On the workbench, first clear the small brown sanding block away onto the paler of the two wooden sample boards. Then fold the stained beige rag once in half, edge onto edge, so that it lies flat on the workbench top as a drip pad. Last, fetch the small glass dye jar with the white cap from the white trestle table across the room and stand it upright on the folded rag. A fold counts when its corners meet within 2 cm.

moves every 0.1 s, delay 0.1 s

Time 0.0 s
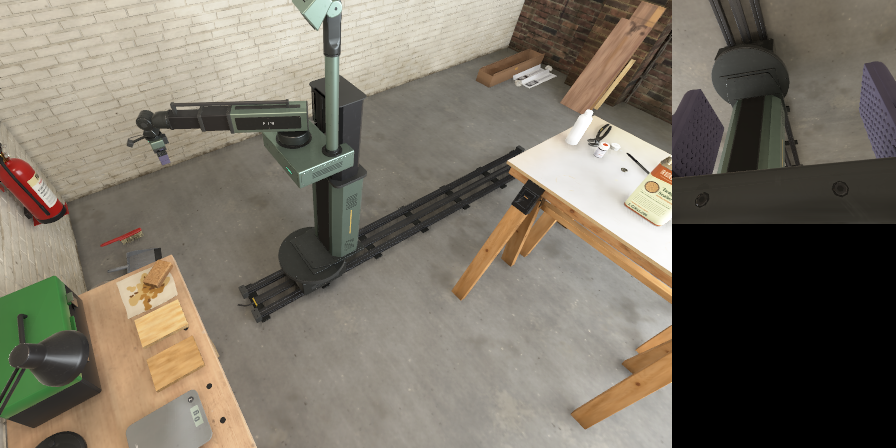C550 R300766574500600500445500584094e325717575

hold
B505500500
B517500500
B532500500
B544500500
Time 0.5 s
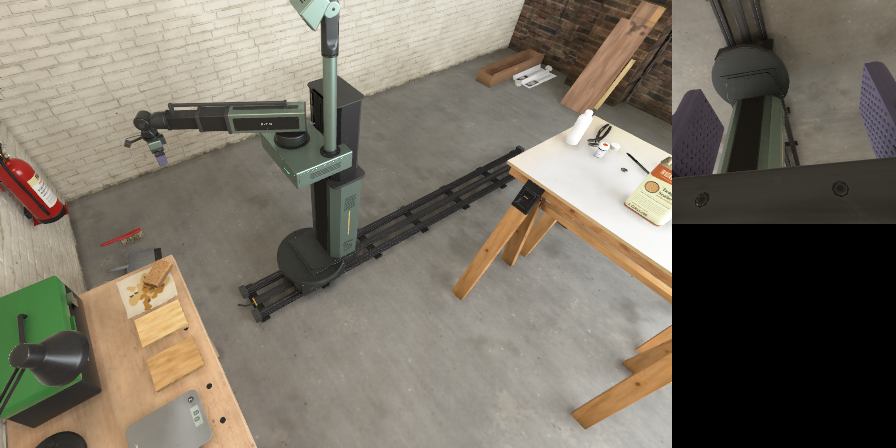C550 R294766570500600500445500584094e319717572

B552500500
B554500500
B550500499
B541500499
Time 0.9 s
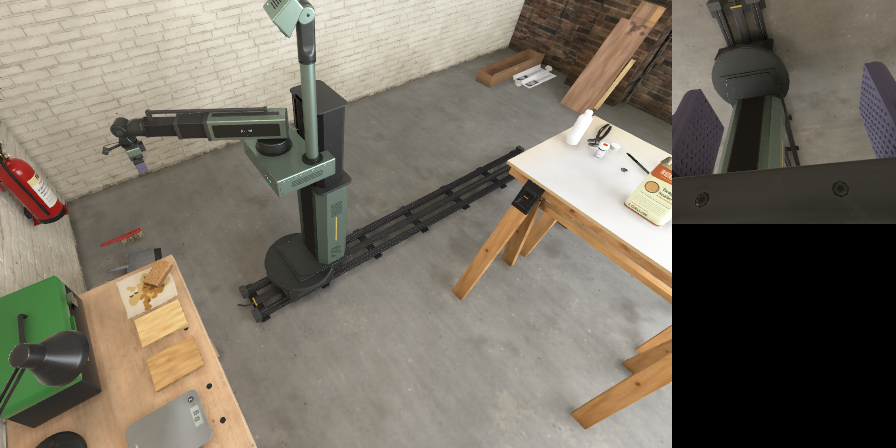C550 R275766557500600500445500584094e300717559

B527500500
B511500500
hold
hold
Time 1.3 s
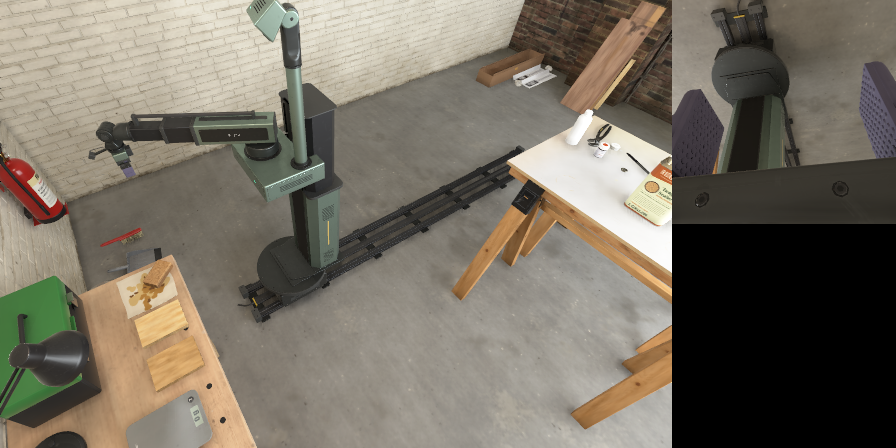C550 R269766554500600500446500584094e294717555

hold
hold
hold
hold
R500504500e500503500
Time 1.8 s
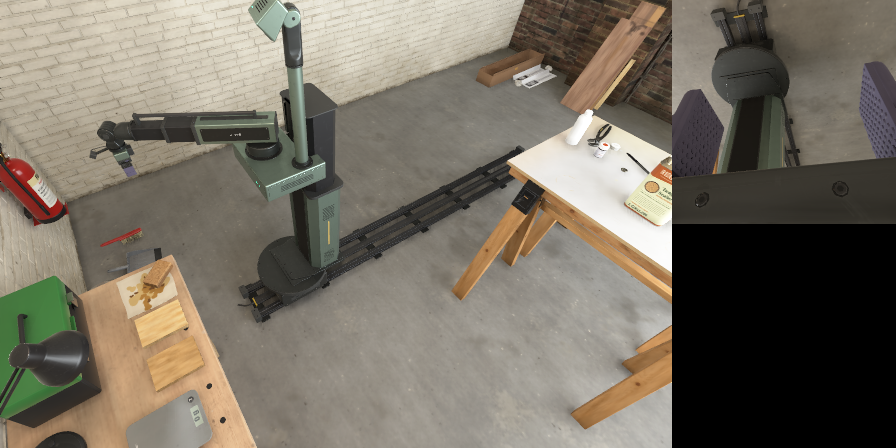C550 R269766554500600500446500584094e294717555

R500510500e500510500
R500517500e500517500
R500523500e500520500
R500528500e500522500
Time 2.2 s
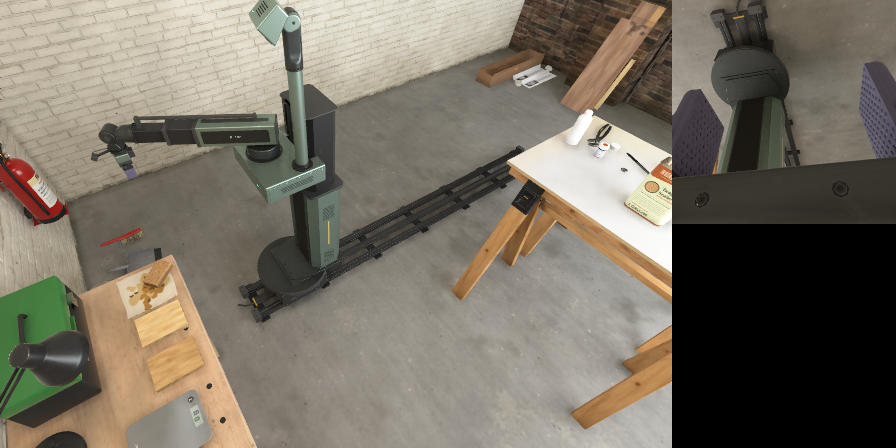C550 R269770554500600500446500584094e294721555

R500528500e500522500
R500528500e500521500
R500528500e500522500
R500528500e500521500
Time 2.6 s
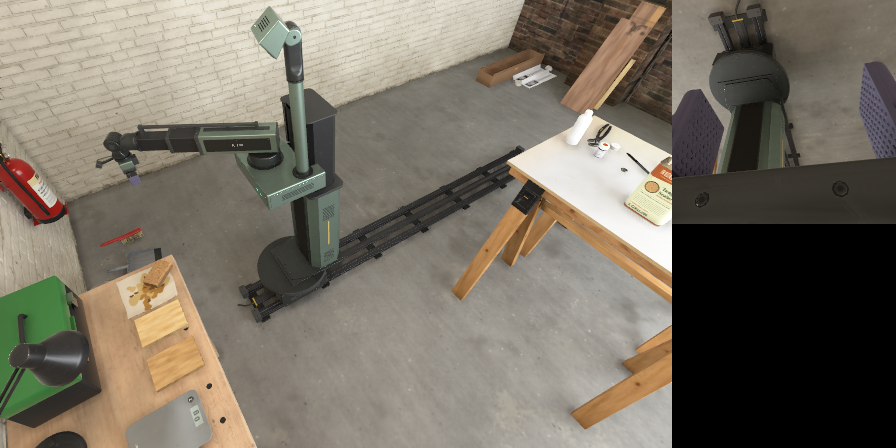C550 R269781554500600500446500584094e294734555

R500528500e500521500
R500528500e500522500
R500525500e500522500
R500519500e500519500
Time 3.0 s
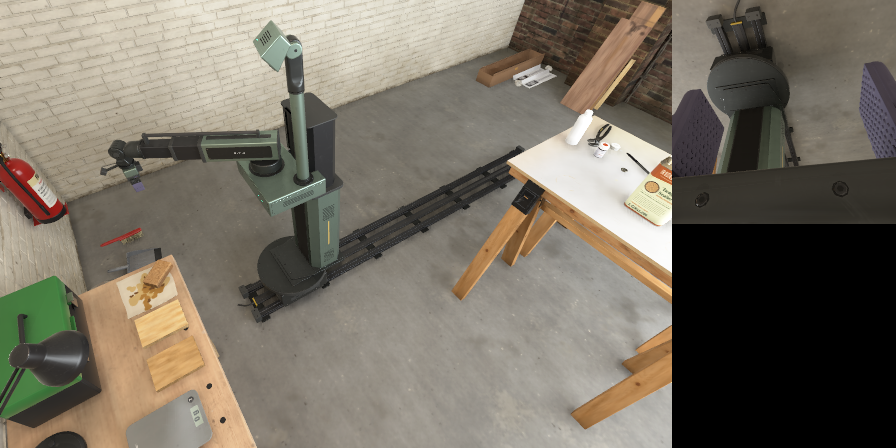C550 R269791554500600500446500584094e294744555

hold
hold
hold
hold
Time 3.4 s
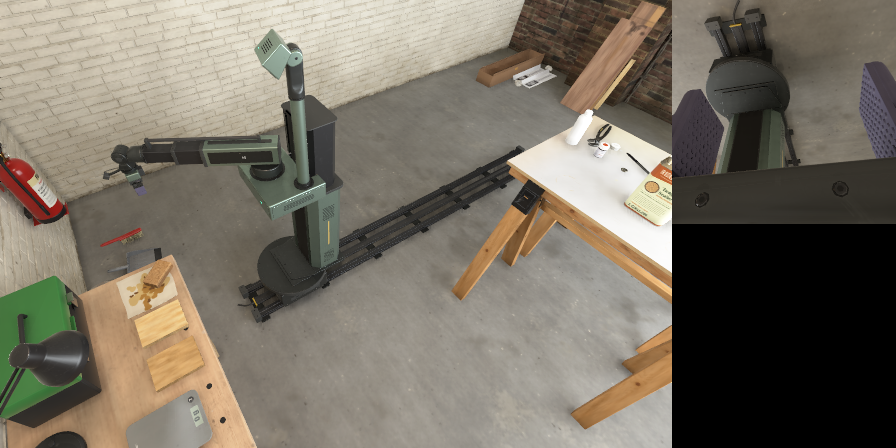C550 R269795554500600500446500584094e294746555

hold
R500500499
R500500491500498500500
R501500477500496500500
R503500461500493500500
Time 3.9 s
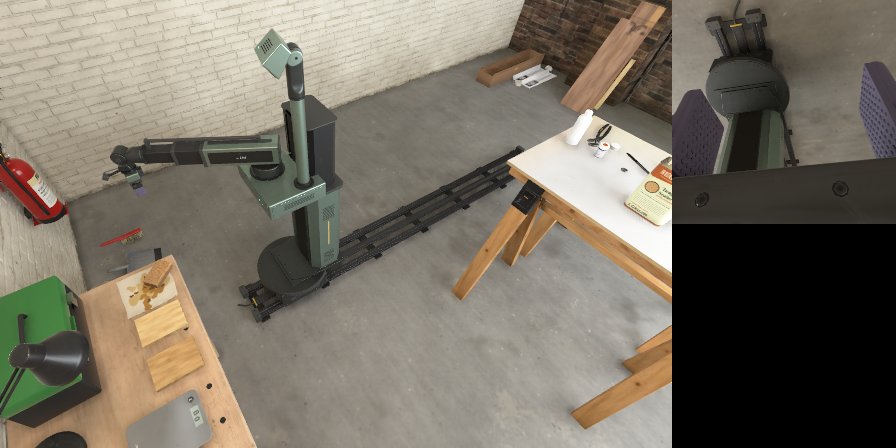C550 R269795549500600500443500582094e294746551

R506500447500490500500
R511500433500488500500
R517500421500486500500
R524500414499484500500
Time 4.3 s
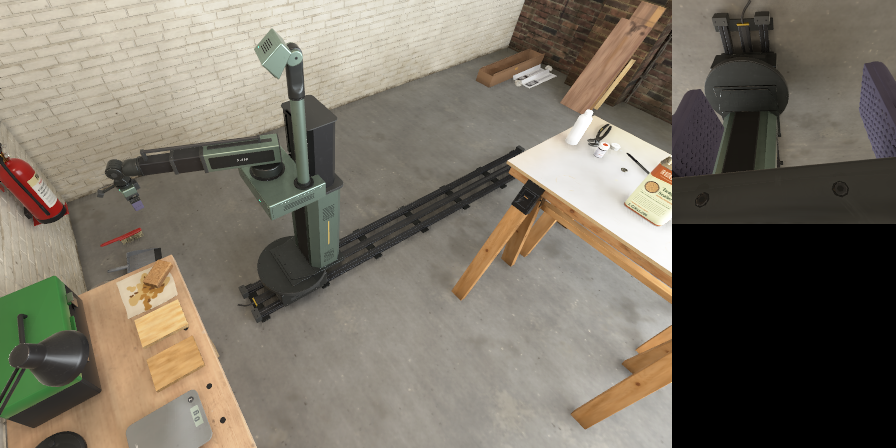C550 R274795521500600501429499571094e299746527

R532500409499483500500
R539500409499482500500
R545500413499482500500
R549500420499483499500
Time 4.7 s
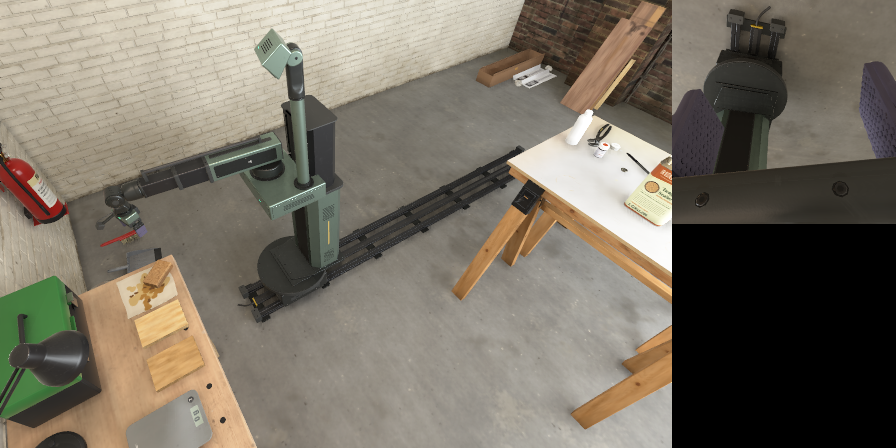C550 R292795482499600501413499549094e313746495

R551500428499484499500
R549500439499486500500
R544500451499488500500
R535500464499491499500
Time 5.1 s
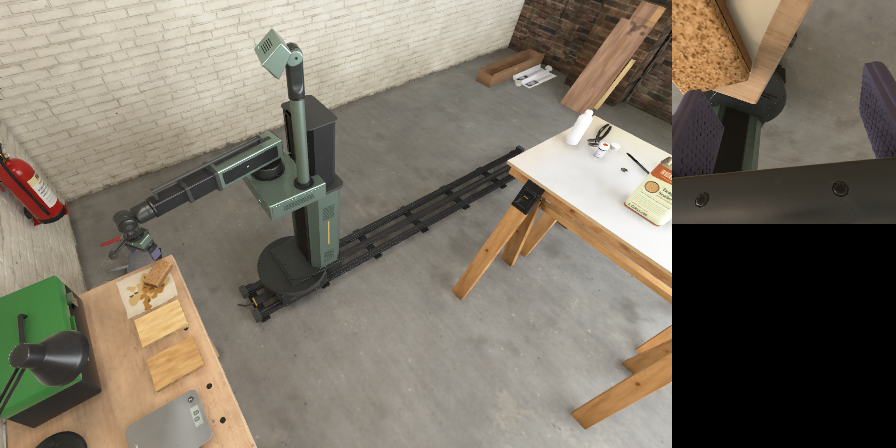C550 R311795457499600501405499532094e327746476

R524500476499494499500
R513500488
R504500496
hold
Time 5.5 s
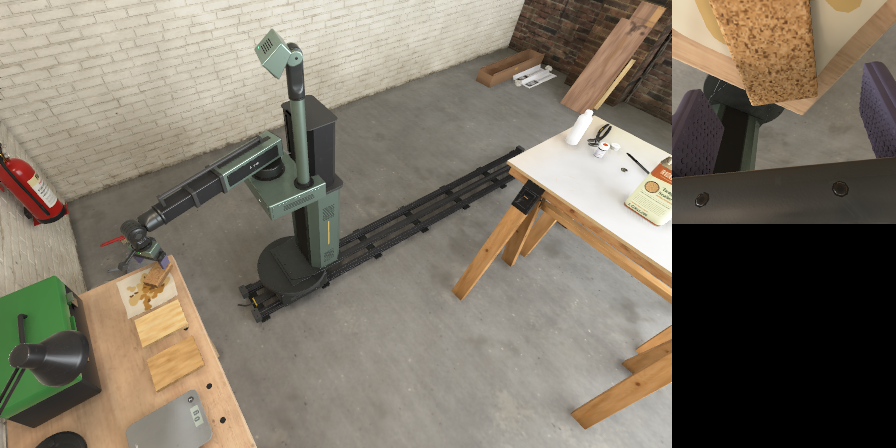C550 R320795448500600500403500525094e337746467

hold
R500500500
R501500495
R502500488
R502500488
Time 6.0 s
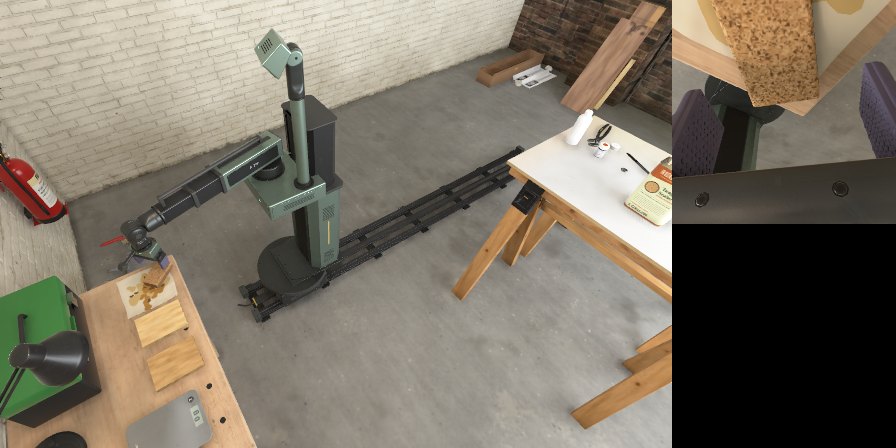C550 R321795446500600500403500525094e337746465

R500500494
hold
R500500500
hold
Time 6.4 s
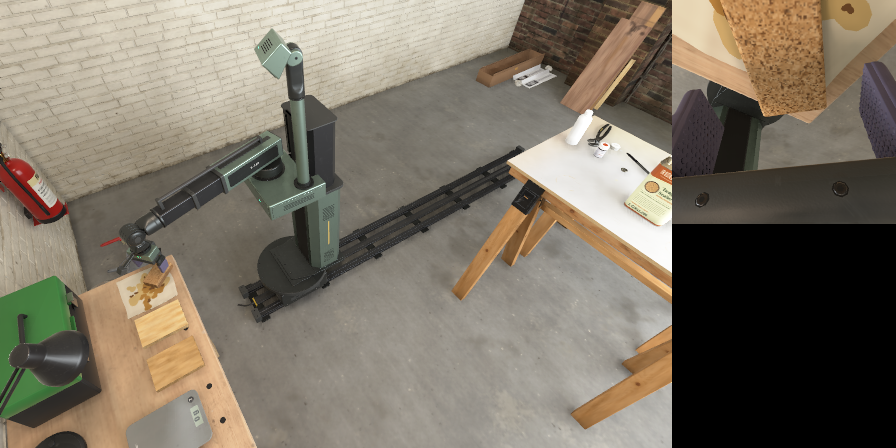C550 R321795444500600500403500525094e337746463

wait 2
R500505500e500505499
R500512500e500512499
R500520500e500518499
R500525500e500521499
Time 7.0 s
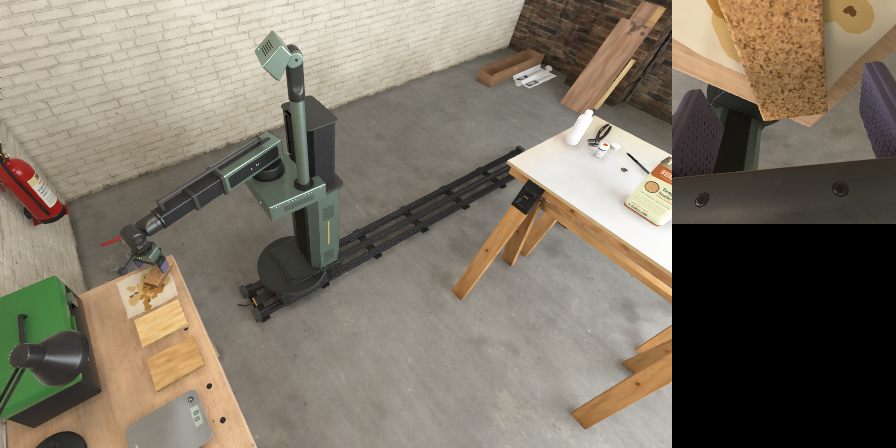C550 R321798444500600500403500525094e337751463

R500527500e500522499
R500526500e500522499
R500521500e500521499
R500513500e500513499
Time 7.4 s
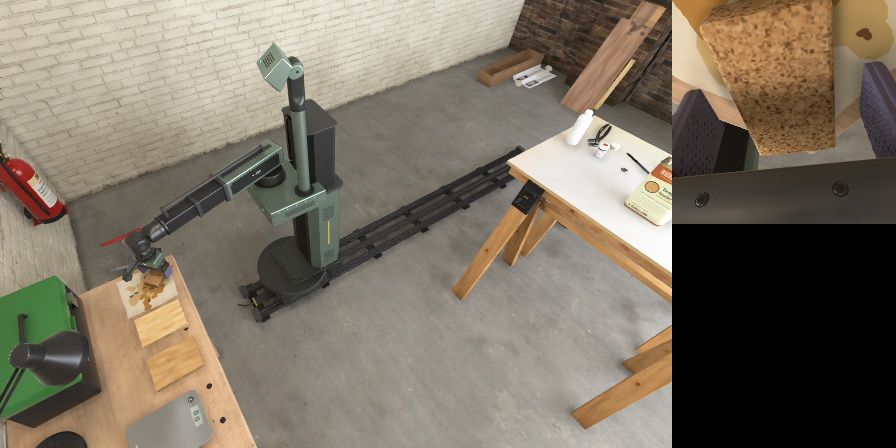C550 R321807444500600500403500525094e337759463

hold
hold
R500499500
hold
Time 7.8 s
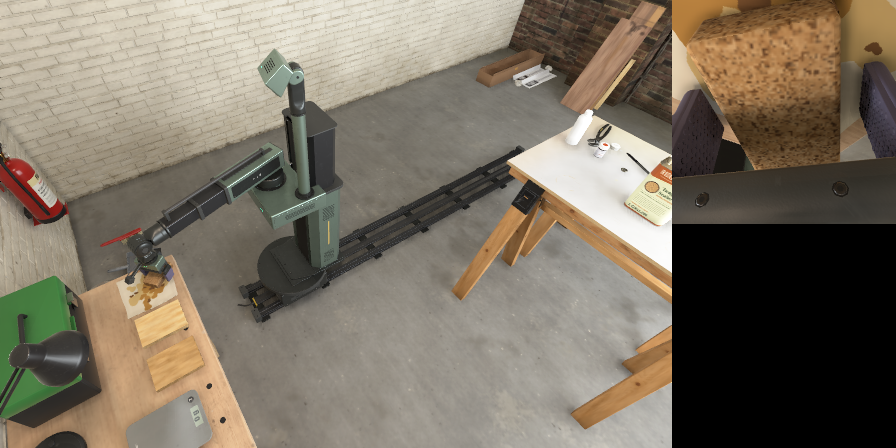C550 R321811444500600500403500525094e337762463

R500500500500499500460
R500500500500499500460
R500500500500500500460
hold
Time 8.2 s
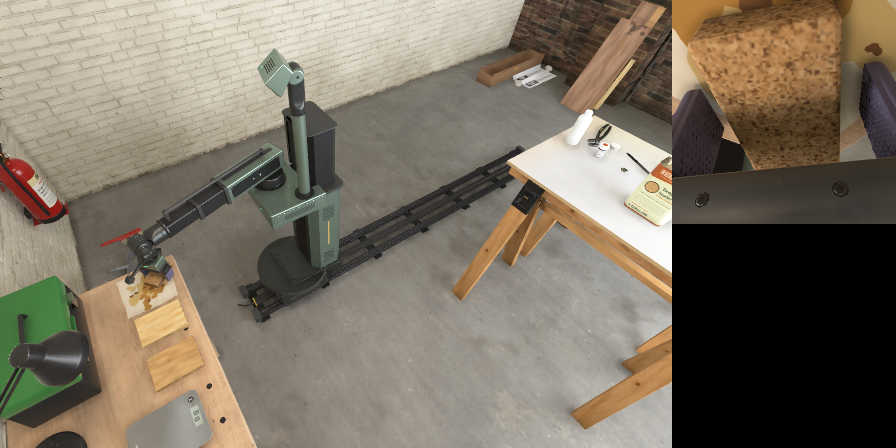C550 R321811444500600500403500524090e337762463

R500500500500500500461
hold
hold
hold
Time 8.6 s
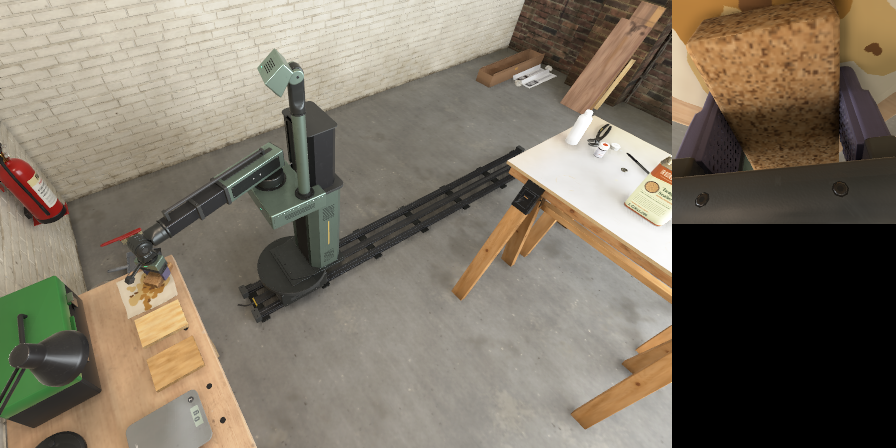C550 R321811444500600500403500524061e337762463

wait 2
R500498500
R500493500e500493499
R500485500e500485499
R500479500e500480499
R500478500e500478499
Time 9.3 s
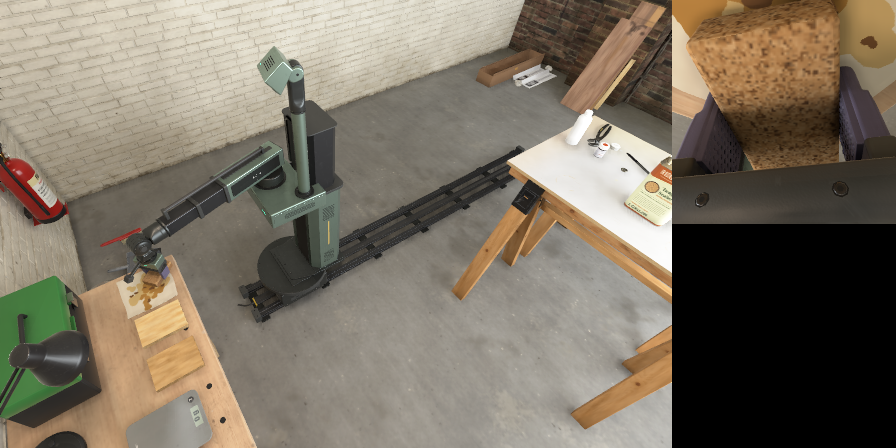C550 R321807444500600500403500524061e337759463

R500483500e500484500
R500492500
hold
hold
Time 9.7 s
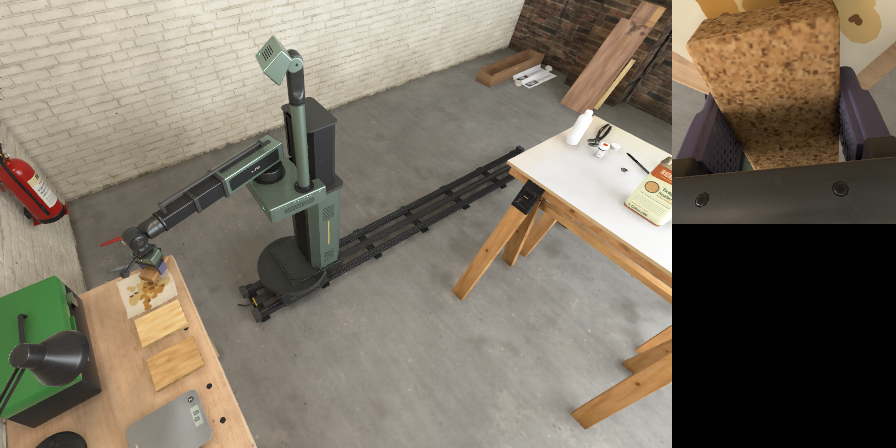C550 R321800444500600500403500524061e337752463

R501500496500499500500
R504500479500491500500
R512500448500477500500
R523500418500463500500
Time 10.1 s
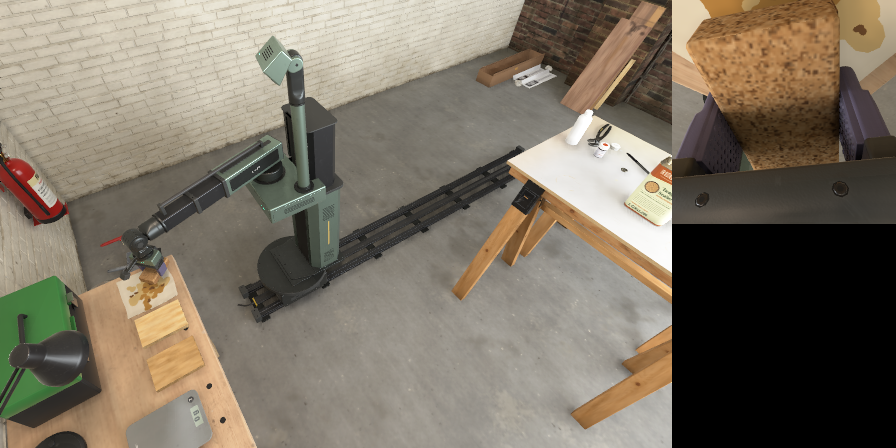C550 R322800437500600500401500513061e338752453

R534500403500456500500
R540500406500458500500
R535500429499468500500
R521500462499483500500
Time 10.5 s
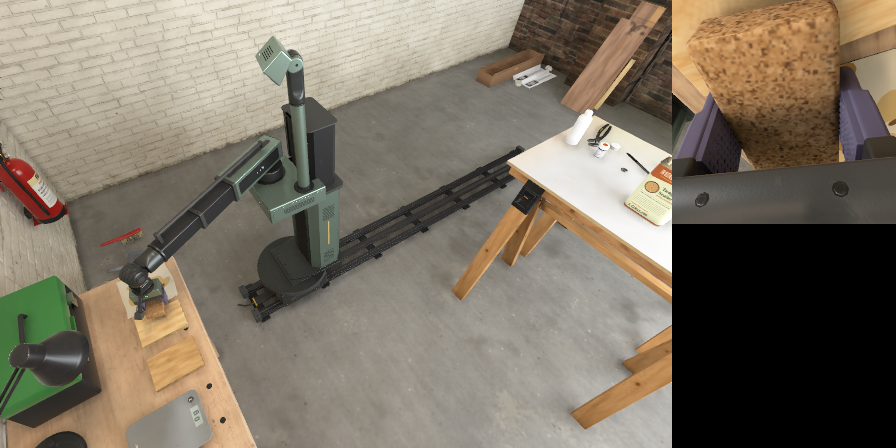C550 R336801402500600501409500460061e347752424

R507500488499494499500
hold
hold
hold
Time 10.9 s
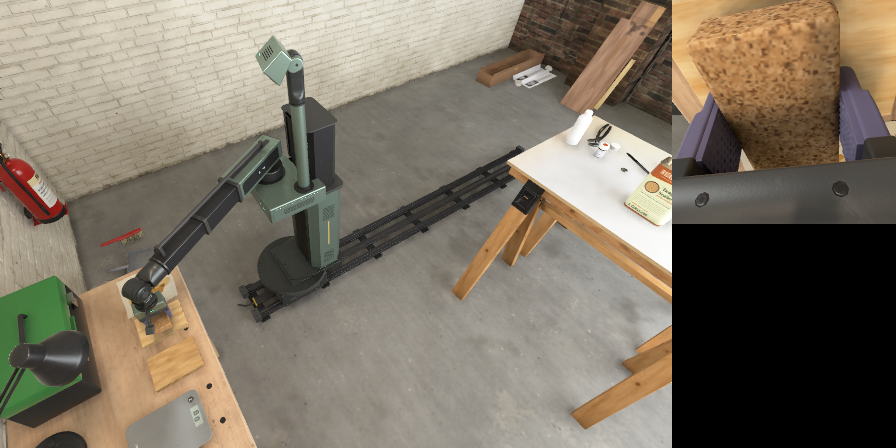C550 R341800392500600500416500445061e352752415

R500504500e501504500
R500511500e501511500
R500515500e501515500
R500513500e501513500
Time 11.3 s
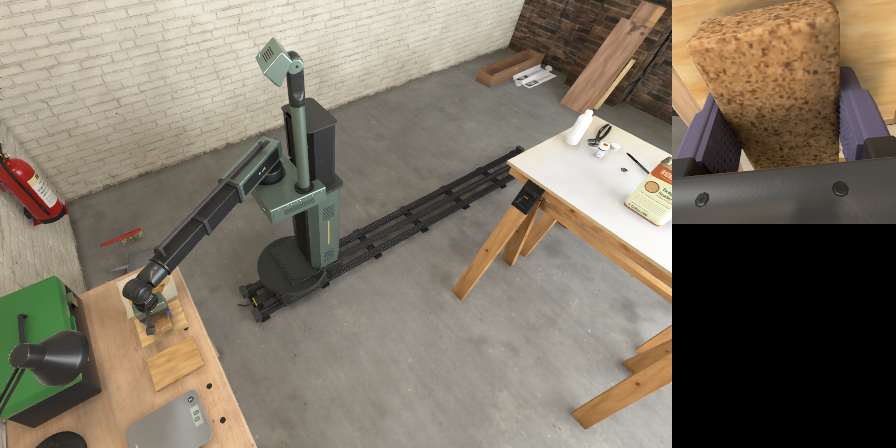C550 R341804392500600500416500446061e352756415

hold
hold
R500499500500500500519
hold
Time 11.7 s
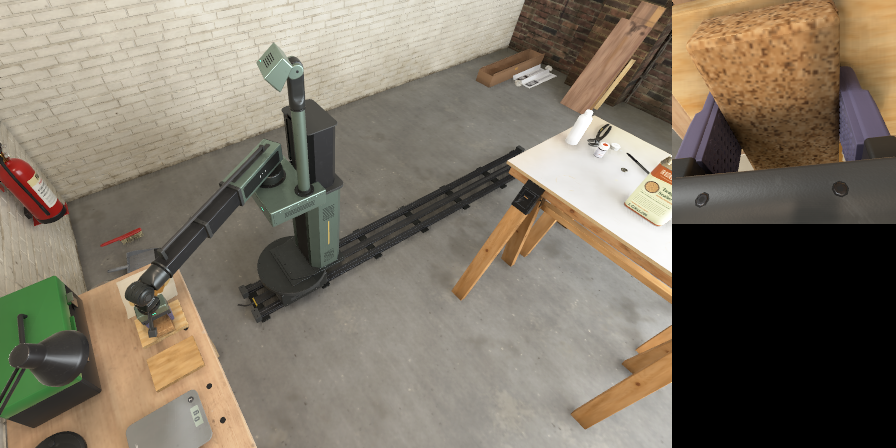C550 R341806392500600500416500446061e352757415

hold
hold
hold
hold
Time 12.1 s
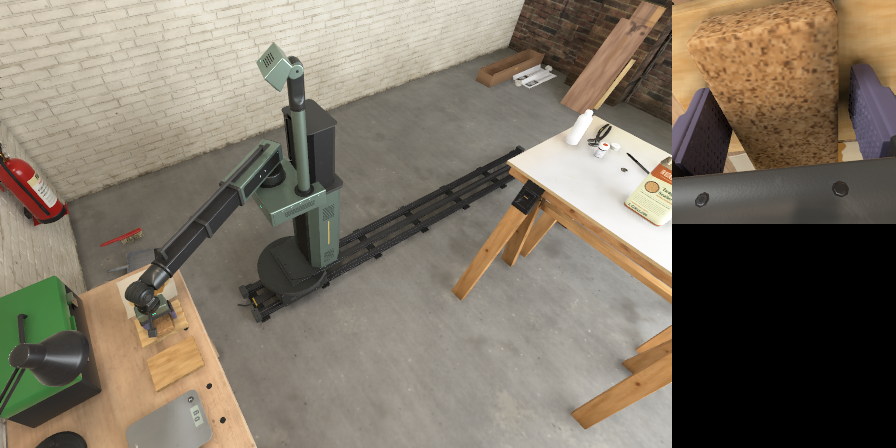C550 R341806392500600500416500446080e352757415

R500499500
R500494500e501494500
R500486500e501486500
R500480500e501481500
R500479500e501479500
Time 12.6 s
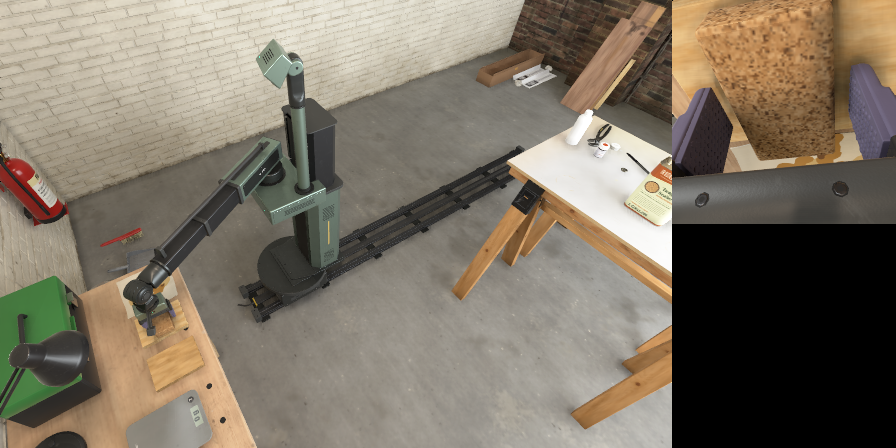C550 R341802392500600500416500446080e352754415

R500483500e501483500
R500490500e501490500
hold
hold
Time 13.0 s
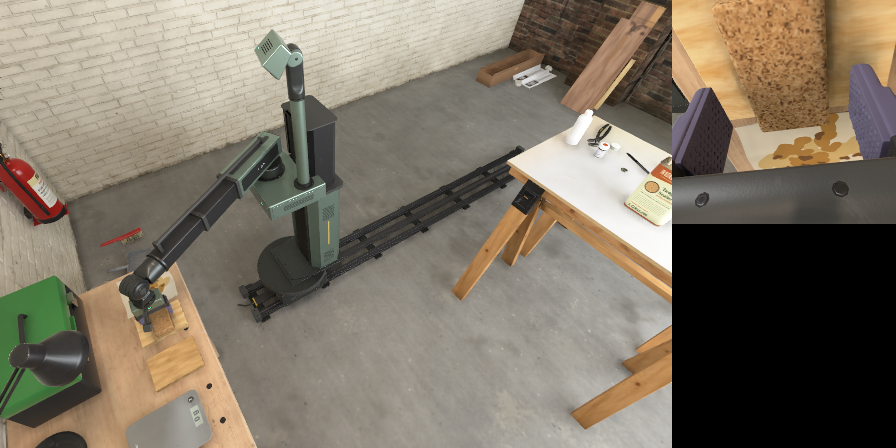C550 R341796392500600500416500446080e352747415

R491501512500500500474
R482500526
R475500537
R472500542
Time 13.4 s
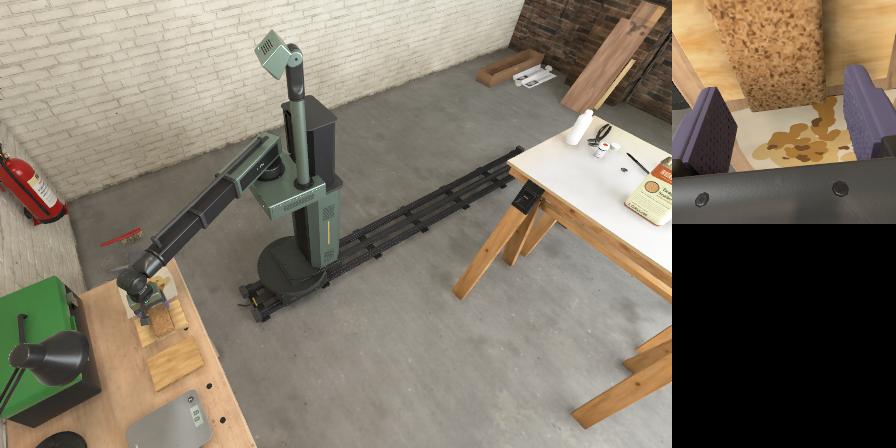C550 R334796402500600500416500446059e346747424

R470500545
R469500545
R469500544500499501500
R470500545
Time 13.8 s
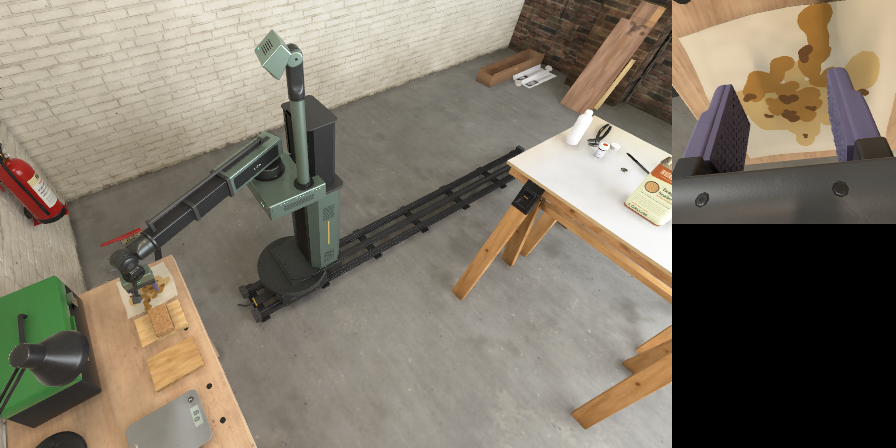C550 R320796422500600499416500445054e335747442

R470500545
R471500543501500500500
R476500535
R483500524
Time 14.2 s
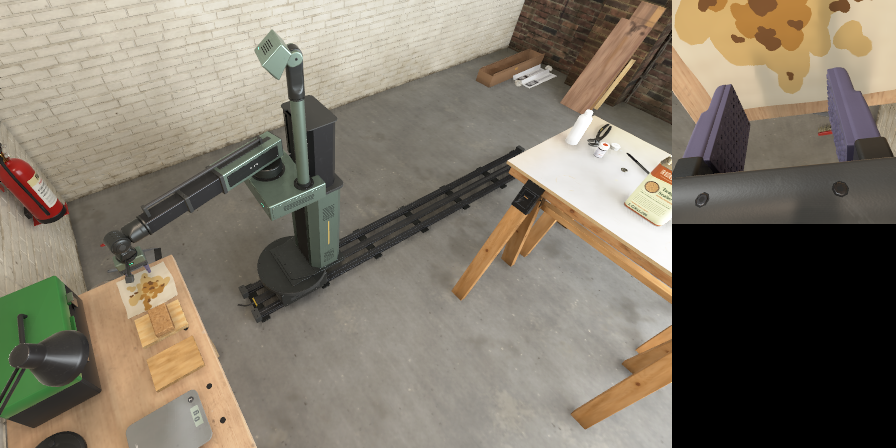C550 R309796438500600500417500445054e327747455

R490500512
R497500504
hold
hold
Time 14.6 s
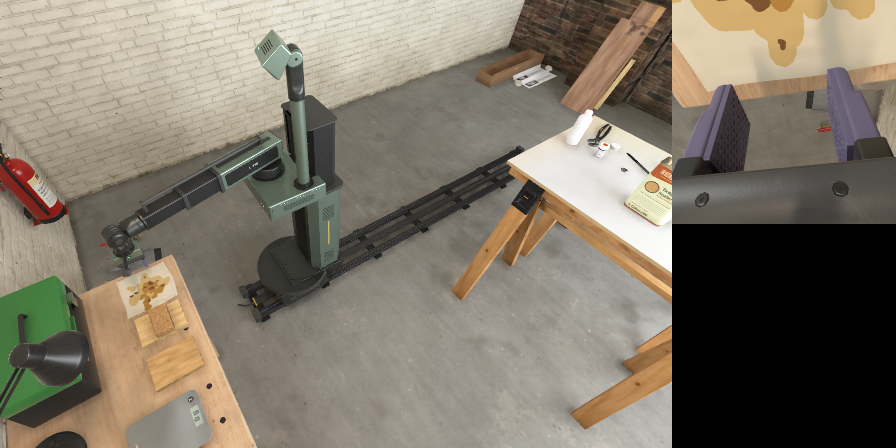C550 R306796443500600500417500445054e323747461

R500501499
R500505499e500505499
R500513500e500513500
R500521500e500519500
R500526500e500522500
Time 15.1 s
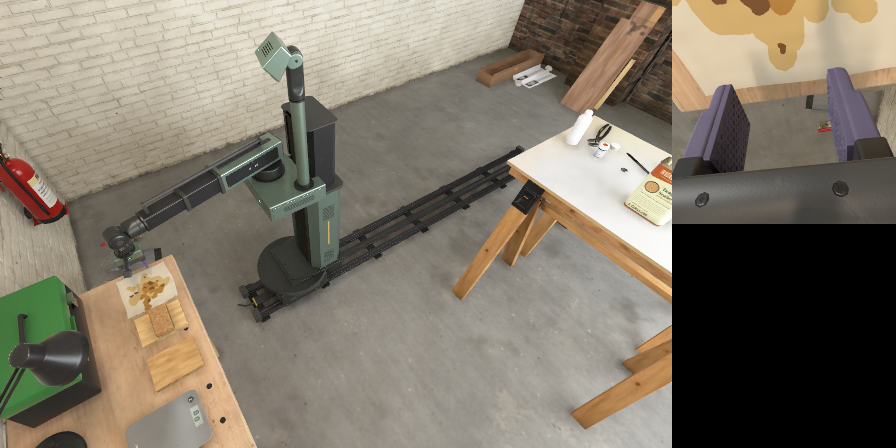C550 R306800443500600500417500445054e323752461

R500527500e500522500
R500525500e500522500
R500520500e500520500
R500512500e500512500
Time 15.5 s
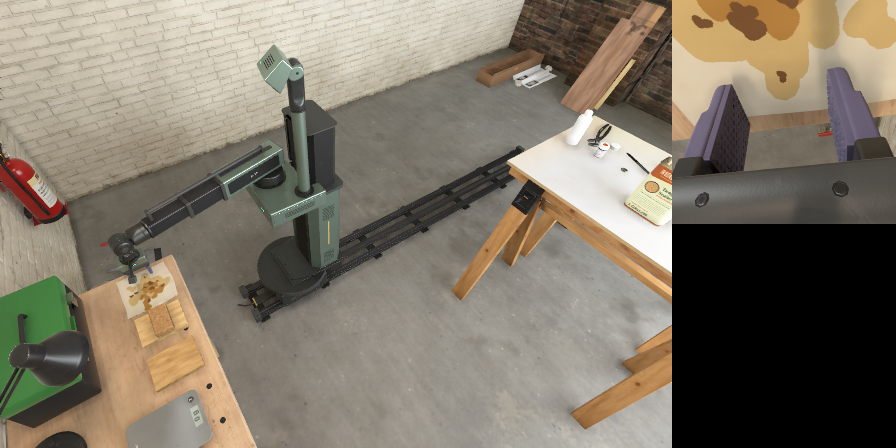C550 R306810443500600500417500445054e323762461

R500503500
hold
hold
hold
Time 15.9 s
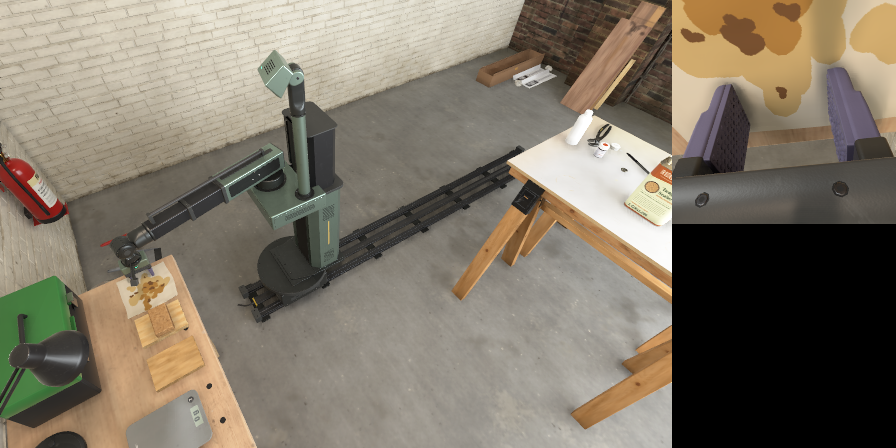C550 R306811443500600500417500445054e323763461

hold
R500501500
R500502500
R500503500
hold
R500500500
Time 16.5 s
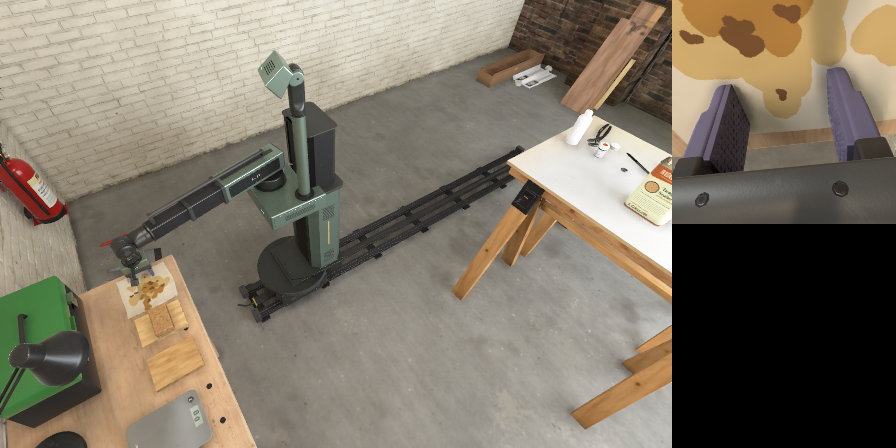C550 R306812443500600500417500445054e323764461

hold
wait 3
R500500500500500500460
R500500500500500500490
R500500500500500500490
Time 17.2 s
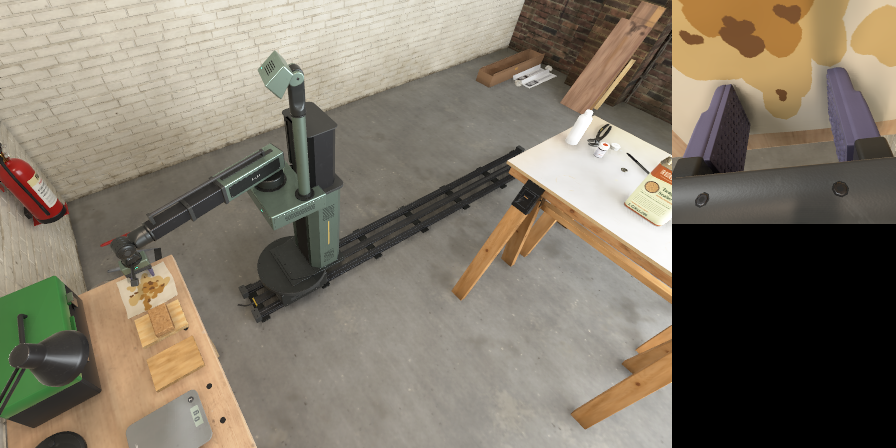C550 R306812443500600500417500445054e323763461

R500500500500500500490
R500500500500500500490
R500500500500500500490
R500500500500500500490
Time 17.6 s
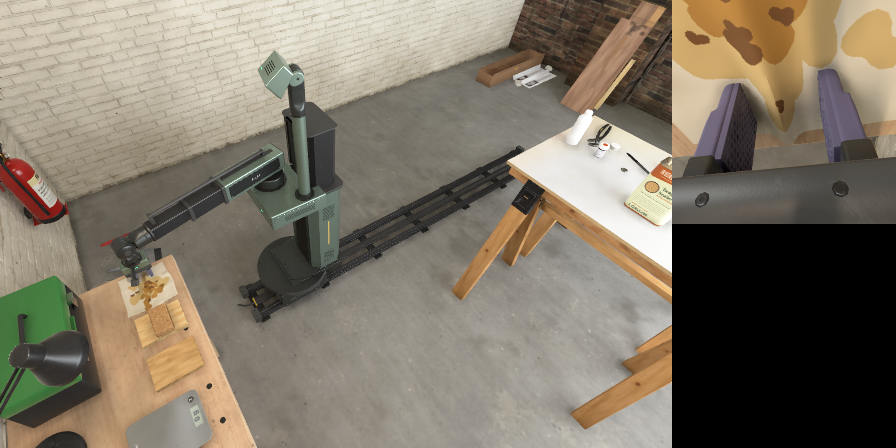C550 R306812443500600500417500445044e323763461

R500500500500500500490
R500500499500500500490
R499500499500500500490
R499500500500500500490
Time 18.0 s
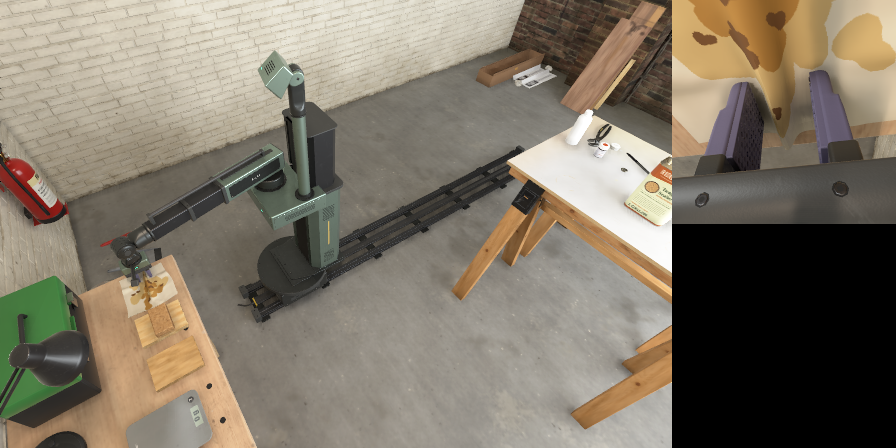C550 R306812443500600500417500445034e323763461

R500500500
R500500500500500500490
R500500500500500500490
R500500500500500500494
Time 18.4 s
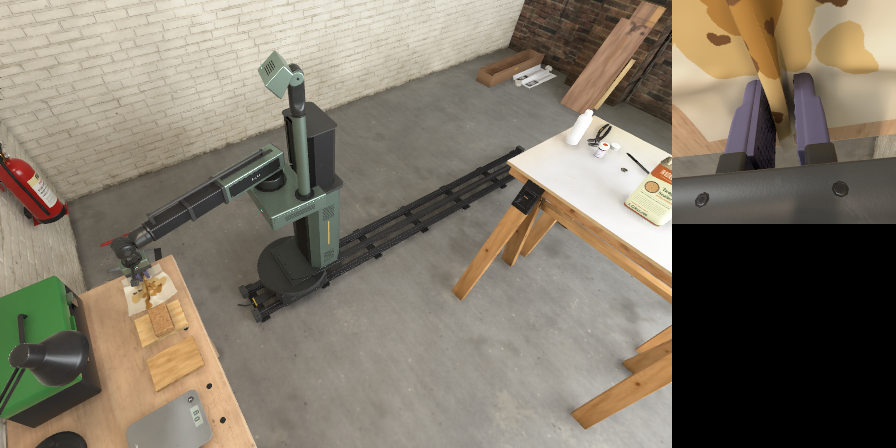C550 R306812443500600500417500445014e323763461

hold
hold
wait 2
R500494500e500494500
R500487500500500500504e500486500
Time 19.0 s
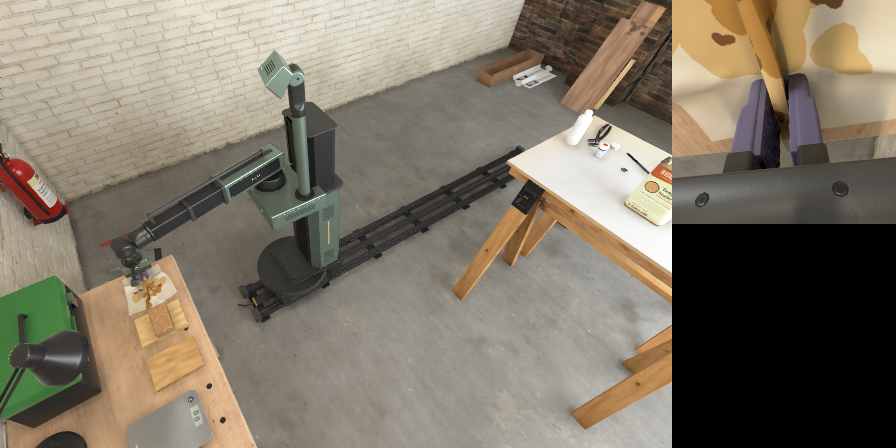C550 R306812443500600500417500445010e323763461

R500482500e500482500
R500484500e500484500
R500491500e500491500
R500498500500500500504
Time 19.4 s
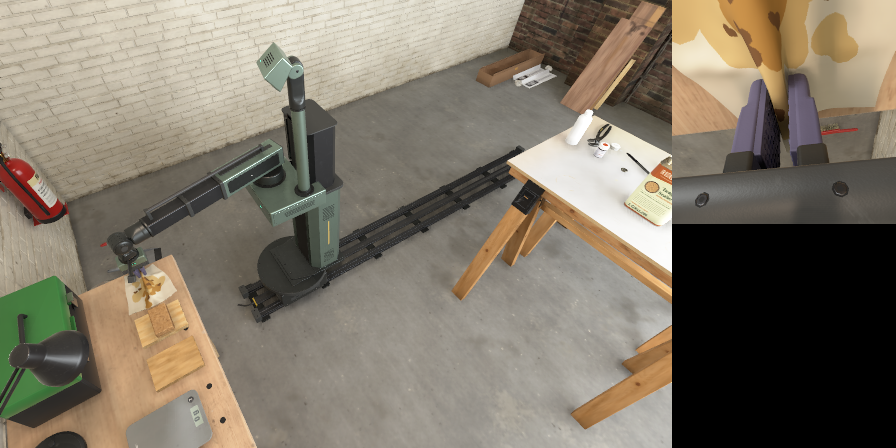C550 R306805443500600500417500445010e323756461

R500501500500500500504
R500501500500500500504
R500500500500500500497
hold
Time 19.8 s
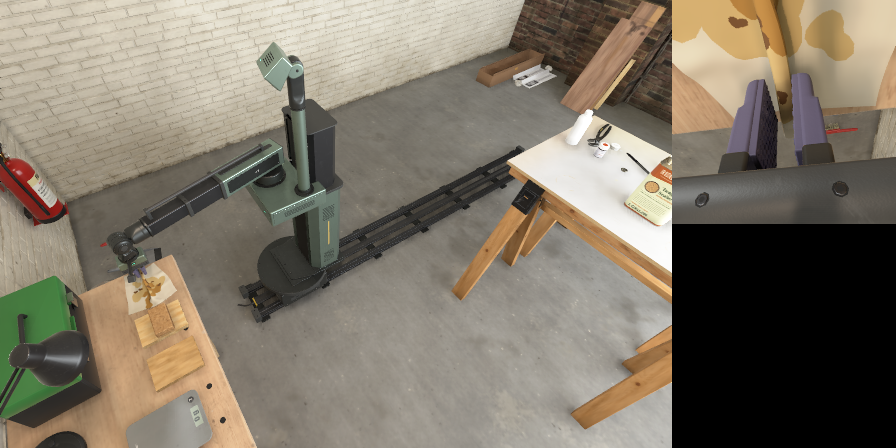C550 R306805443500600500417500445011e323756461

hold
hold
R506500490500500500540
R514500479500500500540
R519500470500500500540
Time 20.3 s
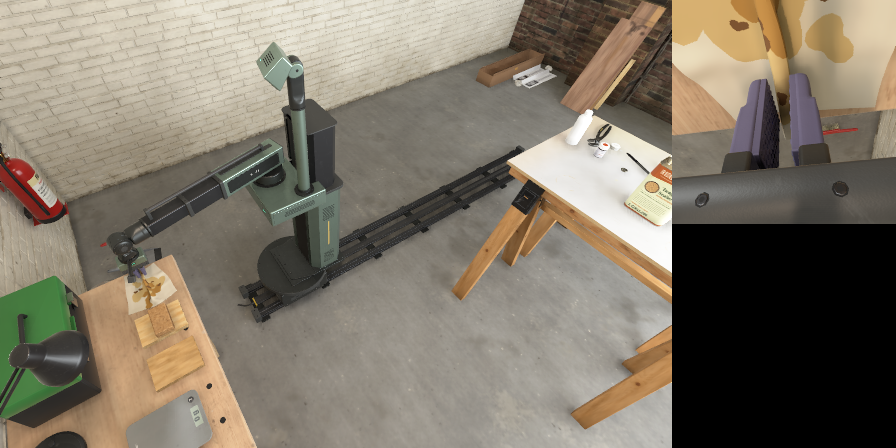C550 R308805440500600500417500445011e325756457

R521500465500501500540
R523500463500501500533
R523500465
R519500472
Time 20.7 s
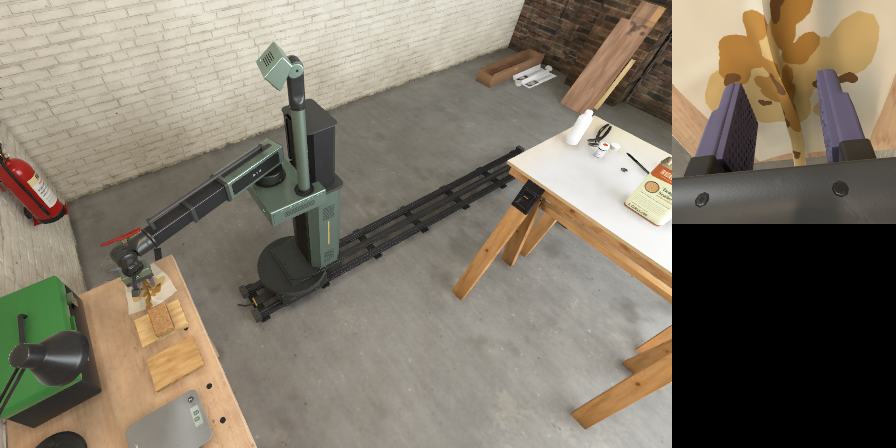C550 R316805427500600501416500446050e331756446

R513500480
R507500490
hold
hold
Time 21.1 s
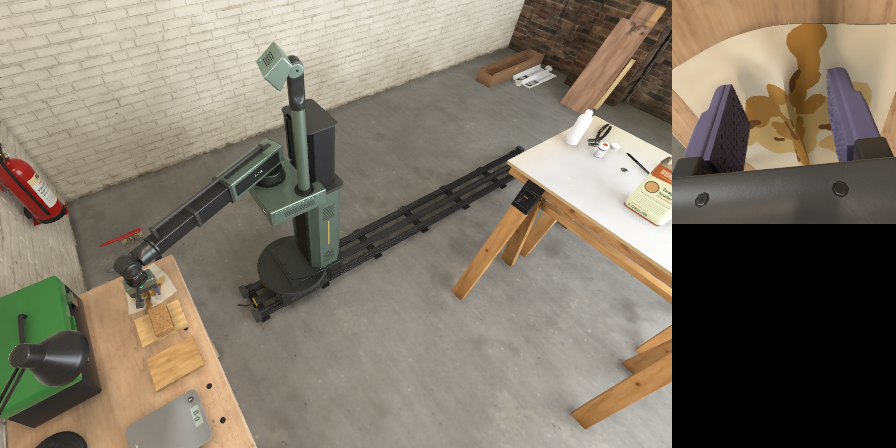C550 R322805418500600501416500446054e336756438

hold
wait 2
R500503500
R500509499e499509500
R500515499e500515500
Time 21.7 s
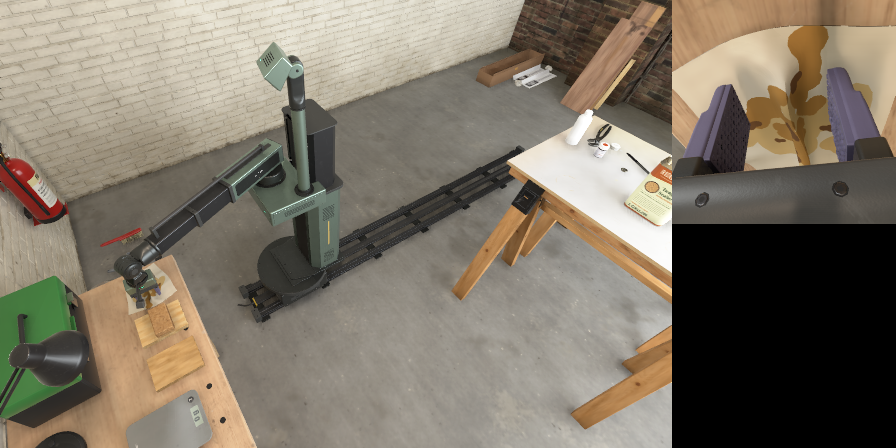C550 R322806418500600500416500446054e336758438

R500516500e500516501
R500510500e500511501
R500503500
hold
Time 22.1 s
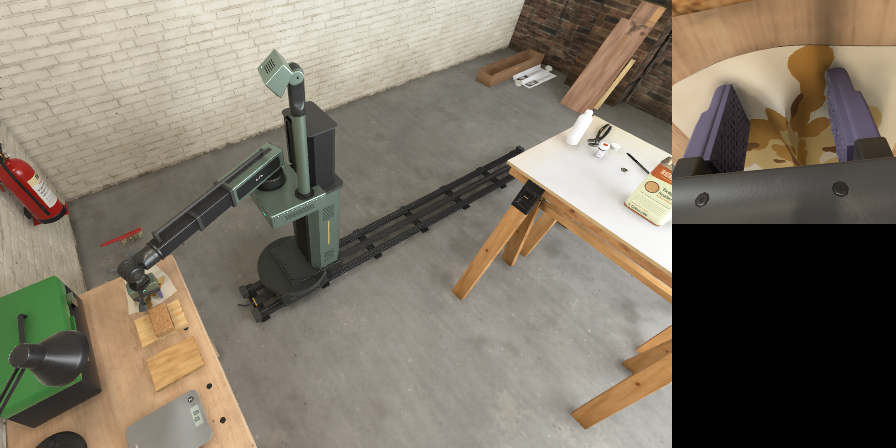C550 R322811418500600500416500446054e336763438

hold
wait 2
R500501500
R500502500
R500503500
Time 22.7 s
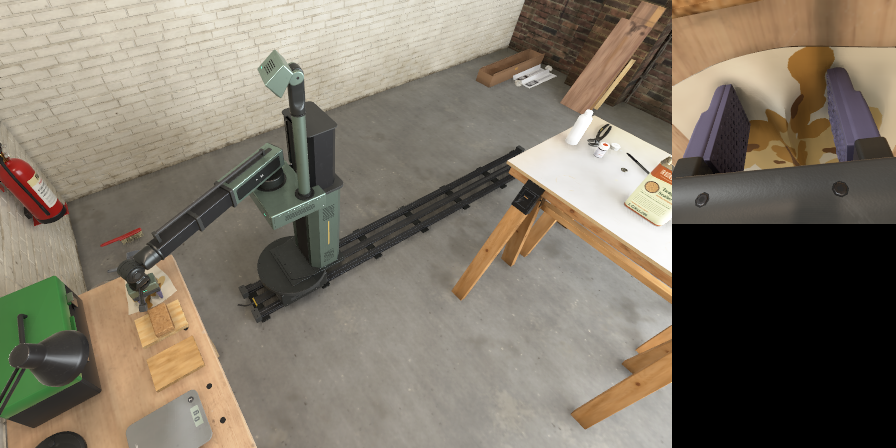C550 R322812418500600500416500446054e336763438

R500503500
R500502500
R500500500
hold
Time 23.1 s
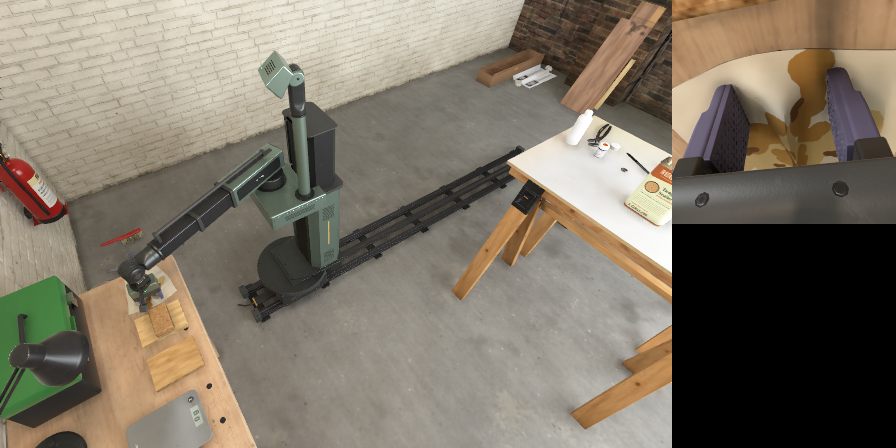C550 R322812418500600500416500446054e336763438

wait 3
R500500500500500500490
R500500500500500500490
R500500500500500500490
hold
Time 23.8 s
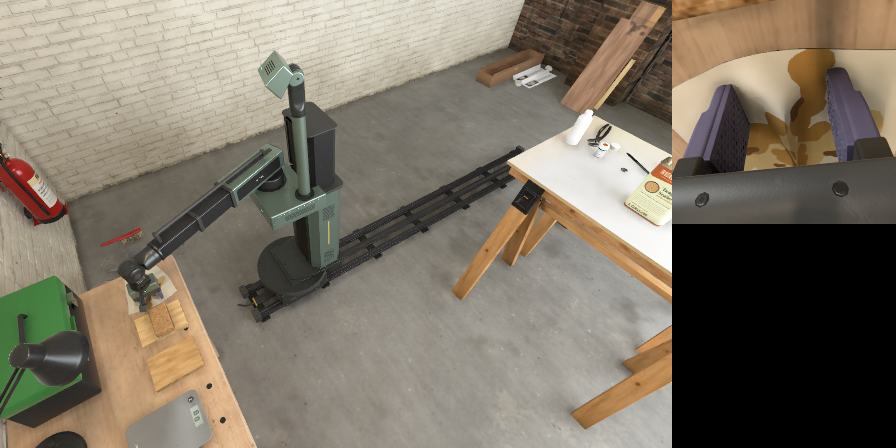C550 R322812418500600500416500446052e336763438

R500500500501500500490
R500500500501500500490
R500500500500500500490
R500500500500500500490
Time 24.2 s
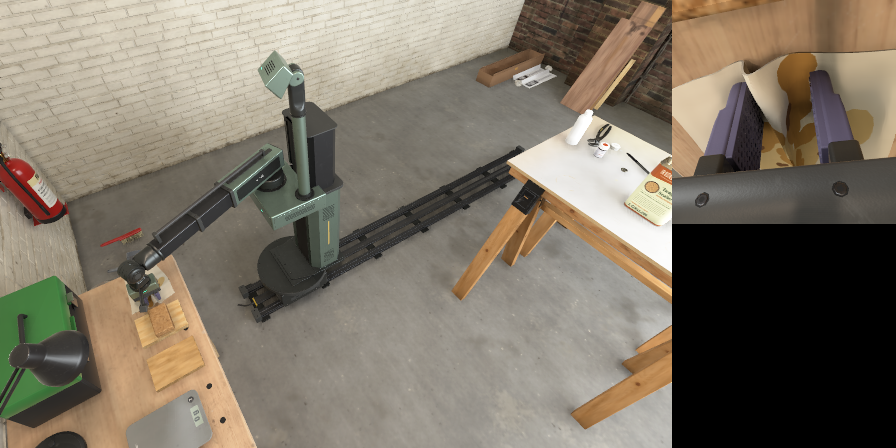C550 R323812418500600500416500446034e336763438

R500500500500500500490
R500500500500500500490
R500500500500500500490
R500500500500500500496
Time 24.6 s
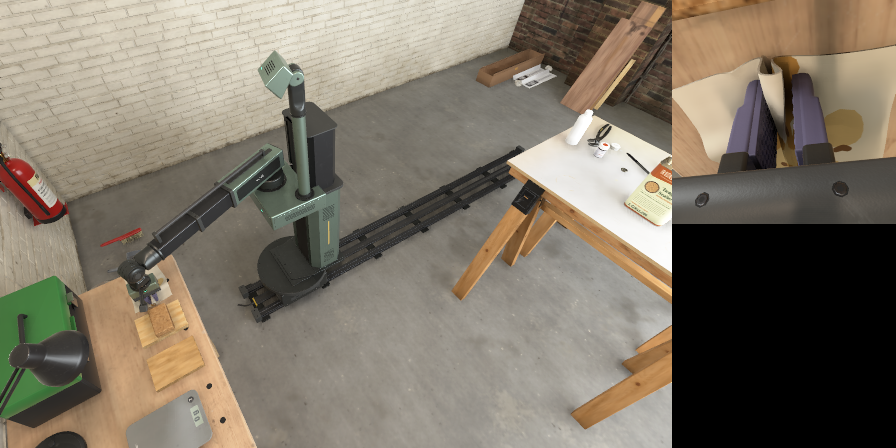C550 R323812418500600500416500446014e336763438

hold
hold
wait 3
R500494500e500494499
R500487500e500487499
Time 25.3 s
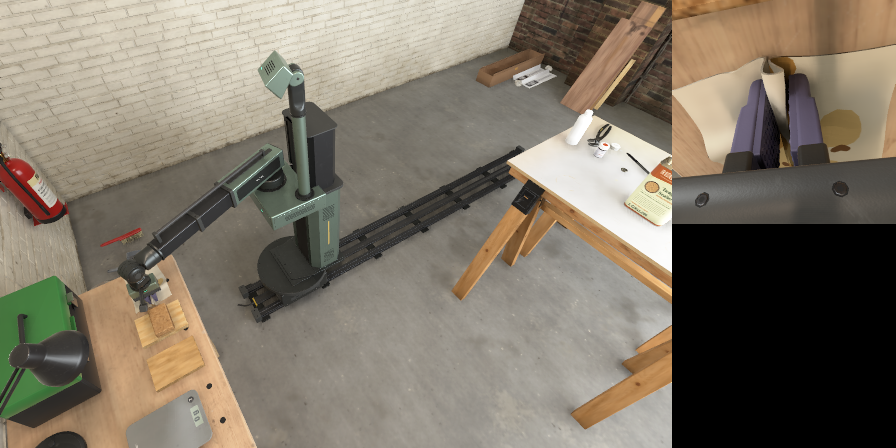C550 R323812418500600500416500446011e336763438

R500482500e500482499
R500484500e500484499
R500491500e500491499
hold
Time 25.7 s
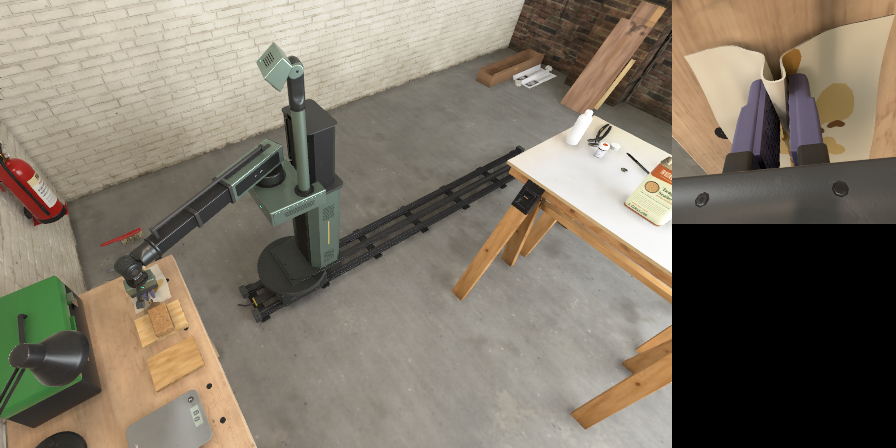C550 R323805418500600500416500446011e336756438

hold
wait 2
R492500512500500500540
R483500524500500500540
R480500528500500500540
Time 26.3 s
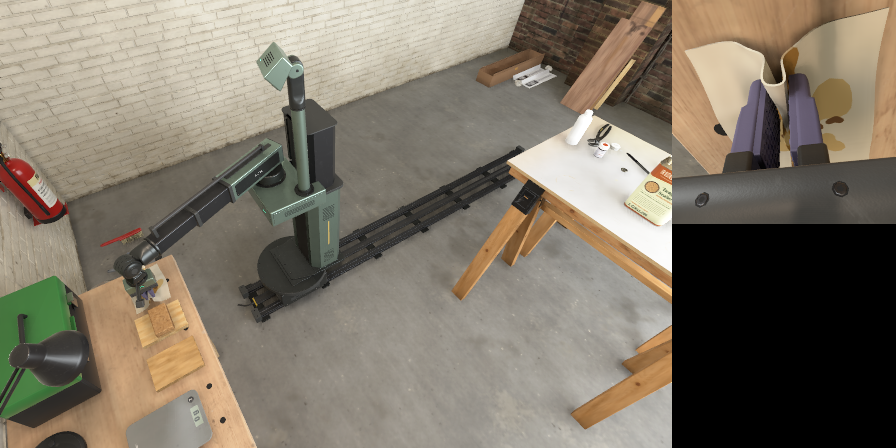C550 R320805421500600500416500446011e333756443

R483500525500500500540
R490500516500500500540
R497500505501500500527
hold
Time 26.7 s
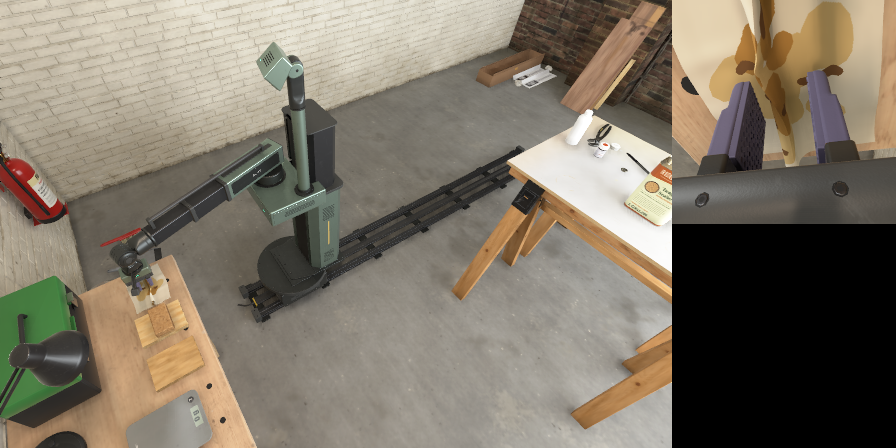C550 R314805430500600500416500446046e330756449

hold
hold
hold
hold
R500502500
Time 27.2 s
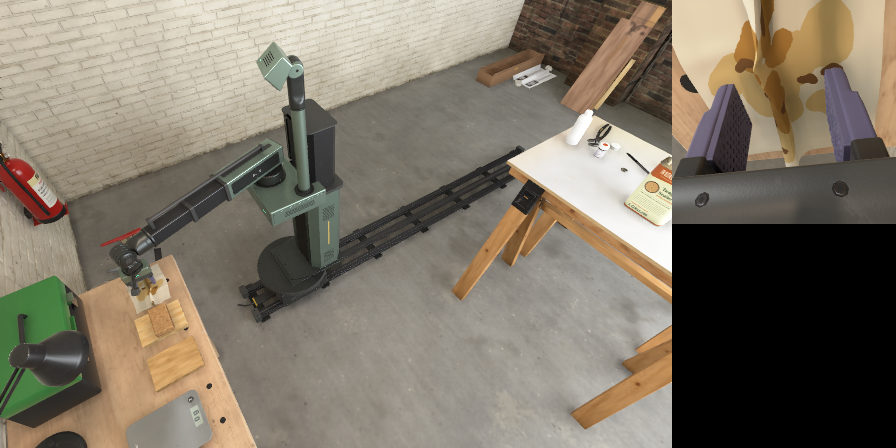C550 R314805430500600501416500446051e330756449

R500508500e500508501
R500514500e500514501
R499516500e500516501
R500511500e500511501
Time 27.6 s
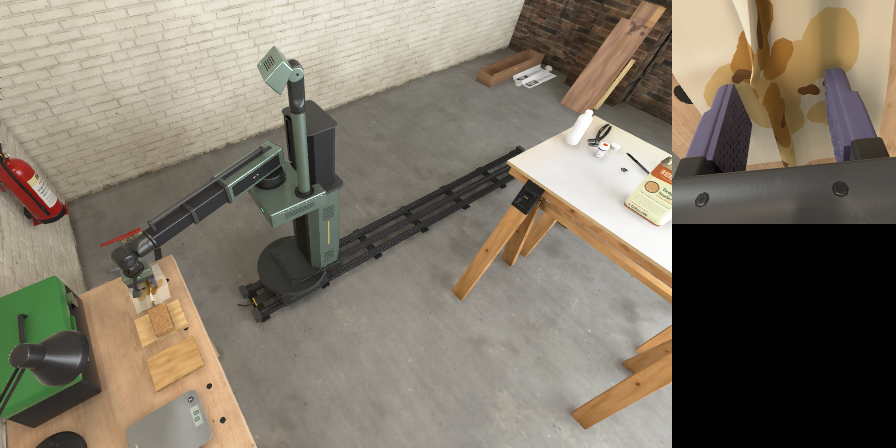C550 R314809430500600501416500446051e330760449

hold
hold
hold
hold
R500500500500500500460
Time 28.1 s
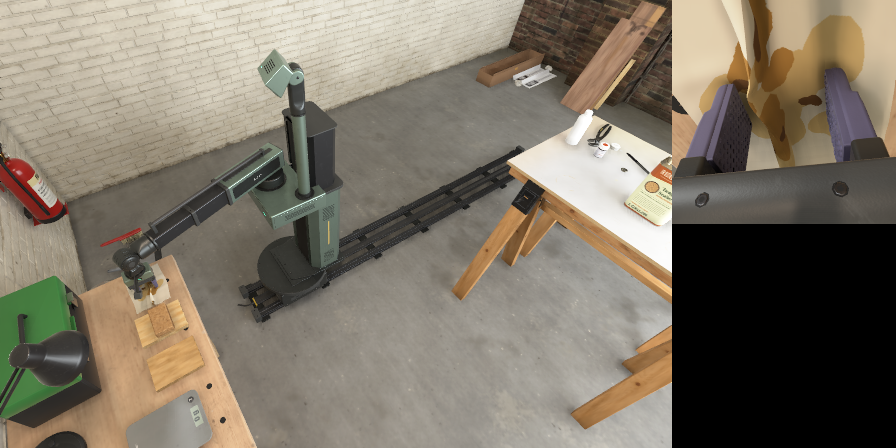C550 R314811430500600501416500446051e329762449

R500500500500500500460
R500500500500500500460
hold
R500500500500500500460
R500500500500500500465
hold
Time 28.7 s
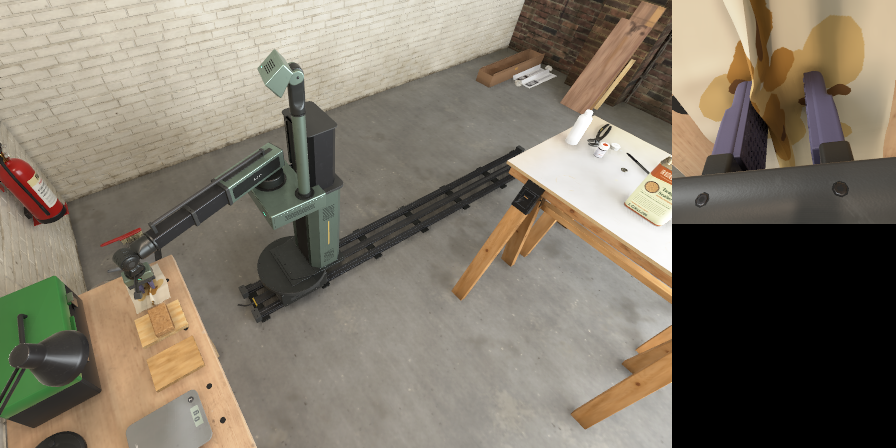C550 R314811430500600501416500446013e330762449

hold
hold
hold
hold
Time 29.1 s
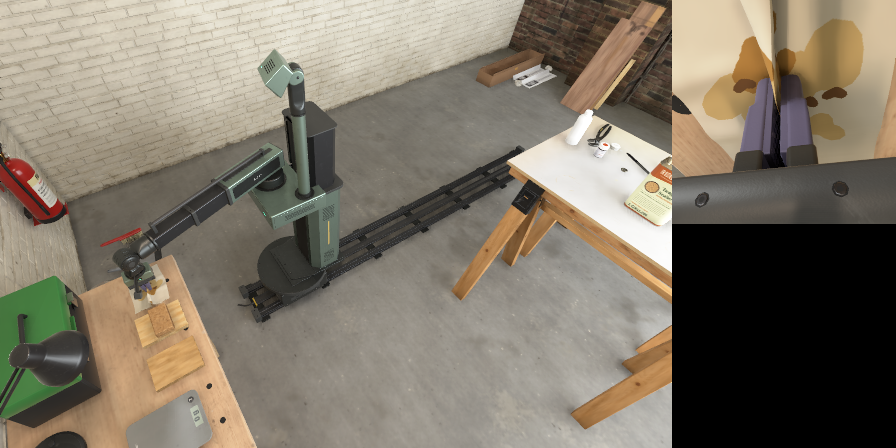C550 R314811430500600501416500446002e330762449

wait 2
R505500503
R518500511
R529500519499500500500
R526499517
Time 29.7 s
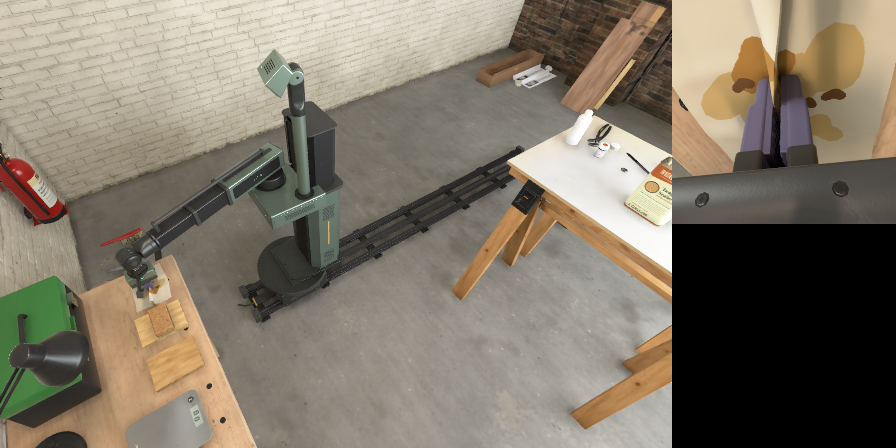C550 R319811433500600501416500446002e336762454

R513500508
hold
R500500500
hold
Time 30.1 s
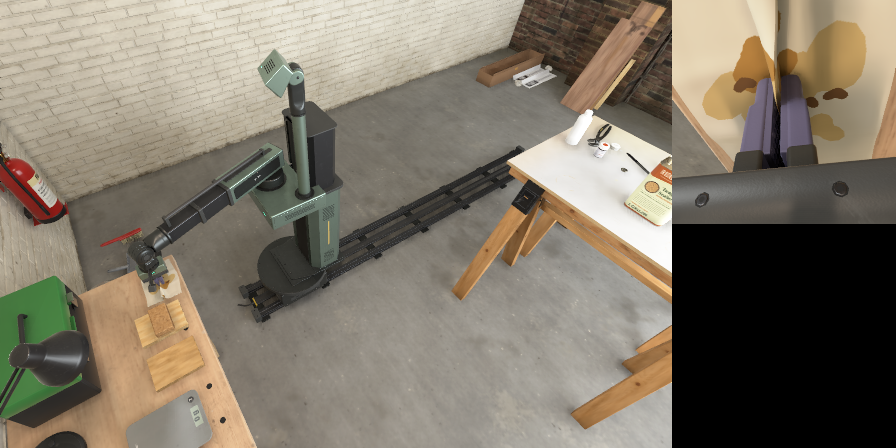C550 R324811437500600500416500446002e339762456

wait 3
R500499500
R500494500e500494500
R500485500e500486500
R500477500e500480500
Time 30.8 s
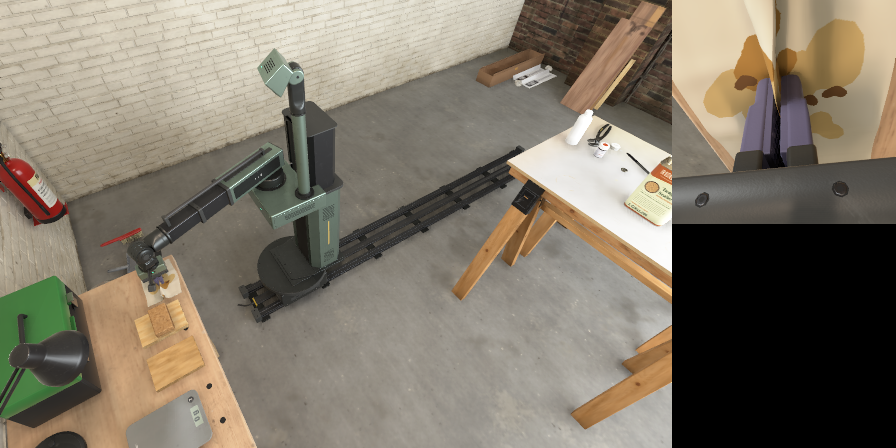C550 R324809437500600500416500446002e339759457

R500474500e500478500
R500476500e500478500
R500480500e500480500
R500489500e500489500
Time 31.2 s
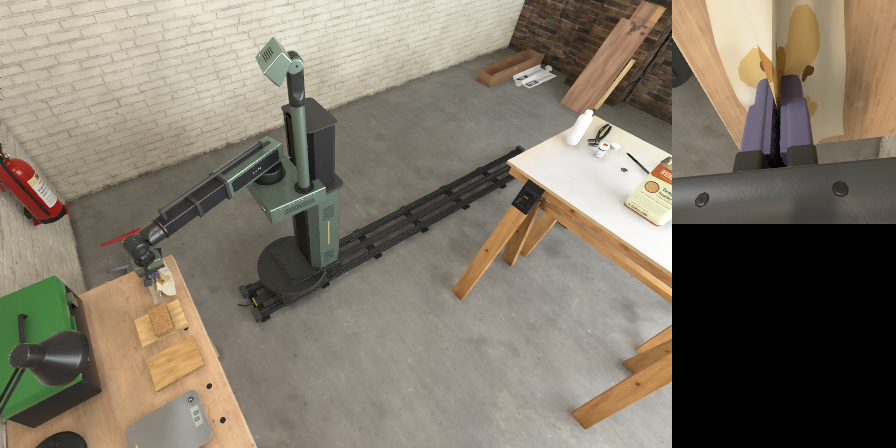C550 R324799437500600500416500446002e339749456

hold
hold
hold
hold
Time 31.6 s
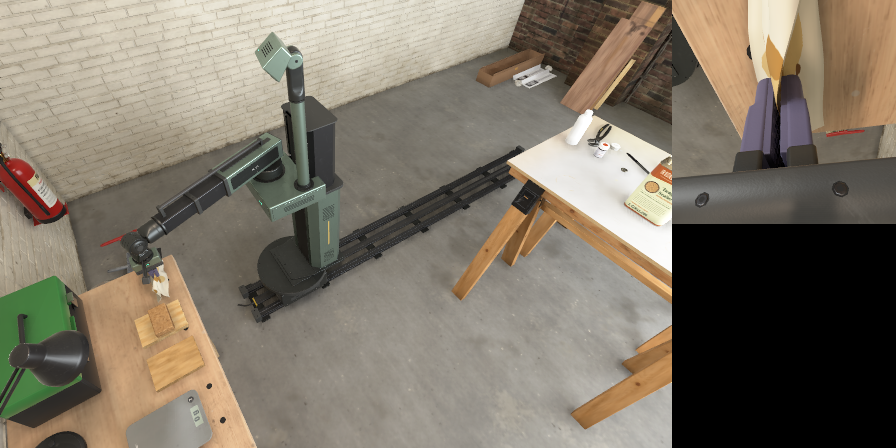C550 R324797437500600500416500446002e339749456

hold
hold
hold
hold
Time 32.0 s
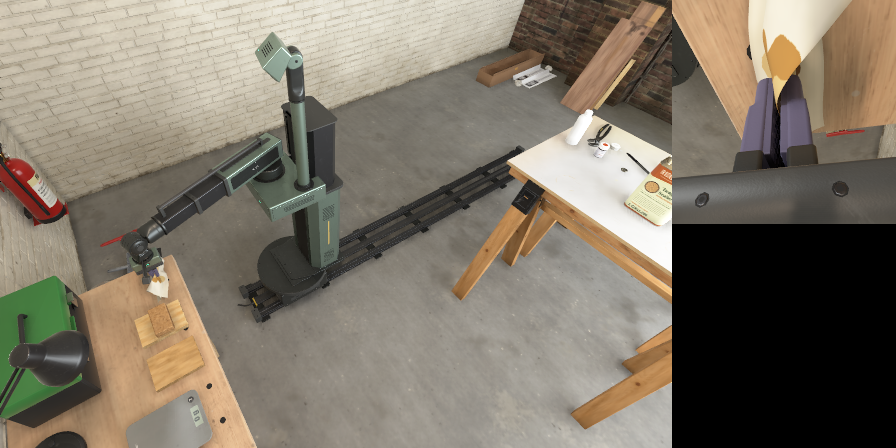C550 R324797437500600500416500446002e339749456

hold
hold
hold
R493500495
R475500483
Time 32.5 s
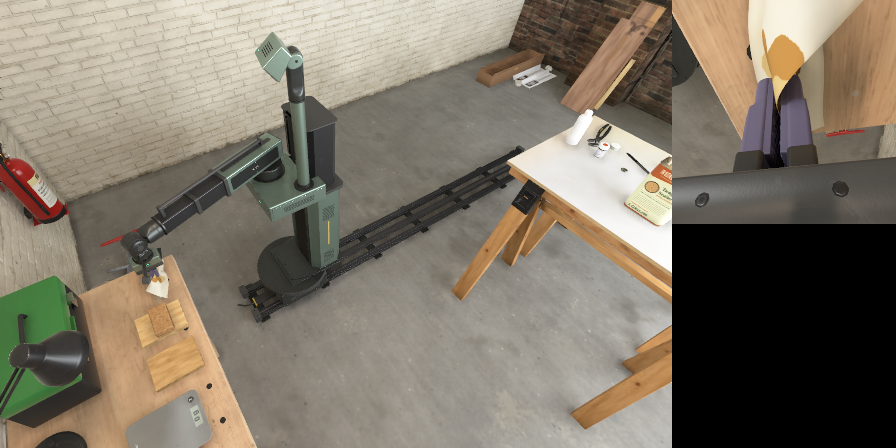C550 R324797437500600500416500446002e339749457

R454500470
R448500468
R463500478
R485499492
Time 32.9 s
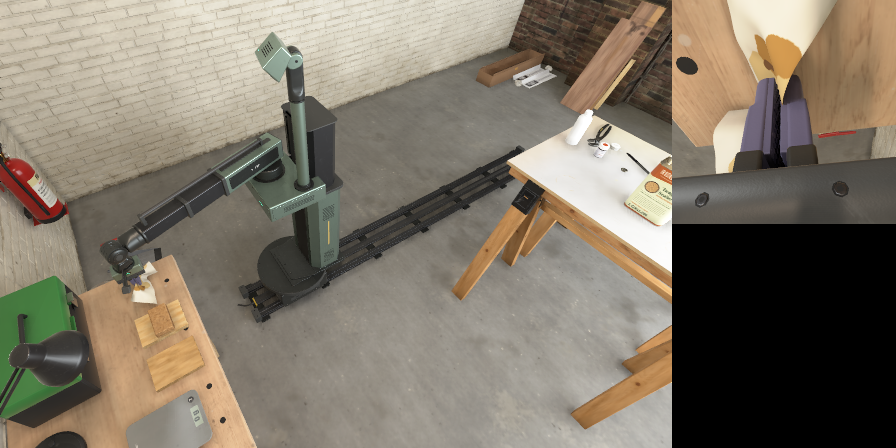C550 R308798426501600500416501446002e323749445

R497499499
hold
hold
hold
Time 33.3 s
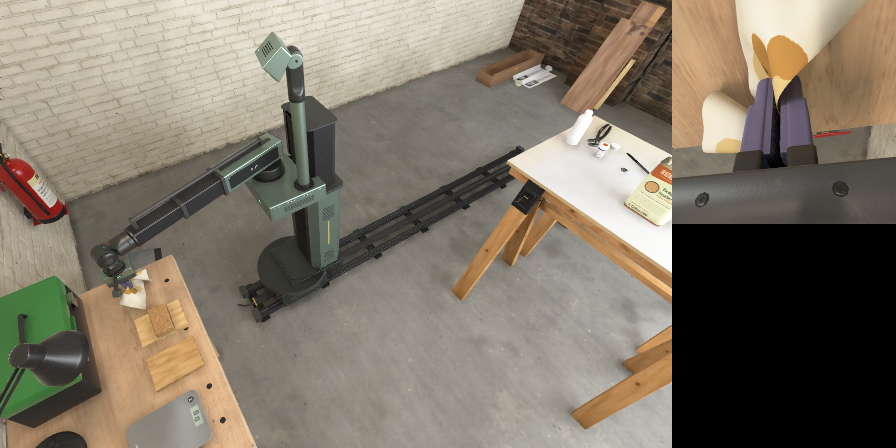C550 R304797423500600500416500446002e320749443

hold
hold
hold
hold
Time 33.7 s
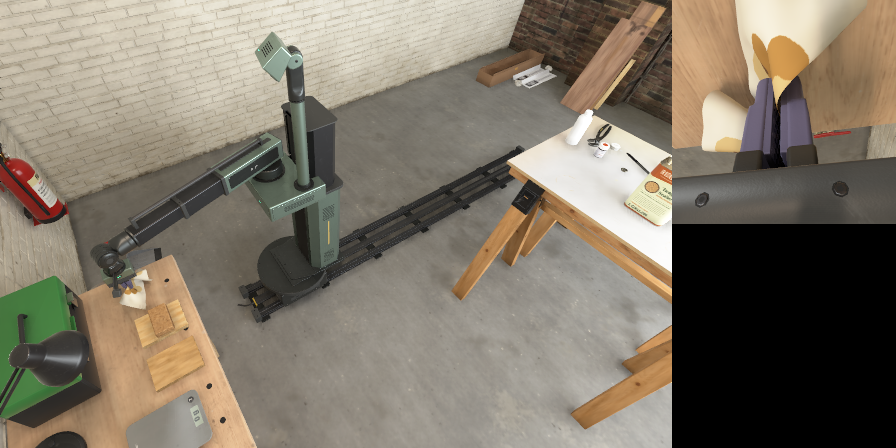C550 R304797423500600500416500446002e320749443

hold
hold
hold
hold
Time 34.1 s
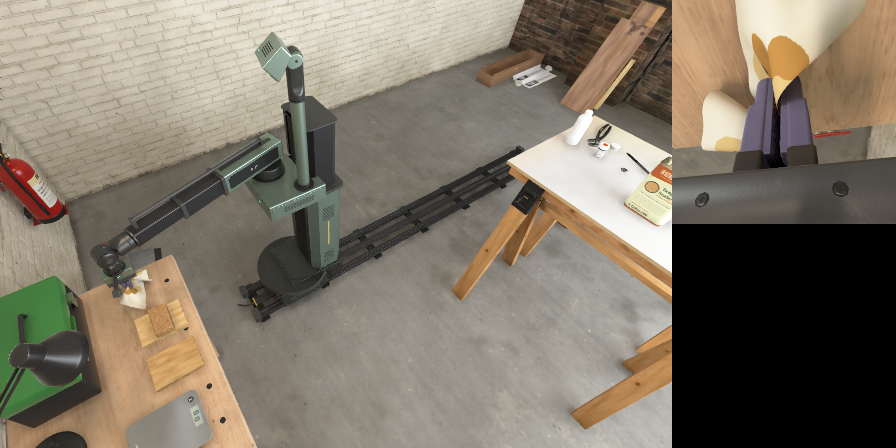C550 R304797423500600500416500446002e320749443

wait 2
R500501500
R500506500e500506500
R500513500e500513500
R500518500e500518500
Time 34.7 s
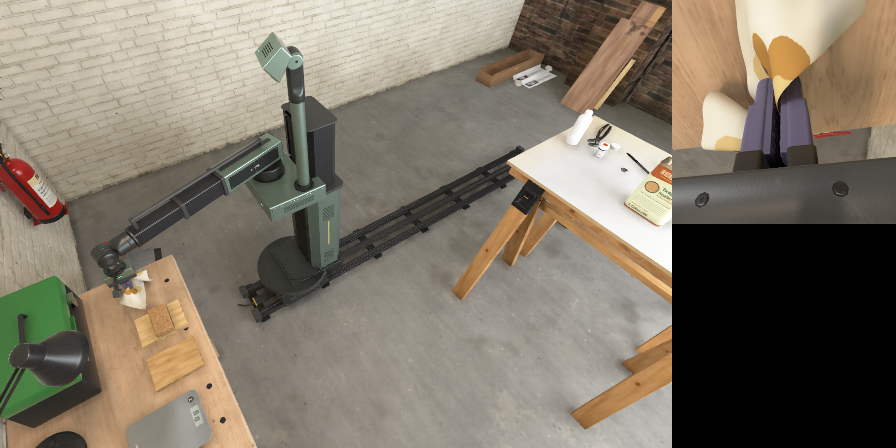C550 R304799423500600500416500446002e320751443

R500516500e500516500
R500509500e500509500
hold
hold
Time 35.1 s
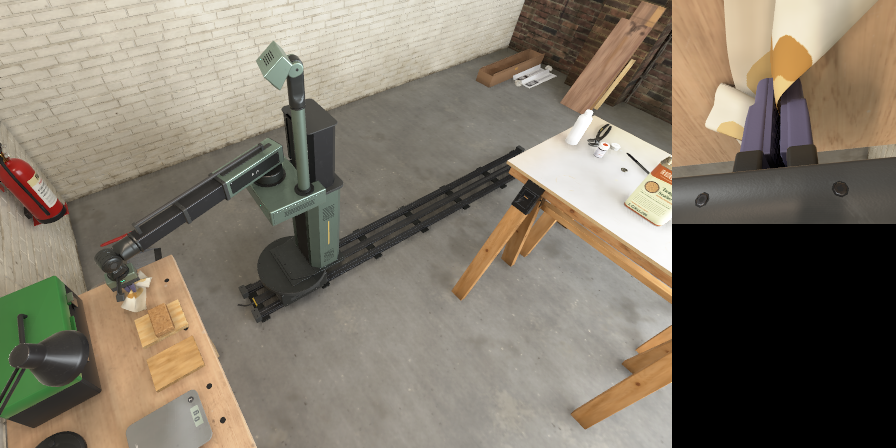C550 R304805423500600500416500446002e320756443

hold
hold
R495500494
R485500482
R480500476
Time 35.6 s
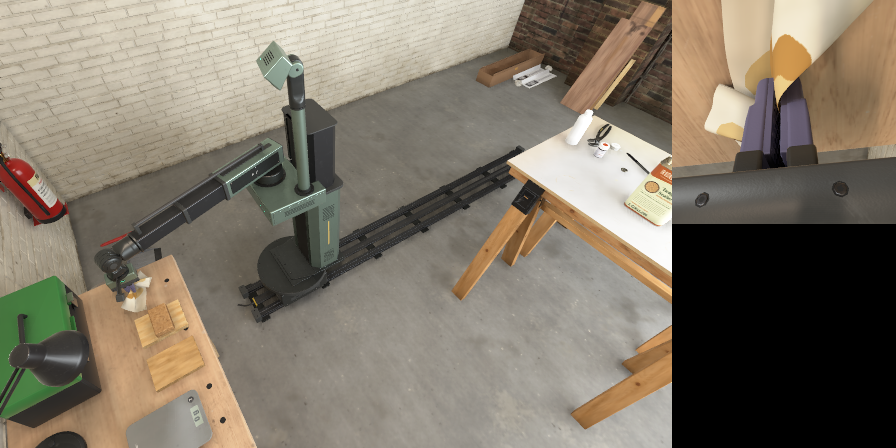C550 R302804421500600500416500446002e317756439

R487500484
R496499495
hold
hold
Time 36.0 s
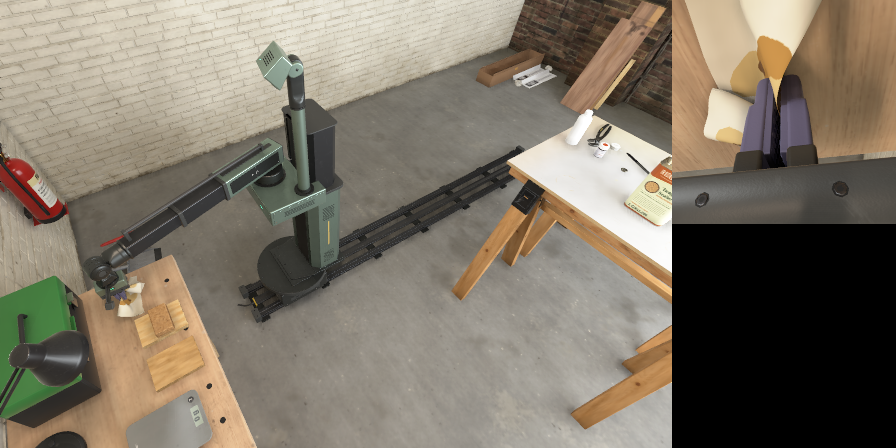C550 R298804416500600500416500446002e314756435

hold
hold
hold
hold
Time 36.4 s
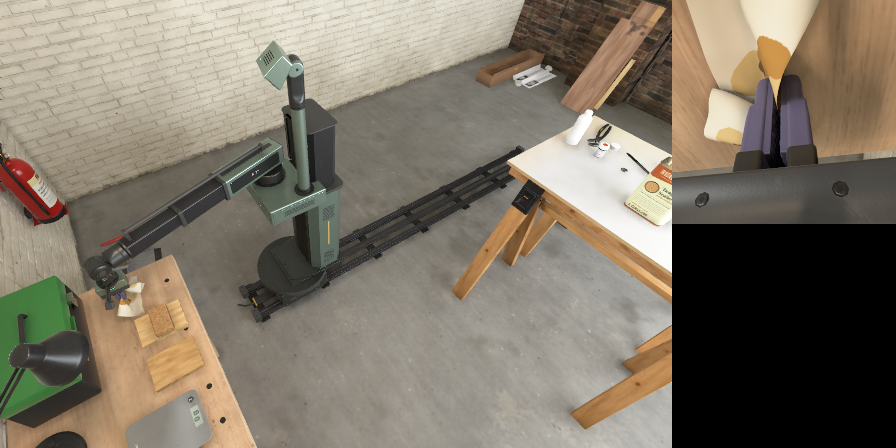C550 R298804416500600500416500446002e314756435

hold
R500501500
R500506500e500506500
R500512500e500512500
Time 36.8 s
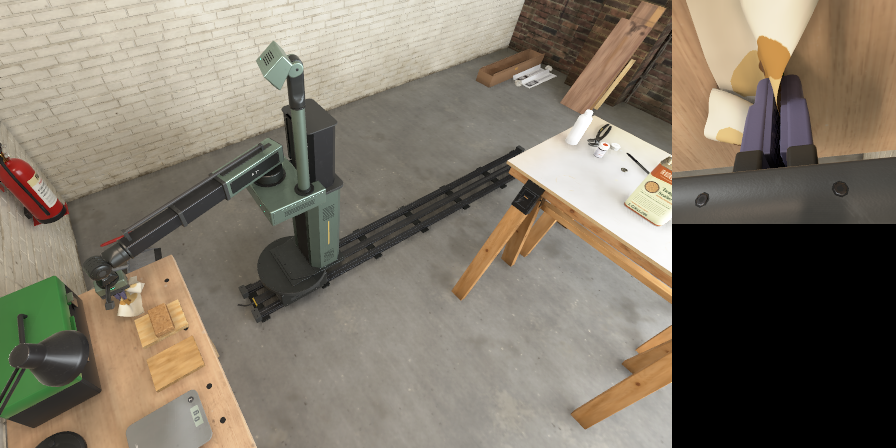C550 R298805416500600500416500446002e314757435

R500515500e500515500
R500512500e500512500
hold
R500501500
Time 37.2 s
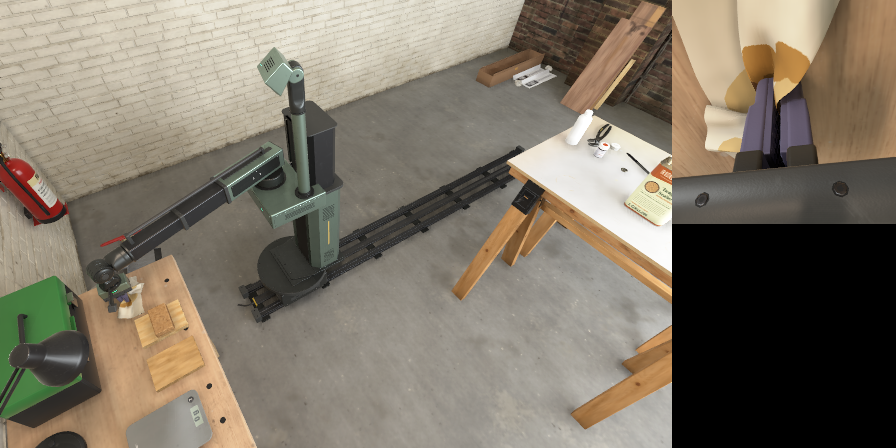C550 R298810416500600500416500446002e314761435

hold
hold
R498500499500500500535
R496500498
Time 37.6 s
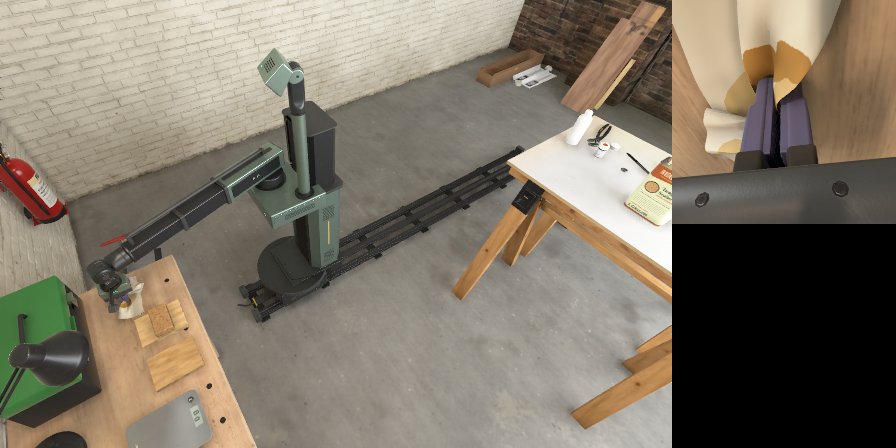C550 R298810416500600500416500446002e314761435

R494500496
R493500496
R492500495
R492500495
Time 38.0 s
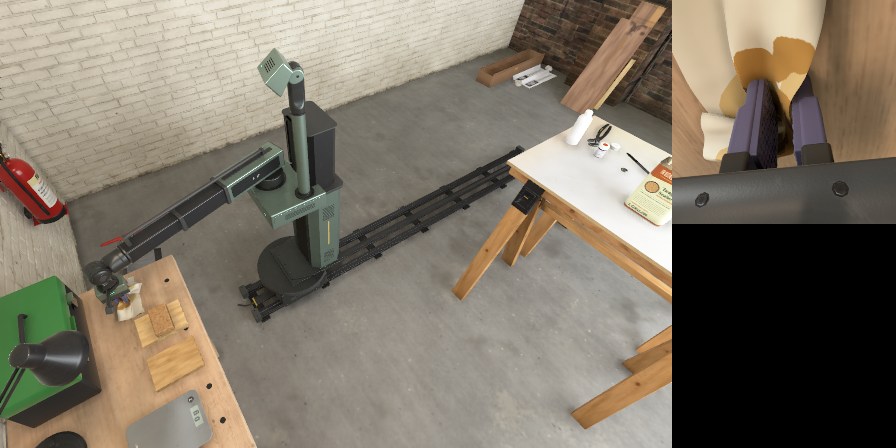C550 R295810414500600500416500446028e311761433

R490500494
R488500493
R488500493
R490500494
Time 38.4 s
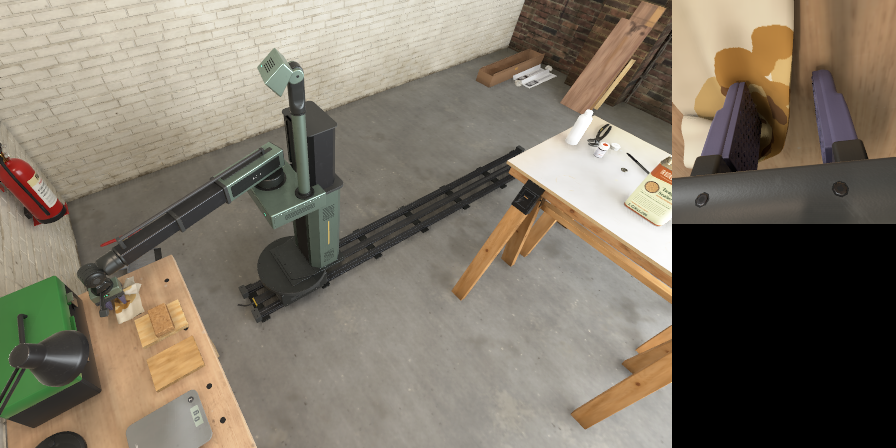C550 R290810411500600500416500446037e306761430

R494500496
hold
hold
hold
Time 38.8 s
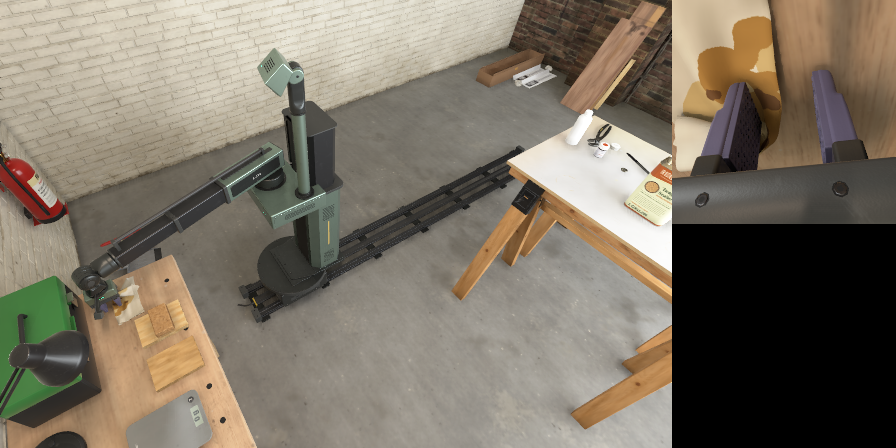C550 R288810410500600500416500446037e305761429

R500498500
R500491500e500491500
R500482500e500483500
R500476500e500478500
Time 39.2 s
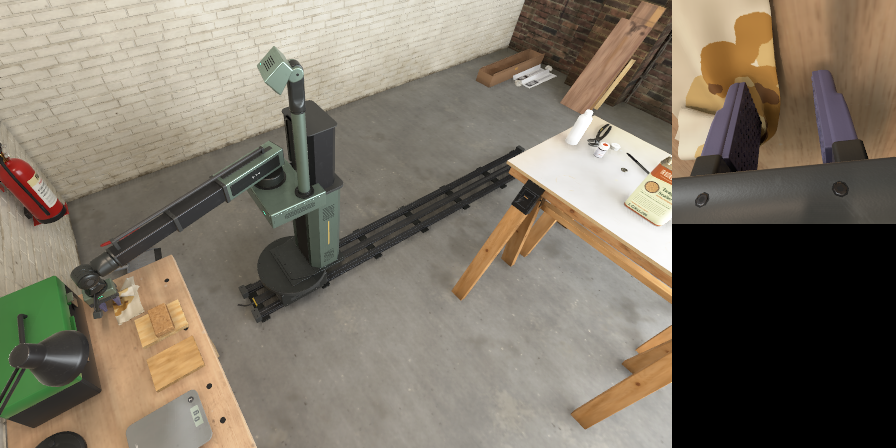C550 R288806410500600500416500446037e305757429

R500474500e500478500
R500476500e500478500
R500480500e500480500
R500489500e500489500
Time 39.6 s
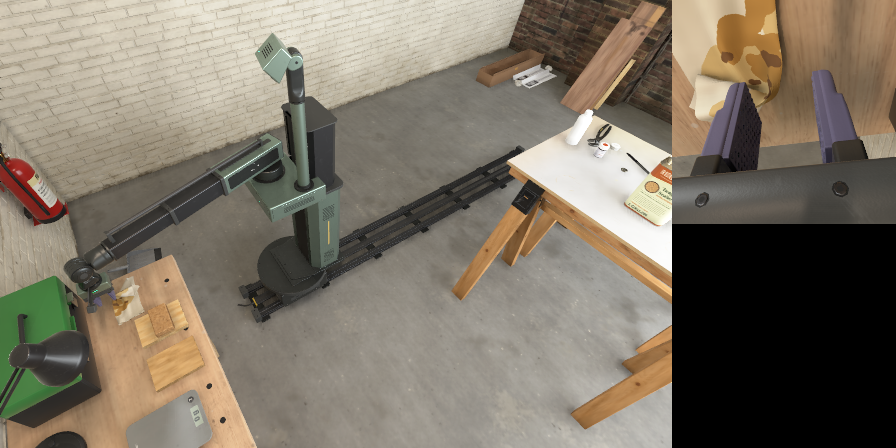C550 R288796410500600500416500446037e305748429

hold
hold
hold
R501500502500503500500
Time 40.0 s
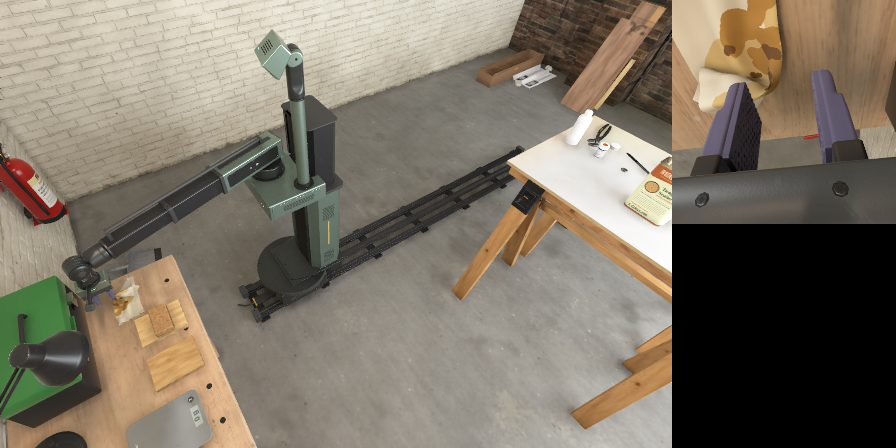C550 R288796410500600500416500446037e305747429

R502500504500510500500
R504500508500518500500
R506500511500526500500
R507500514500532500500
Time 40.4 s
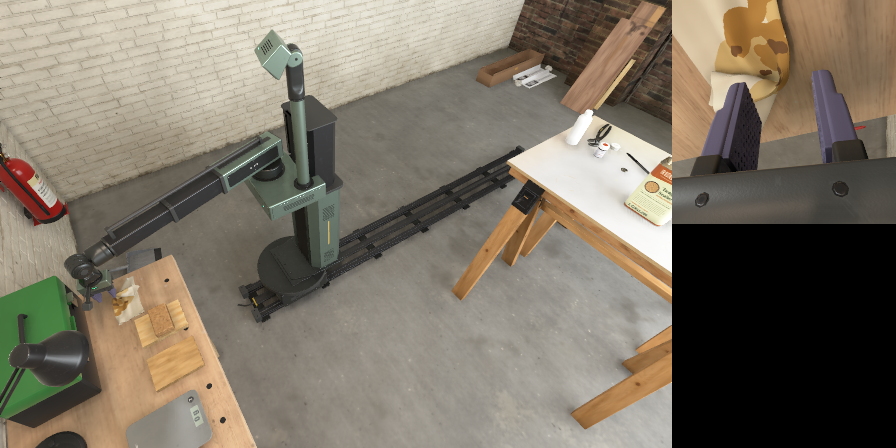C550 R290796413500600500405500469037e306747432

R508500515500537500500
R509500517500540500500
R510500517500541500500
R509500517500541500500
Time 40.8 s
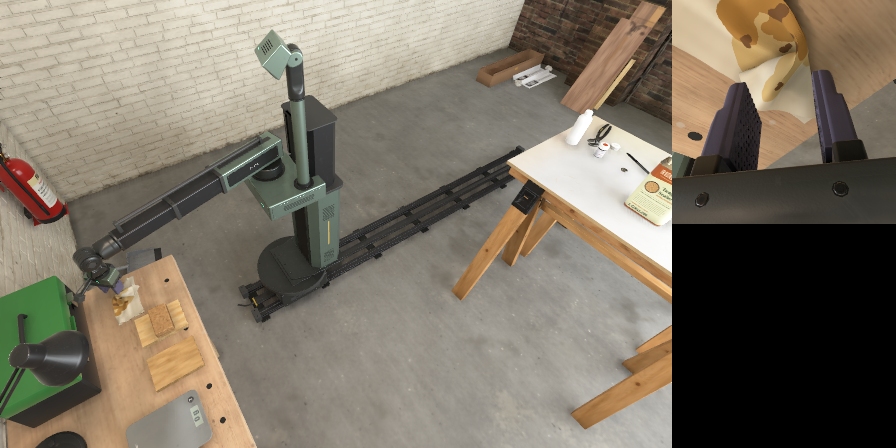C550 R294796420500600500404500529037e310747439

R508500516500538500500
R507500514500533499500
R506500511500527499500
R505500508500519500500
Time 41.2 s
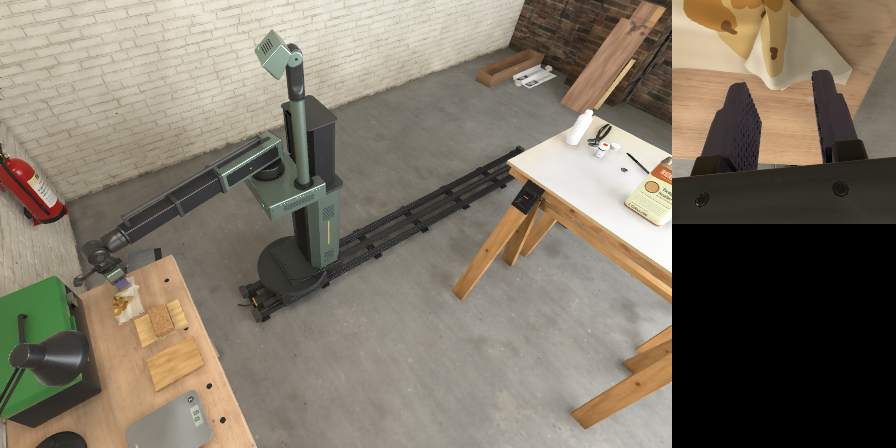C550 R297796426500600500428500569037e313747444

R503500505500511500500
hold
hold
hold
hold
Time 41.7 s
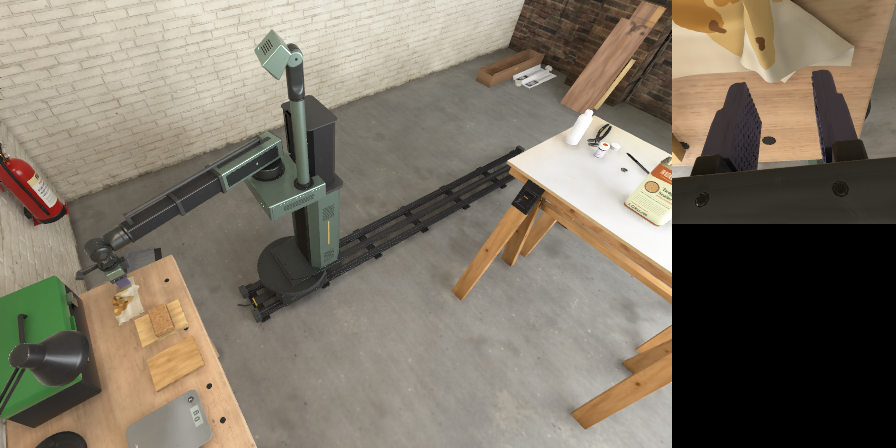C550 R298796428500600500438500579037e314747446

R499500497500495500500
R497500493500487500500
R496500492500483500500
R497500494500488500500
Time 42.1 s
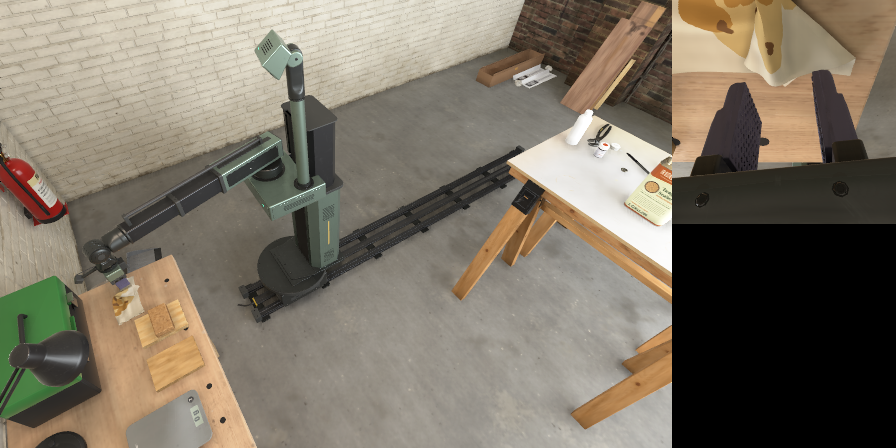C550 R297796425500600500426500568037e313747444

R499500497500495500500
hold
hold
hold
R500504500e500504500
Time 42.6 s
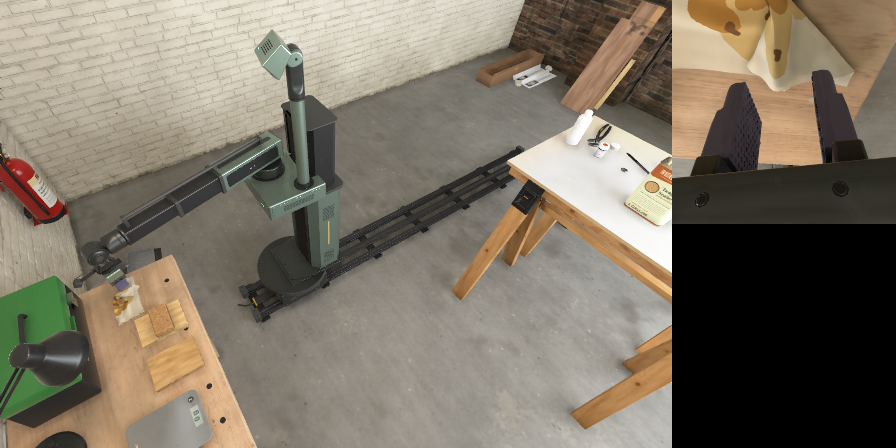C550 R296796425500600500423500564037e313747443

R500511500e500511500
R500519500e500518500
R500525500e500522500
R499526500e500522500
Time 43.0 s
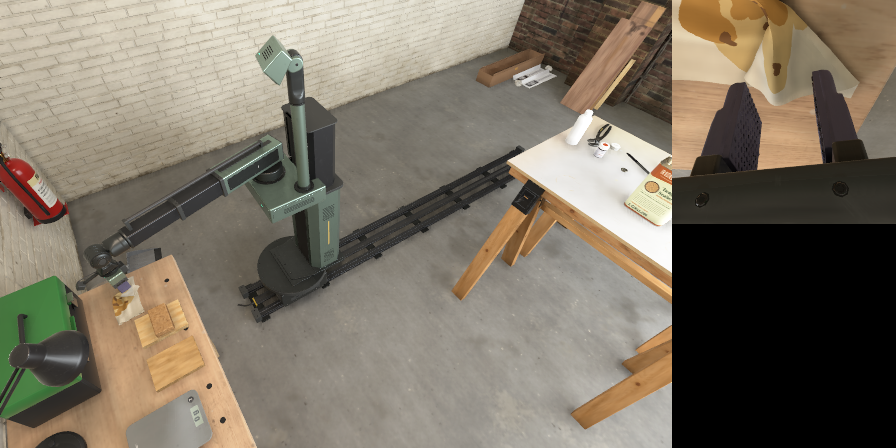C550 R296803425500600500423500564037e313754443

R499523500e500522500
R500517500e500517500
hold
hold
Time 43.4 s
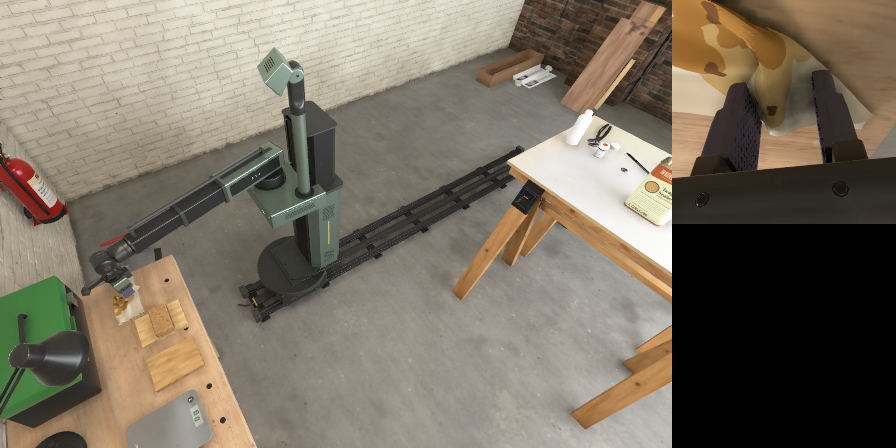C550 R296810425500600500423500564037e313761443

hold
R500500500
hold
R500500500500500500490
R500500500500500500490
R500500500500500500490
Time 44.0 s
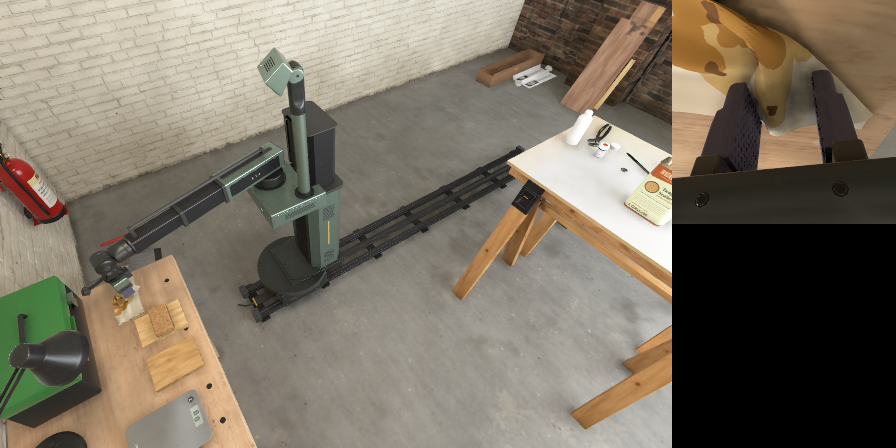C550 R296810425500600500423500564037e313761443

R500500500500500500490
R500500500500500500490
R500500500500500500490
R500500500500500500490
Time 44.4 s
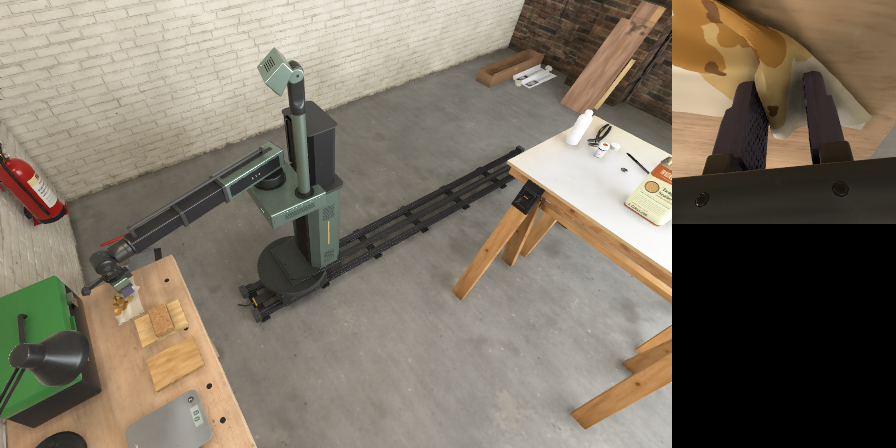C550 R296810425500600500423500564027e313761443

R500500500500500500490
R500500500500500500491
R500500500500500500491
R500500500500500500492
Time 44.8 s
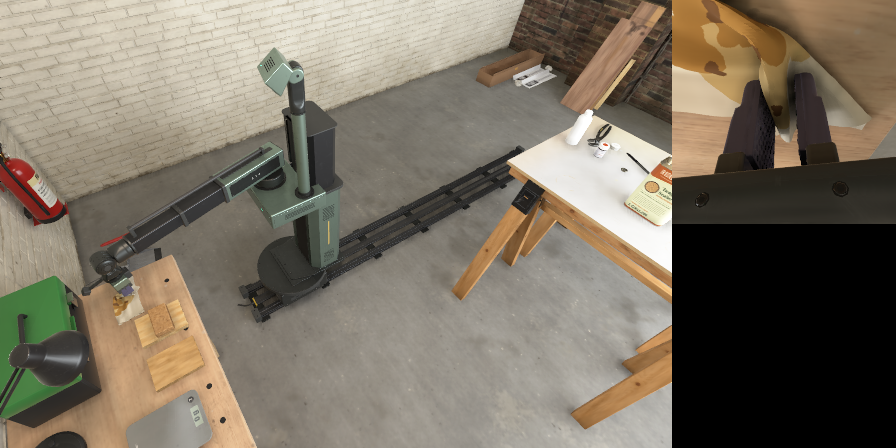C550 R296810425500600500423500564008e313761443

hold
hold
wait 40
R500496500e500496500
R500491500e500491500
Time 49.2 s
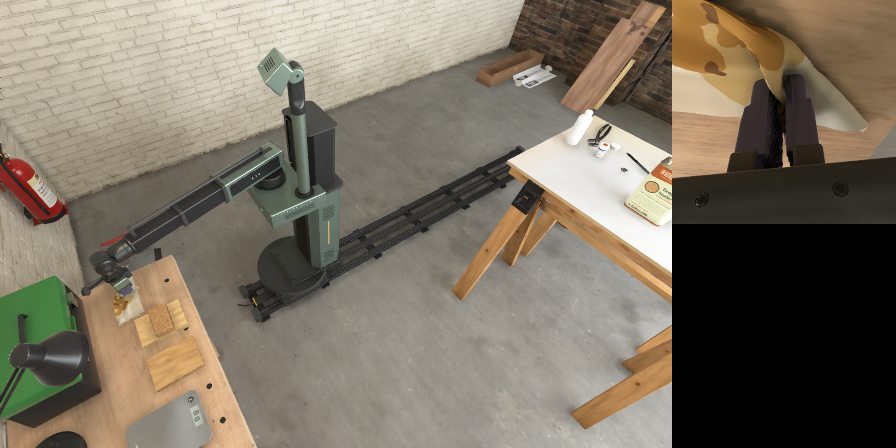C550 R296809425500600500423500564007e313761443

R500490500e500490500
hold
R500499500
hold
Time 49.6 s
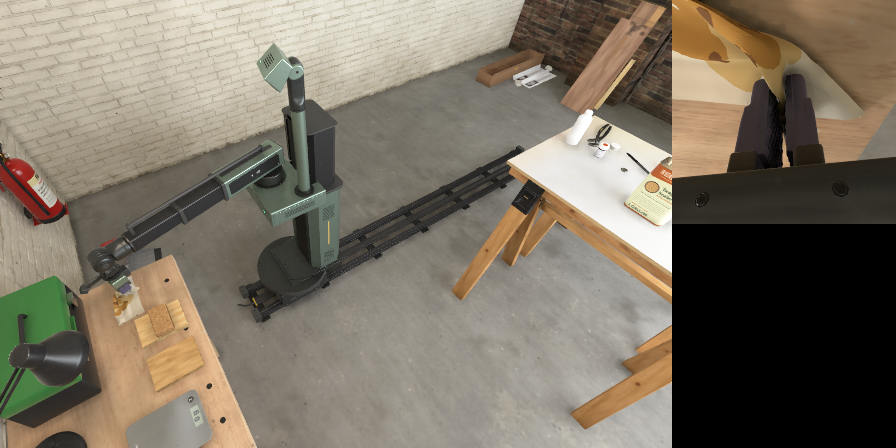C550 R296807425500600500423500564007e313758443

hold
hold
R499500500500497500500
R497499501500492500500
R494500501500485500500
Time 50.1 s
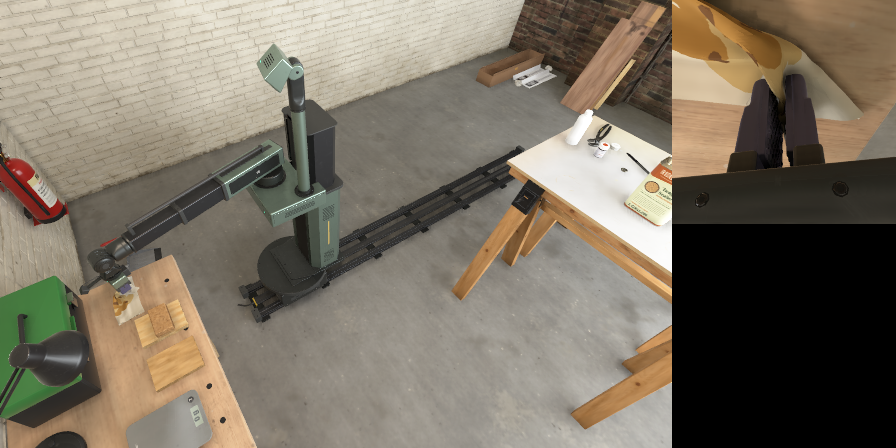C550 R296806425500600500420500560007e312758443

R491500501500477500500
R488500502500470500500
R486500502500465500500
R485500502500463501500
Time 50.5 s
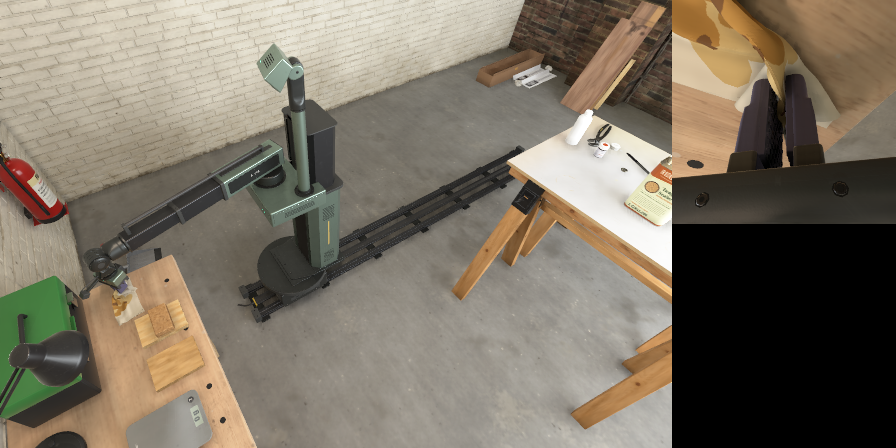C550 R291806425501600500402501520007e307758444

R485500502500462501500
R486500503500463500500
R487500503500467500500
R489500502500472500500
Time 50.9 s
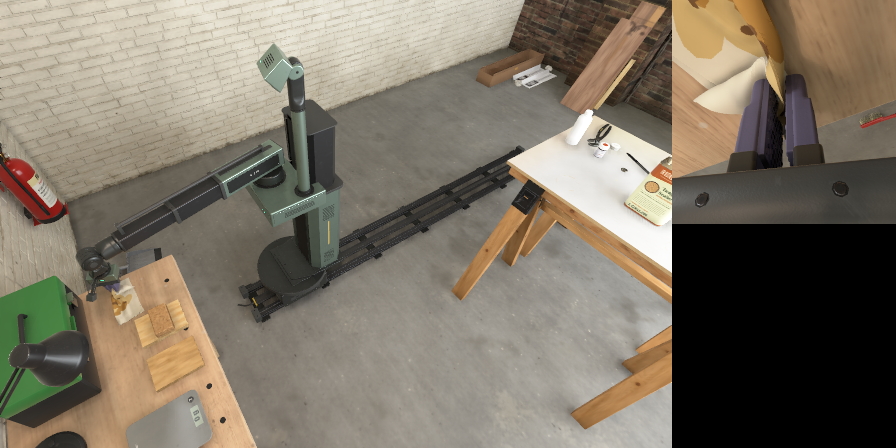C550 R284806426500600500406500466007e302758444

R492500501500479500500
R494500501500487501500
R497500501500494501500
hold
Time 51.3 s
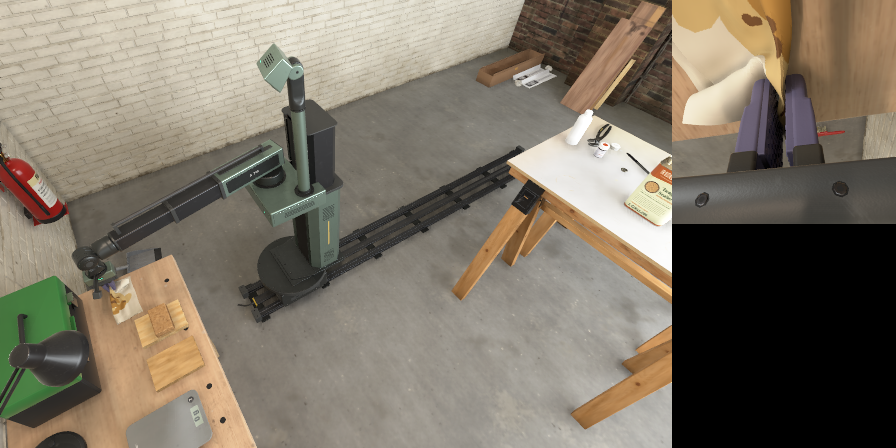C550 R282806427500600500416500445007e300758445

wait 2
R500501500
R500505500e499505500
R500509500e499509500
R500510500e499510500
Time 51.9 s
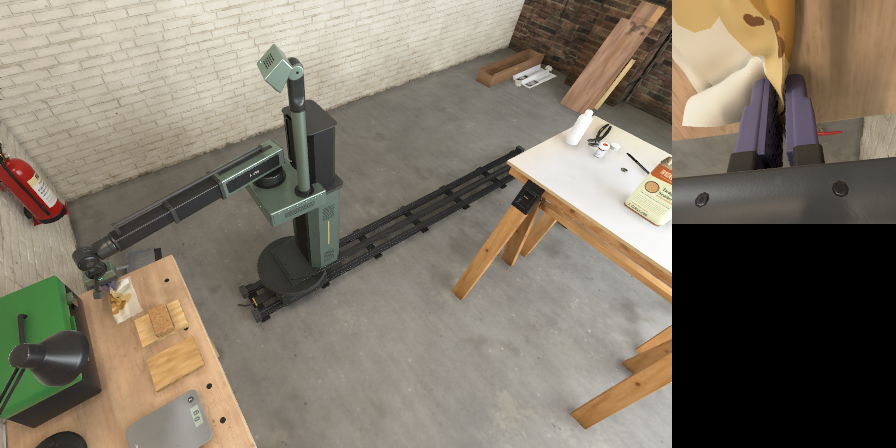C550 R282807427500600500416499445007e300759445

hold
hold
hold
hold
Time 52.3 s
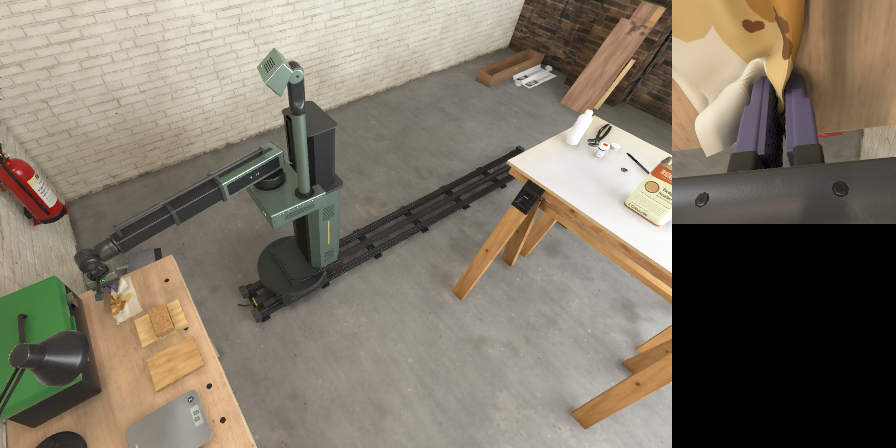C550 R282810427500600500416499445007e300761445

hold
hold
hold
R500500500500500499516
R499500499
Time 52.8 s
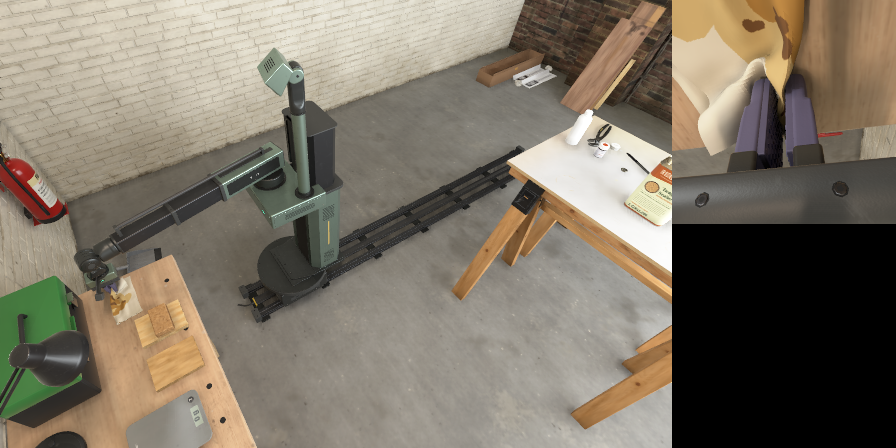C550 R282810427500600500416500445007e299761445

R498500499
R497500498
R496500498
R496500497
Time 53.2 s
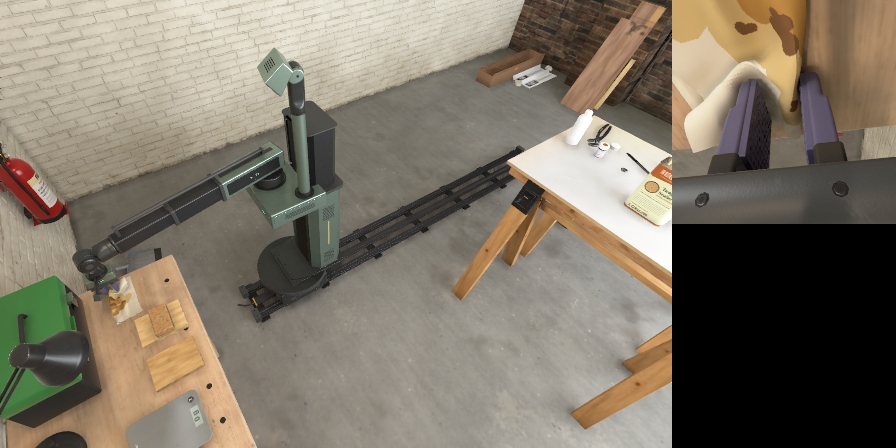C550 R280810426500600500416500445023e298761444

R495500497
R495500496
R495500497
hold
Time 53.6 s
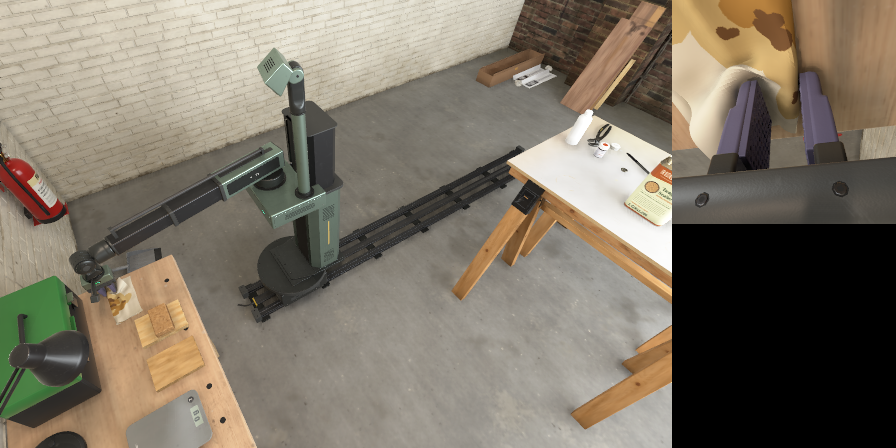C550 R278810425500600500416500445023e296761442

R499500500
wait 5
R500499500
R500494500e501494499
R500488500e501488499
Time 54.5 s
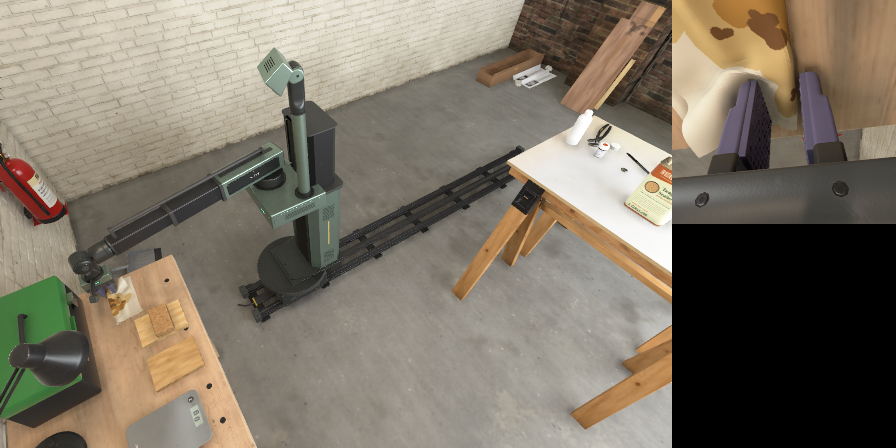C550 R278809425500600500416500445023e296760442

R500482500e501482499
R500477500e500480500
R500472500e500478500
R500472500e500478500
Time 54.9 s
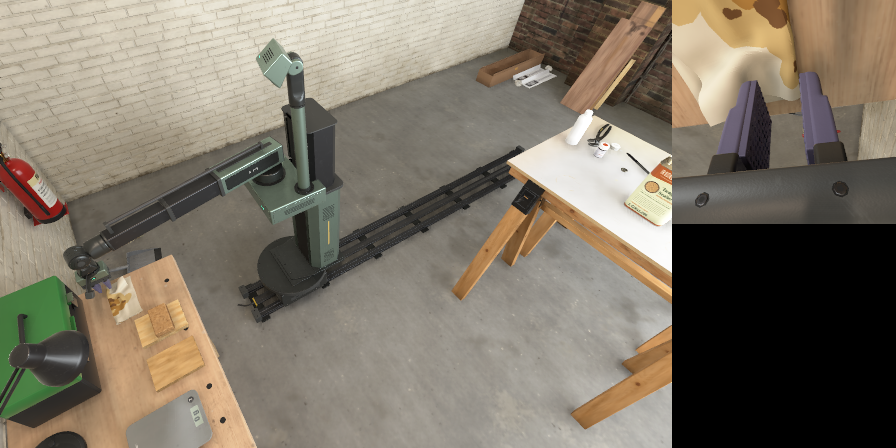C550 R278800425500600500416500445023e296751442

R500472500e501479500
R500471500e501479500
R500472500e501478500
R500471500e501479500
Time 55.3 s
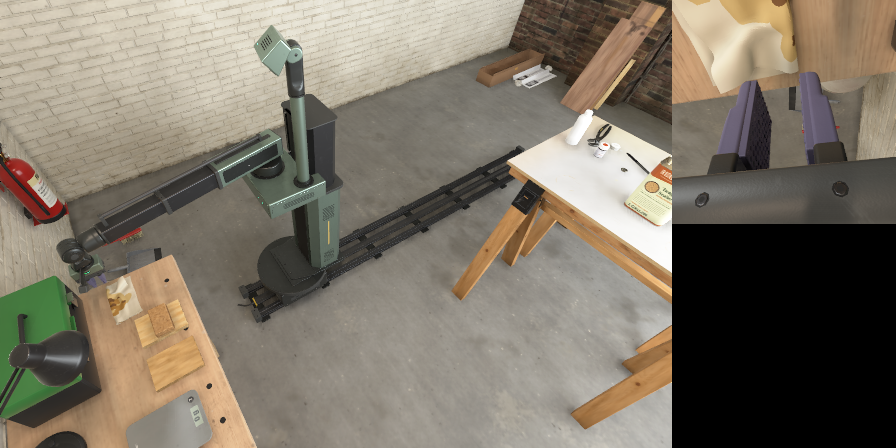C550 R278790425500600500416500445023e296741442

R500472500e500478500
R500473500e500479500
R500472500e500479500
R500471500e500478500
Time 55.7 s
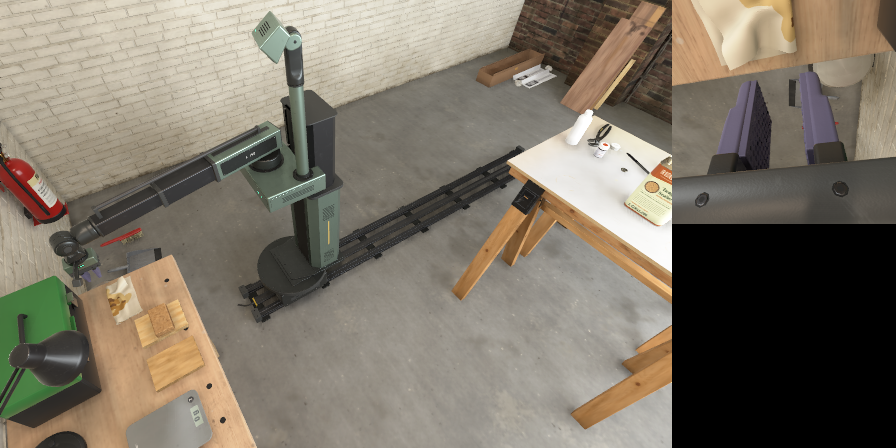C550 R278780425500600500416500445023e296731442

R500472500e500478500
R500474500e500478500
R500480500e500480500
R500488500e500488500
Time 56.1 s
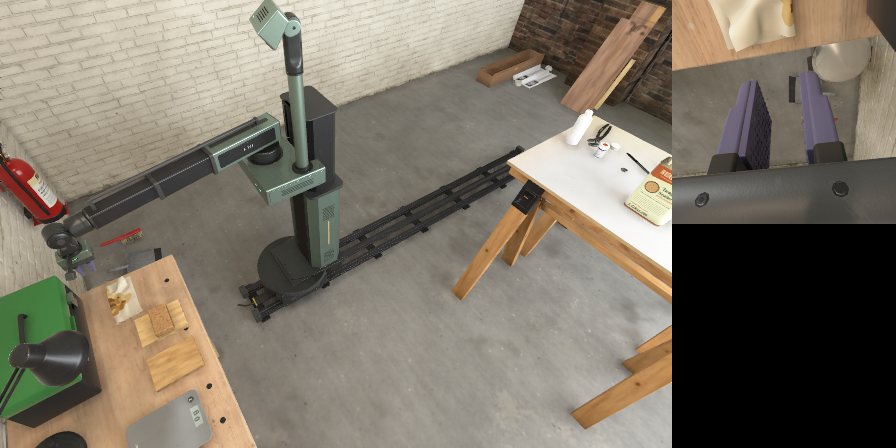C550 R278771425500600500416500445023e296724442

hold
hold
R511501511500500500520
R520500520
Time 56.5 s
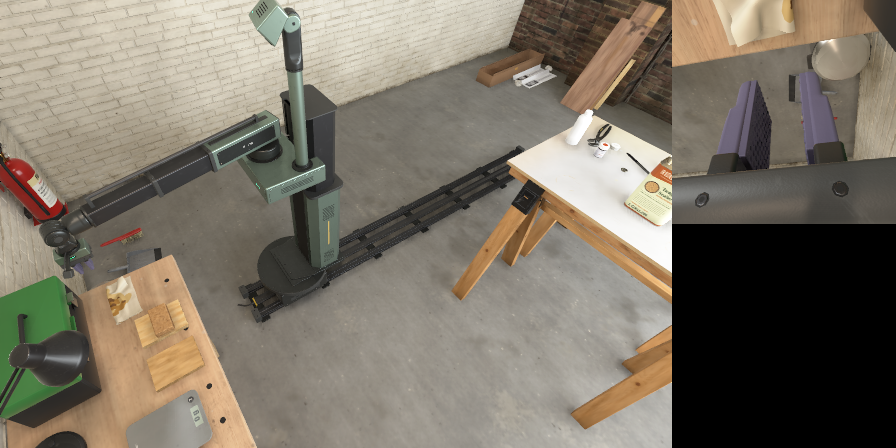C550 R280770426500600500416500445023e298721444

R515499515
R505500505
hold
hold
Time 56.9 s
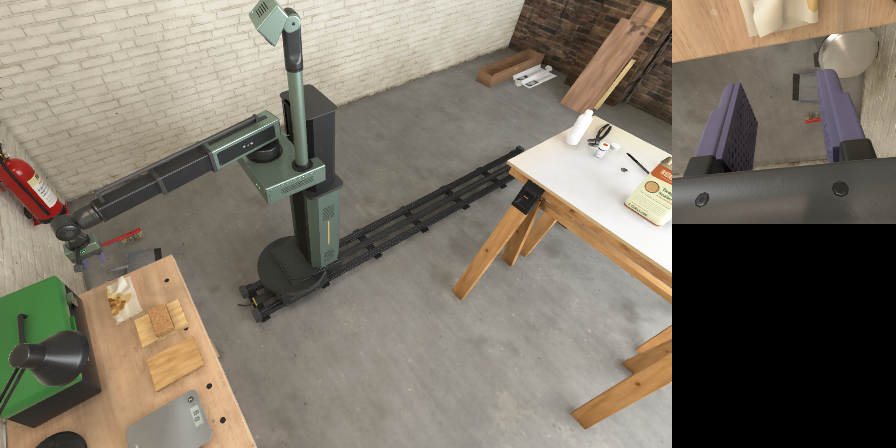C550 R284769430500600500416500445043e302721448

hold
hold
R500502500
R500506500e500506499
R500512500e500512499
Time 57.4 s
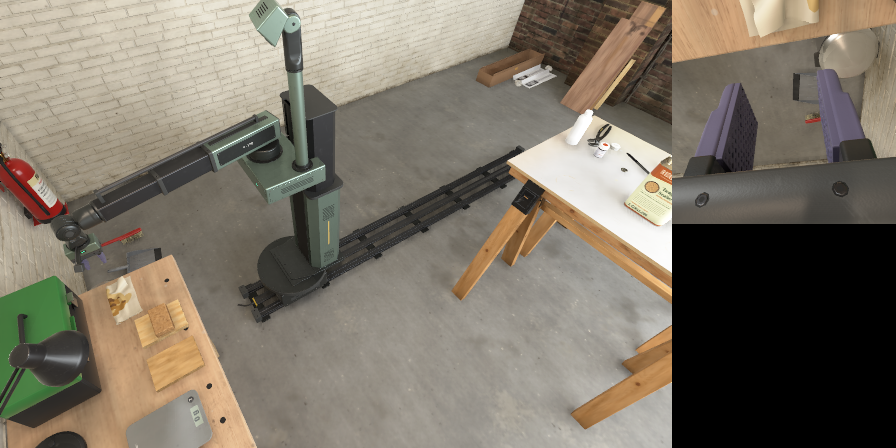C550 R284771430500600500416500445043e301722448

R500518500e500517499
R500523500e500521499
R500528500e500522499
R500529500e500522499
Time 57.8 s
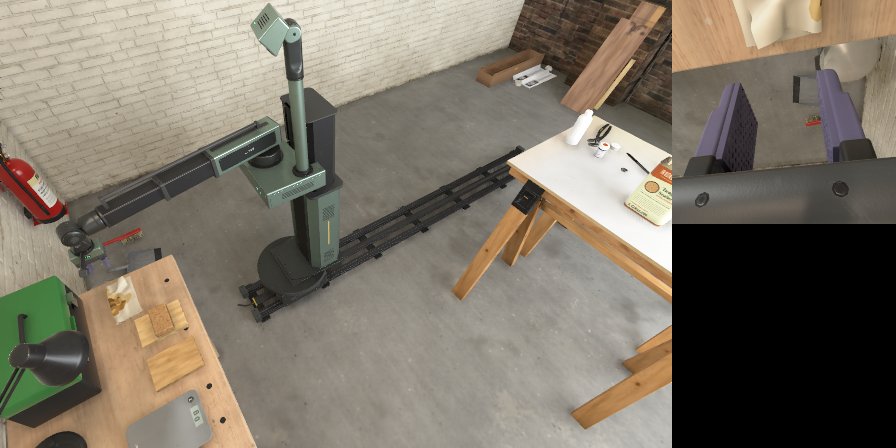C550 R284779430500600500416500445043e301731448

R500528500e500521499
R500529500e500522499
R499528500e500521499
R499528500e500521499
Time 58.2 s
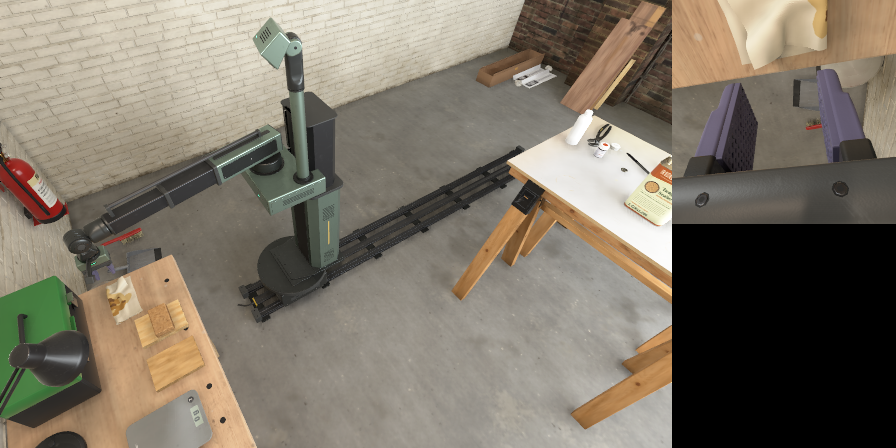C550 R284789430500600500416500445043e301741448

R500529500e501522499
R500529500e501522500
R500528500e501522500
R500528500e501522500
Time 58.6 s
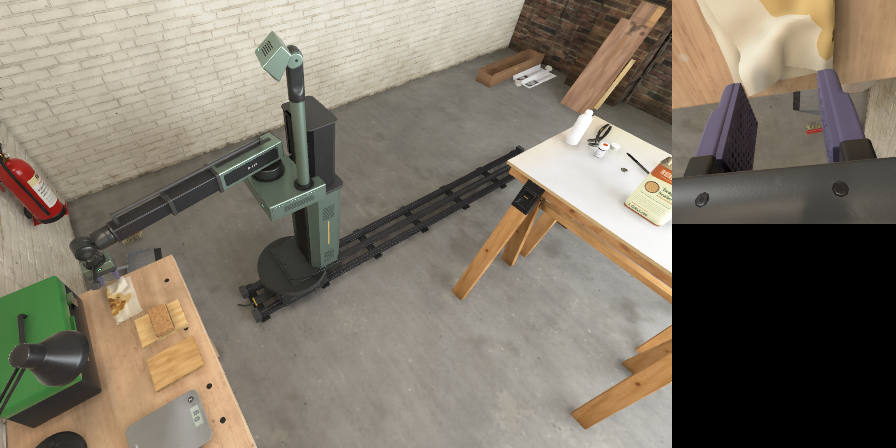C550 R284798430500600500416500445043e301748448

R500528500e501521500
R500525500e501521500
R500521500e501521500
R500513500e501513500
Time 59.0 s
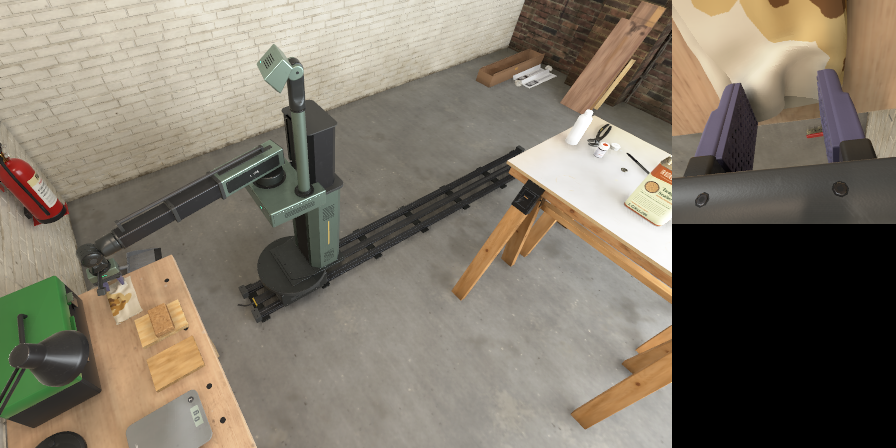C550 R284809430500600500416500445043e301760448

hold
hold
hold
hold
hold
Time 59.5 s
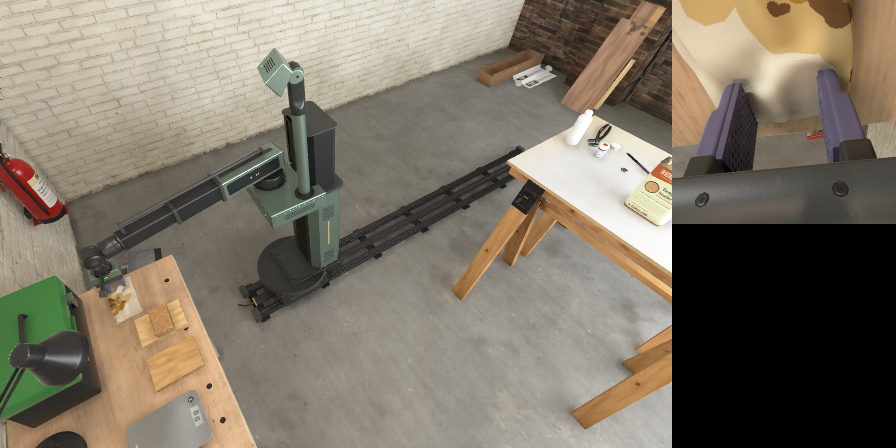C550 R284810430500600500416500445043e301761448

R500501500
R500502500
R500503500
R500504500
R500504500
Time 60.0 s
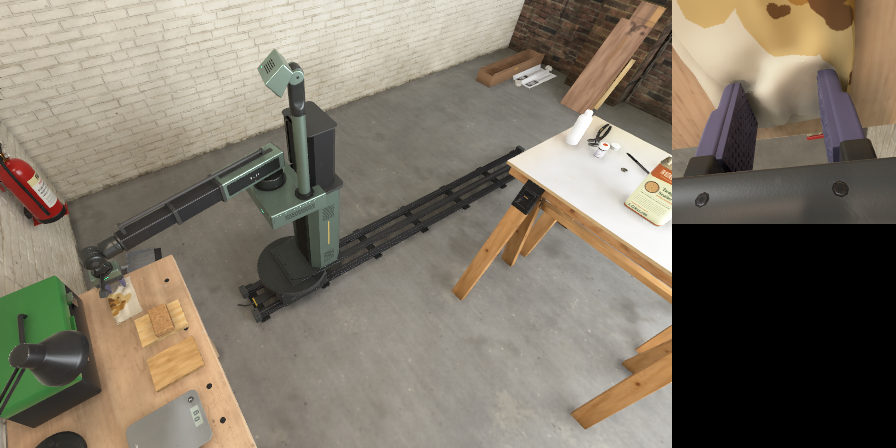C550 R284811430500600500416500445043e301762448

R500503500
R500502500
R500500500
hold
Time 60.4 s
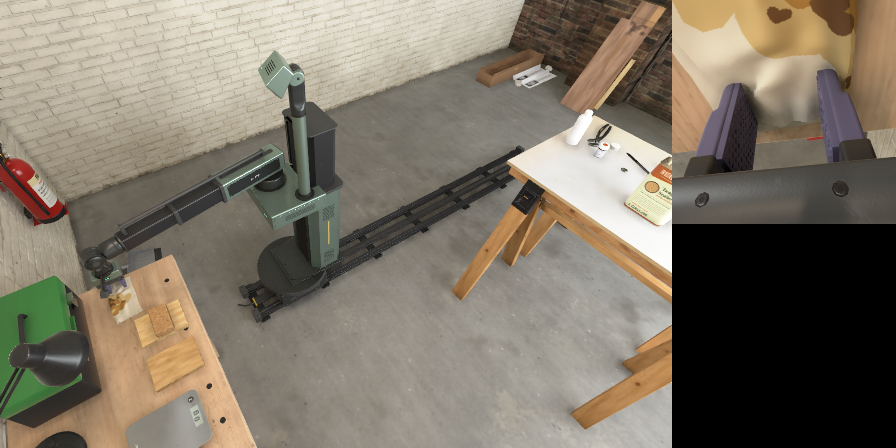C550 R284812430500600500416500446043e301763448

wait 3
R500500500500500500510
R501500501500500500519
R503500502
R504500503
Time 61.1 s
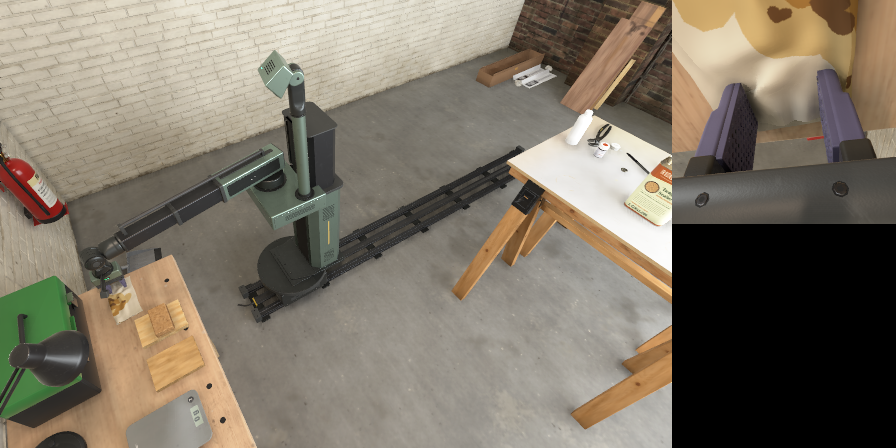C550 R284812431500600500416500446043e302763448

R504500502
R503500501
hold
hold
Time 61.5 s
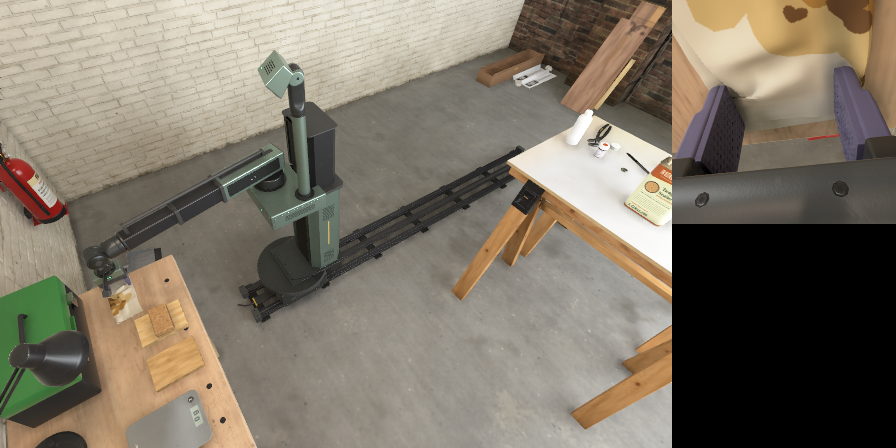C550 R285812431500600500416500446062e303763449

hold
R500498500
R500491500e500491500
R500482500e500483500
R500477500e500478500
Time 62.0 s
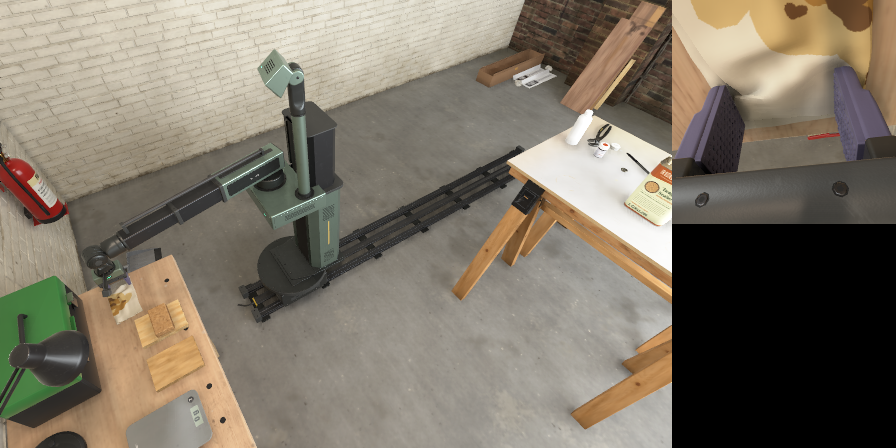C550 R285810431500600500416500445062e303762449

R500476500e500478500
R500480500e500480500
R500487500e500487500
R500496500
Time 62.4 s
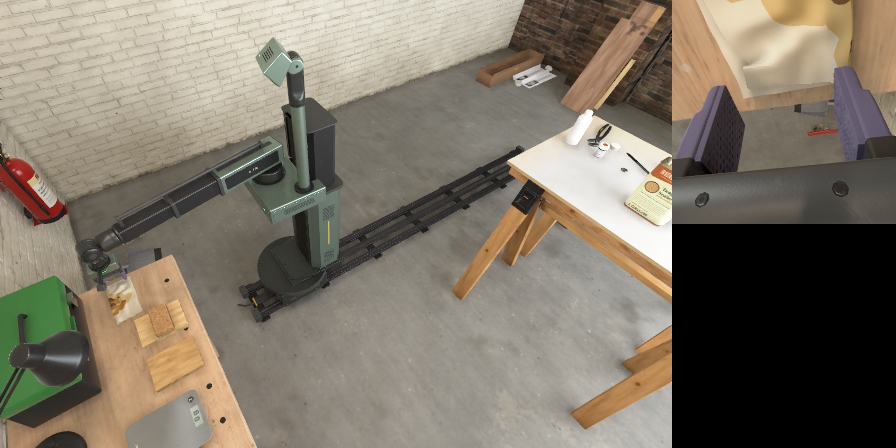C550 R286800432500600500416500446062e303751449

hold
hold
hold
hold
R500497500
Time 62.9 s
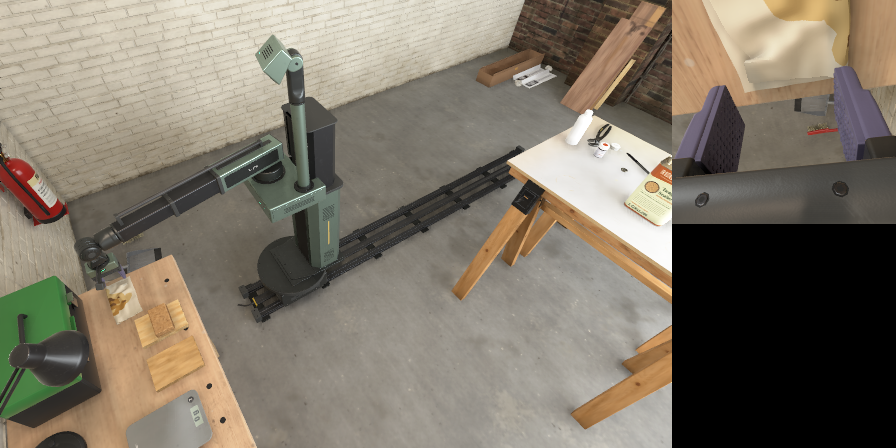C550 R286800431500600500416500446062e303751449

R500491500e500491500
R500483500e500484500
R500476500e500479500
R500471500e500478500
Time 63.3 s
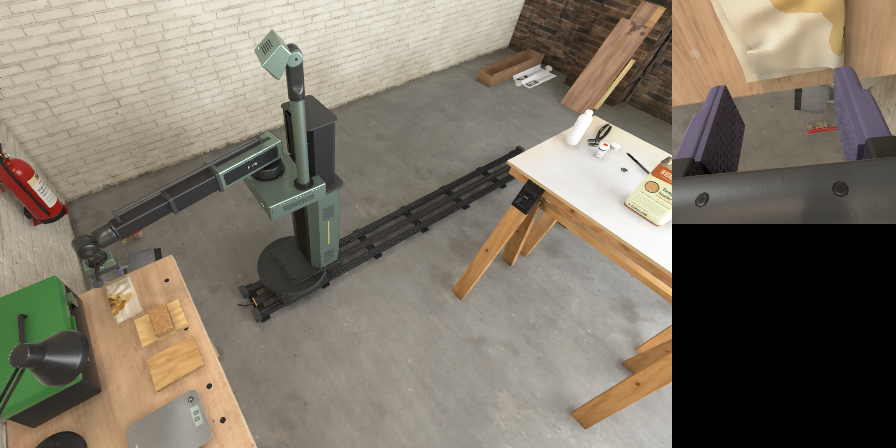C550 R286793431500600500416500446062e303744449

R500472500e500478500
R500472500e500479500
R500472500e500479500
R500472500e500479500
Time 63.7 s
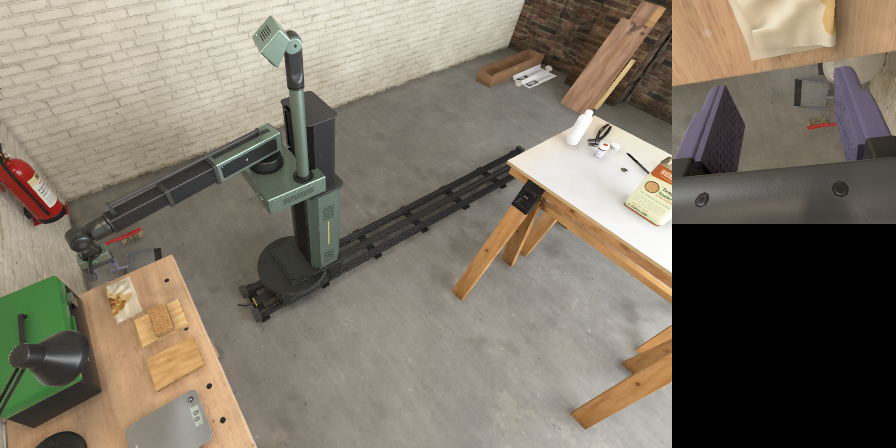C550 R286783431500600500416500446062e303734449

R500472500e500479500
R500473500e500479500
R500474500e500479500
R500479500e500479500
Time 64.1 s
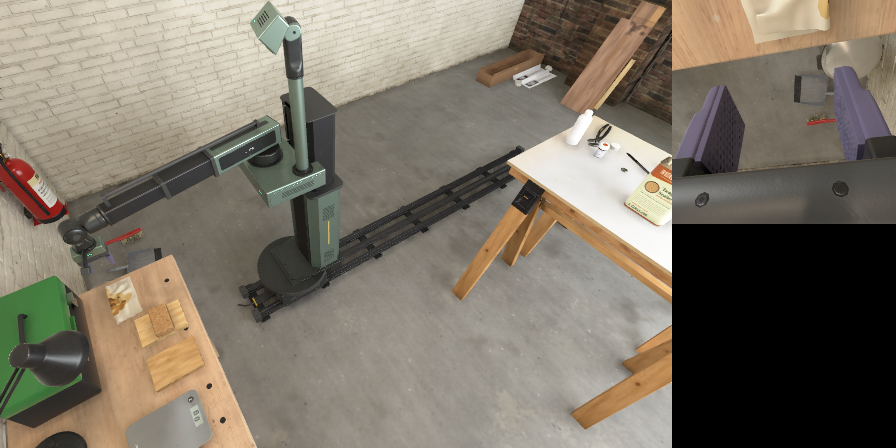C550 R286773431500600500416500446062e303724449

R500486500e500486500
hold
R500501500
hold
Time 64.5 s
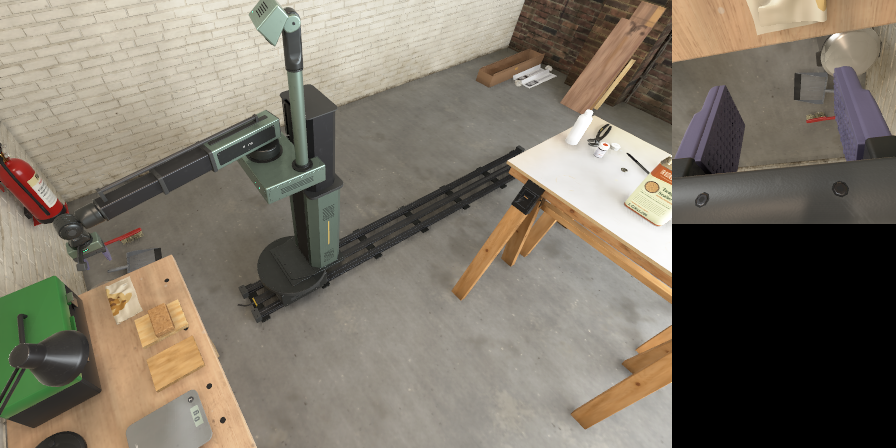C550 R286770431500600500416500446062e303721449

hold
hold
R500500500500500500532
hold
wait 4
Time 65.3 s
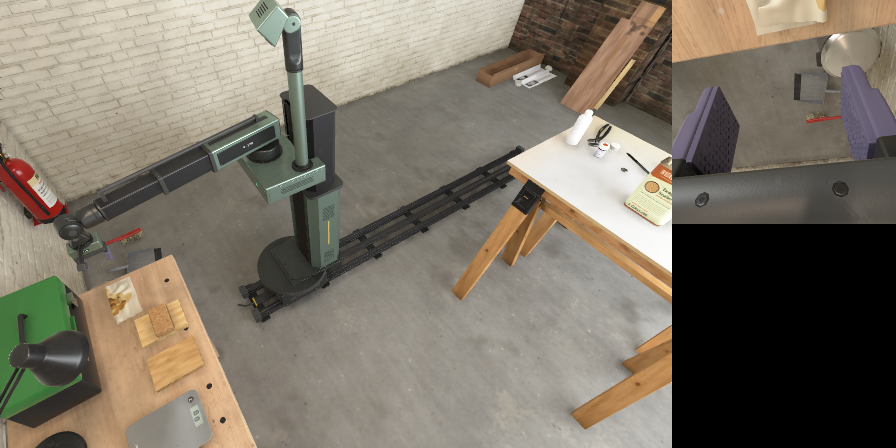C550 R286770432500600500416500446084e303721449

hold
hold
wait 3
B498500503
B495500507
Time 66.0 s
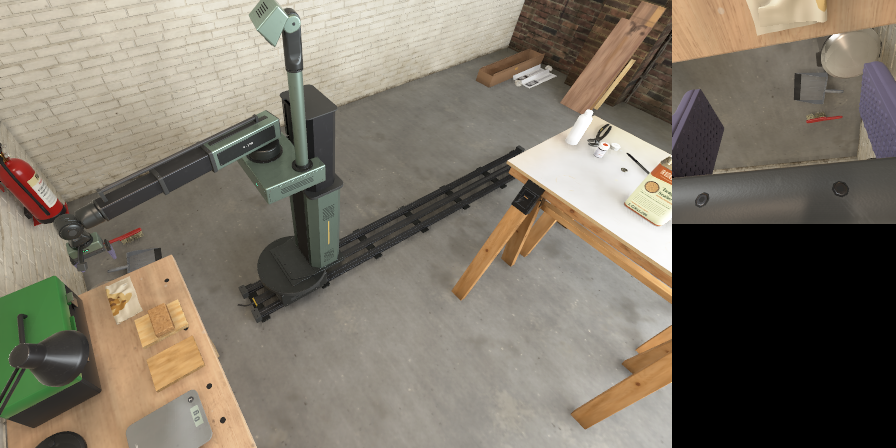C550 R286770431500600500416500445094e304721449

B492500511
B489500514
B487500517
B484501521
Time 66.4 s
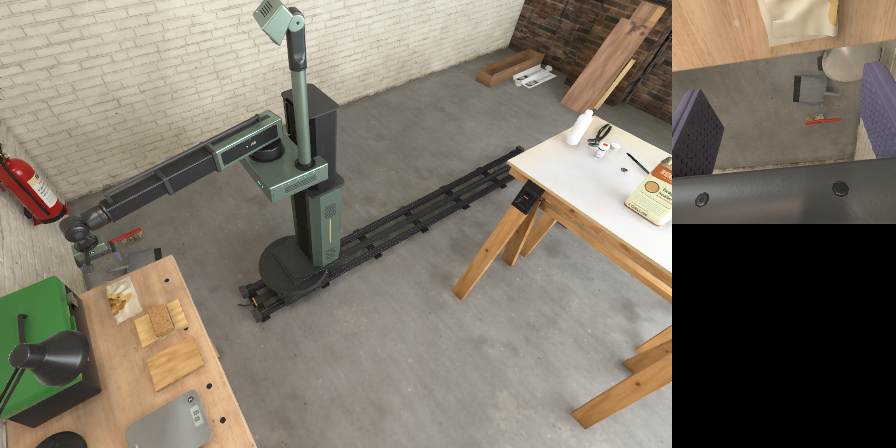C550 R294770428500600500418500442094e313721446

B481501524
B478501528
B475502531
B471503534
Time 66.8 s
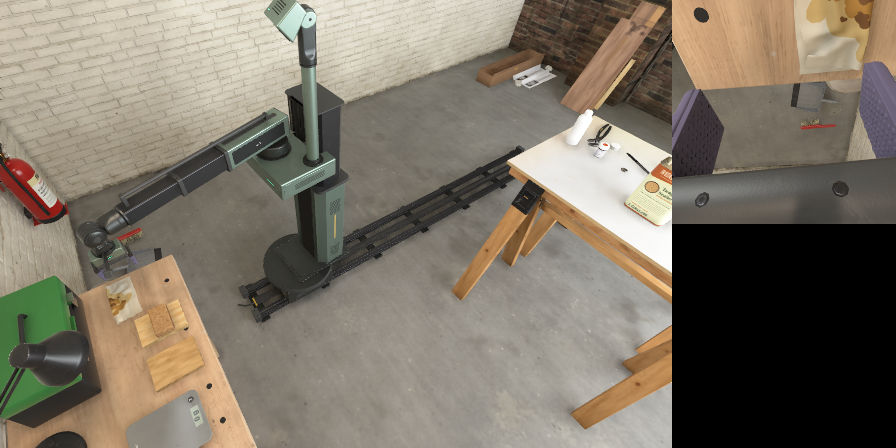C550 R313770423500600500423500436094e332721442

B468504537
B465505540
B462507543
B459509546
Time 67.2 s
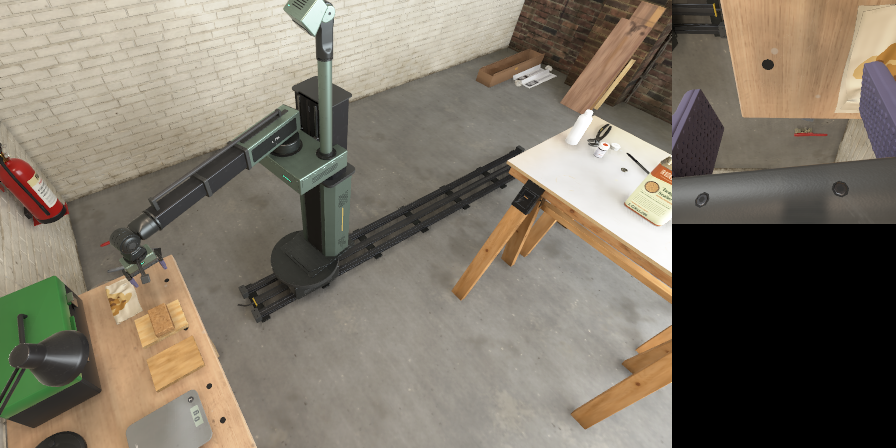C550 R345770417500600500431500428094e362721438

B456511548
B453514550
B450517553
B448520555
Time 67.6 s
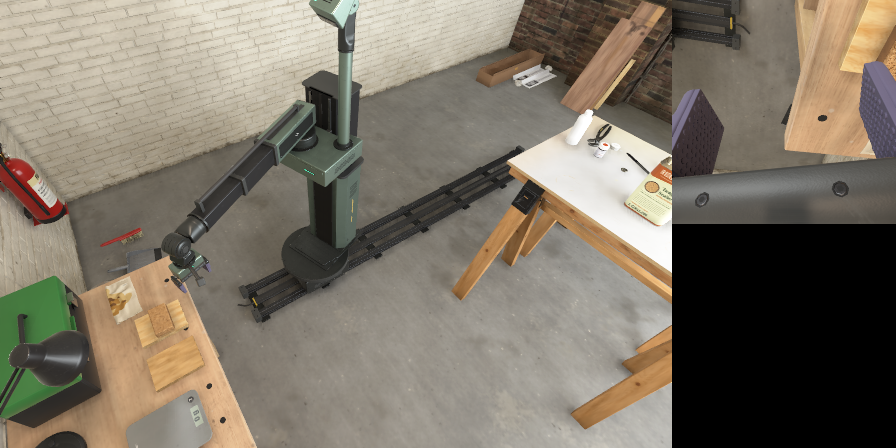C550 R383770414500600500441500419094e393721436

B446523556
B444527558
B443531560
B442534561
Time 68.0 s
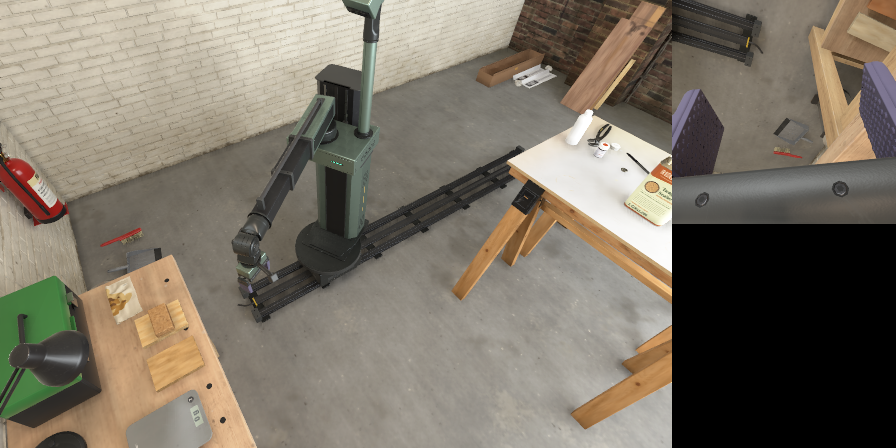C550 R445770416500600500458500409094e458721442

B442538562
B443543563
B444546564
B445549565
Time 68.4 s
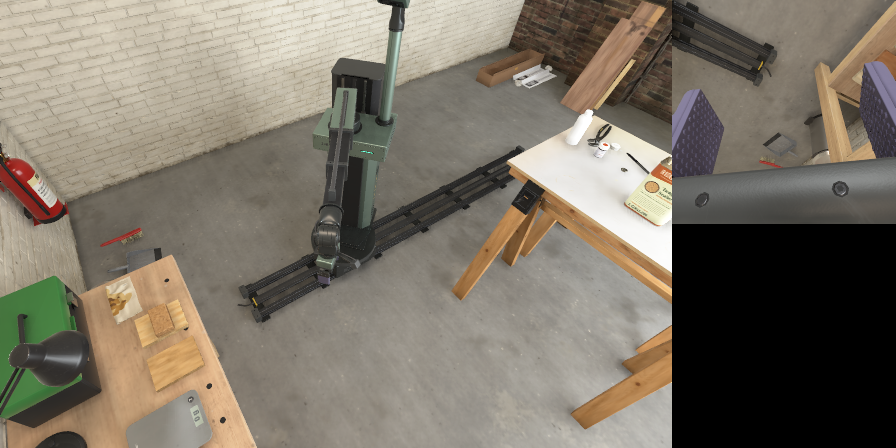C550 R509770428500600500476500403094e518721455

B447552565
B449555565
B453557564
B457559564
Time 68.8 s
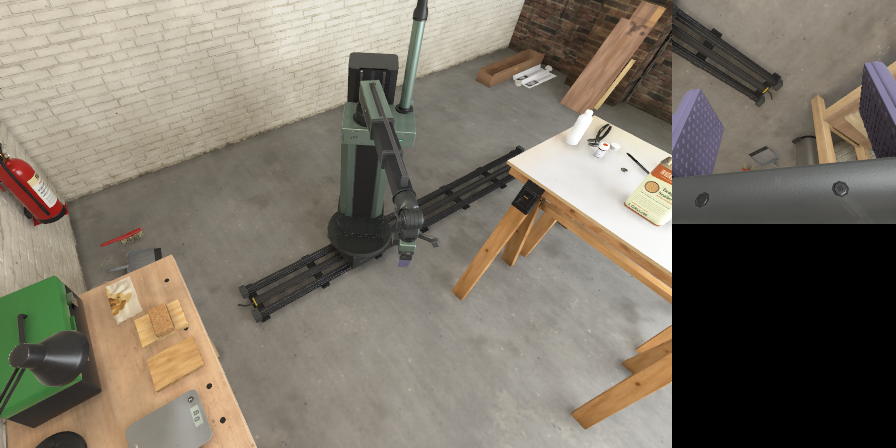C550 R577770448500600500496500400094e581721475

B460560564
B463561564
B467561563
B471561561
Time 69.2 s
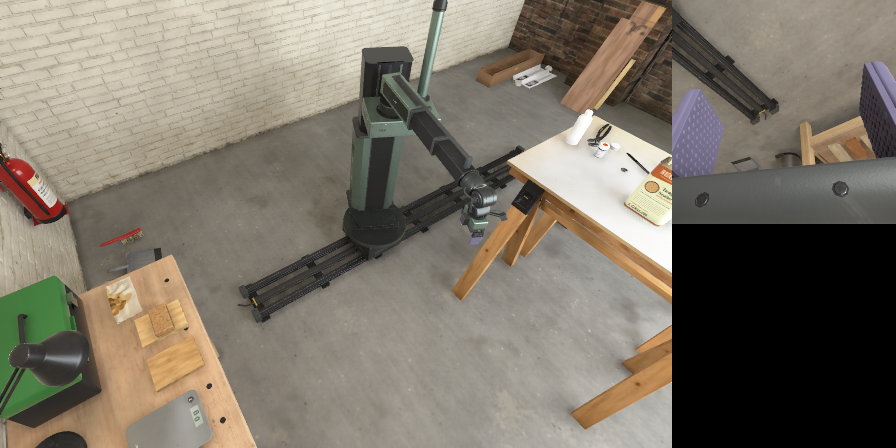C550 R642770475500600500516500401094e641721502

B476560559
B479558558
B482556557
B486554555
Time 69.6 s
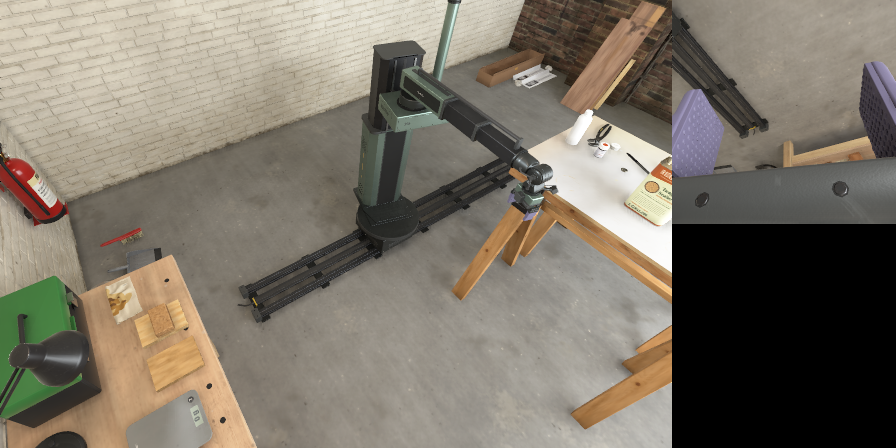C550 R693770502500600500532500405094e680721524

B489551553
B492548550
B495546548
B496543546
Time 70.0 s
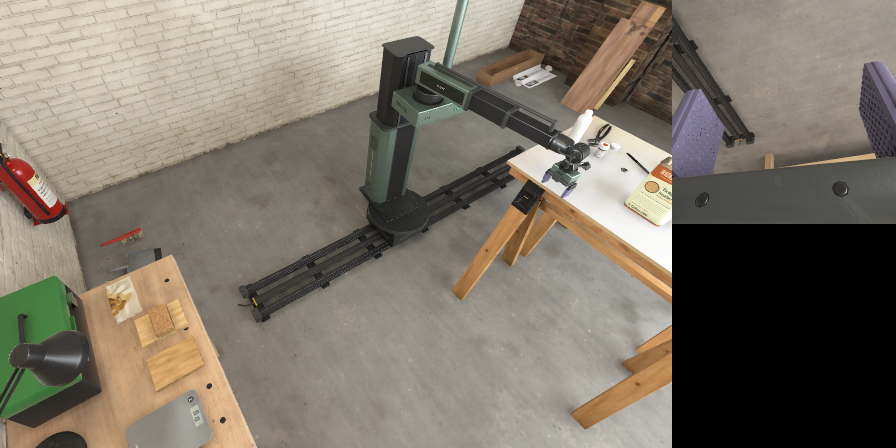C550 R745770537500600500549500413094e733721560

B497539543
B500535540
B501531538
B501528535
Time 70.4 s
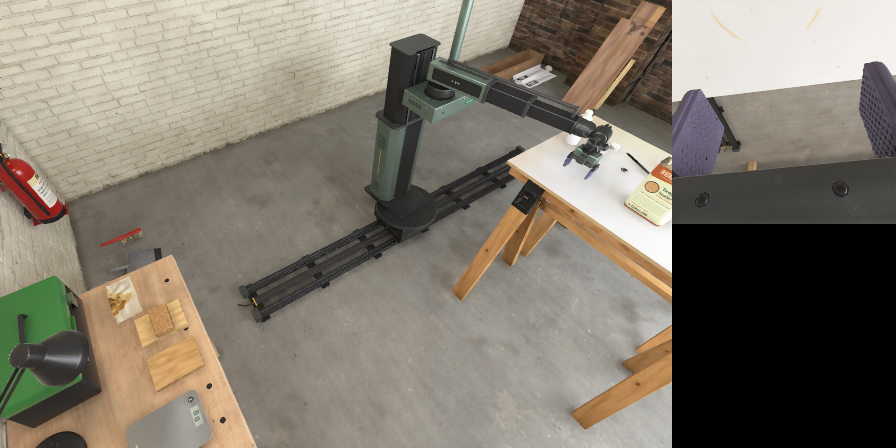C550 R775769562500600500558500419094e756721578

B502525531
B502522527
B502519524
B502516521
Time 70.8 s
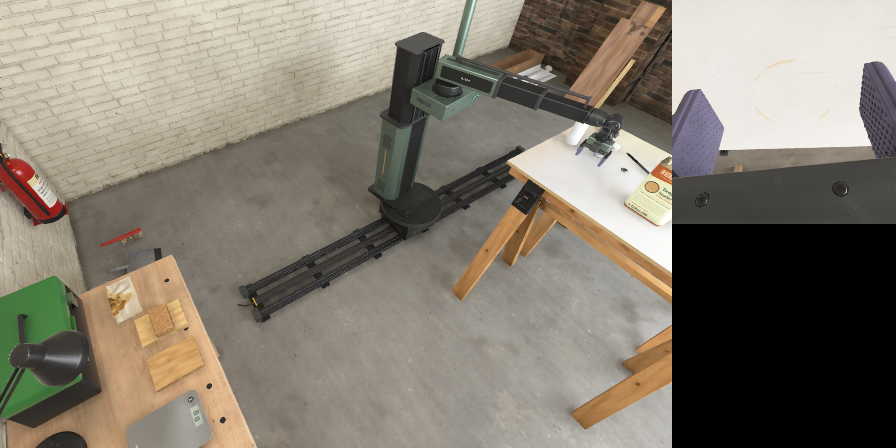C550 R799770585500600500567500425094e781721601

B502513518
B502510514
B502508511
B501505507
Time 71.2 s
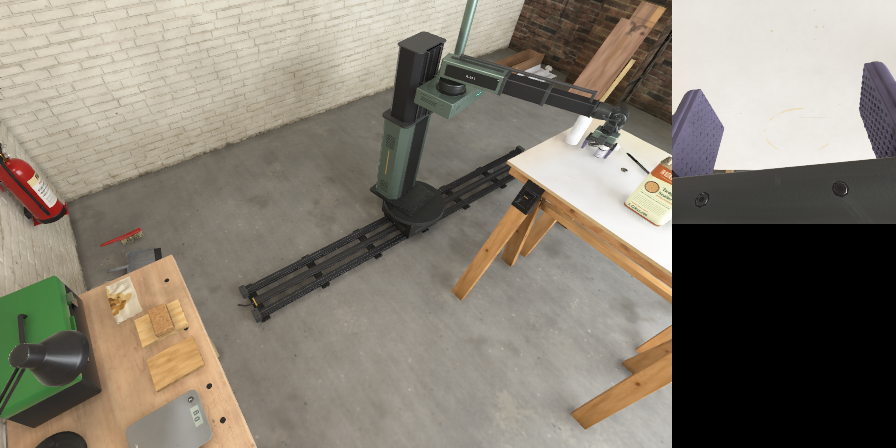C550 R810770596500600500570500429094e790721610

hold
hold
hold
hold
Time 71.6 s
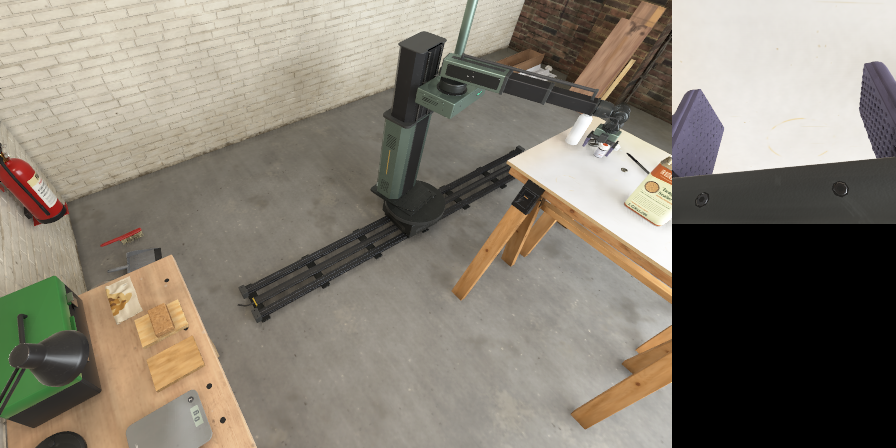C550 R811770598500600500571500430094e790721611

hold
hold
R502500501
R516500510
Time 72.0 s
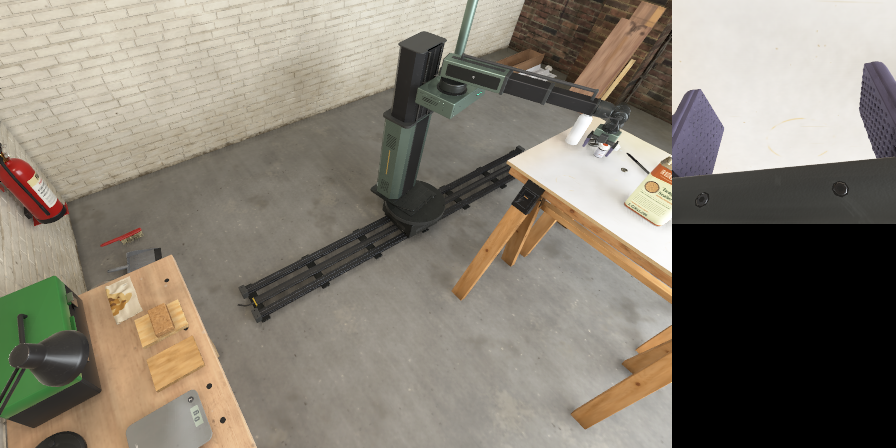C550 R812770598500600500571500430094e791721611

R542500528
R564500546
R564500551
R544500538
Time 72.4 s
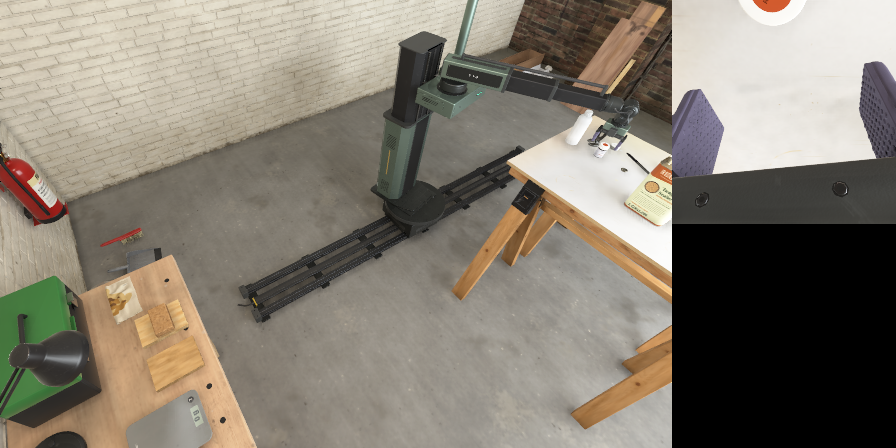C550 R834770615500600500571500430094e812721626

R518500517
R503500504
hold
R500500500
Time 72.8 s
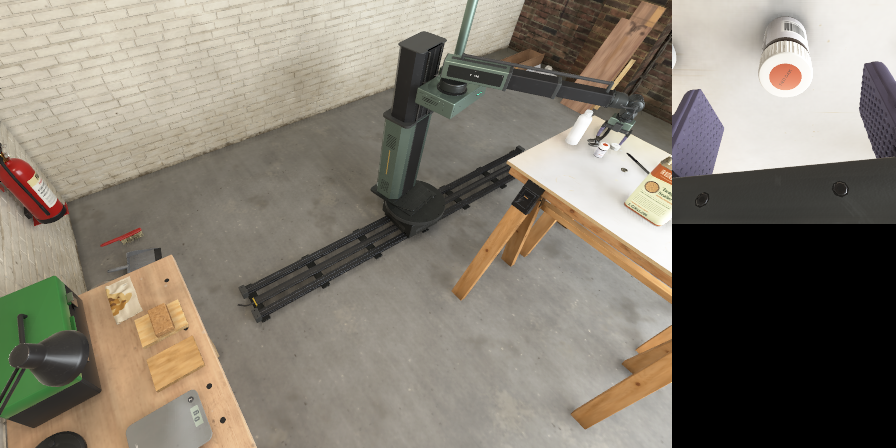C550 R839770620500600500571500430094e816721630

hold
R500505499e500505500
R500512500e500512500
R500520500e500518501
R500526500e500521501
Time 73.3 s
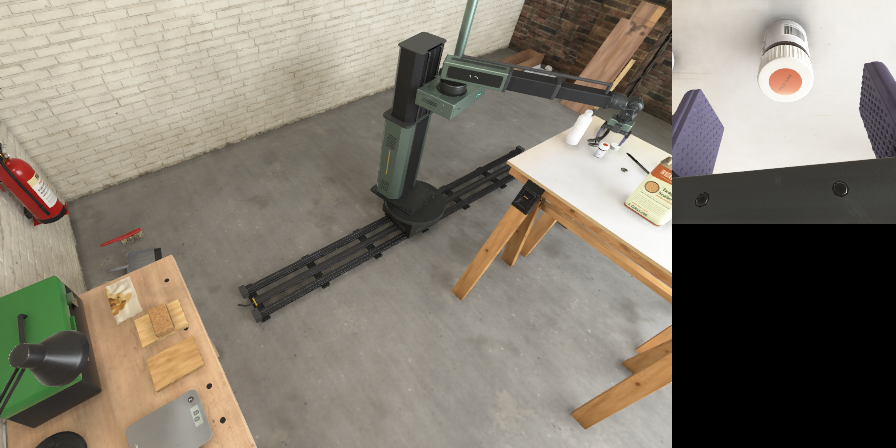C550 R839773620500600500571500430094e816726630

R500528500e500522501
R500529500e500522501
R500528500e500521501
R500525500e500521500
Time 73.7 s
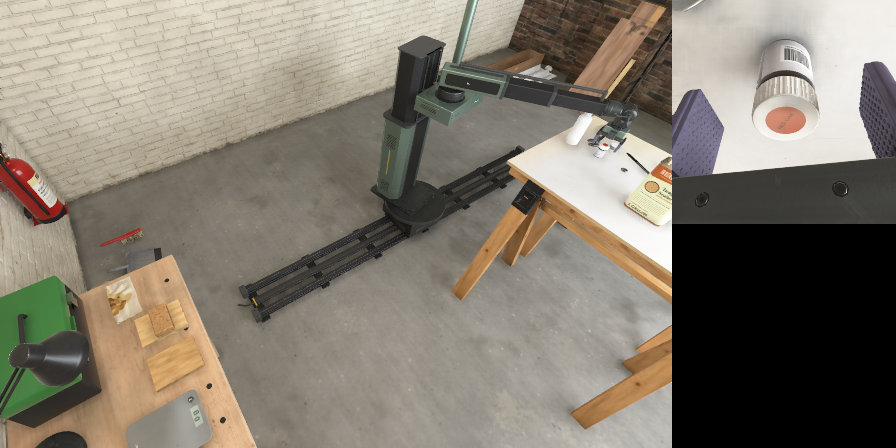C550 R839783620500600500571500430094e816736630

R500519500e500519500
hold
hold
hold
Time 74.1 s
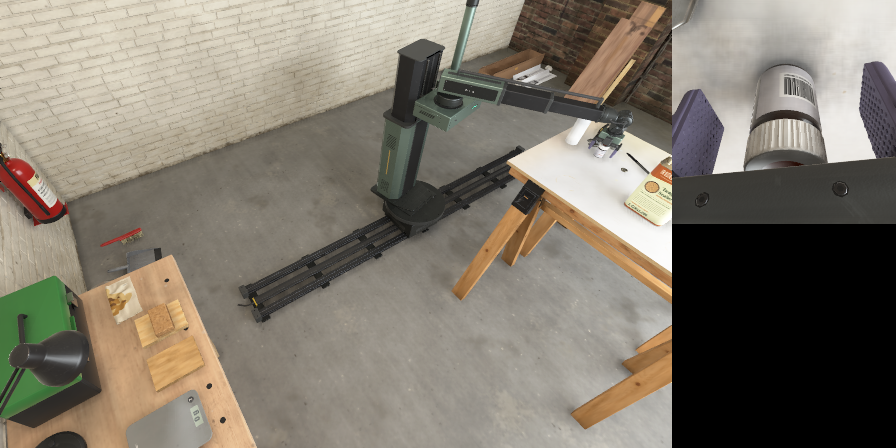C550 R839790620500600500571500430094e816741630

hold
R500500500499500500460
R500500500499500500460
R500500500500500500460
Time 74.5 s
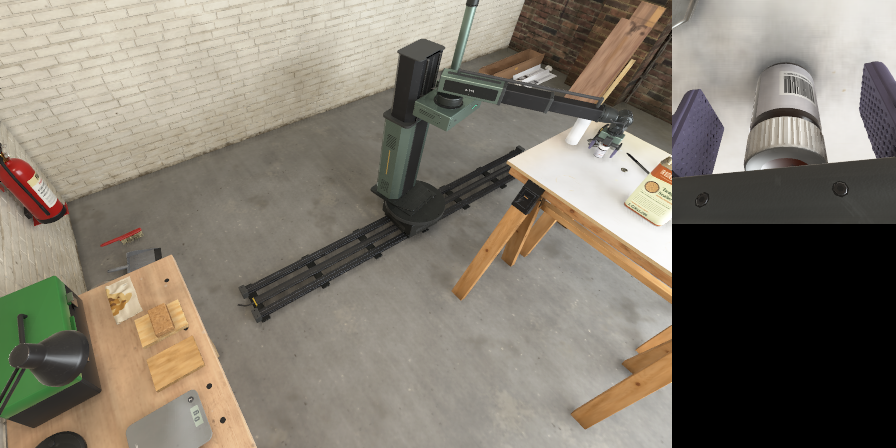C550 R839789620500600500571500430094e816741630

R500500500501500500460
R500500500500500500460
R500500500500500500473
hold
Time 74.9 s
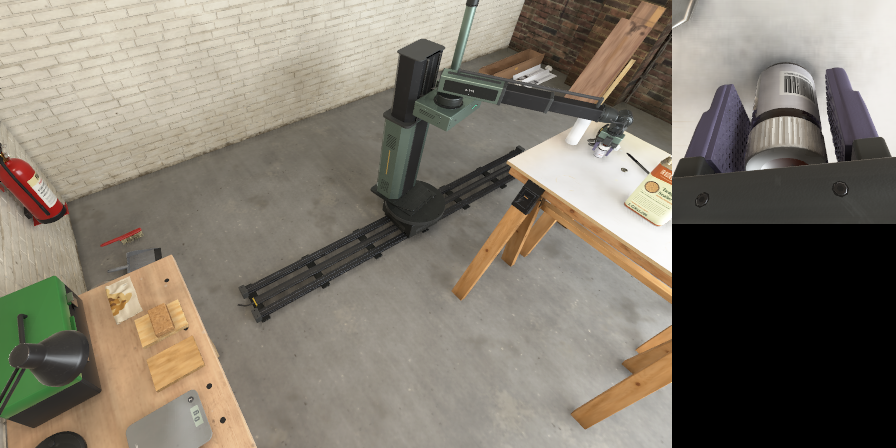C550 R839789620500600500571500430041e816741630

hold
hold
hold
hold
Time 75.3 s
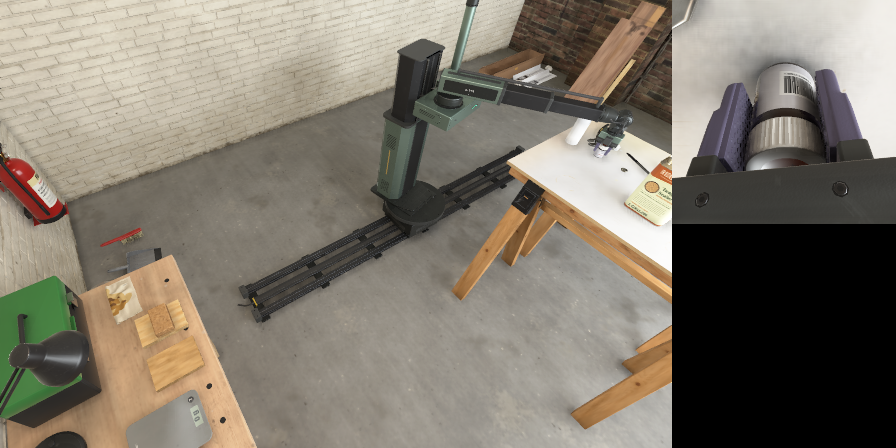C550 R839789620500600500571500430041e816741630

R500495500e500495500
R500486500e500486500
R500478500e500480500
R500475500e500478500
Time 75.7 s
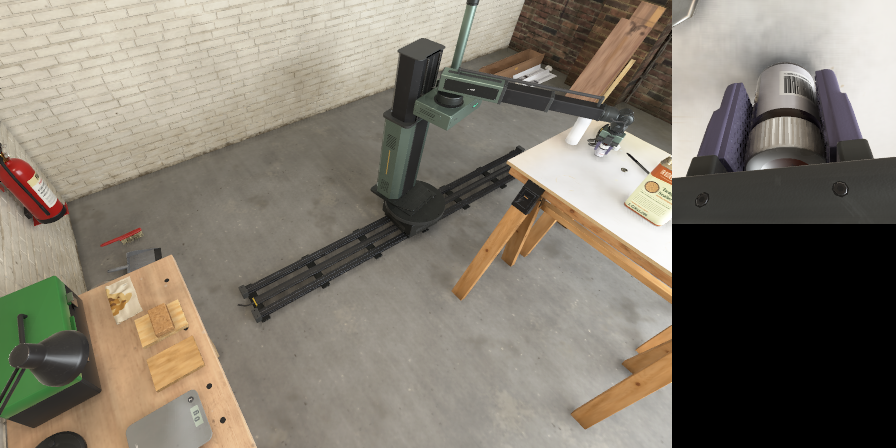C550 R839787620500600500571500430041e816738630

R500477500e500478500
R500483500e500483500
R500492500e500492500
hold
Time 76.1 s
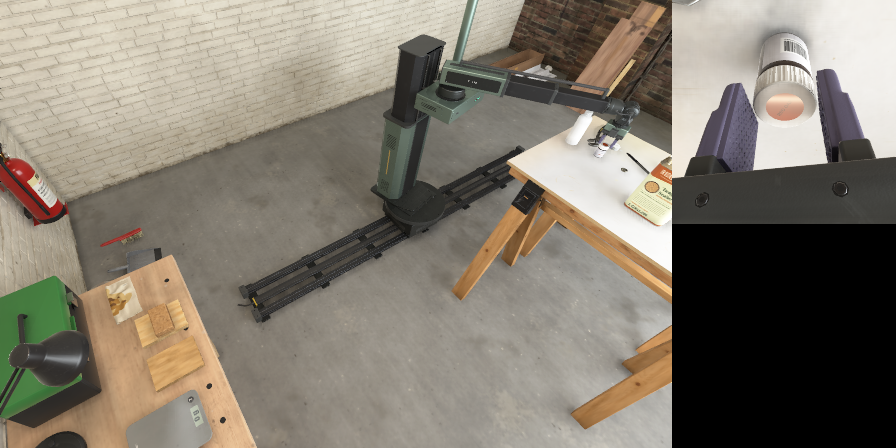C550 R839777620500600500571500430042e816728630

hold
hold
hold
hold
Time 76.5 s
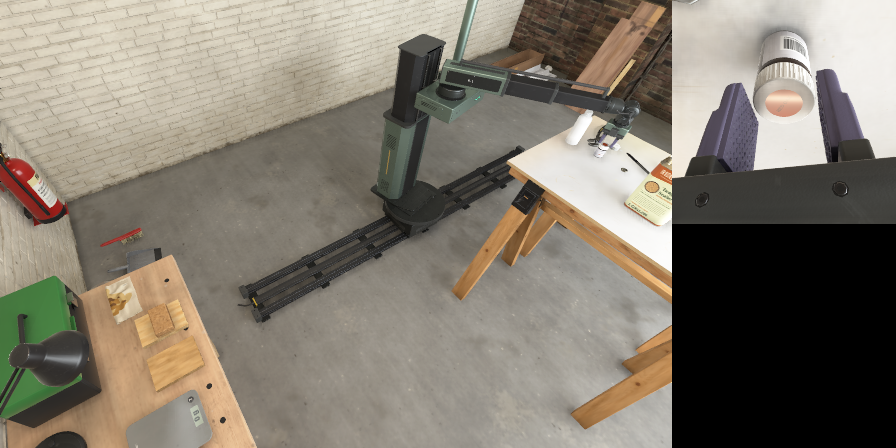C550 R839777620500600500571500430038e816728630

R500500500500500500533
hold
hold
hold
hold
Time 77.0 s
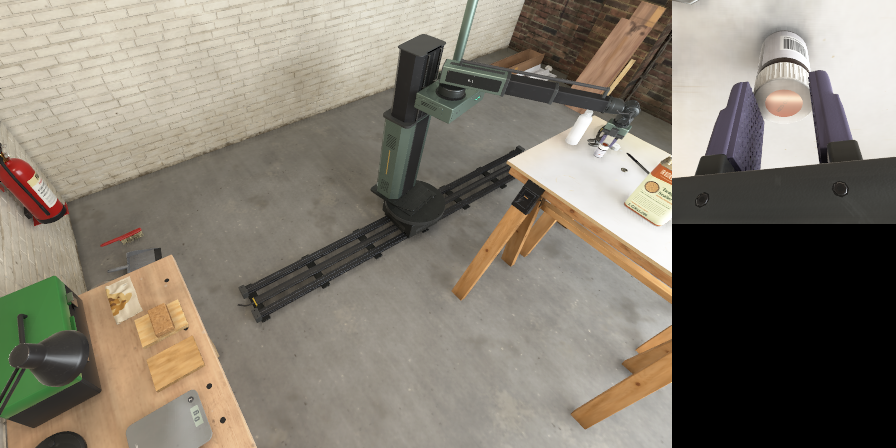C550 R839777620500600500571500430041e816728630

hold
hold
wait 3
R500501500
R500506500e500506500
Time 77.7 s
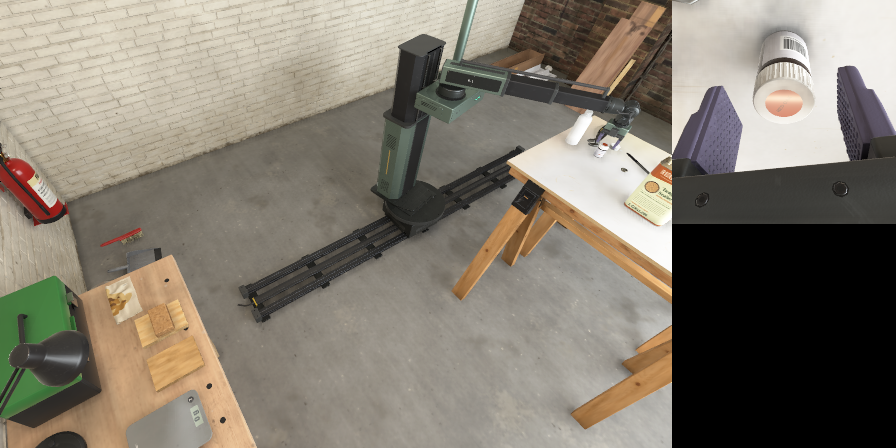C550 R839777620500600500571500430066e816728630

R500515500e500514500
R500522500e500520500
R500524500e500522500
R500522500e500522500
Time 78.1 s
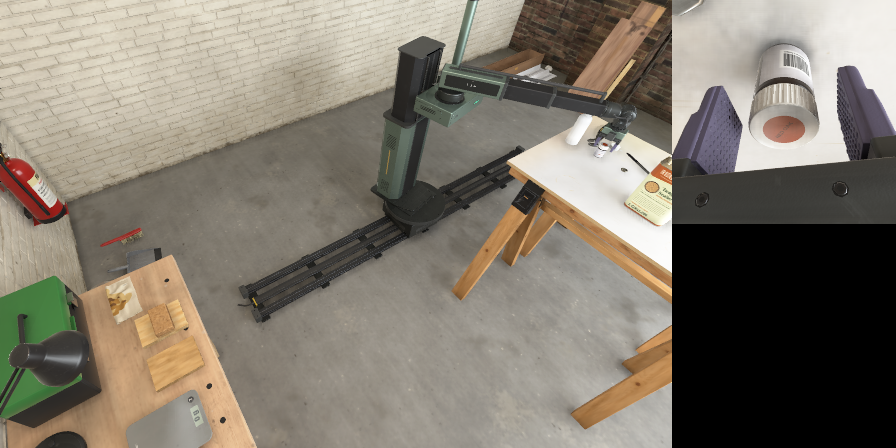C550 R839785620500600500571500430066e816736630

R500516500e500516500
R500507500e500507500
hold
hold
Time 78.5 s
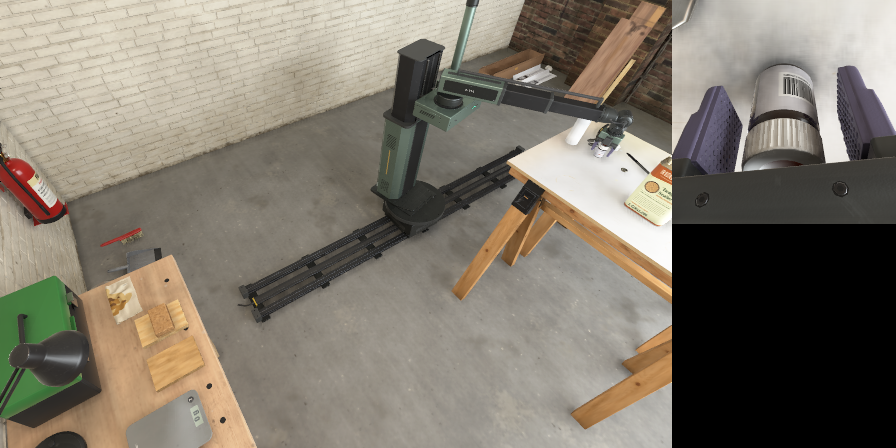C550 R839789620500600500571500430066e816741630

R500500500500500500460
R500500500500500500460
R500500500500500500460
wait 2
R500500500500500500467
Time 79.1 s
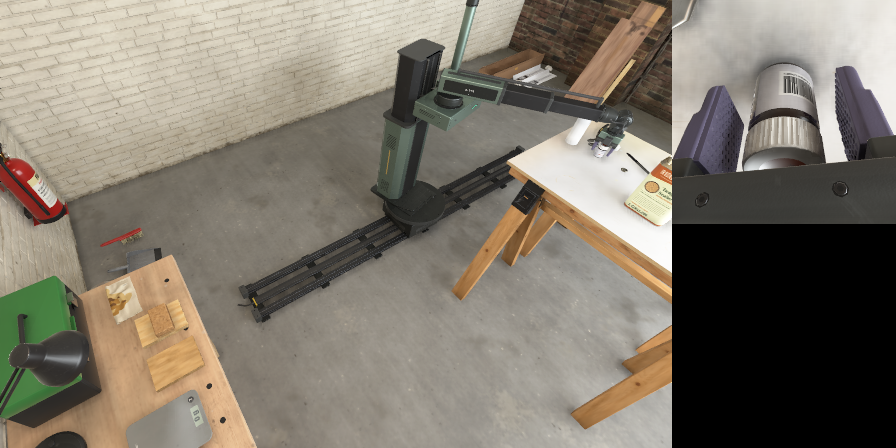C550 R839789620500600500571500430049e816741630

hold
hold
hold
hold
R500498500
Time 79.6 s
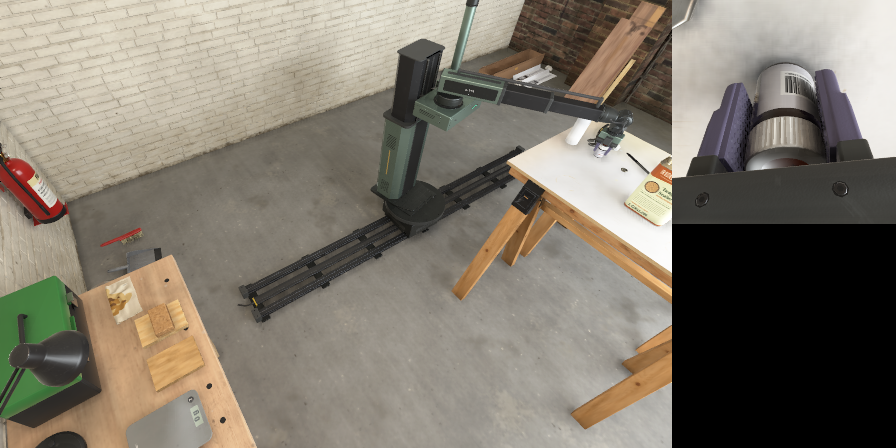C550 R839789620500600500571500430041e816741630

R500491500e501491500
R500483500e501483500
R500477500e501479500
R500476500e500478500
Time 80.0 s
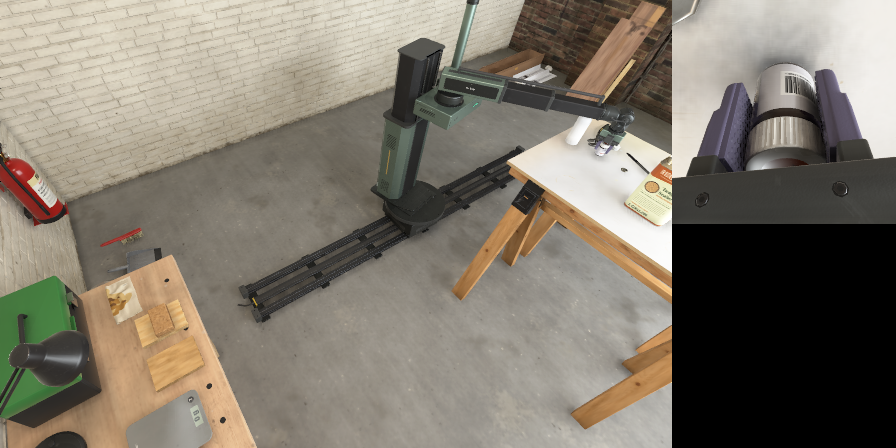C550 R839784620500600500571500430041e816734630

R500478500e500479500
R500485500e500486500
hold
hold
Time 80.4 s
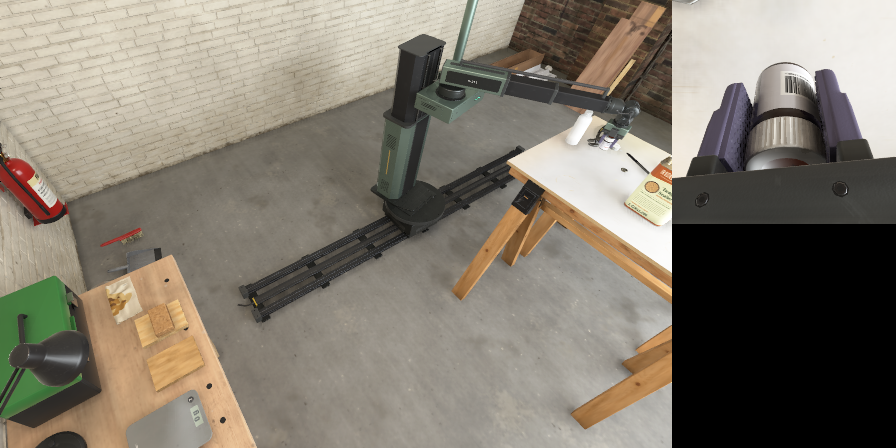C550 R839777620500600500571500430041e816728630

hold
hold
hold
B500499498
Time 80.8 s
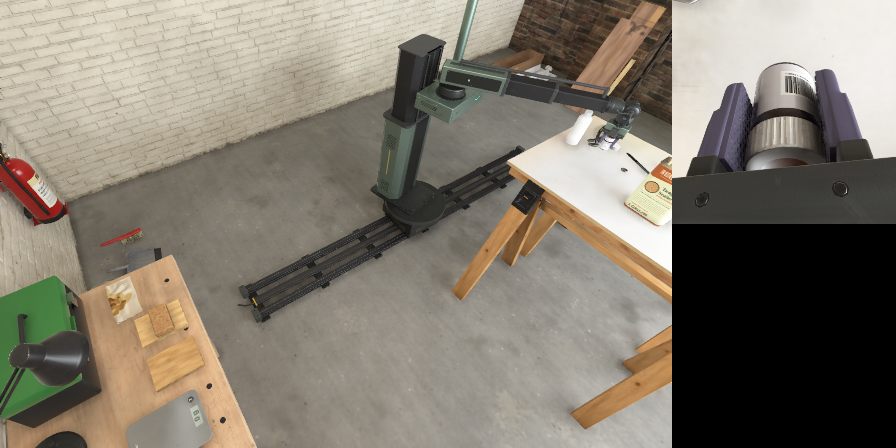C550 R839777620500600500571500430041e816728630

B499497495
B499494491
B499491487
B497489482
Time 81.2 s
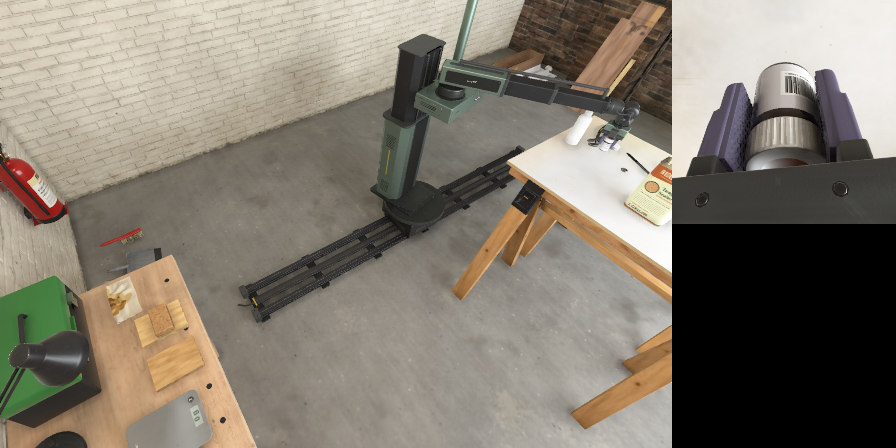C550 R836777615500600500570500428041e812728624

B497486478
B498483475
B497480471
B496477467
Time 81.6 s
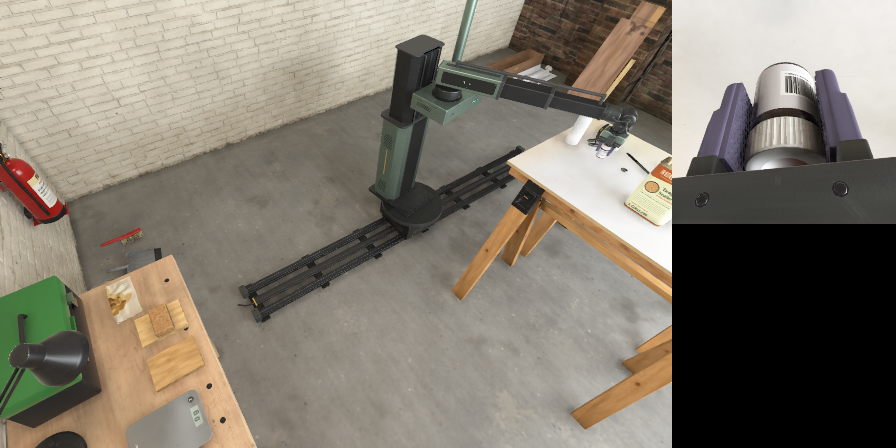C550 R823777598500600500564500423041e799728607

B497473463
B498469460
B498466457
B499463453
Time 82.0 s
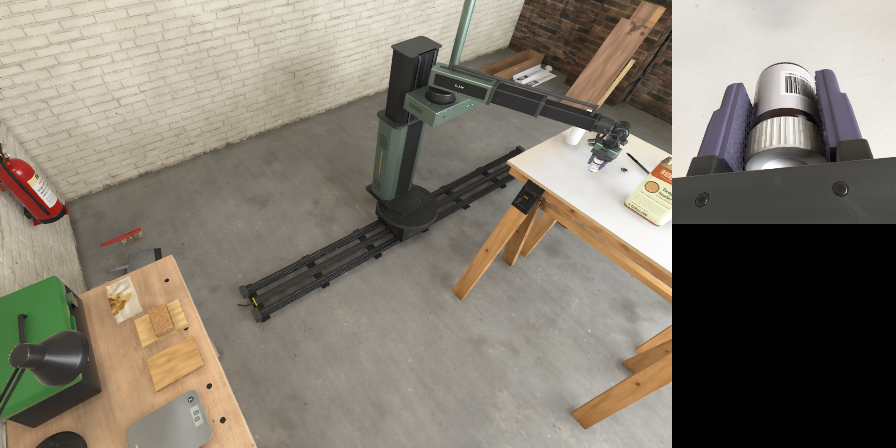C550 R799777570500600500555500416041e774728581

B501459450
B502455447
B504452445
B507448442
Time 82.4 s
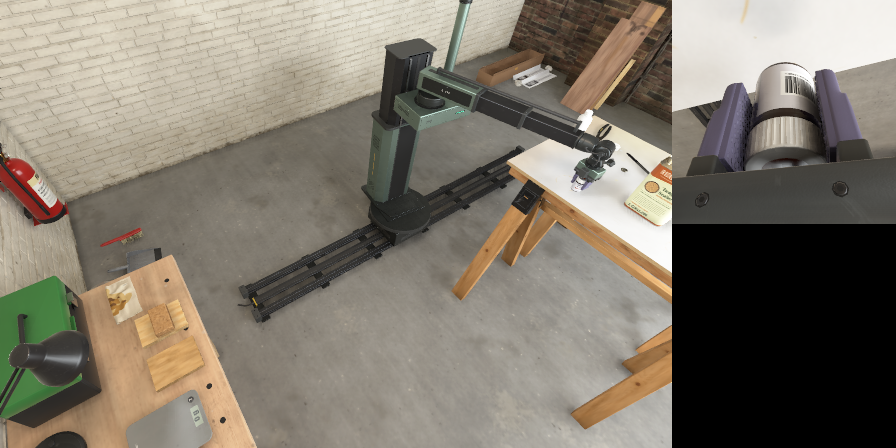C550 R766777539500600500543500410041e748728557

B510445440
B513442438
B516440436
B520439434
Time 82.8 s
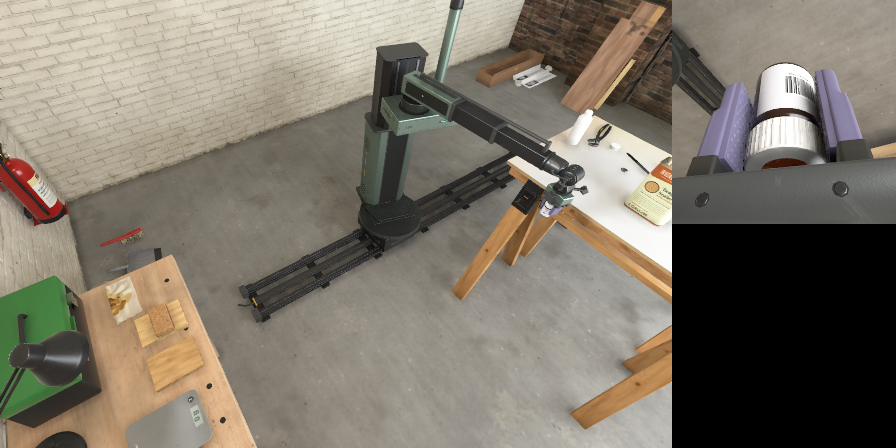C550 R708777496500600500523500403041e687728512

B524437432
B529437431
B533437431
B536437430
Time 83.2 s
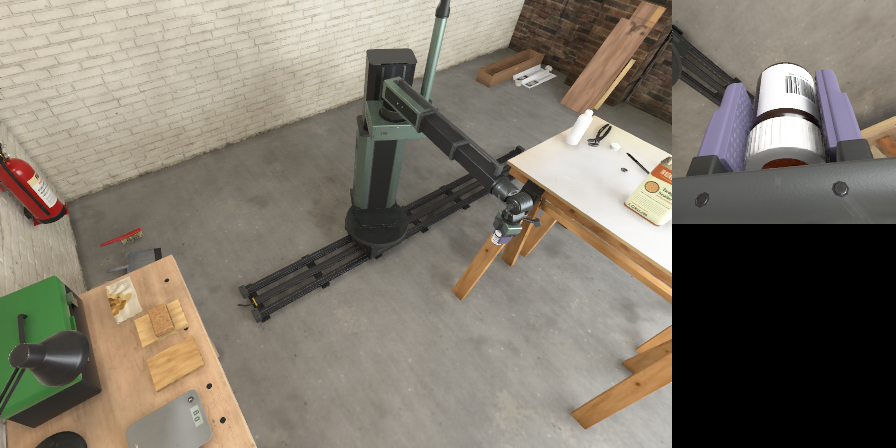C550 R643777458500600500503500400041e625728478

B540438429
B544440429
B547443430
B550446430
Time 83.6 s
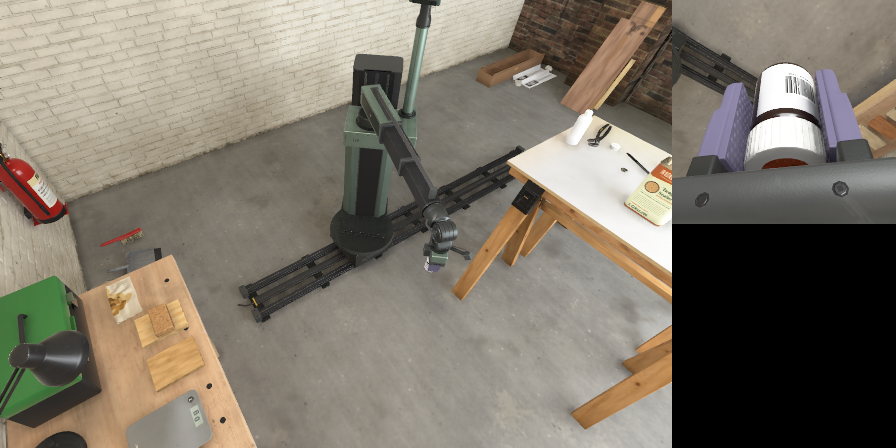C550 R579777432500600500483500401041e574728456

B552450430
B553453430
B555457431
B555462433
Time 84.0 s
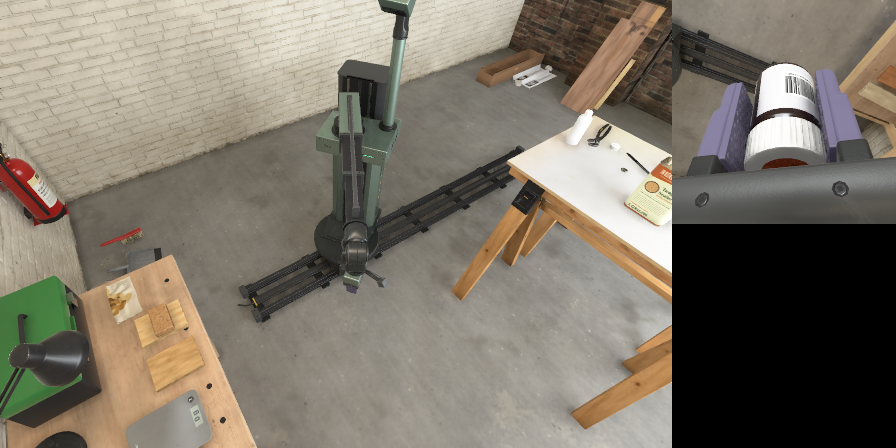C550 R497777409500600500460500408041e490728432

B555466435
B554470436
B553474437
B551479440
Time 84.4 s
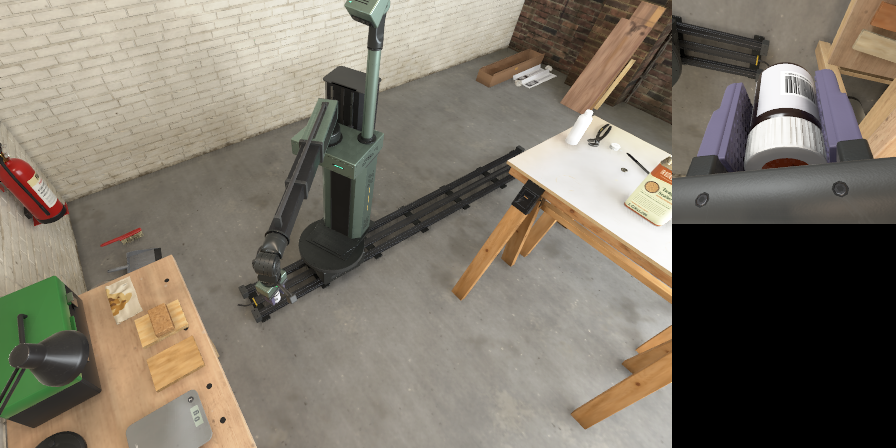C550 R431777401500600500443500418041e430728425

B548482442
B545485445
B543488447
B540491450
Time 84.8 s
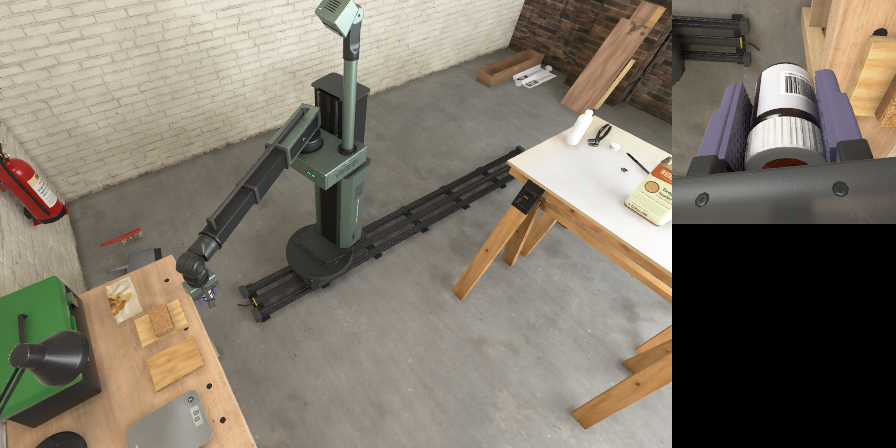C550 R377777402500600500429500430041e381728425

B536494454
B533495457
B530496460
B526498463
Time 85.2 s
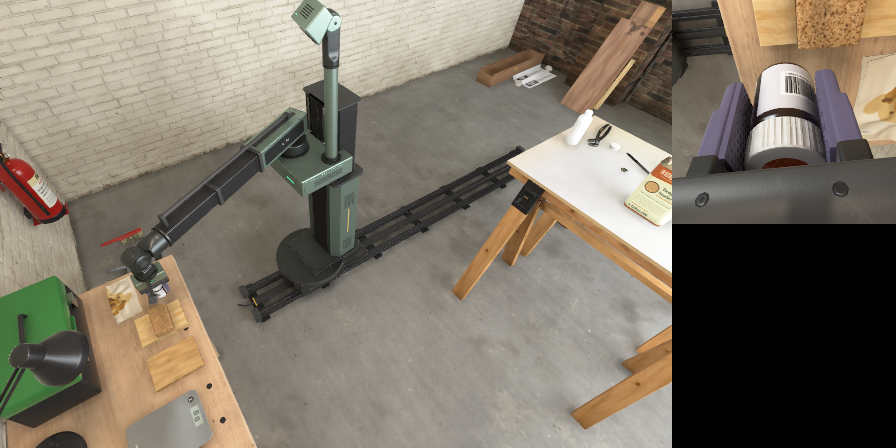C550 R337777408500600500420500440041e346728430

B523499467
B520500471
B517500475
B514500479
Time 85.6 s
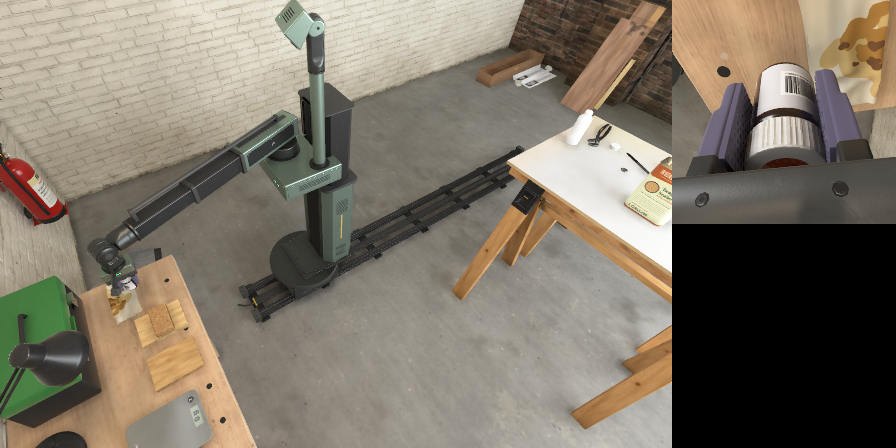C550 R312777415500600500414500448041e325728435

B511501483
B508500487
B506500491
B503501495
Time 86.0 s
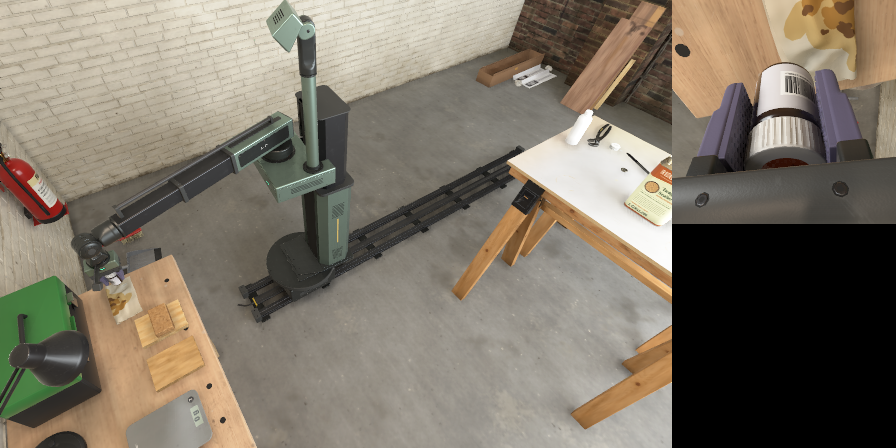C550 R300777419500600500412500453041e316728438

hold
hold
hold
hold
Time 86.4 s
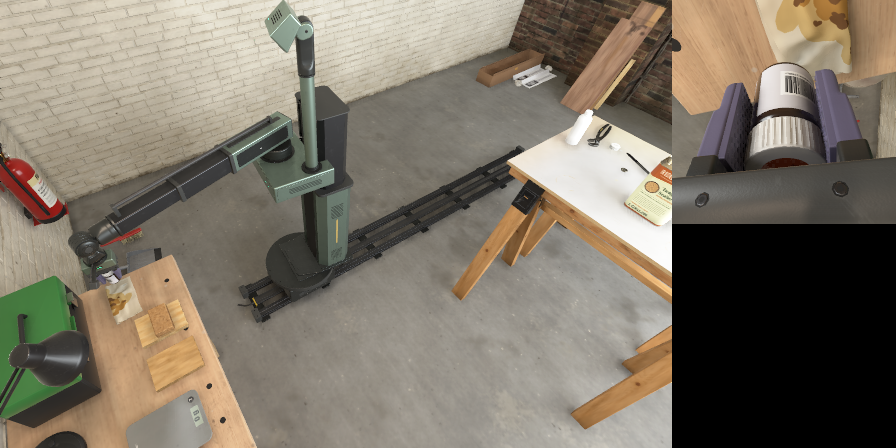C550 R299777420500600500412500453041e315728439

hold
hold
R498500495
R495500489
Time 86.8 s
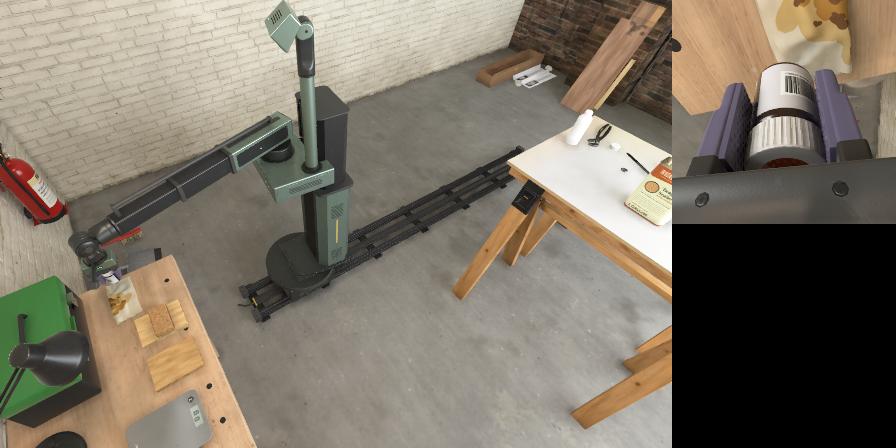C550 R299777419500600500412500453041e315728438

R495500488
hold
hold
hold
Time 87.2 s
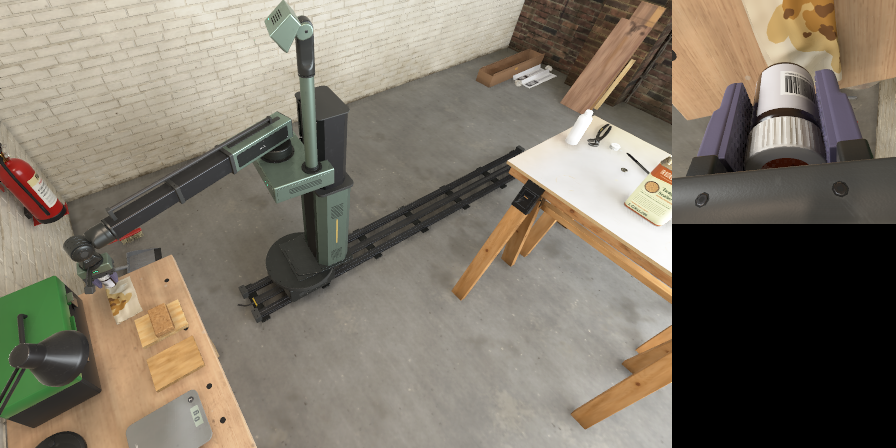C550 R297777416500600500412500453041e314728435

hold
R500501500
R500506500e500506499
R500513500e500514499
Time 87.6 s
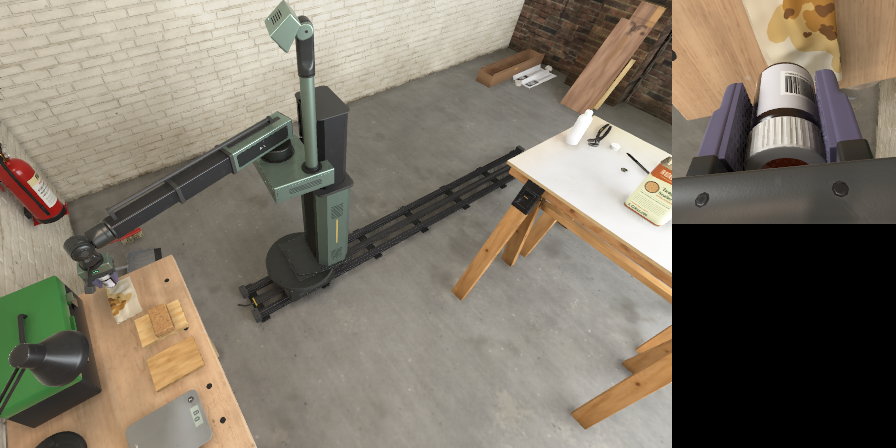C550 R297777416500600500412500453041e314729435

R500521500e500519500
R500526500e500522500
R500528500e500522499
R500527500e500522499
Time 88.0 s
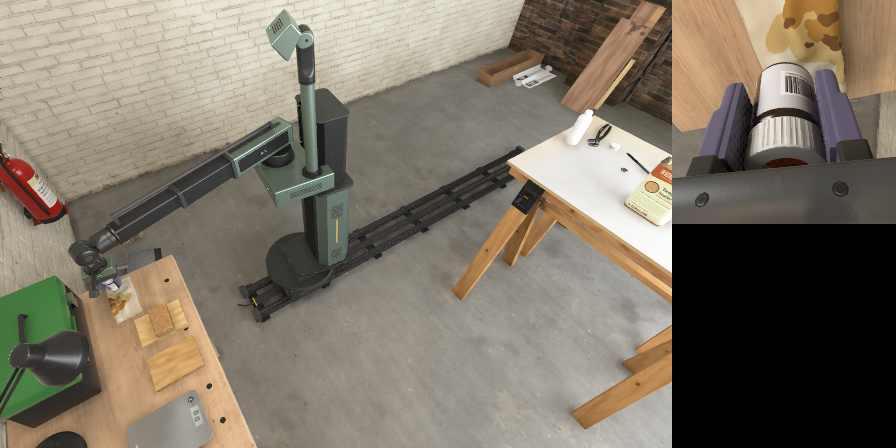C550 R297786416500600500412500453041e314738435

R500527500e500521499
R500527500e500521500
R500528500e500522500
R500528500e500522500
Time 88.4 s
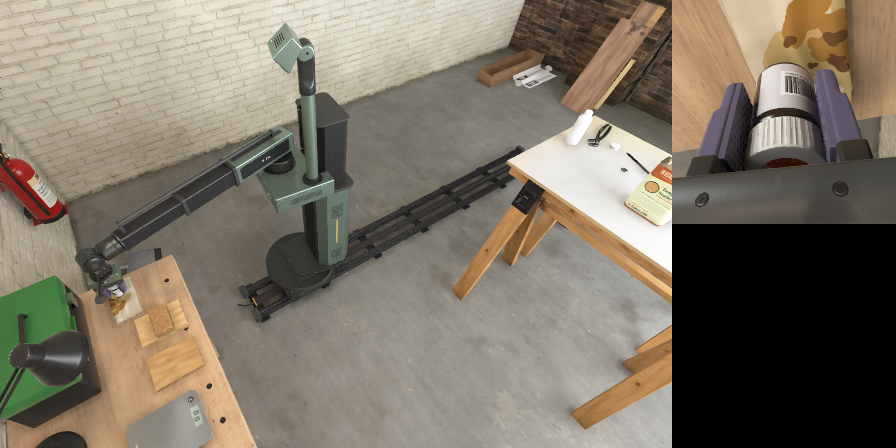C550 R297796416500600500412500453041e314748435

R500527500e500521500
R500523500e500522500
R500516500e500517500
hold
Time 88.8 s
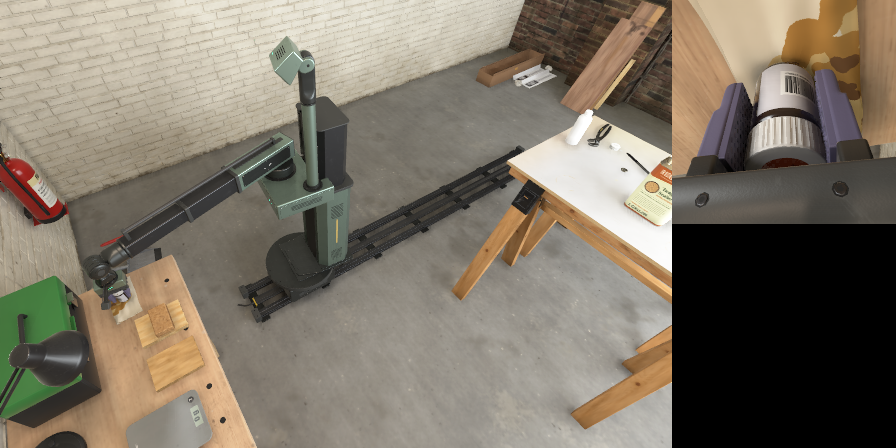C550 R297806416500600500412500453041e314757435

hold
hold
hold
R500500500500500500534
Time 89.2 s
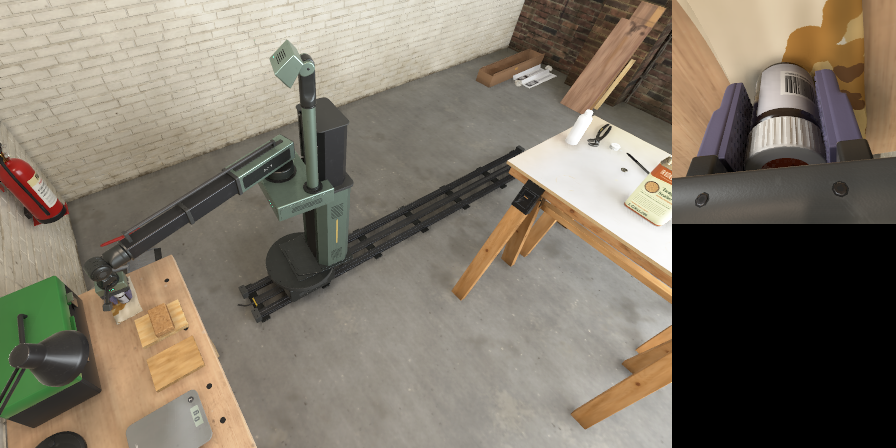C550 R297806416500600500412500453041e314757435

hold
hold
hold
hold
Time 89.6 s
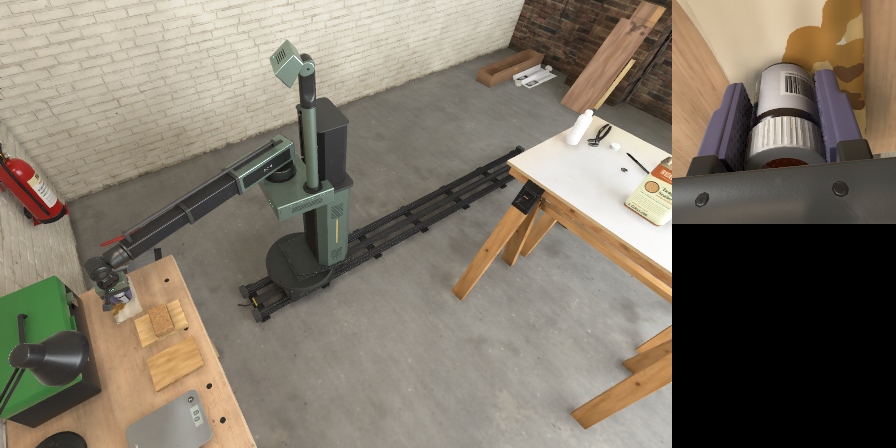C550 R297806416500600500412500453043e314757435

hold
hold
hold
hold
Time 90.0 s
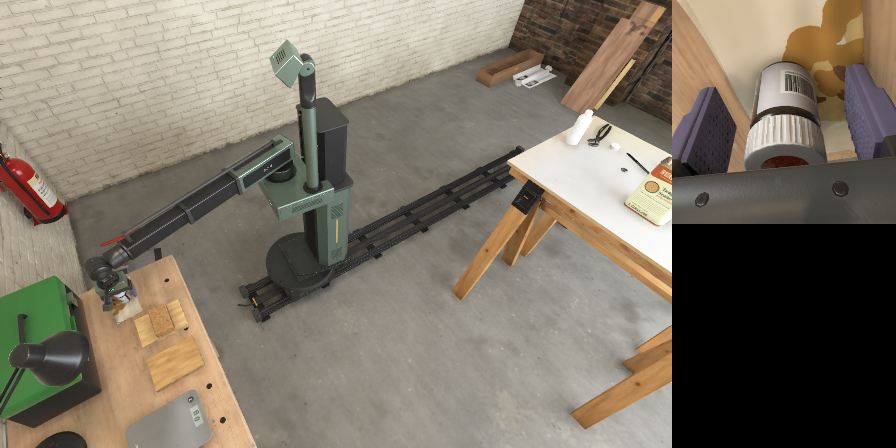C550 R297806416500600500412500453075e314757435

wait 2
R500495500e500495500
R500487500e500487500
R500479500e500481500
R500474500e500478500
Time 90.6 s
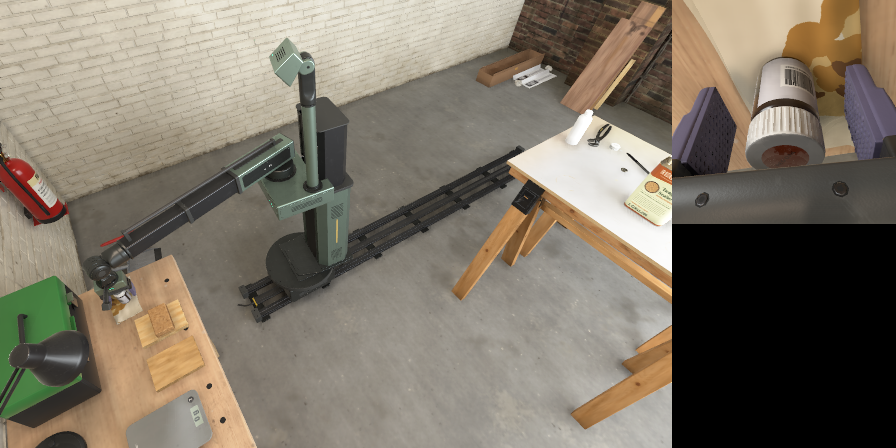C550 R297802416500600500412500453075e314752435

R500471500e500478500
R500472500e500478500
R500472500e500479500
R500472500e500479500
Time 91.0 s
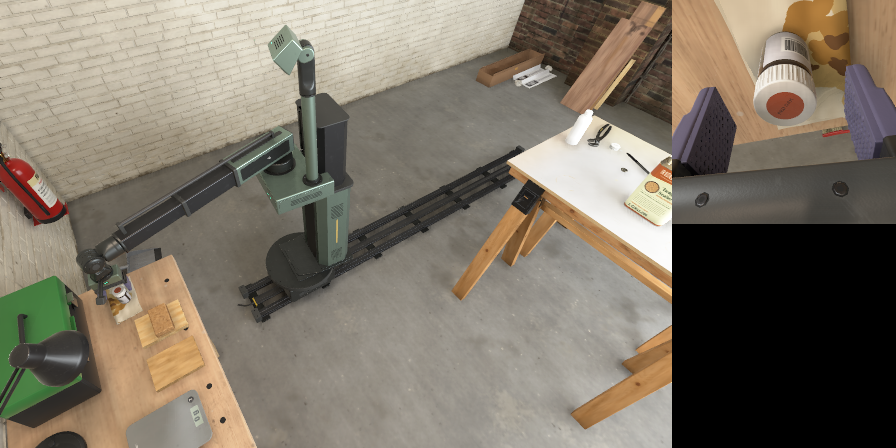C550 R297792416500600500412500453075e314742435

R500473500e500479500
R500477500e500479500
R500484500e500484500
hold
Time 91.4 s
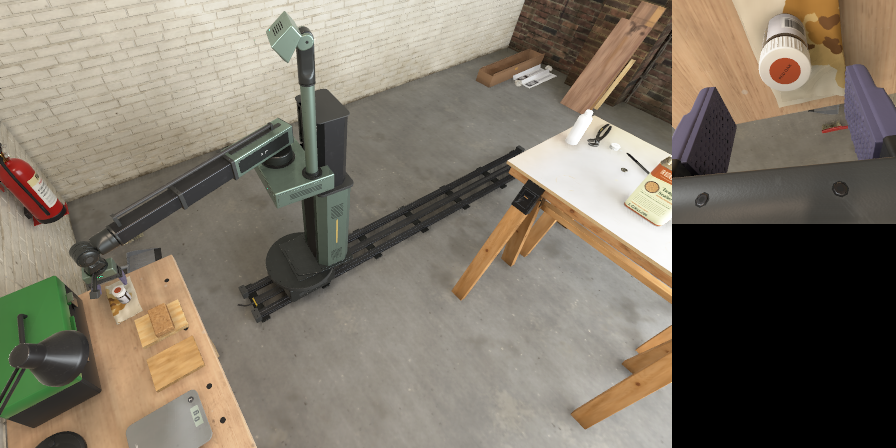C550 R297783416500600500412500453075e314735435

hold
hold
hold
hold
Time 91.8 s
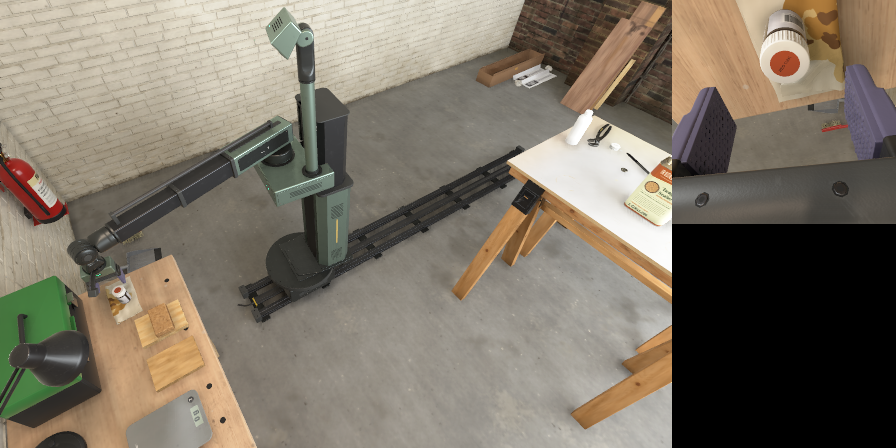C550 R297782416500600500412500453075e314733435

hold
hold
hold
hold
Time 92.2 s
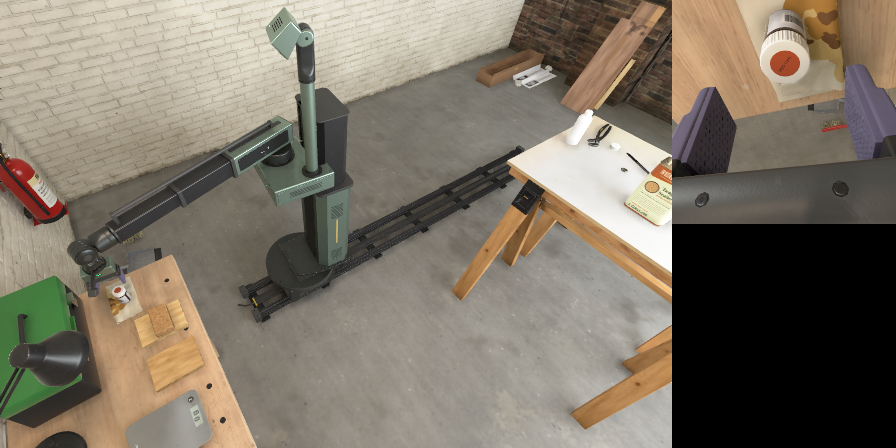C550 R297782416500600500412500453075e314733435

hold
hold
hold
hold
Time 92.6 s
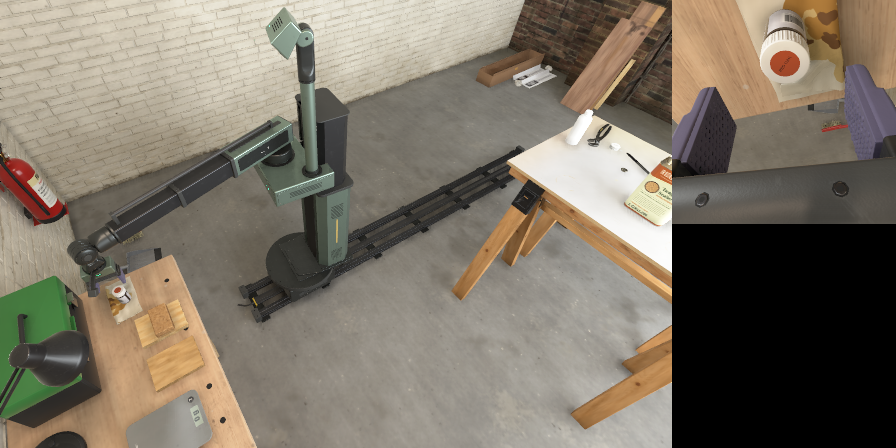C550 R297782416500600500412500453075e314733435

done
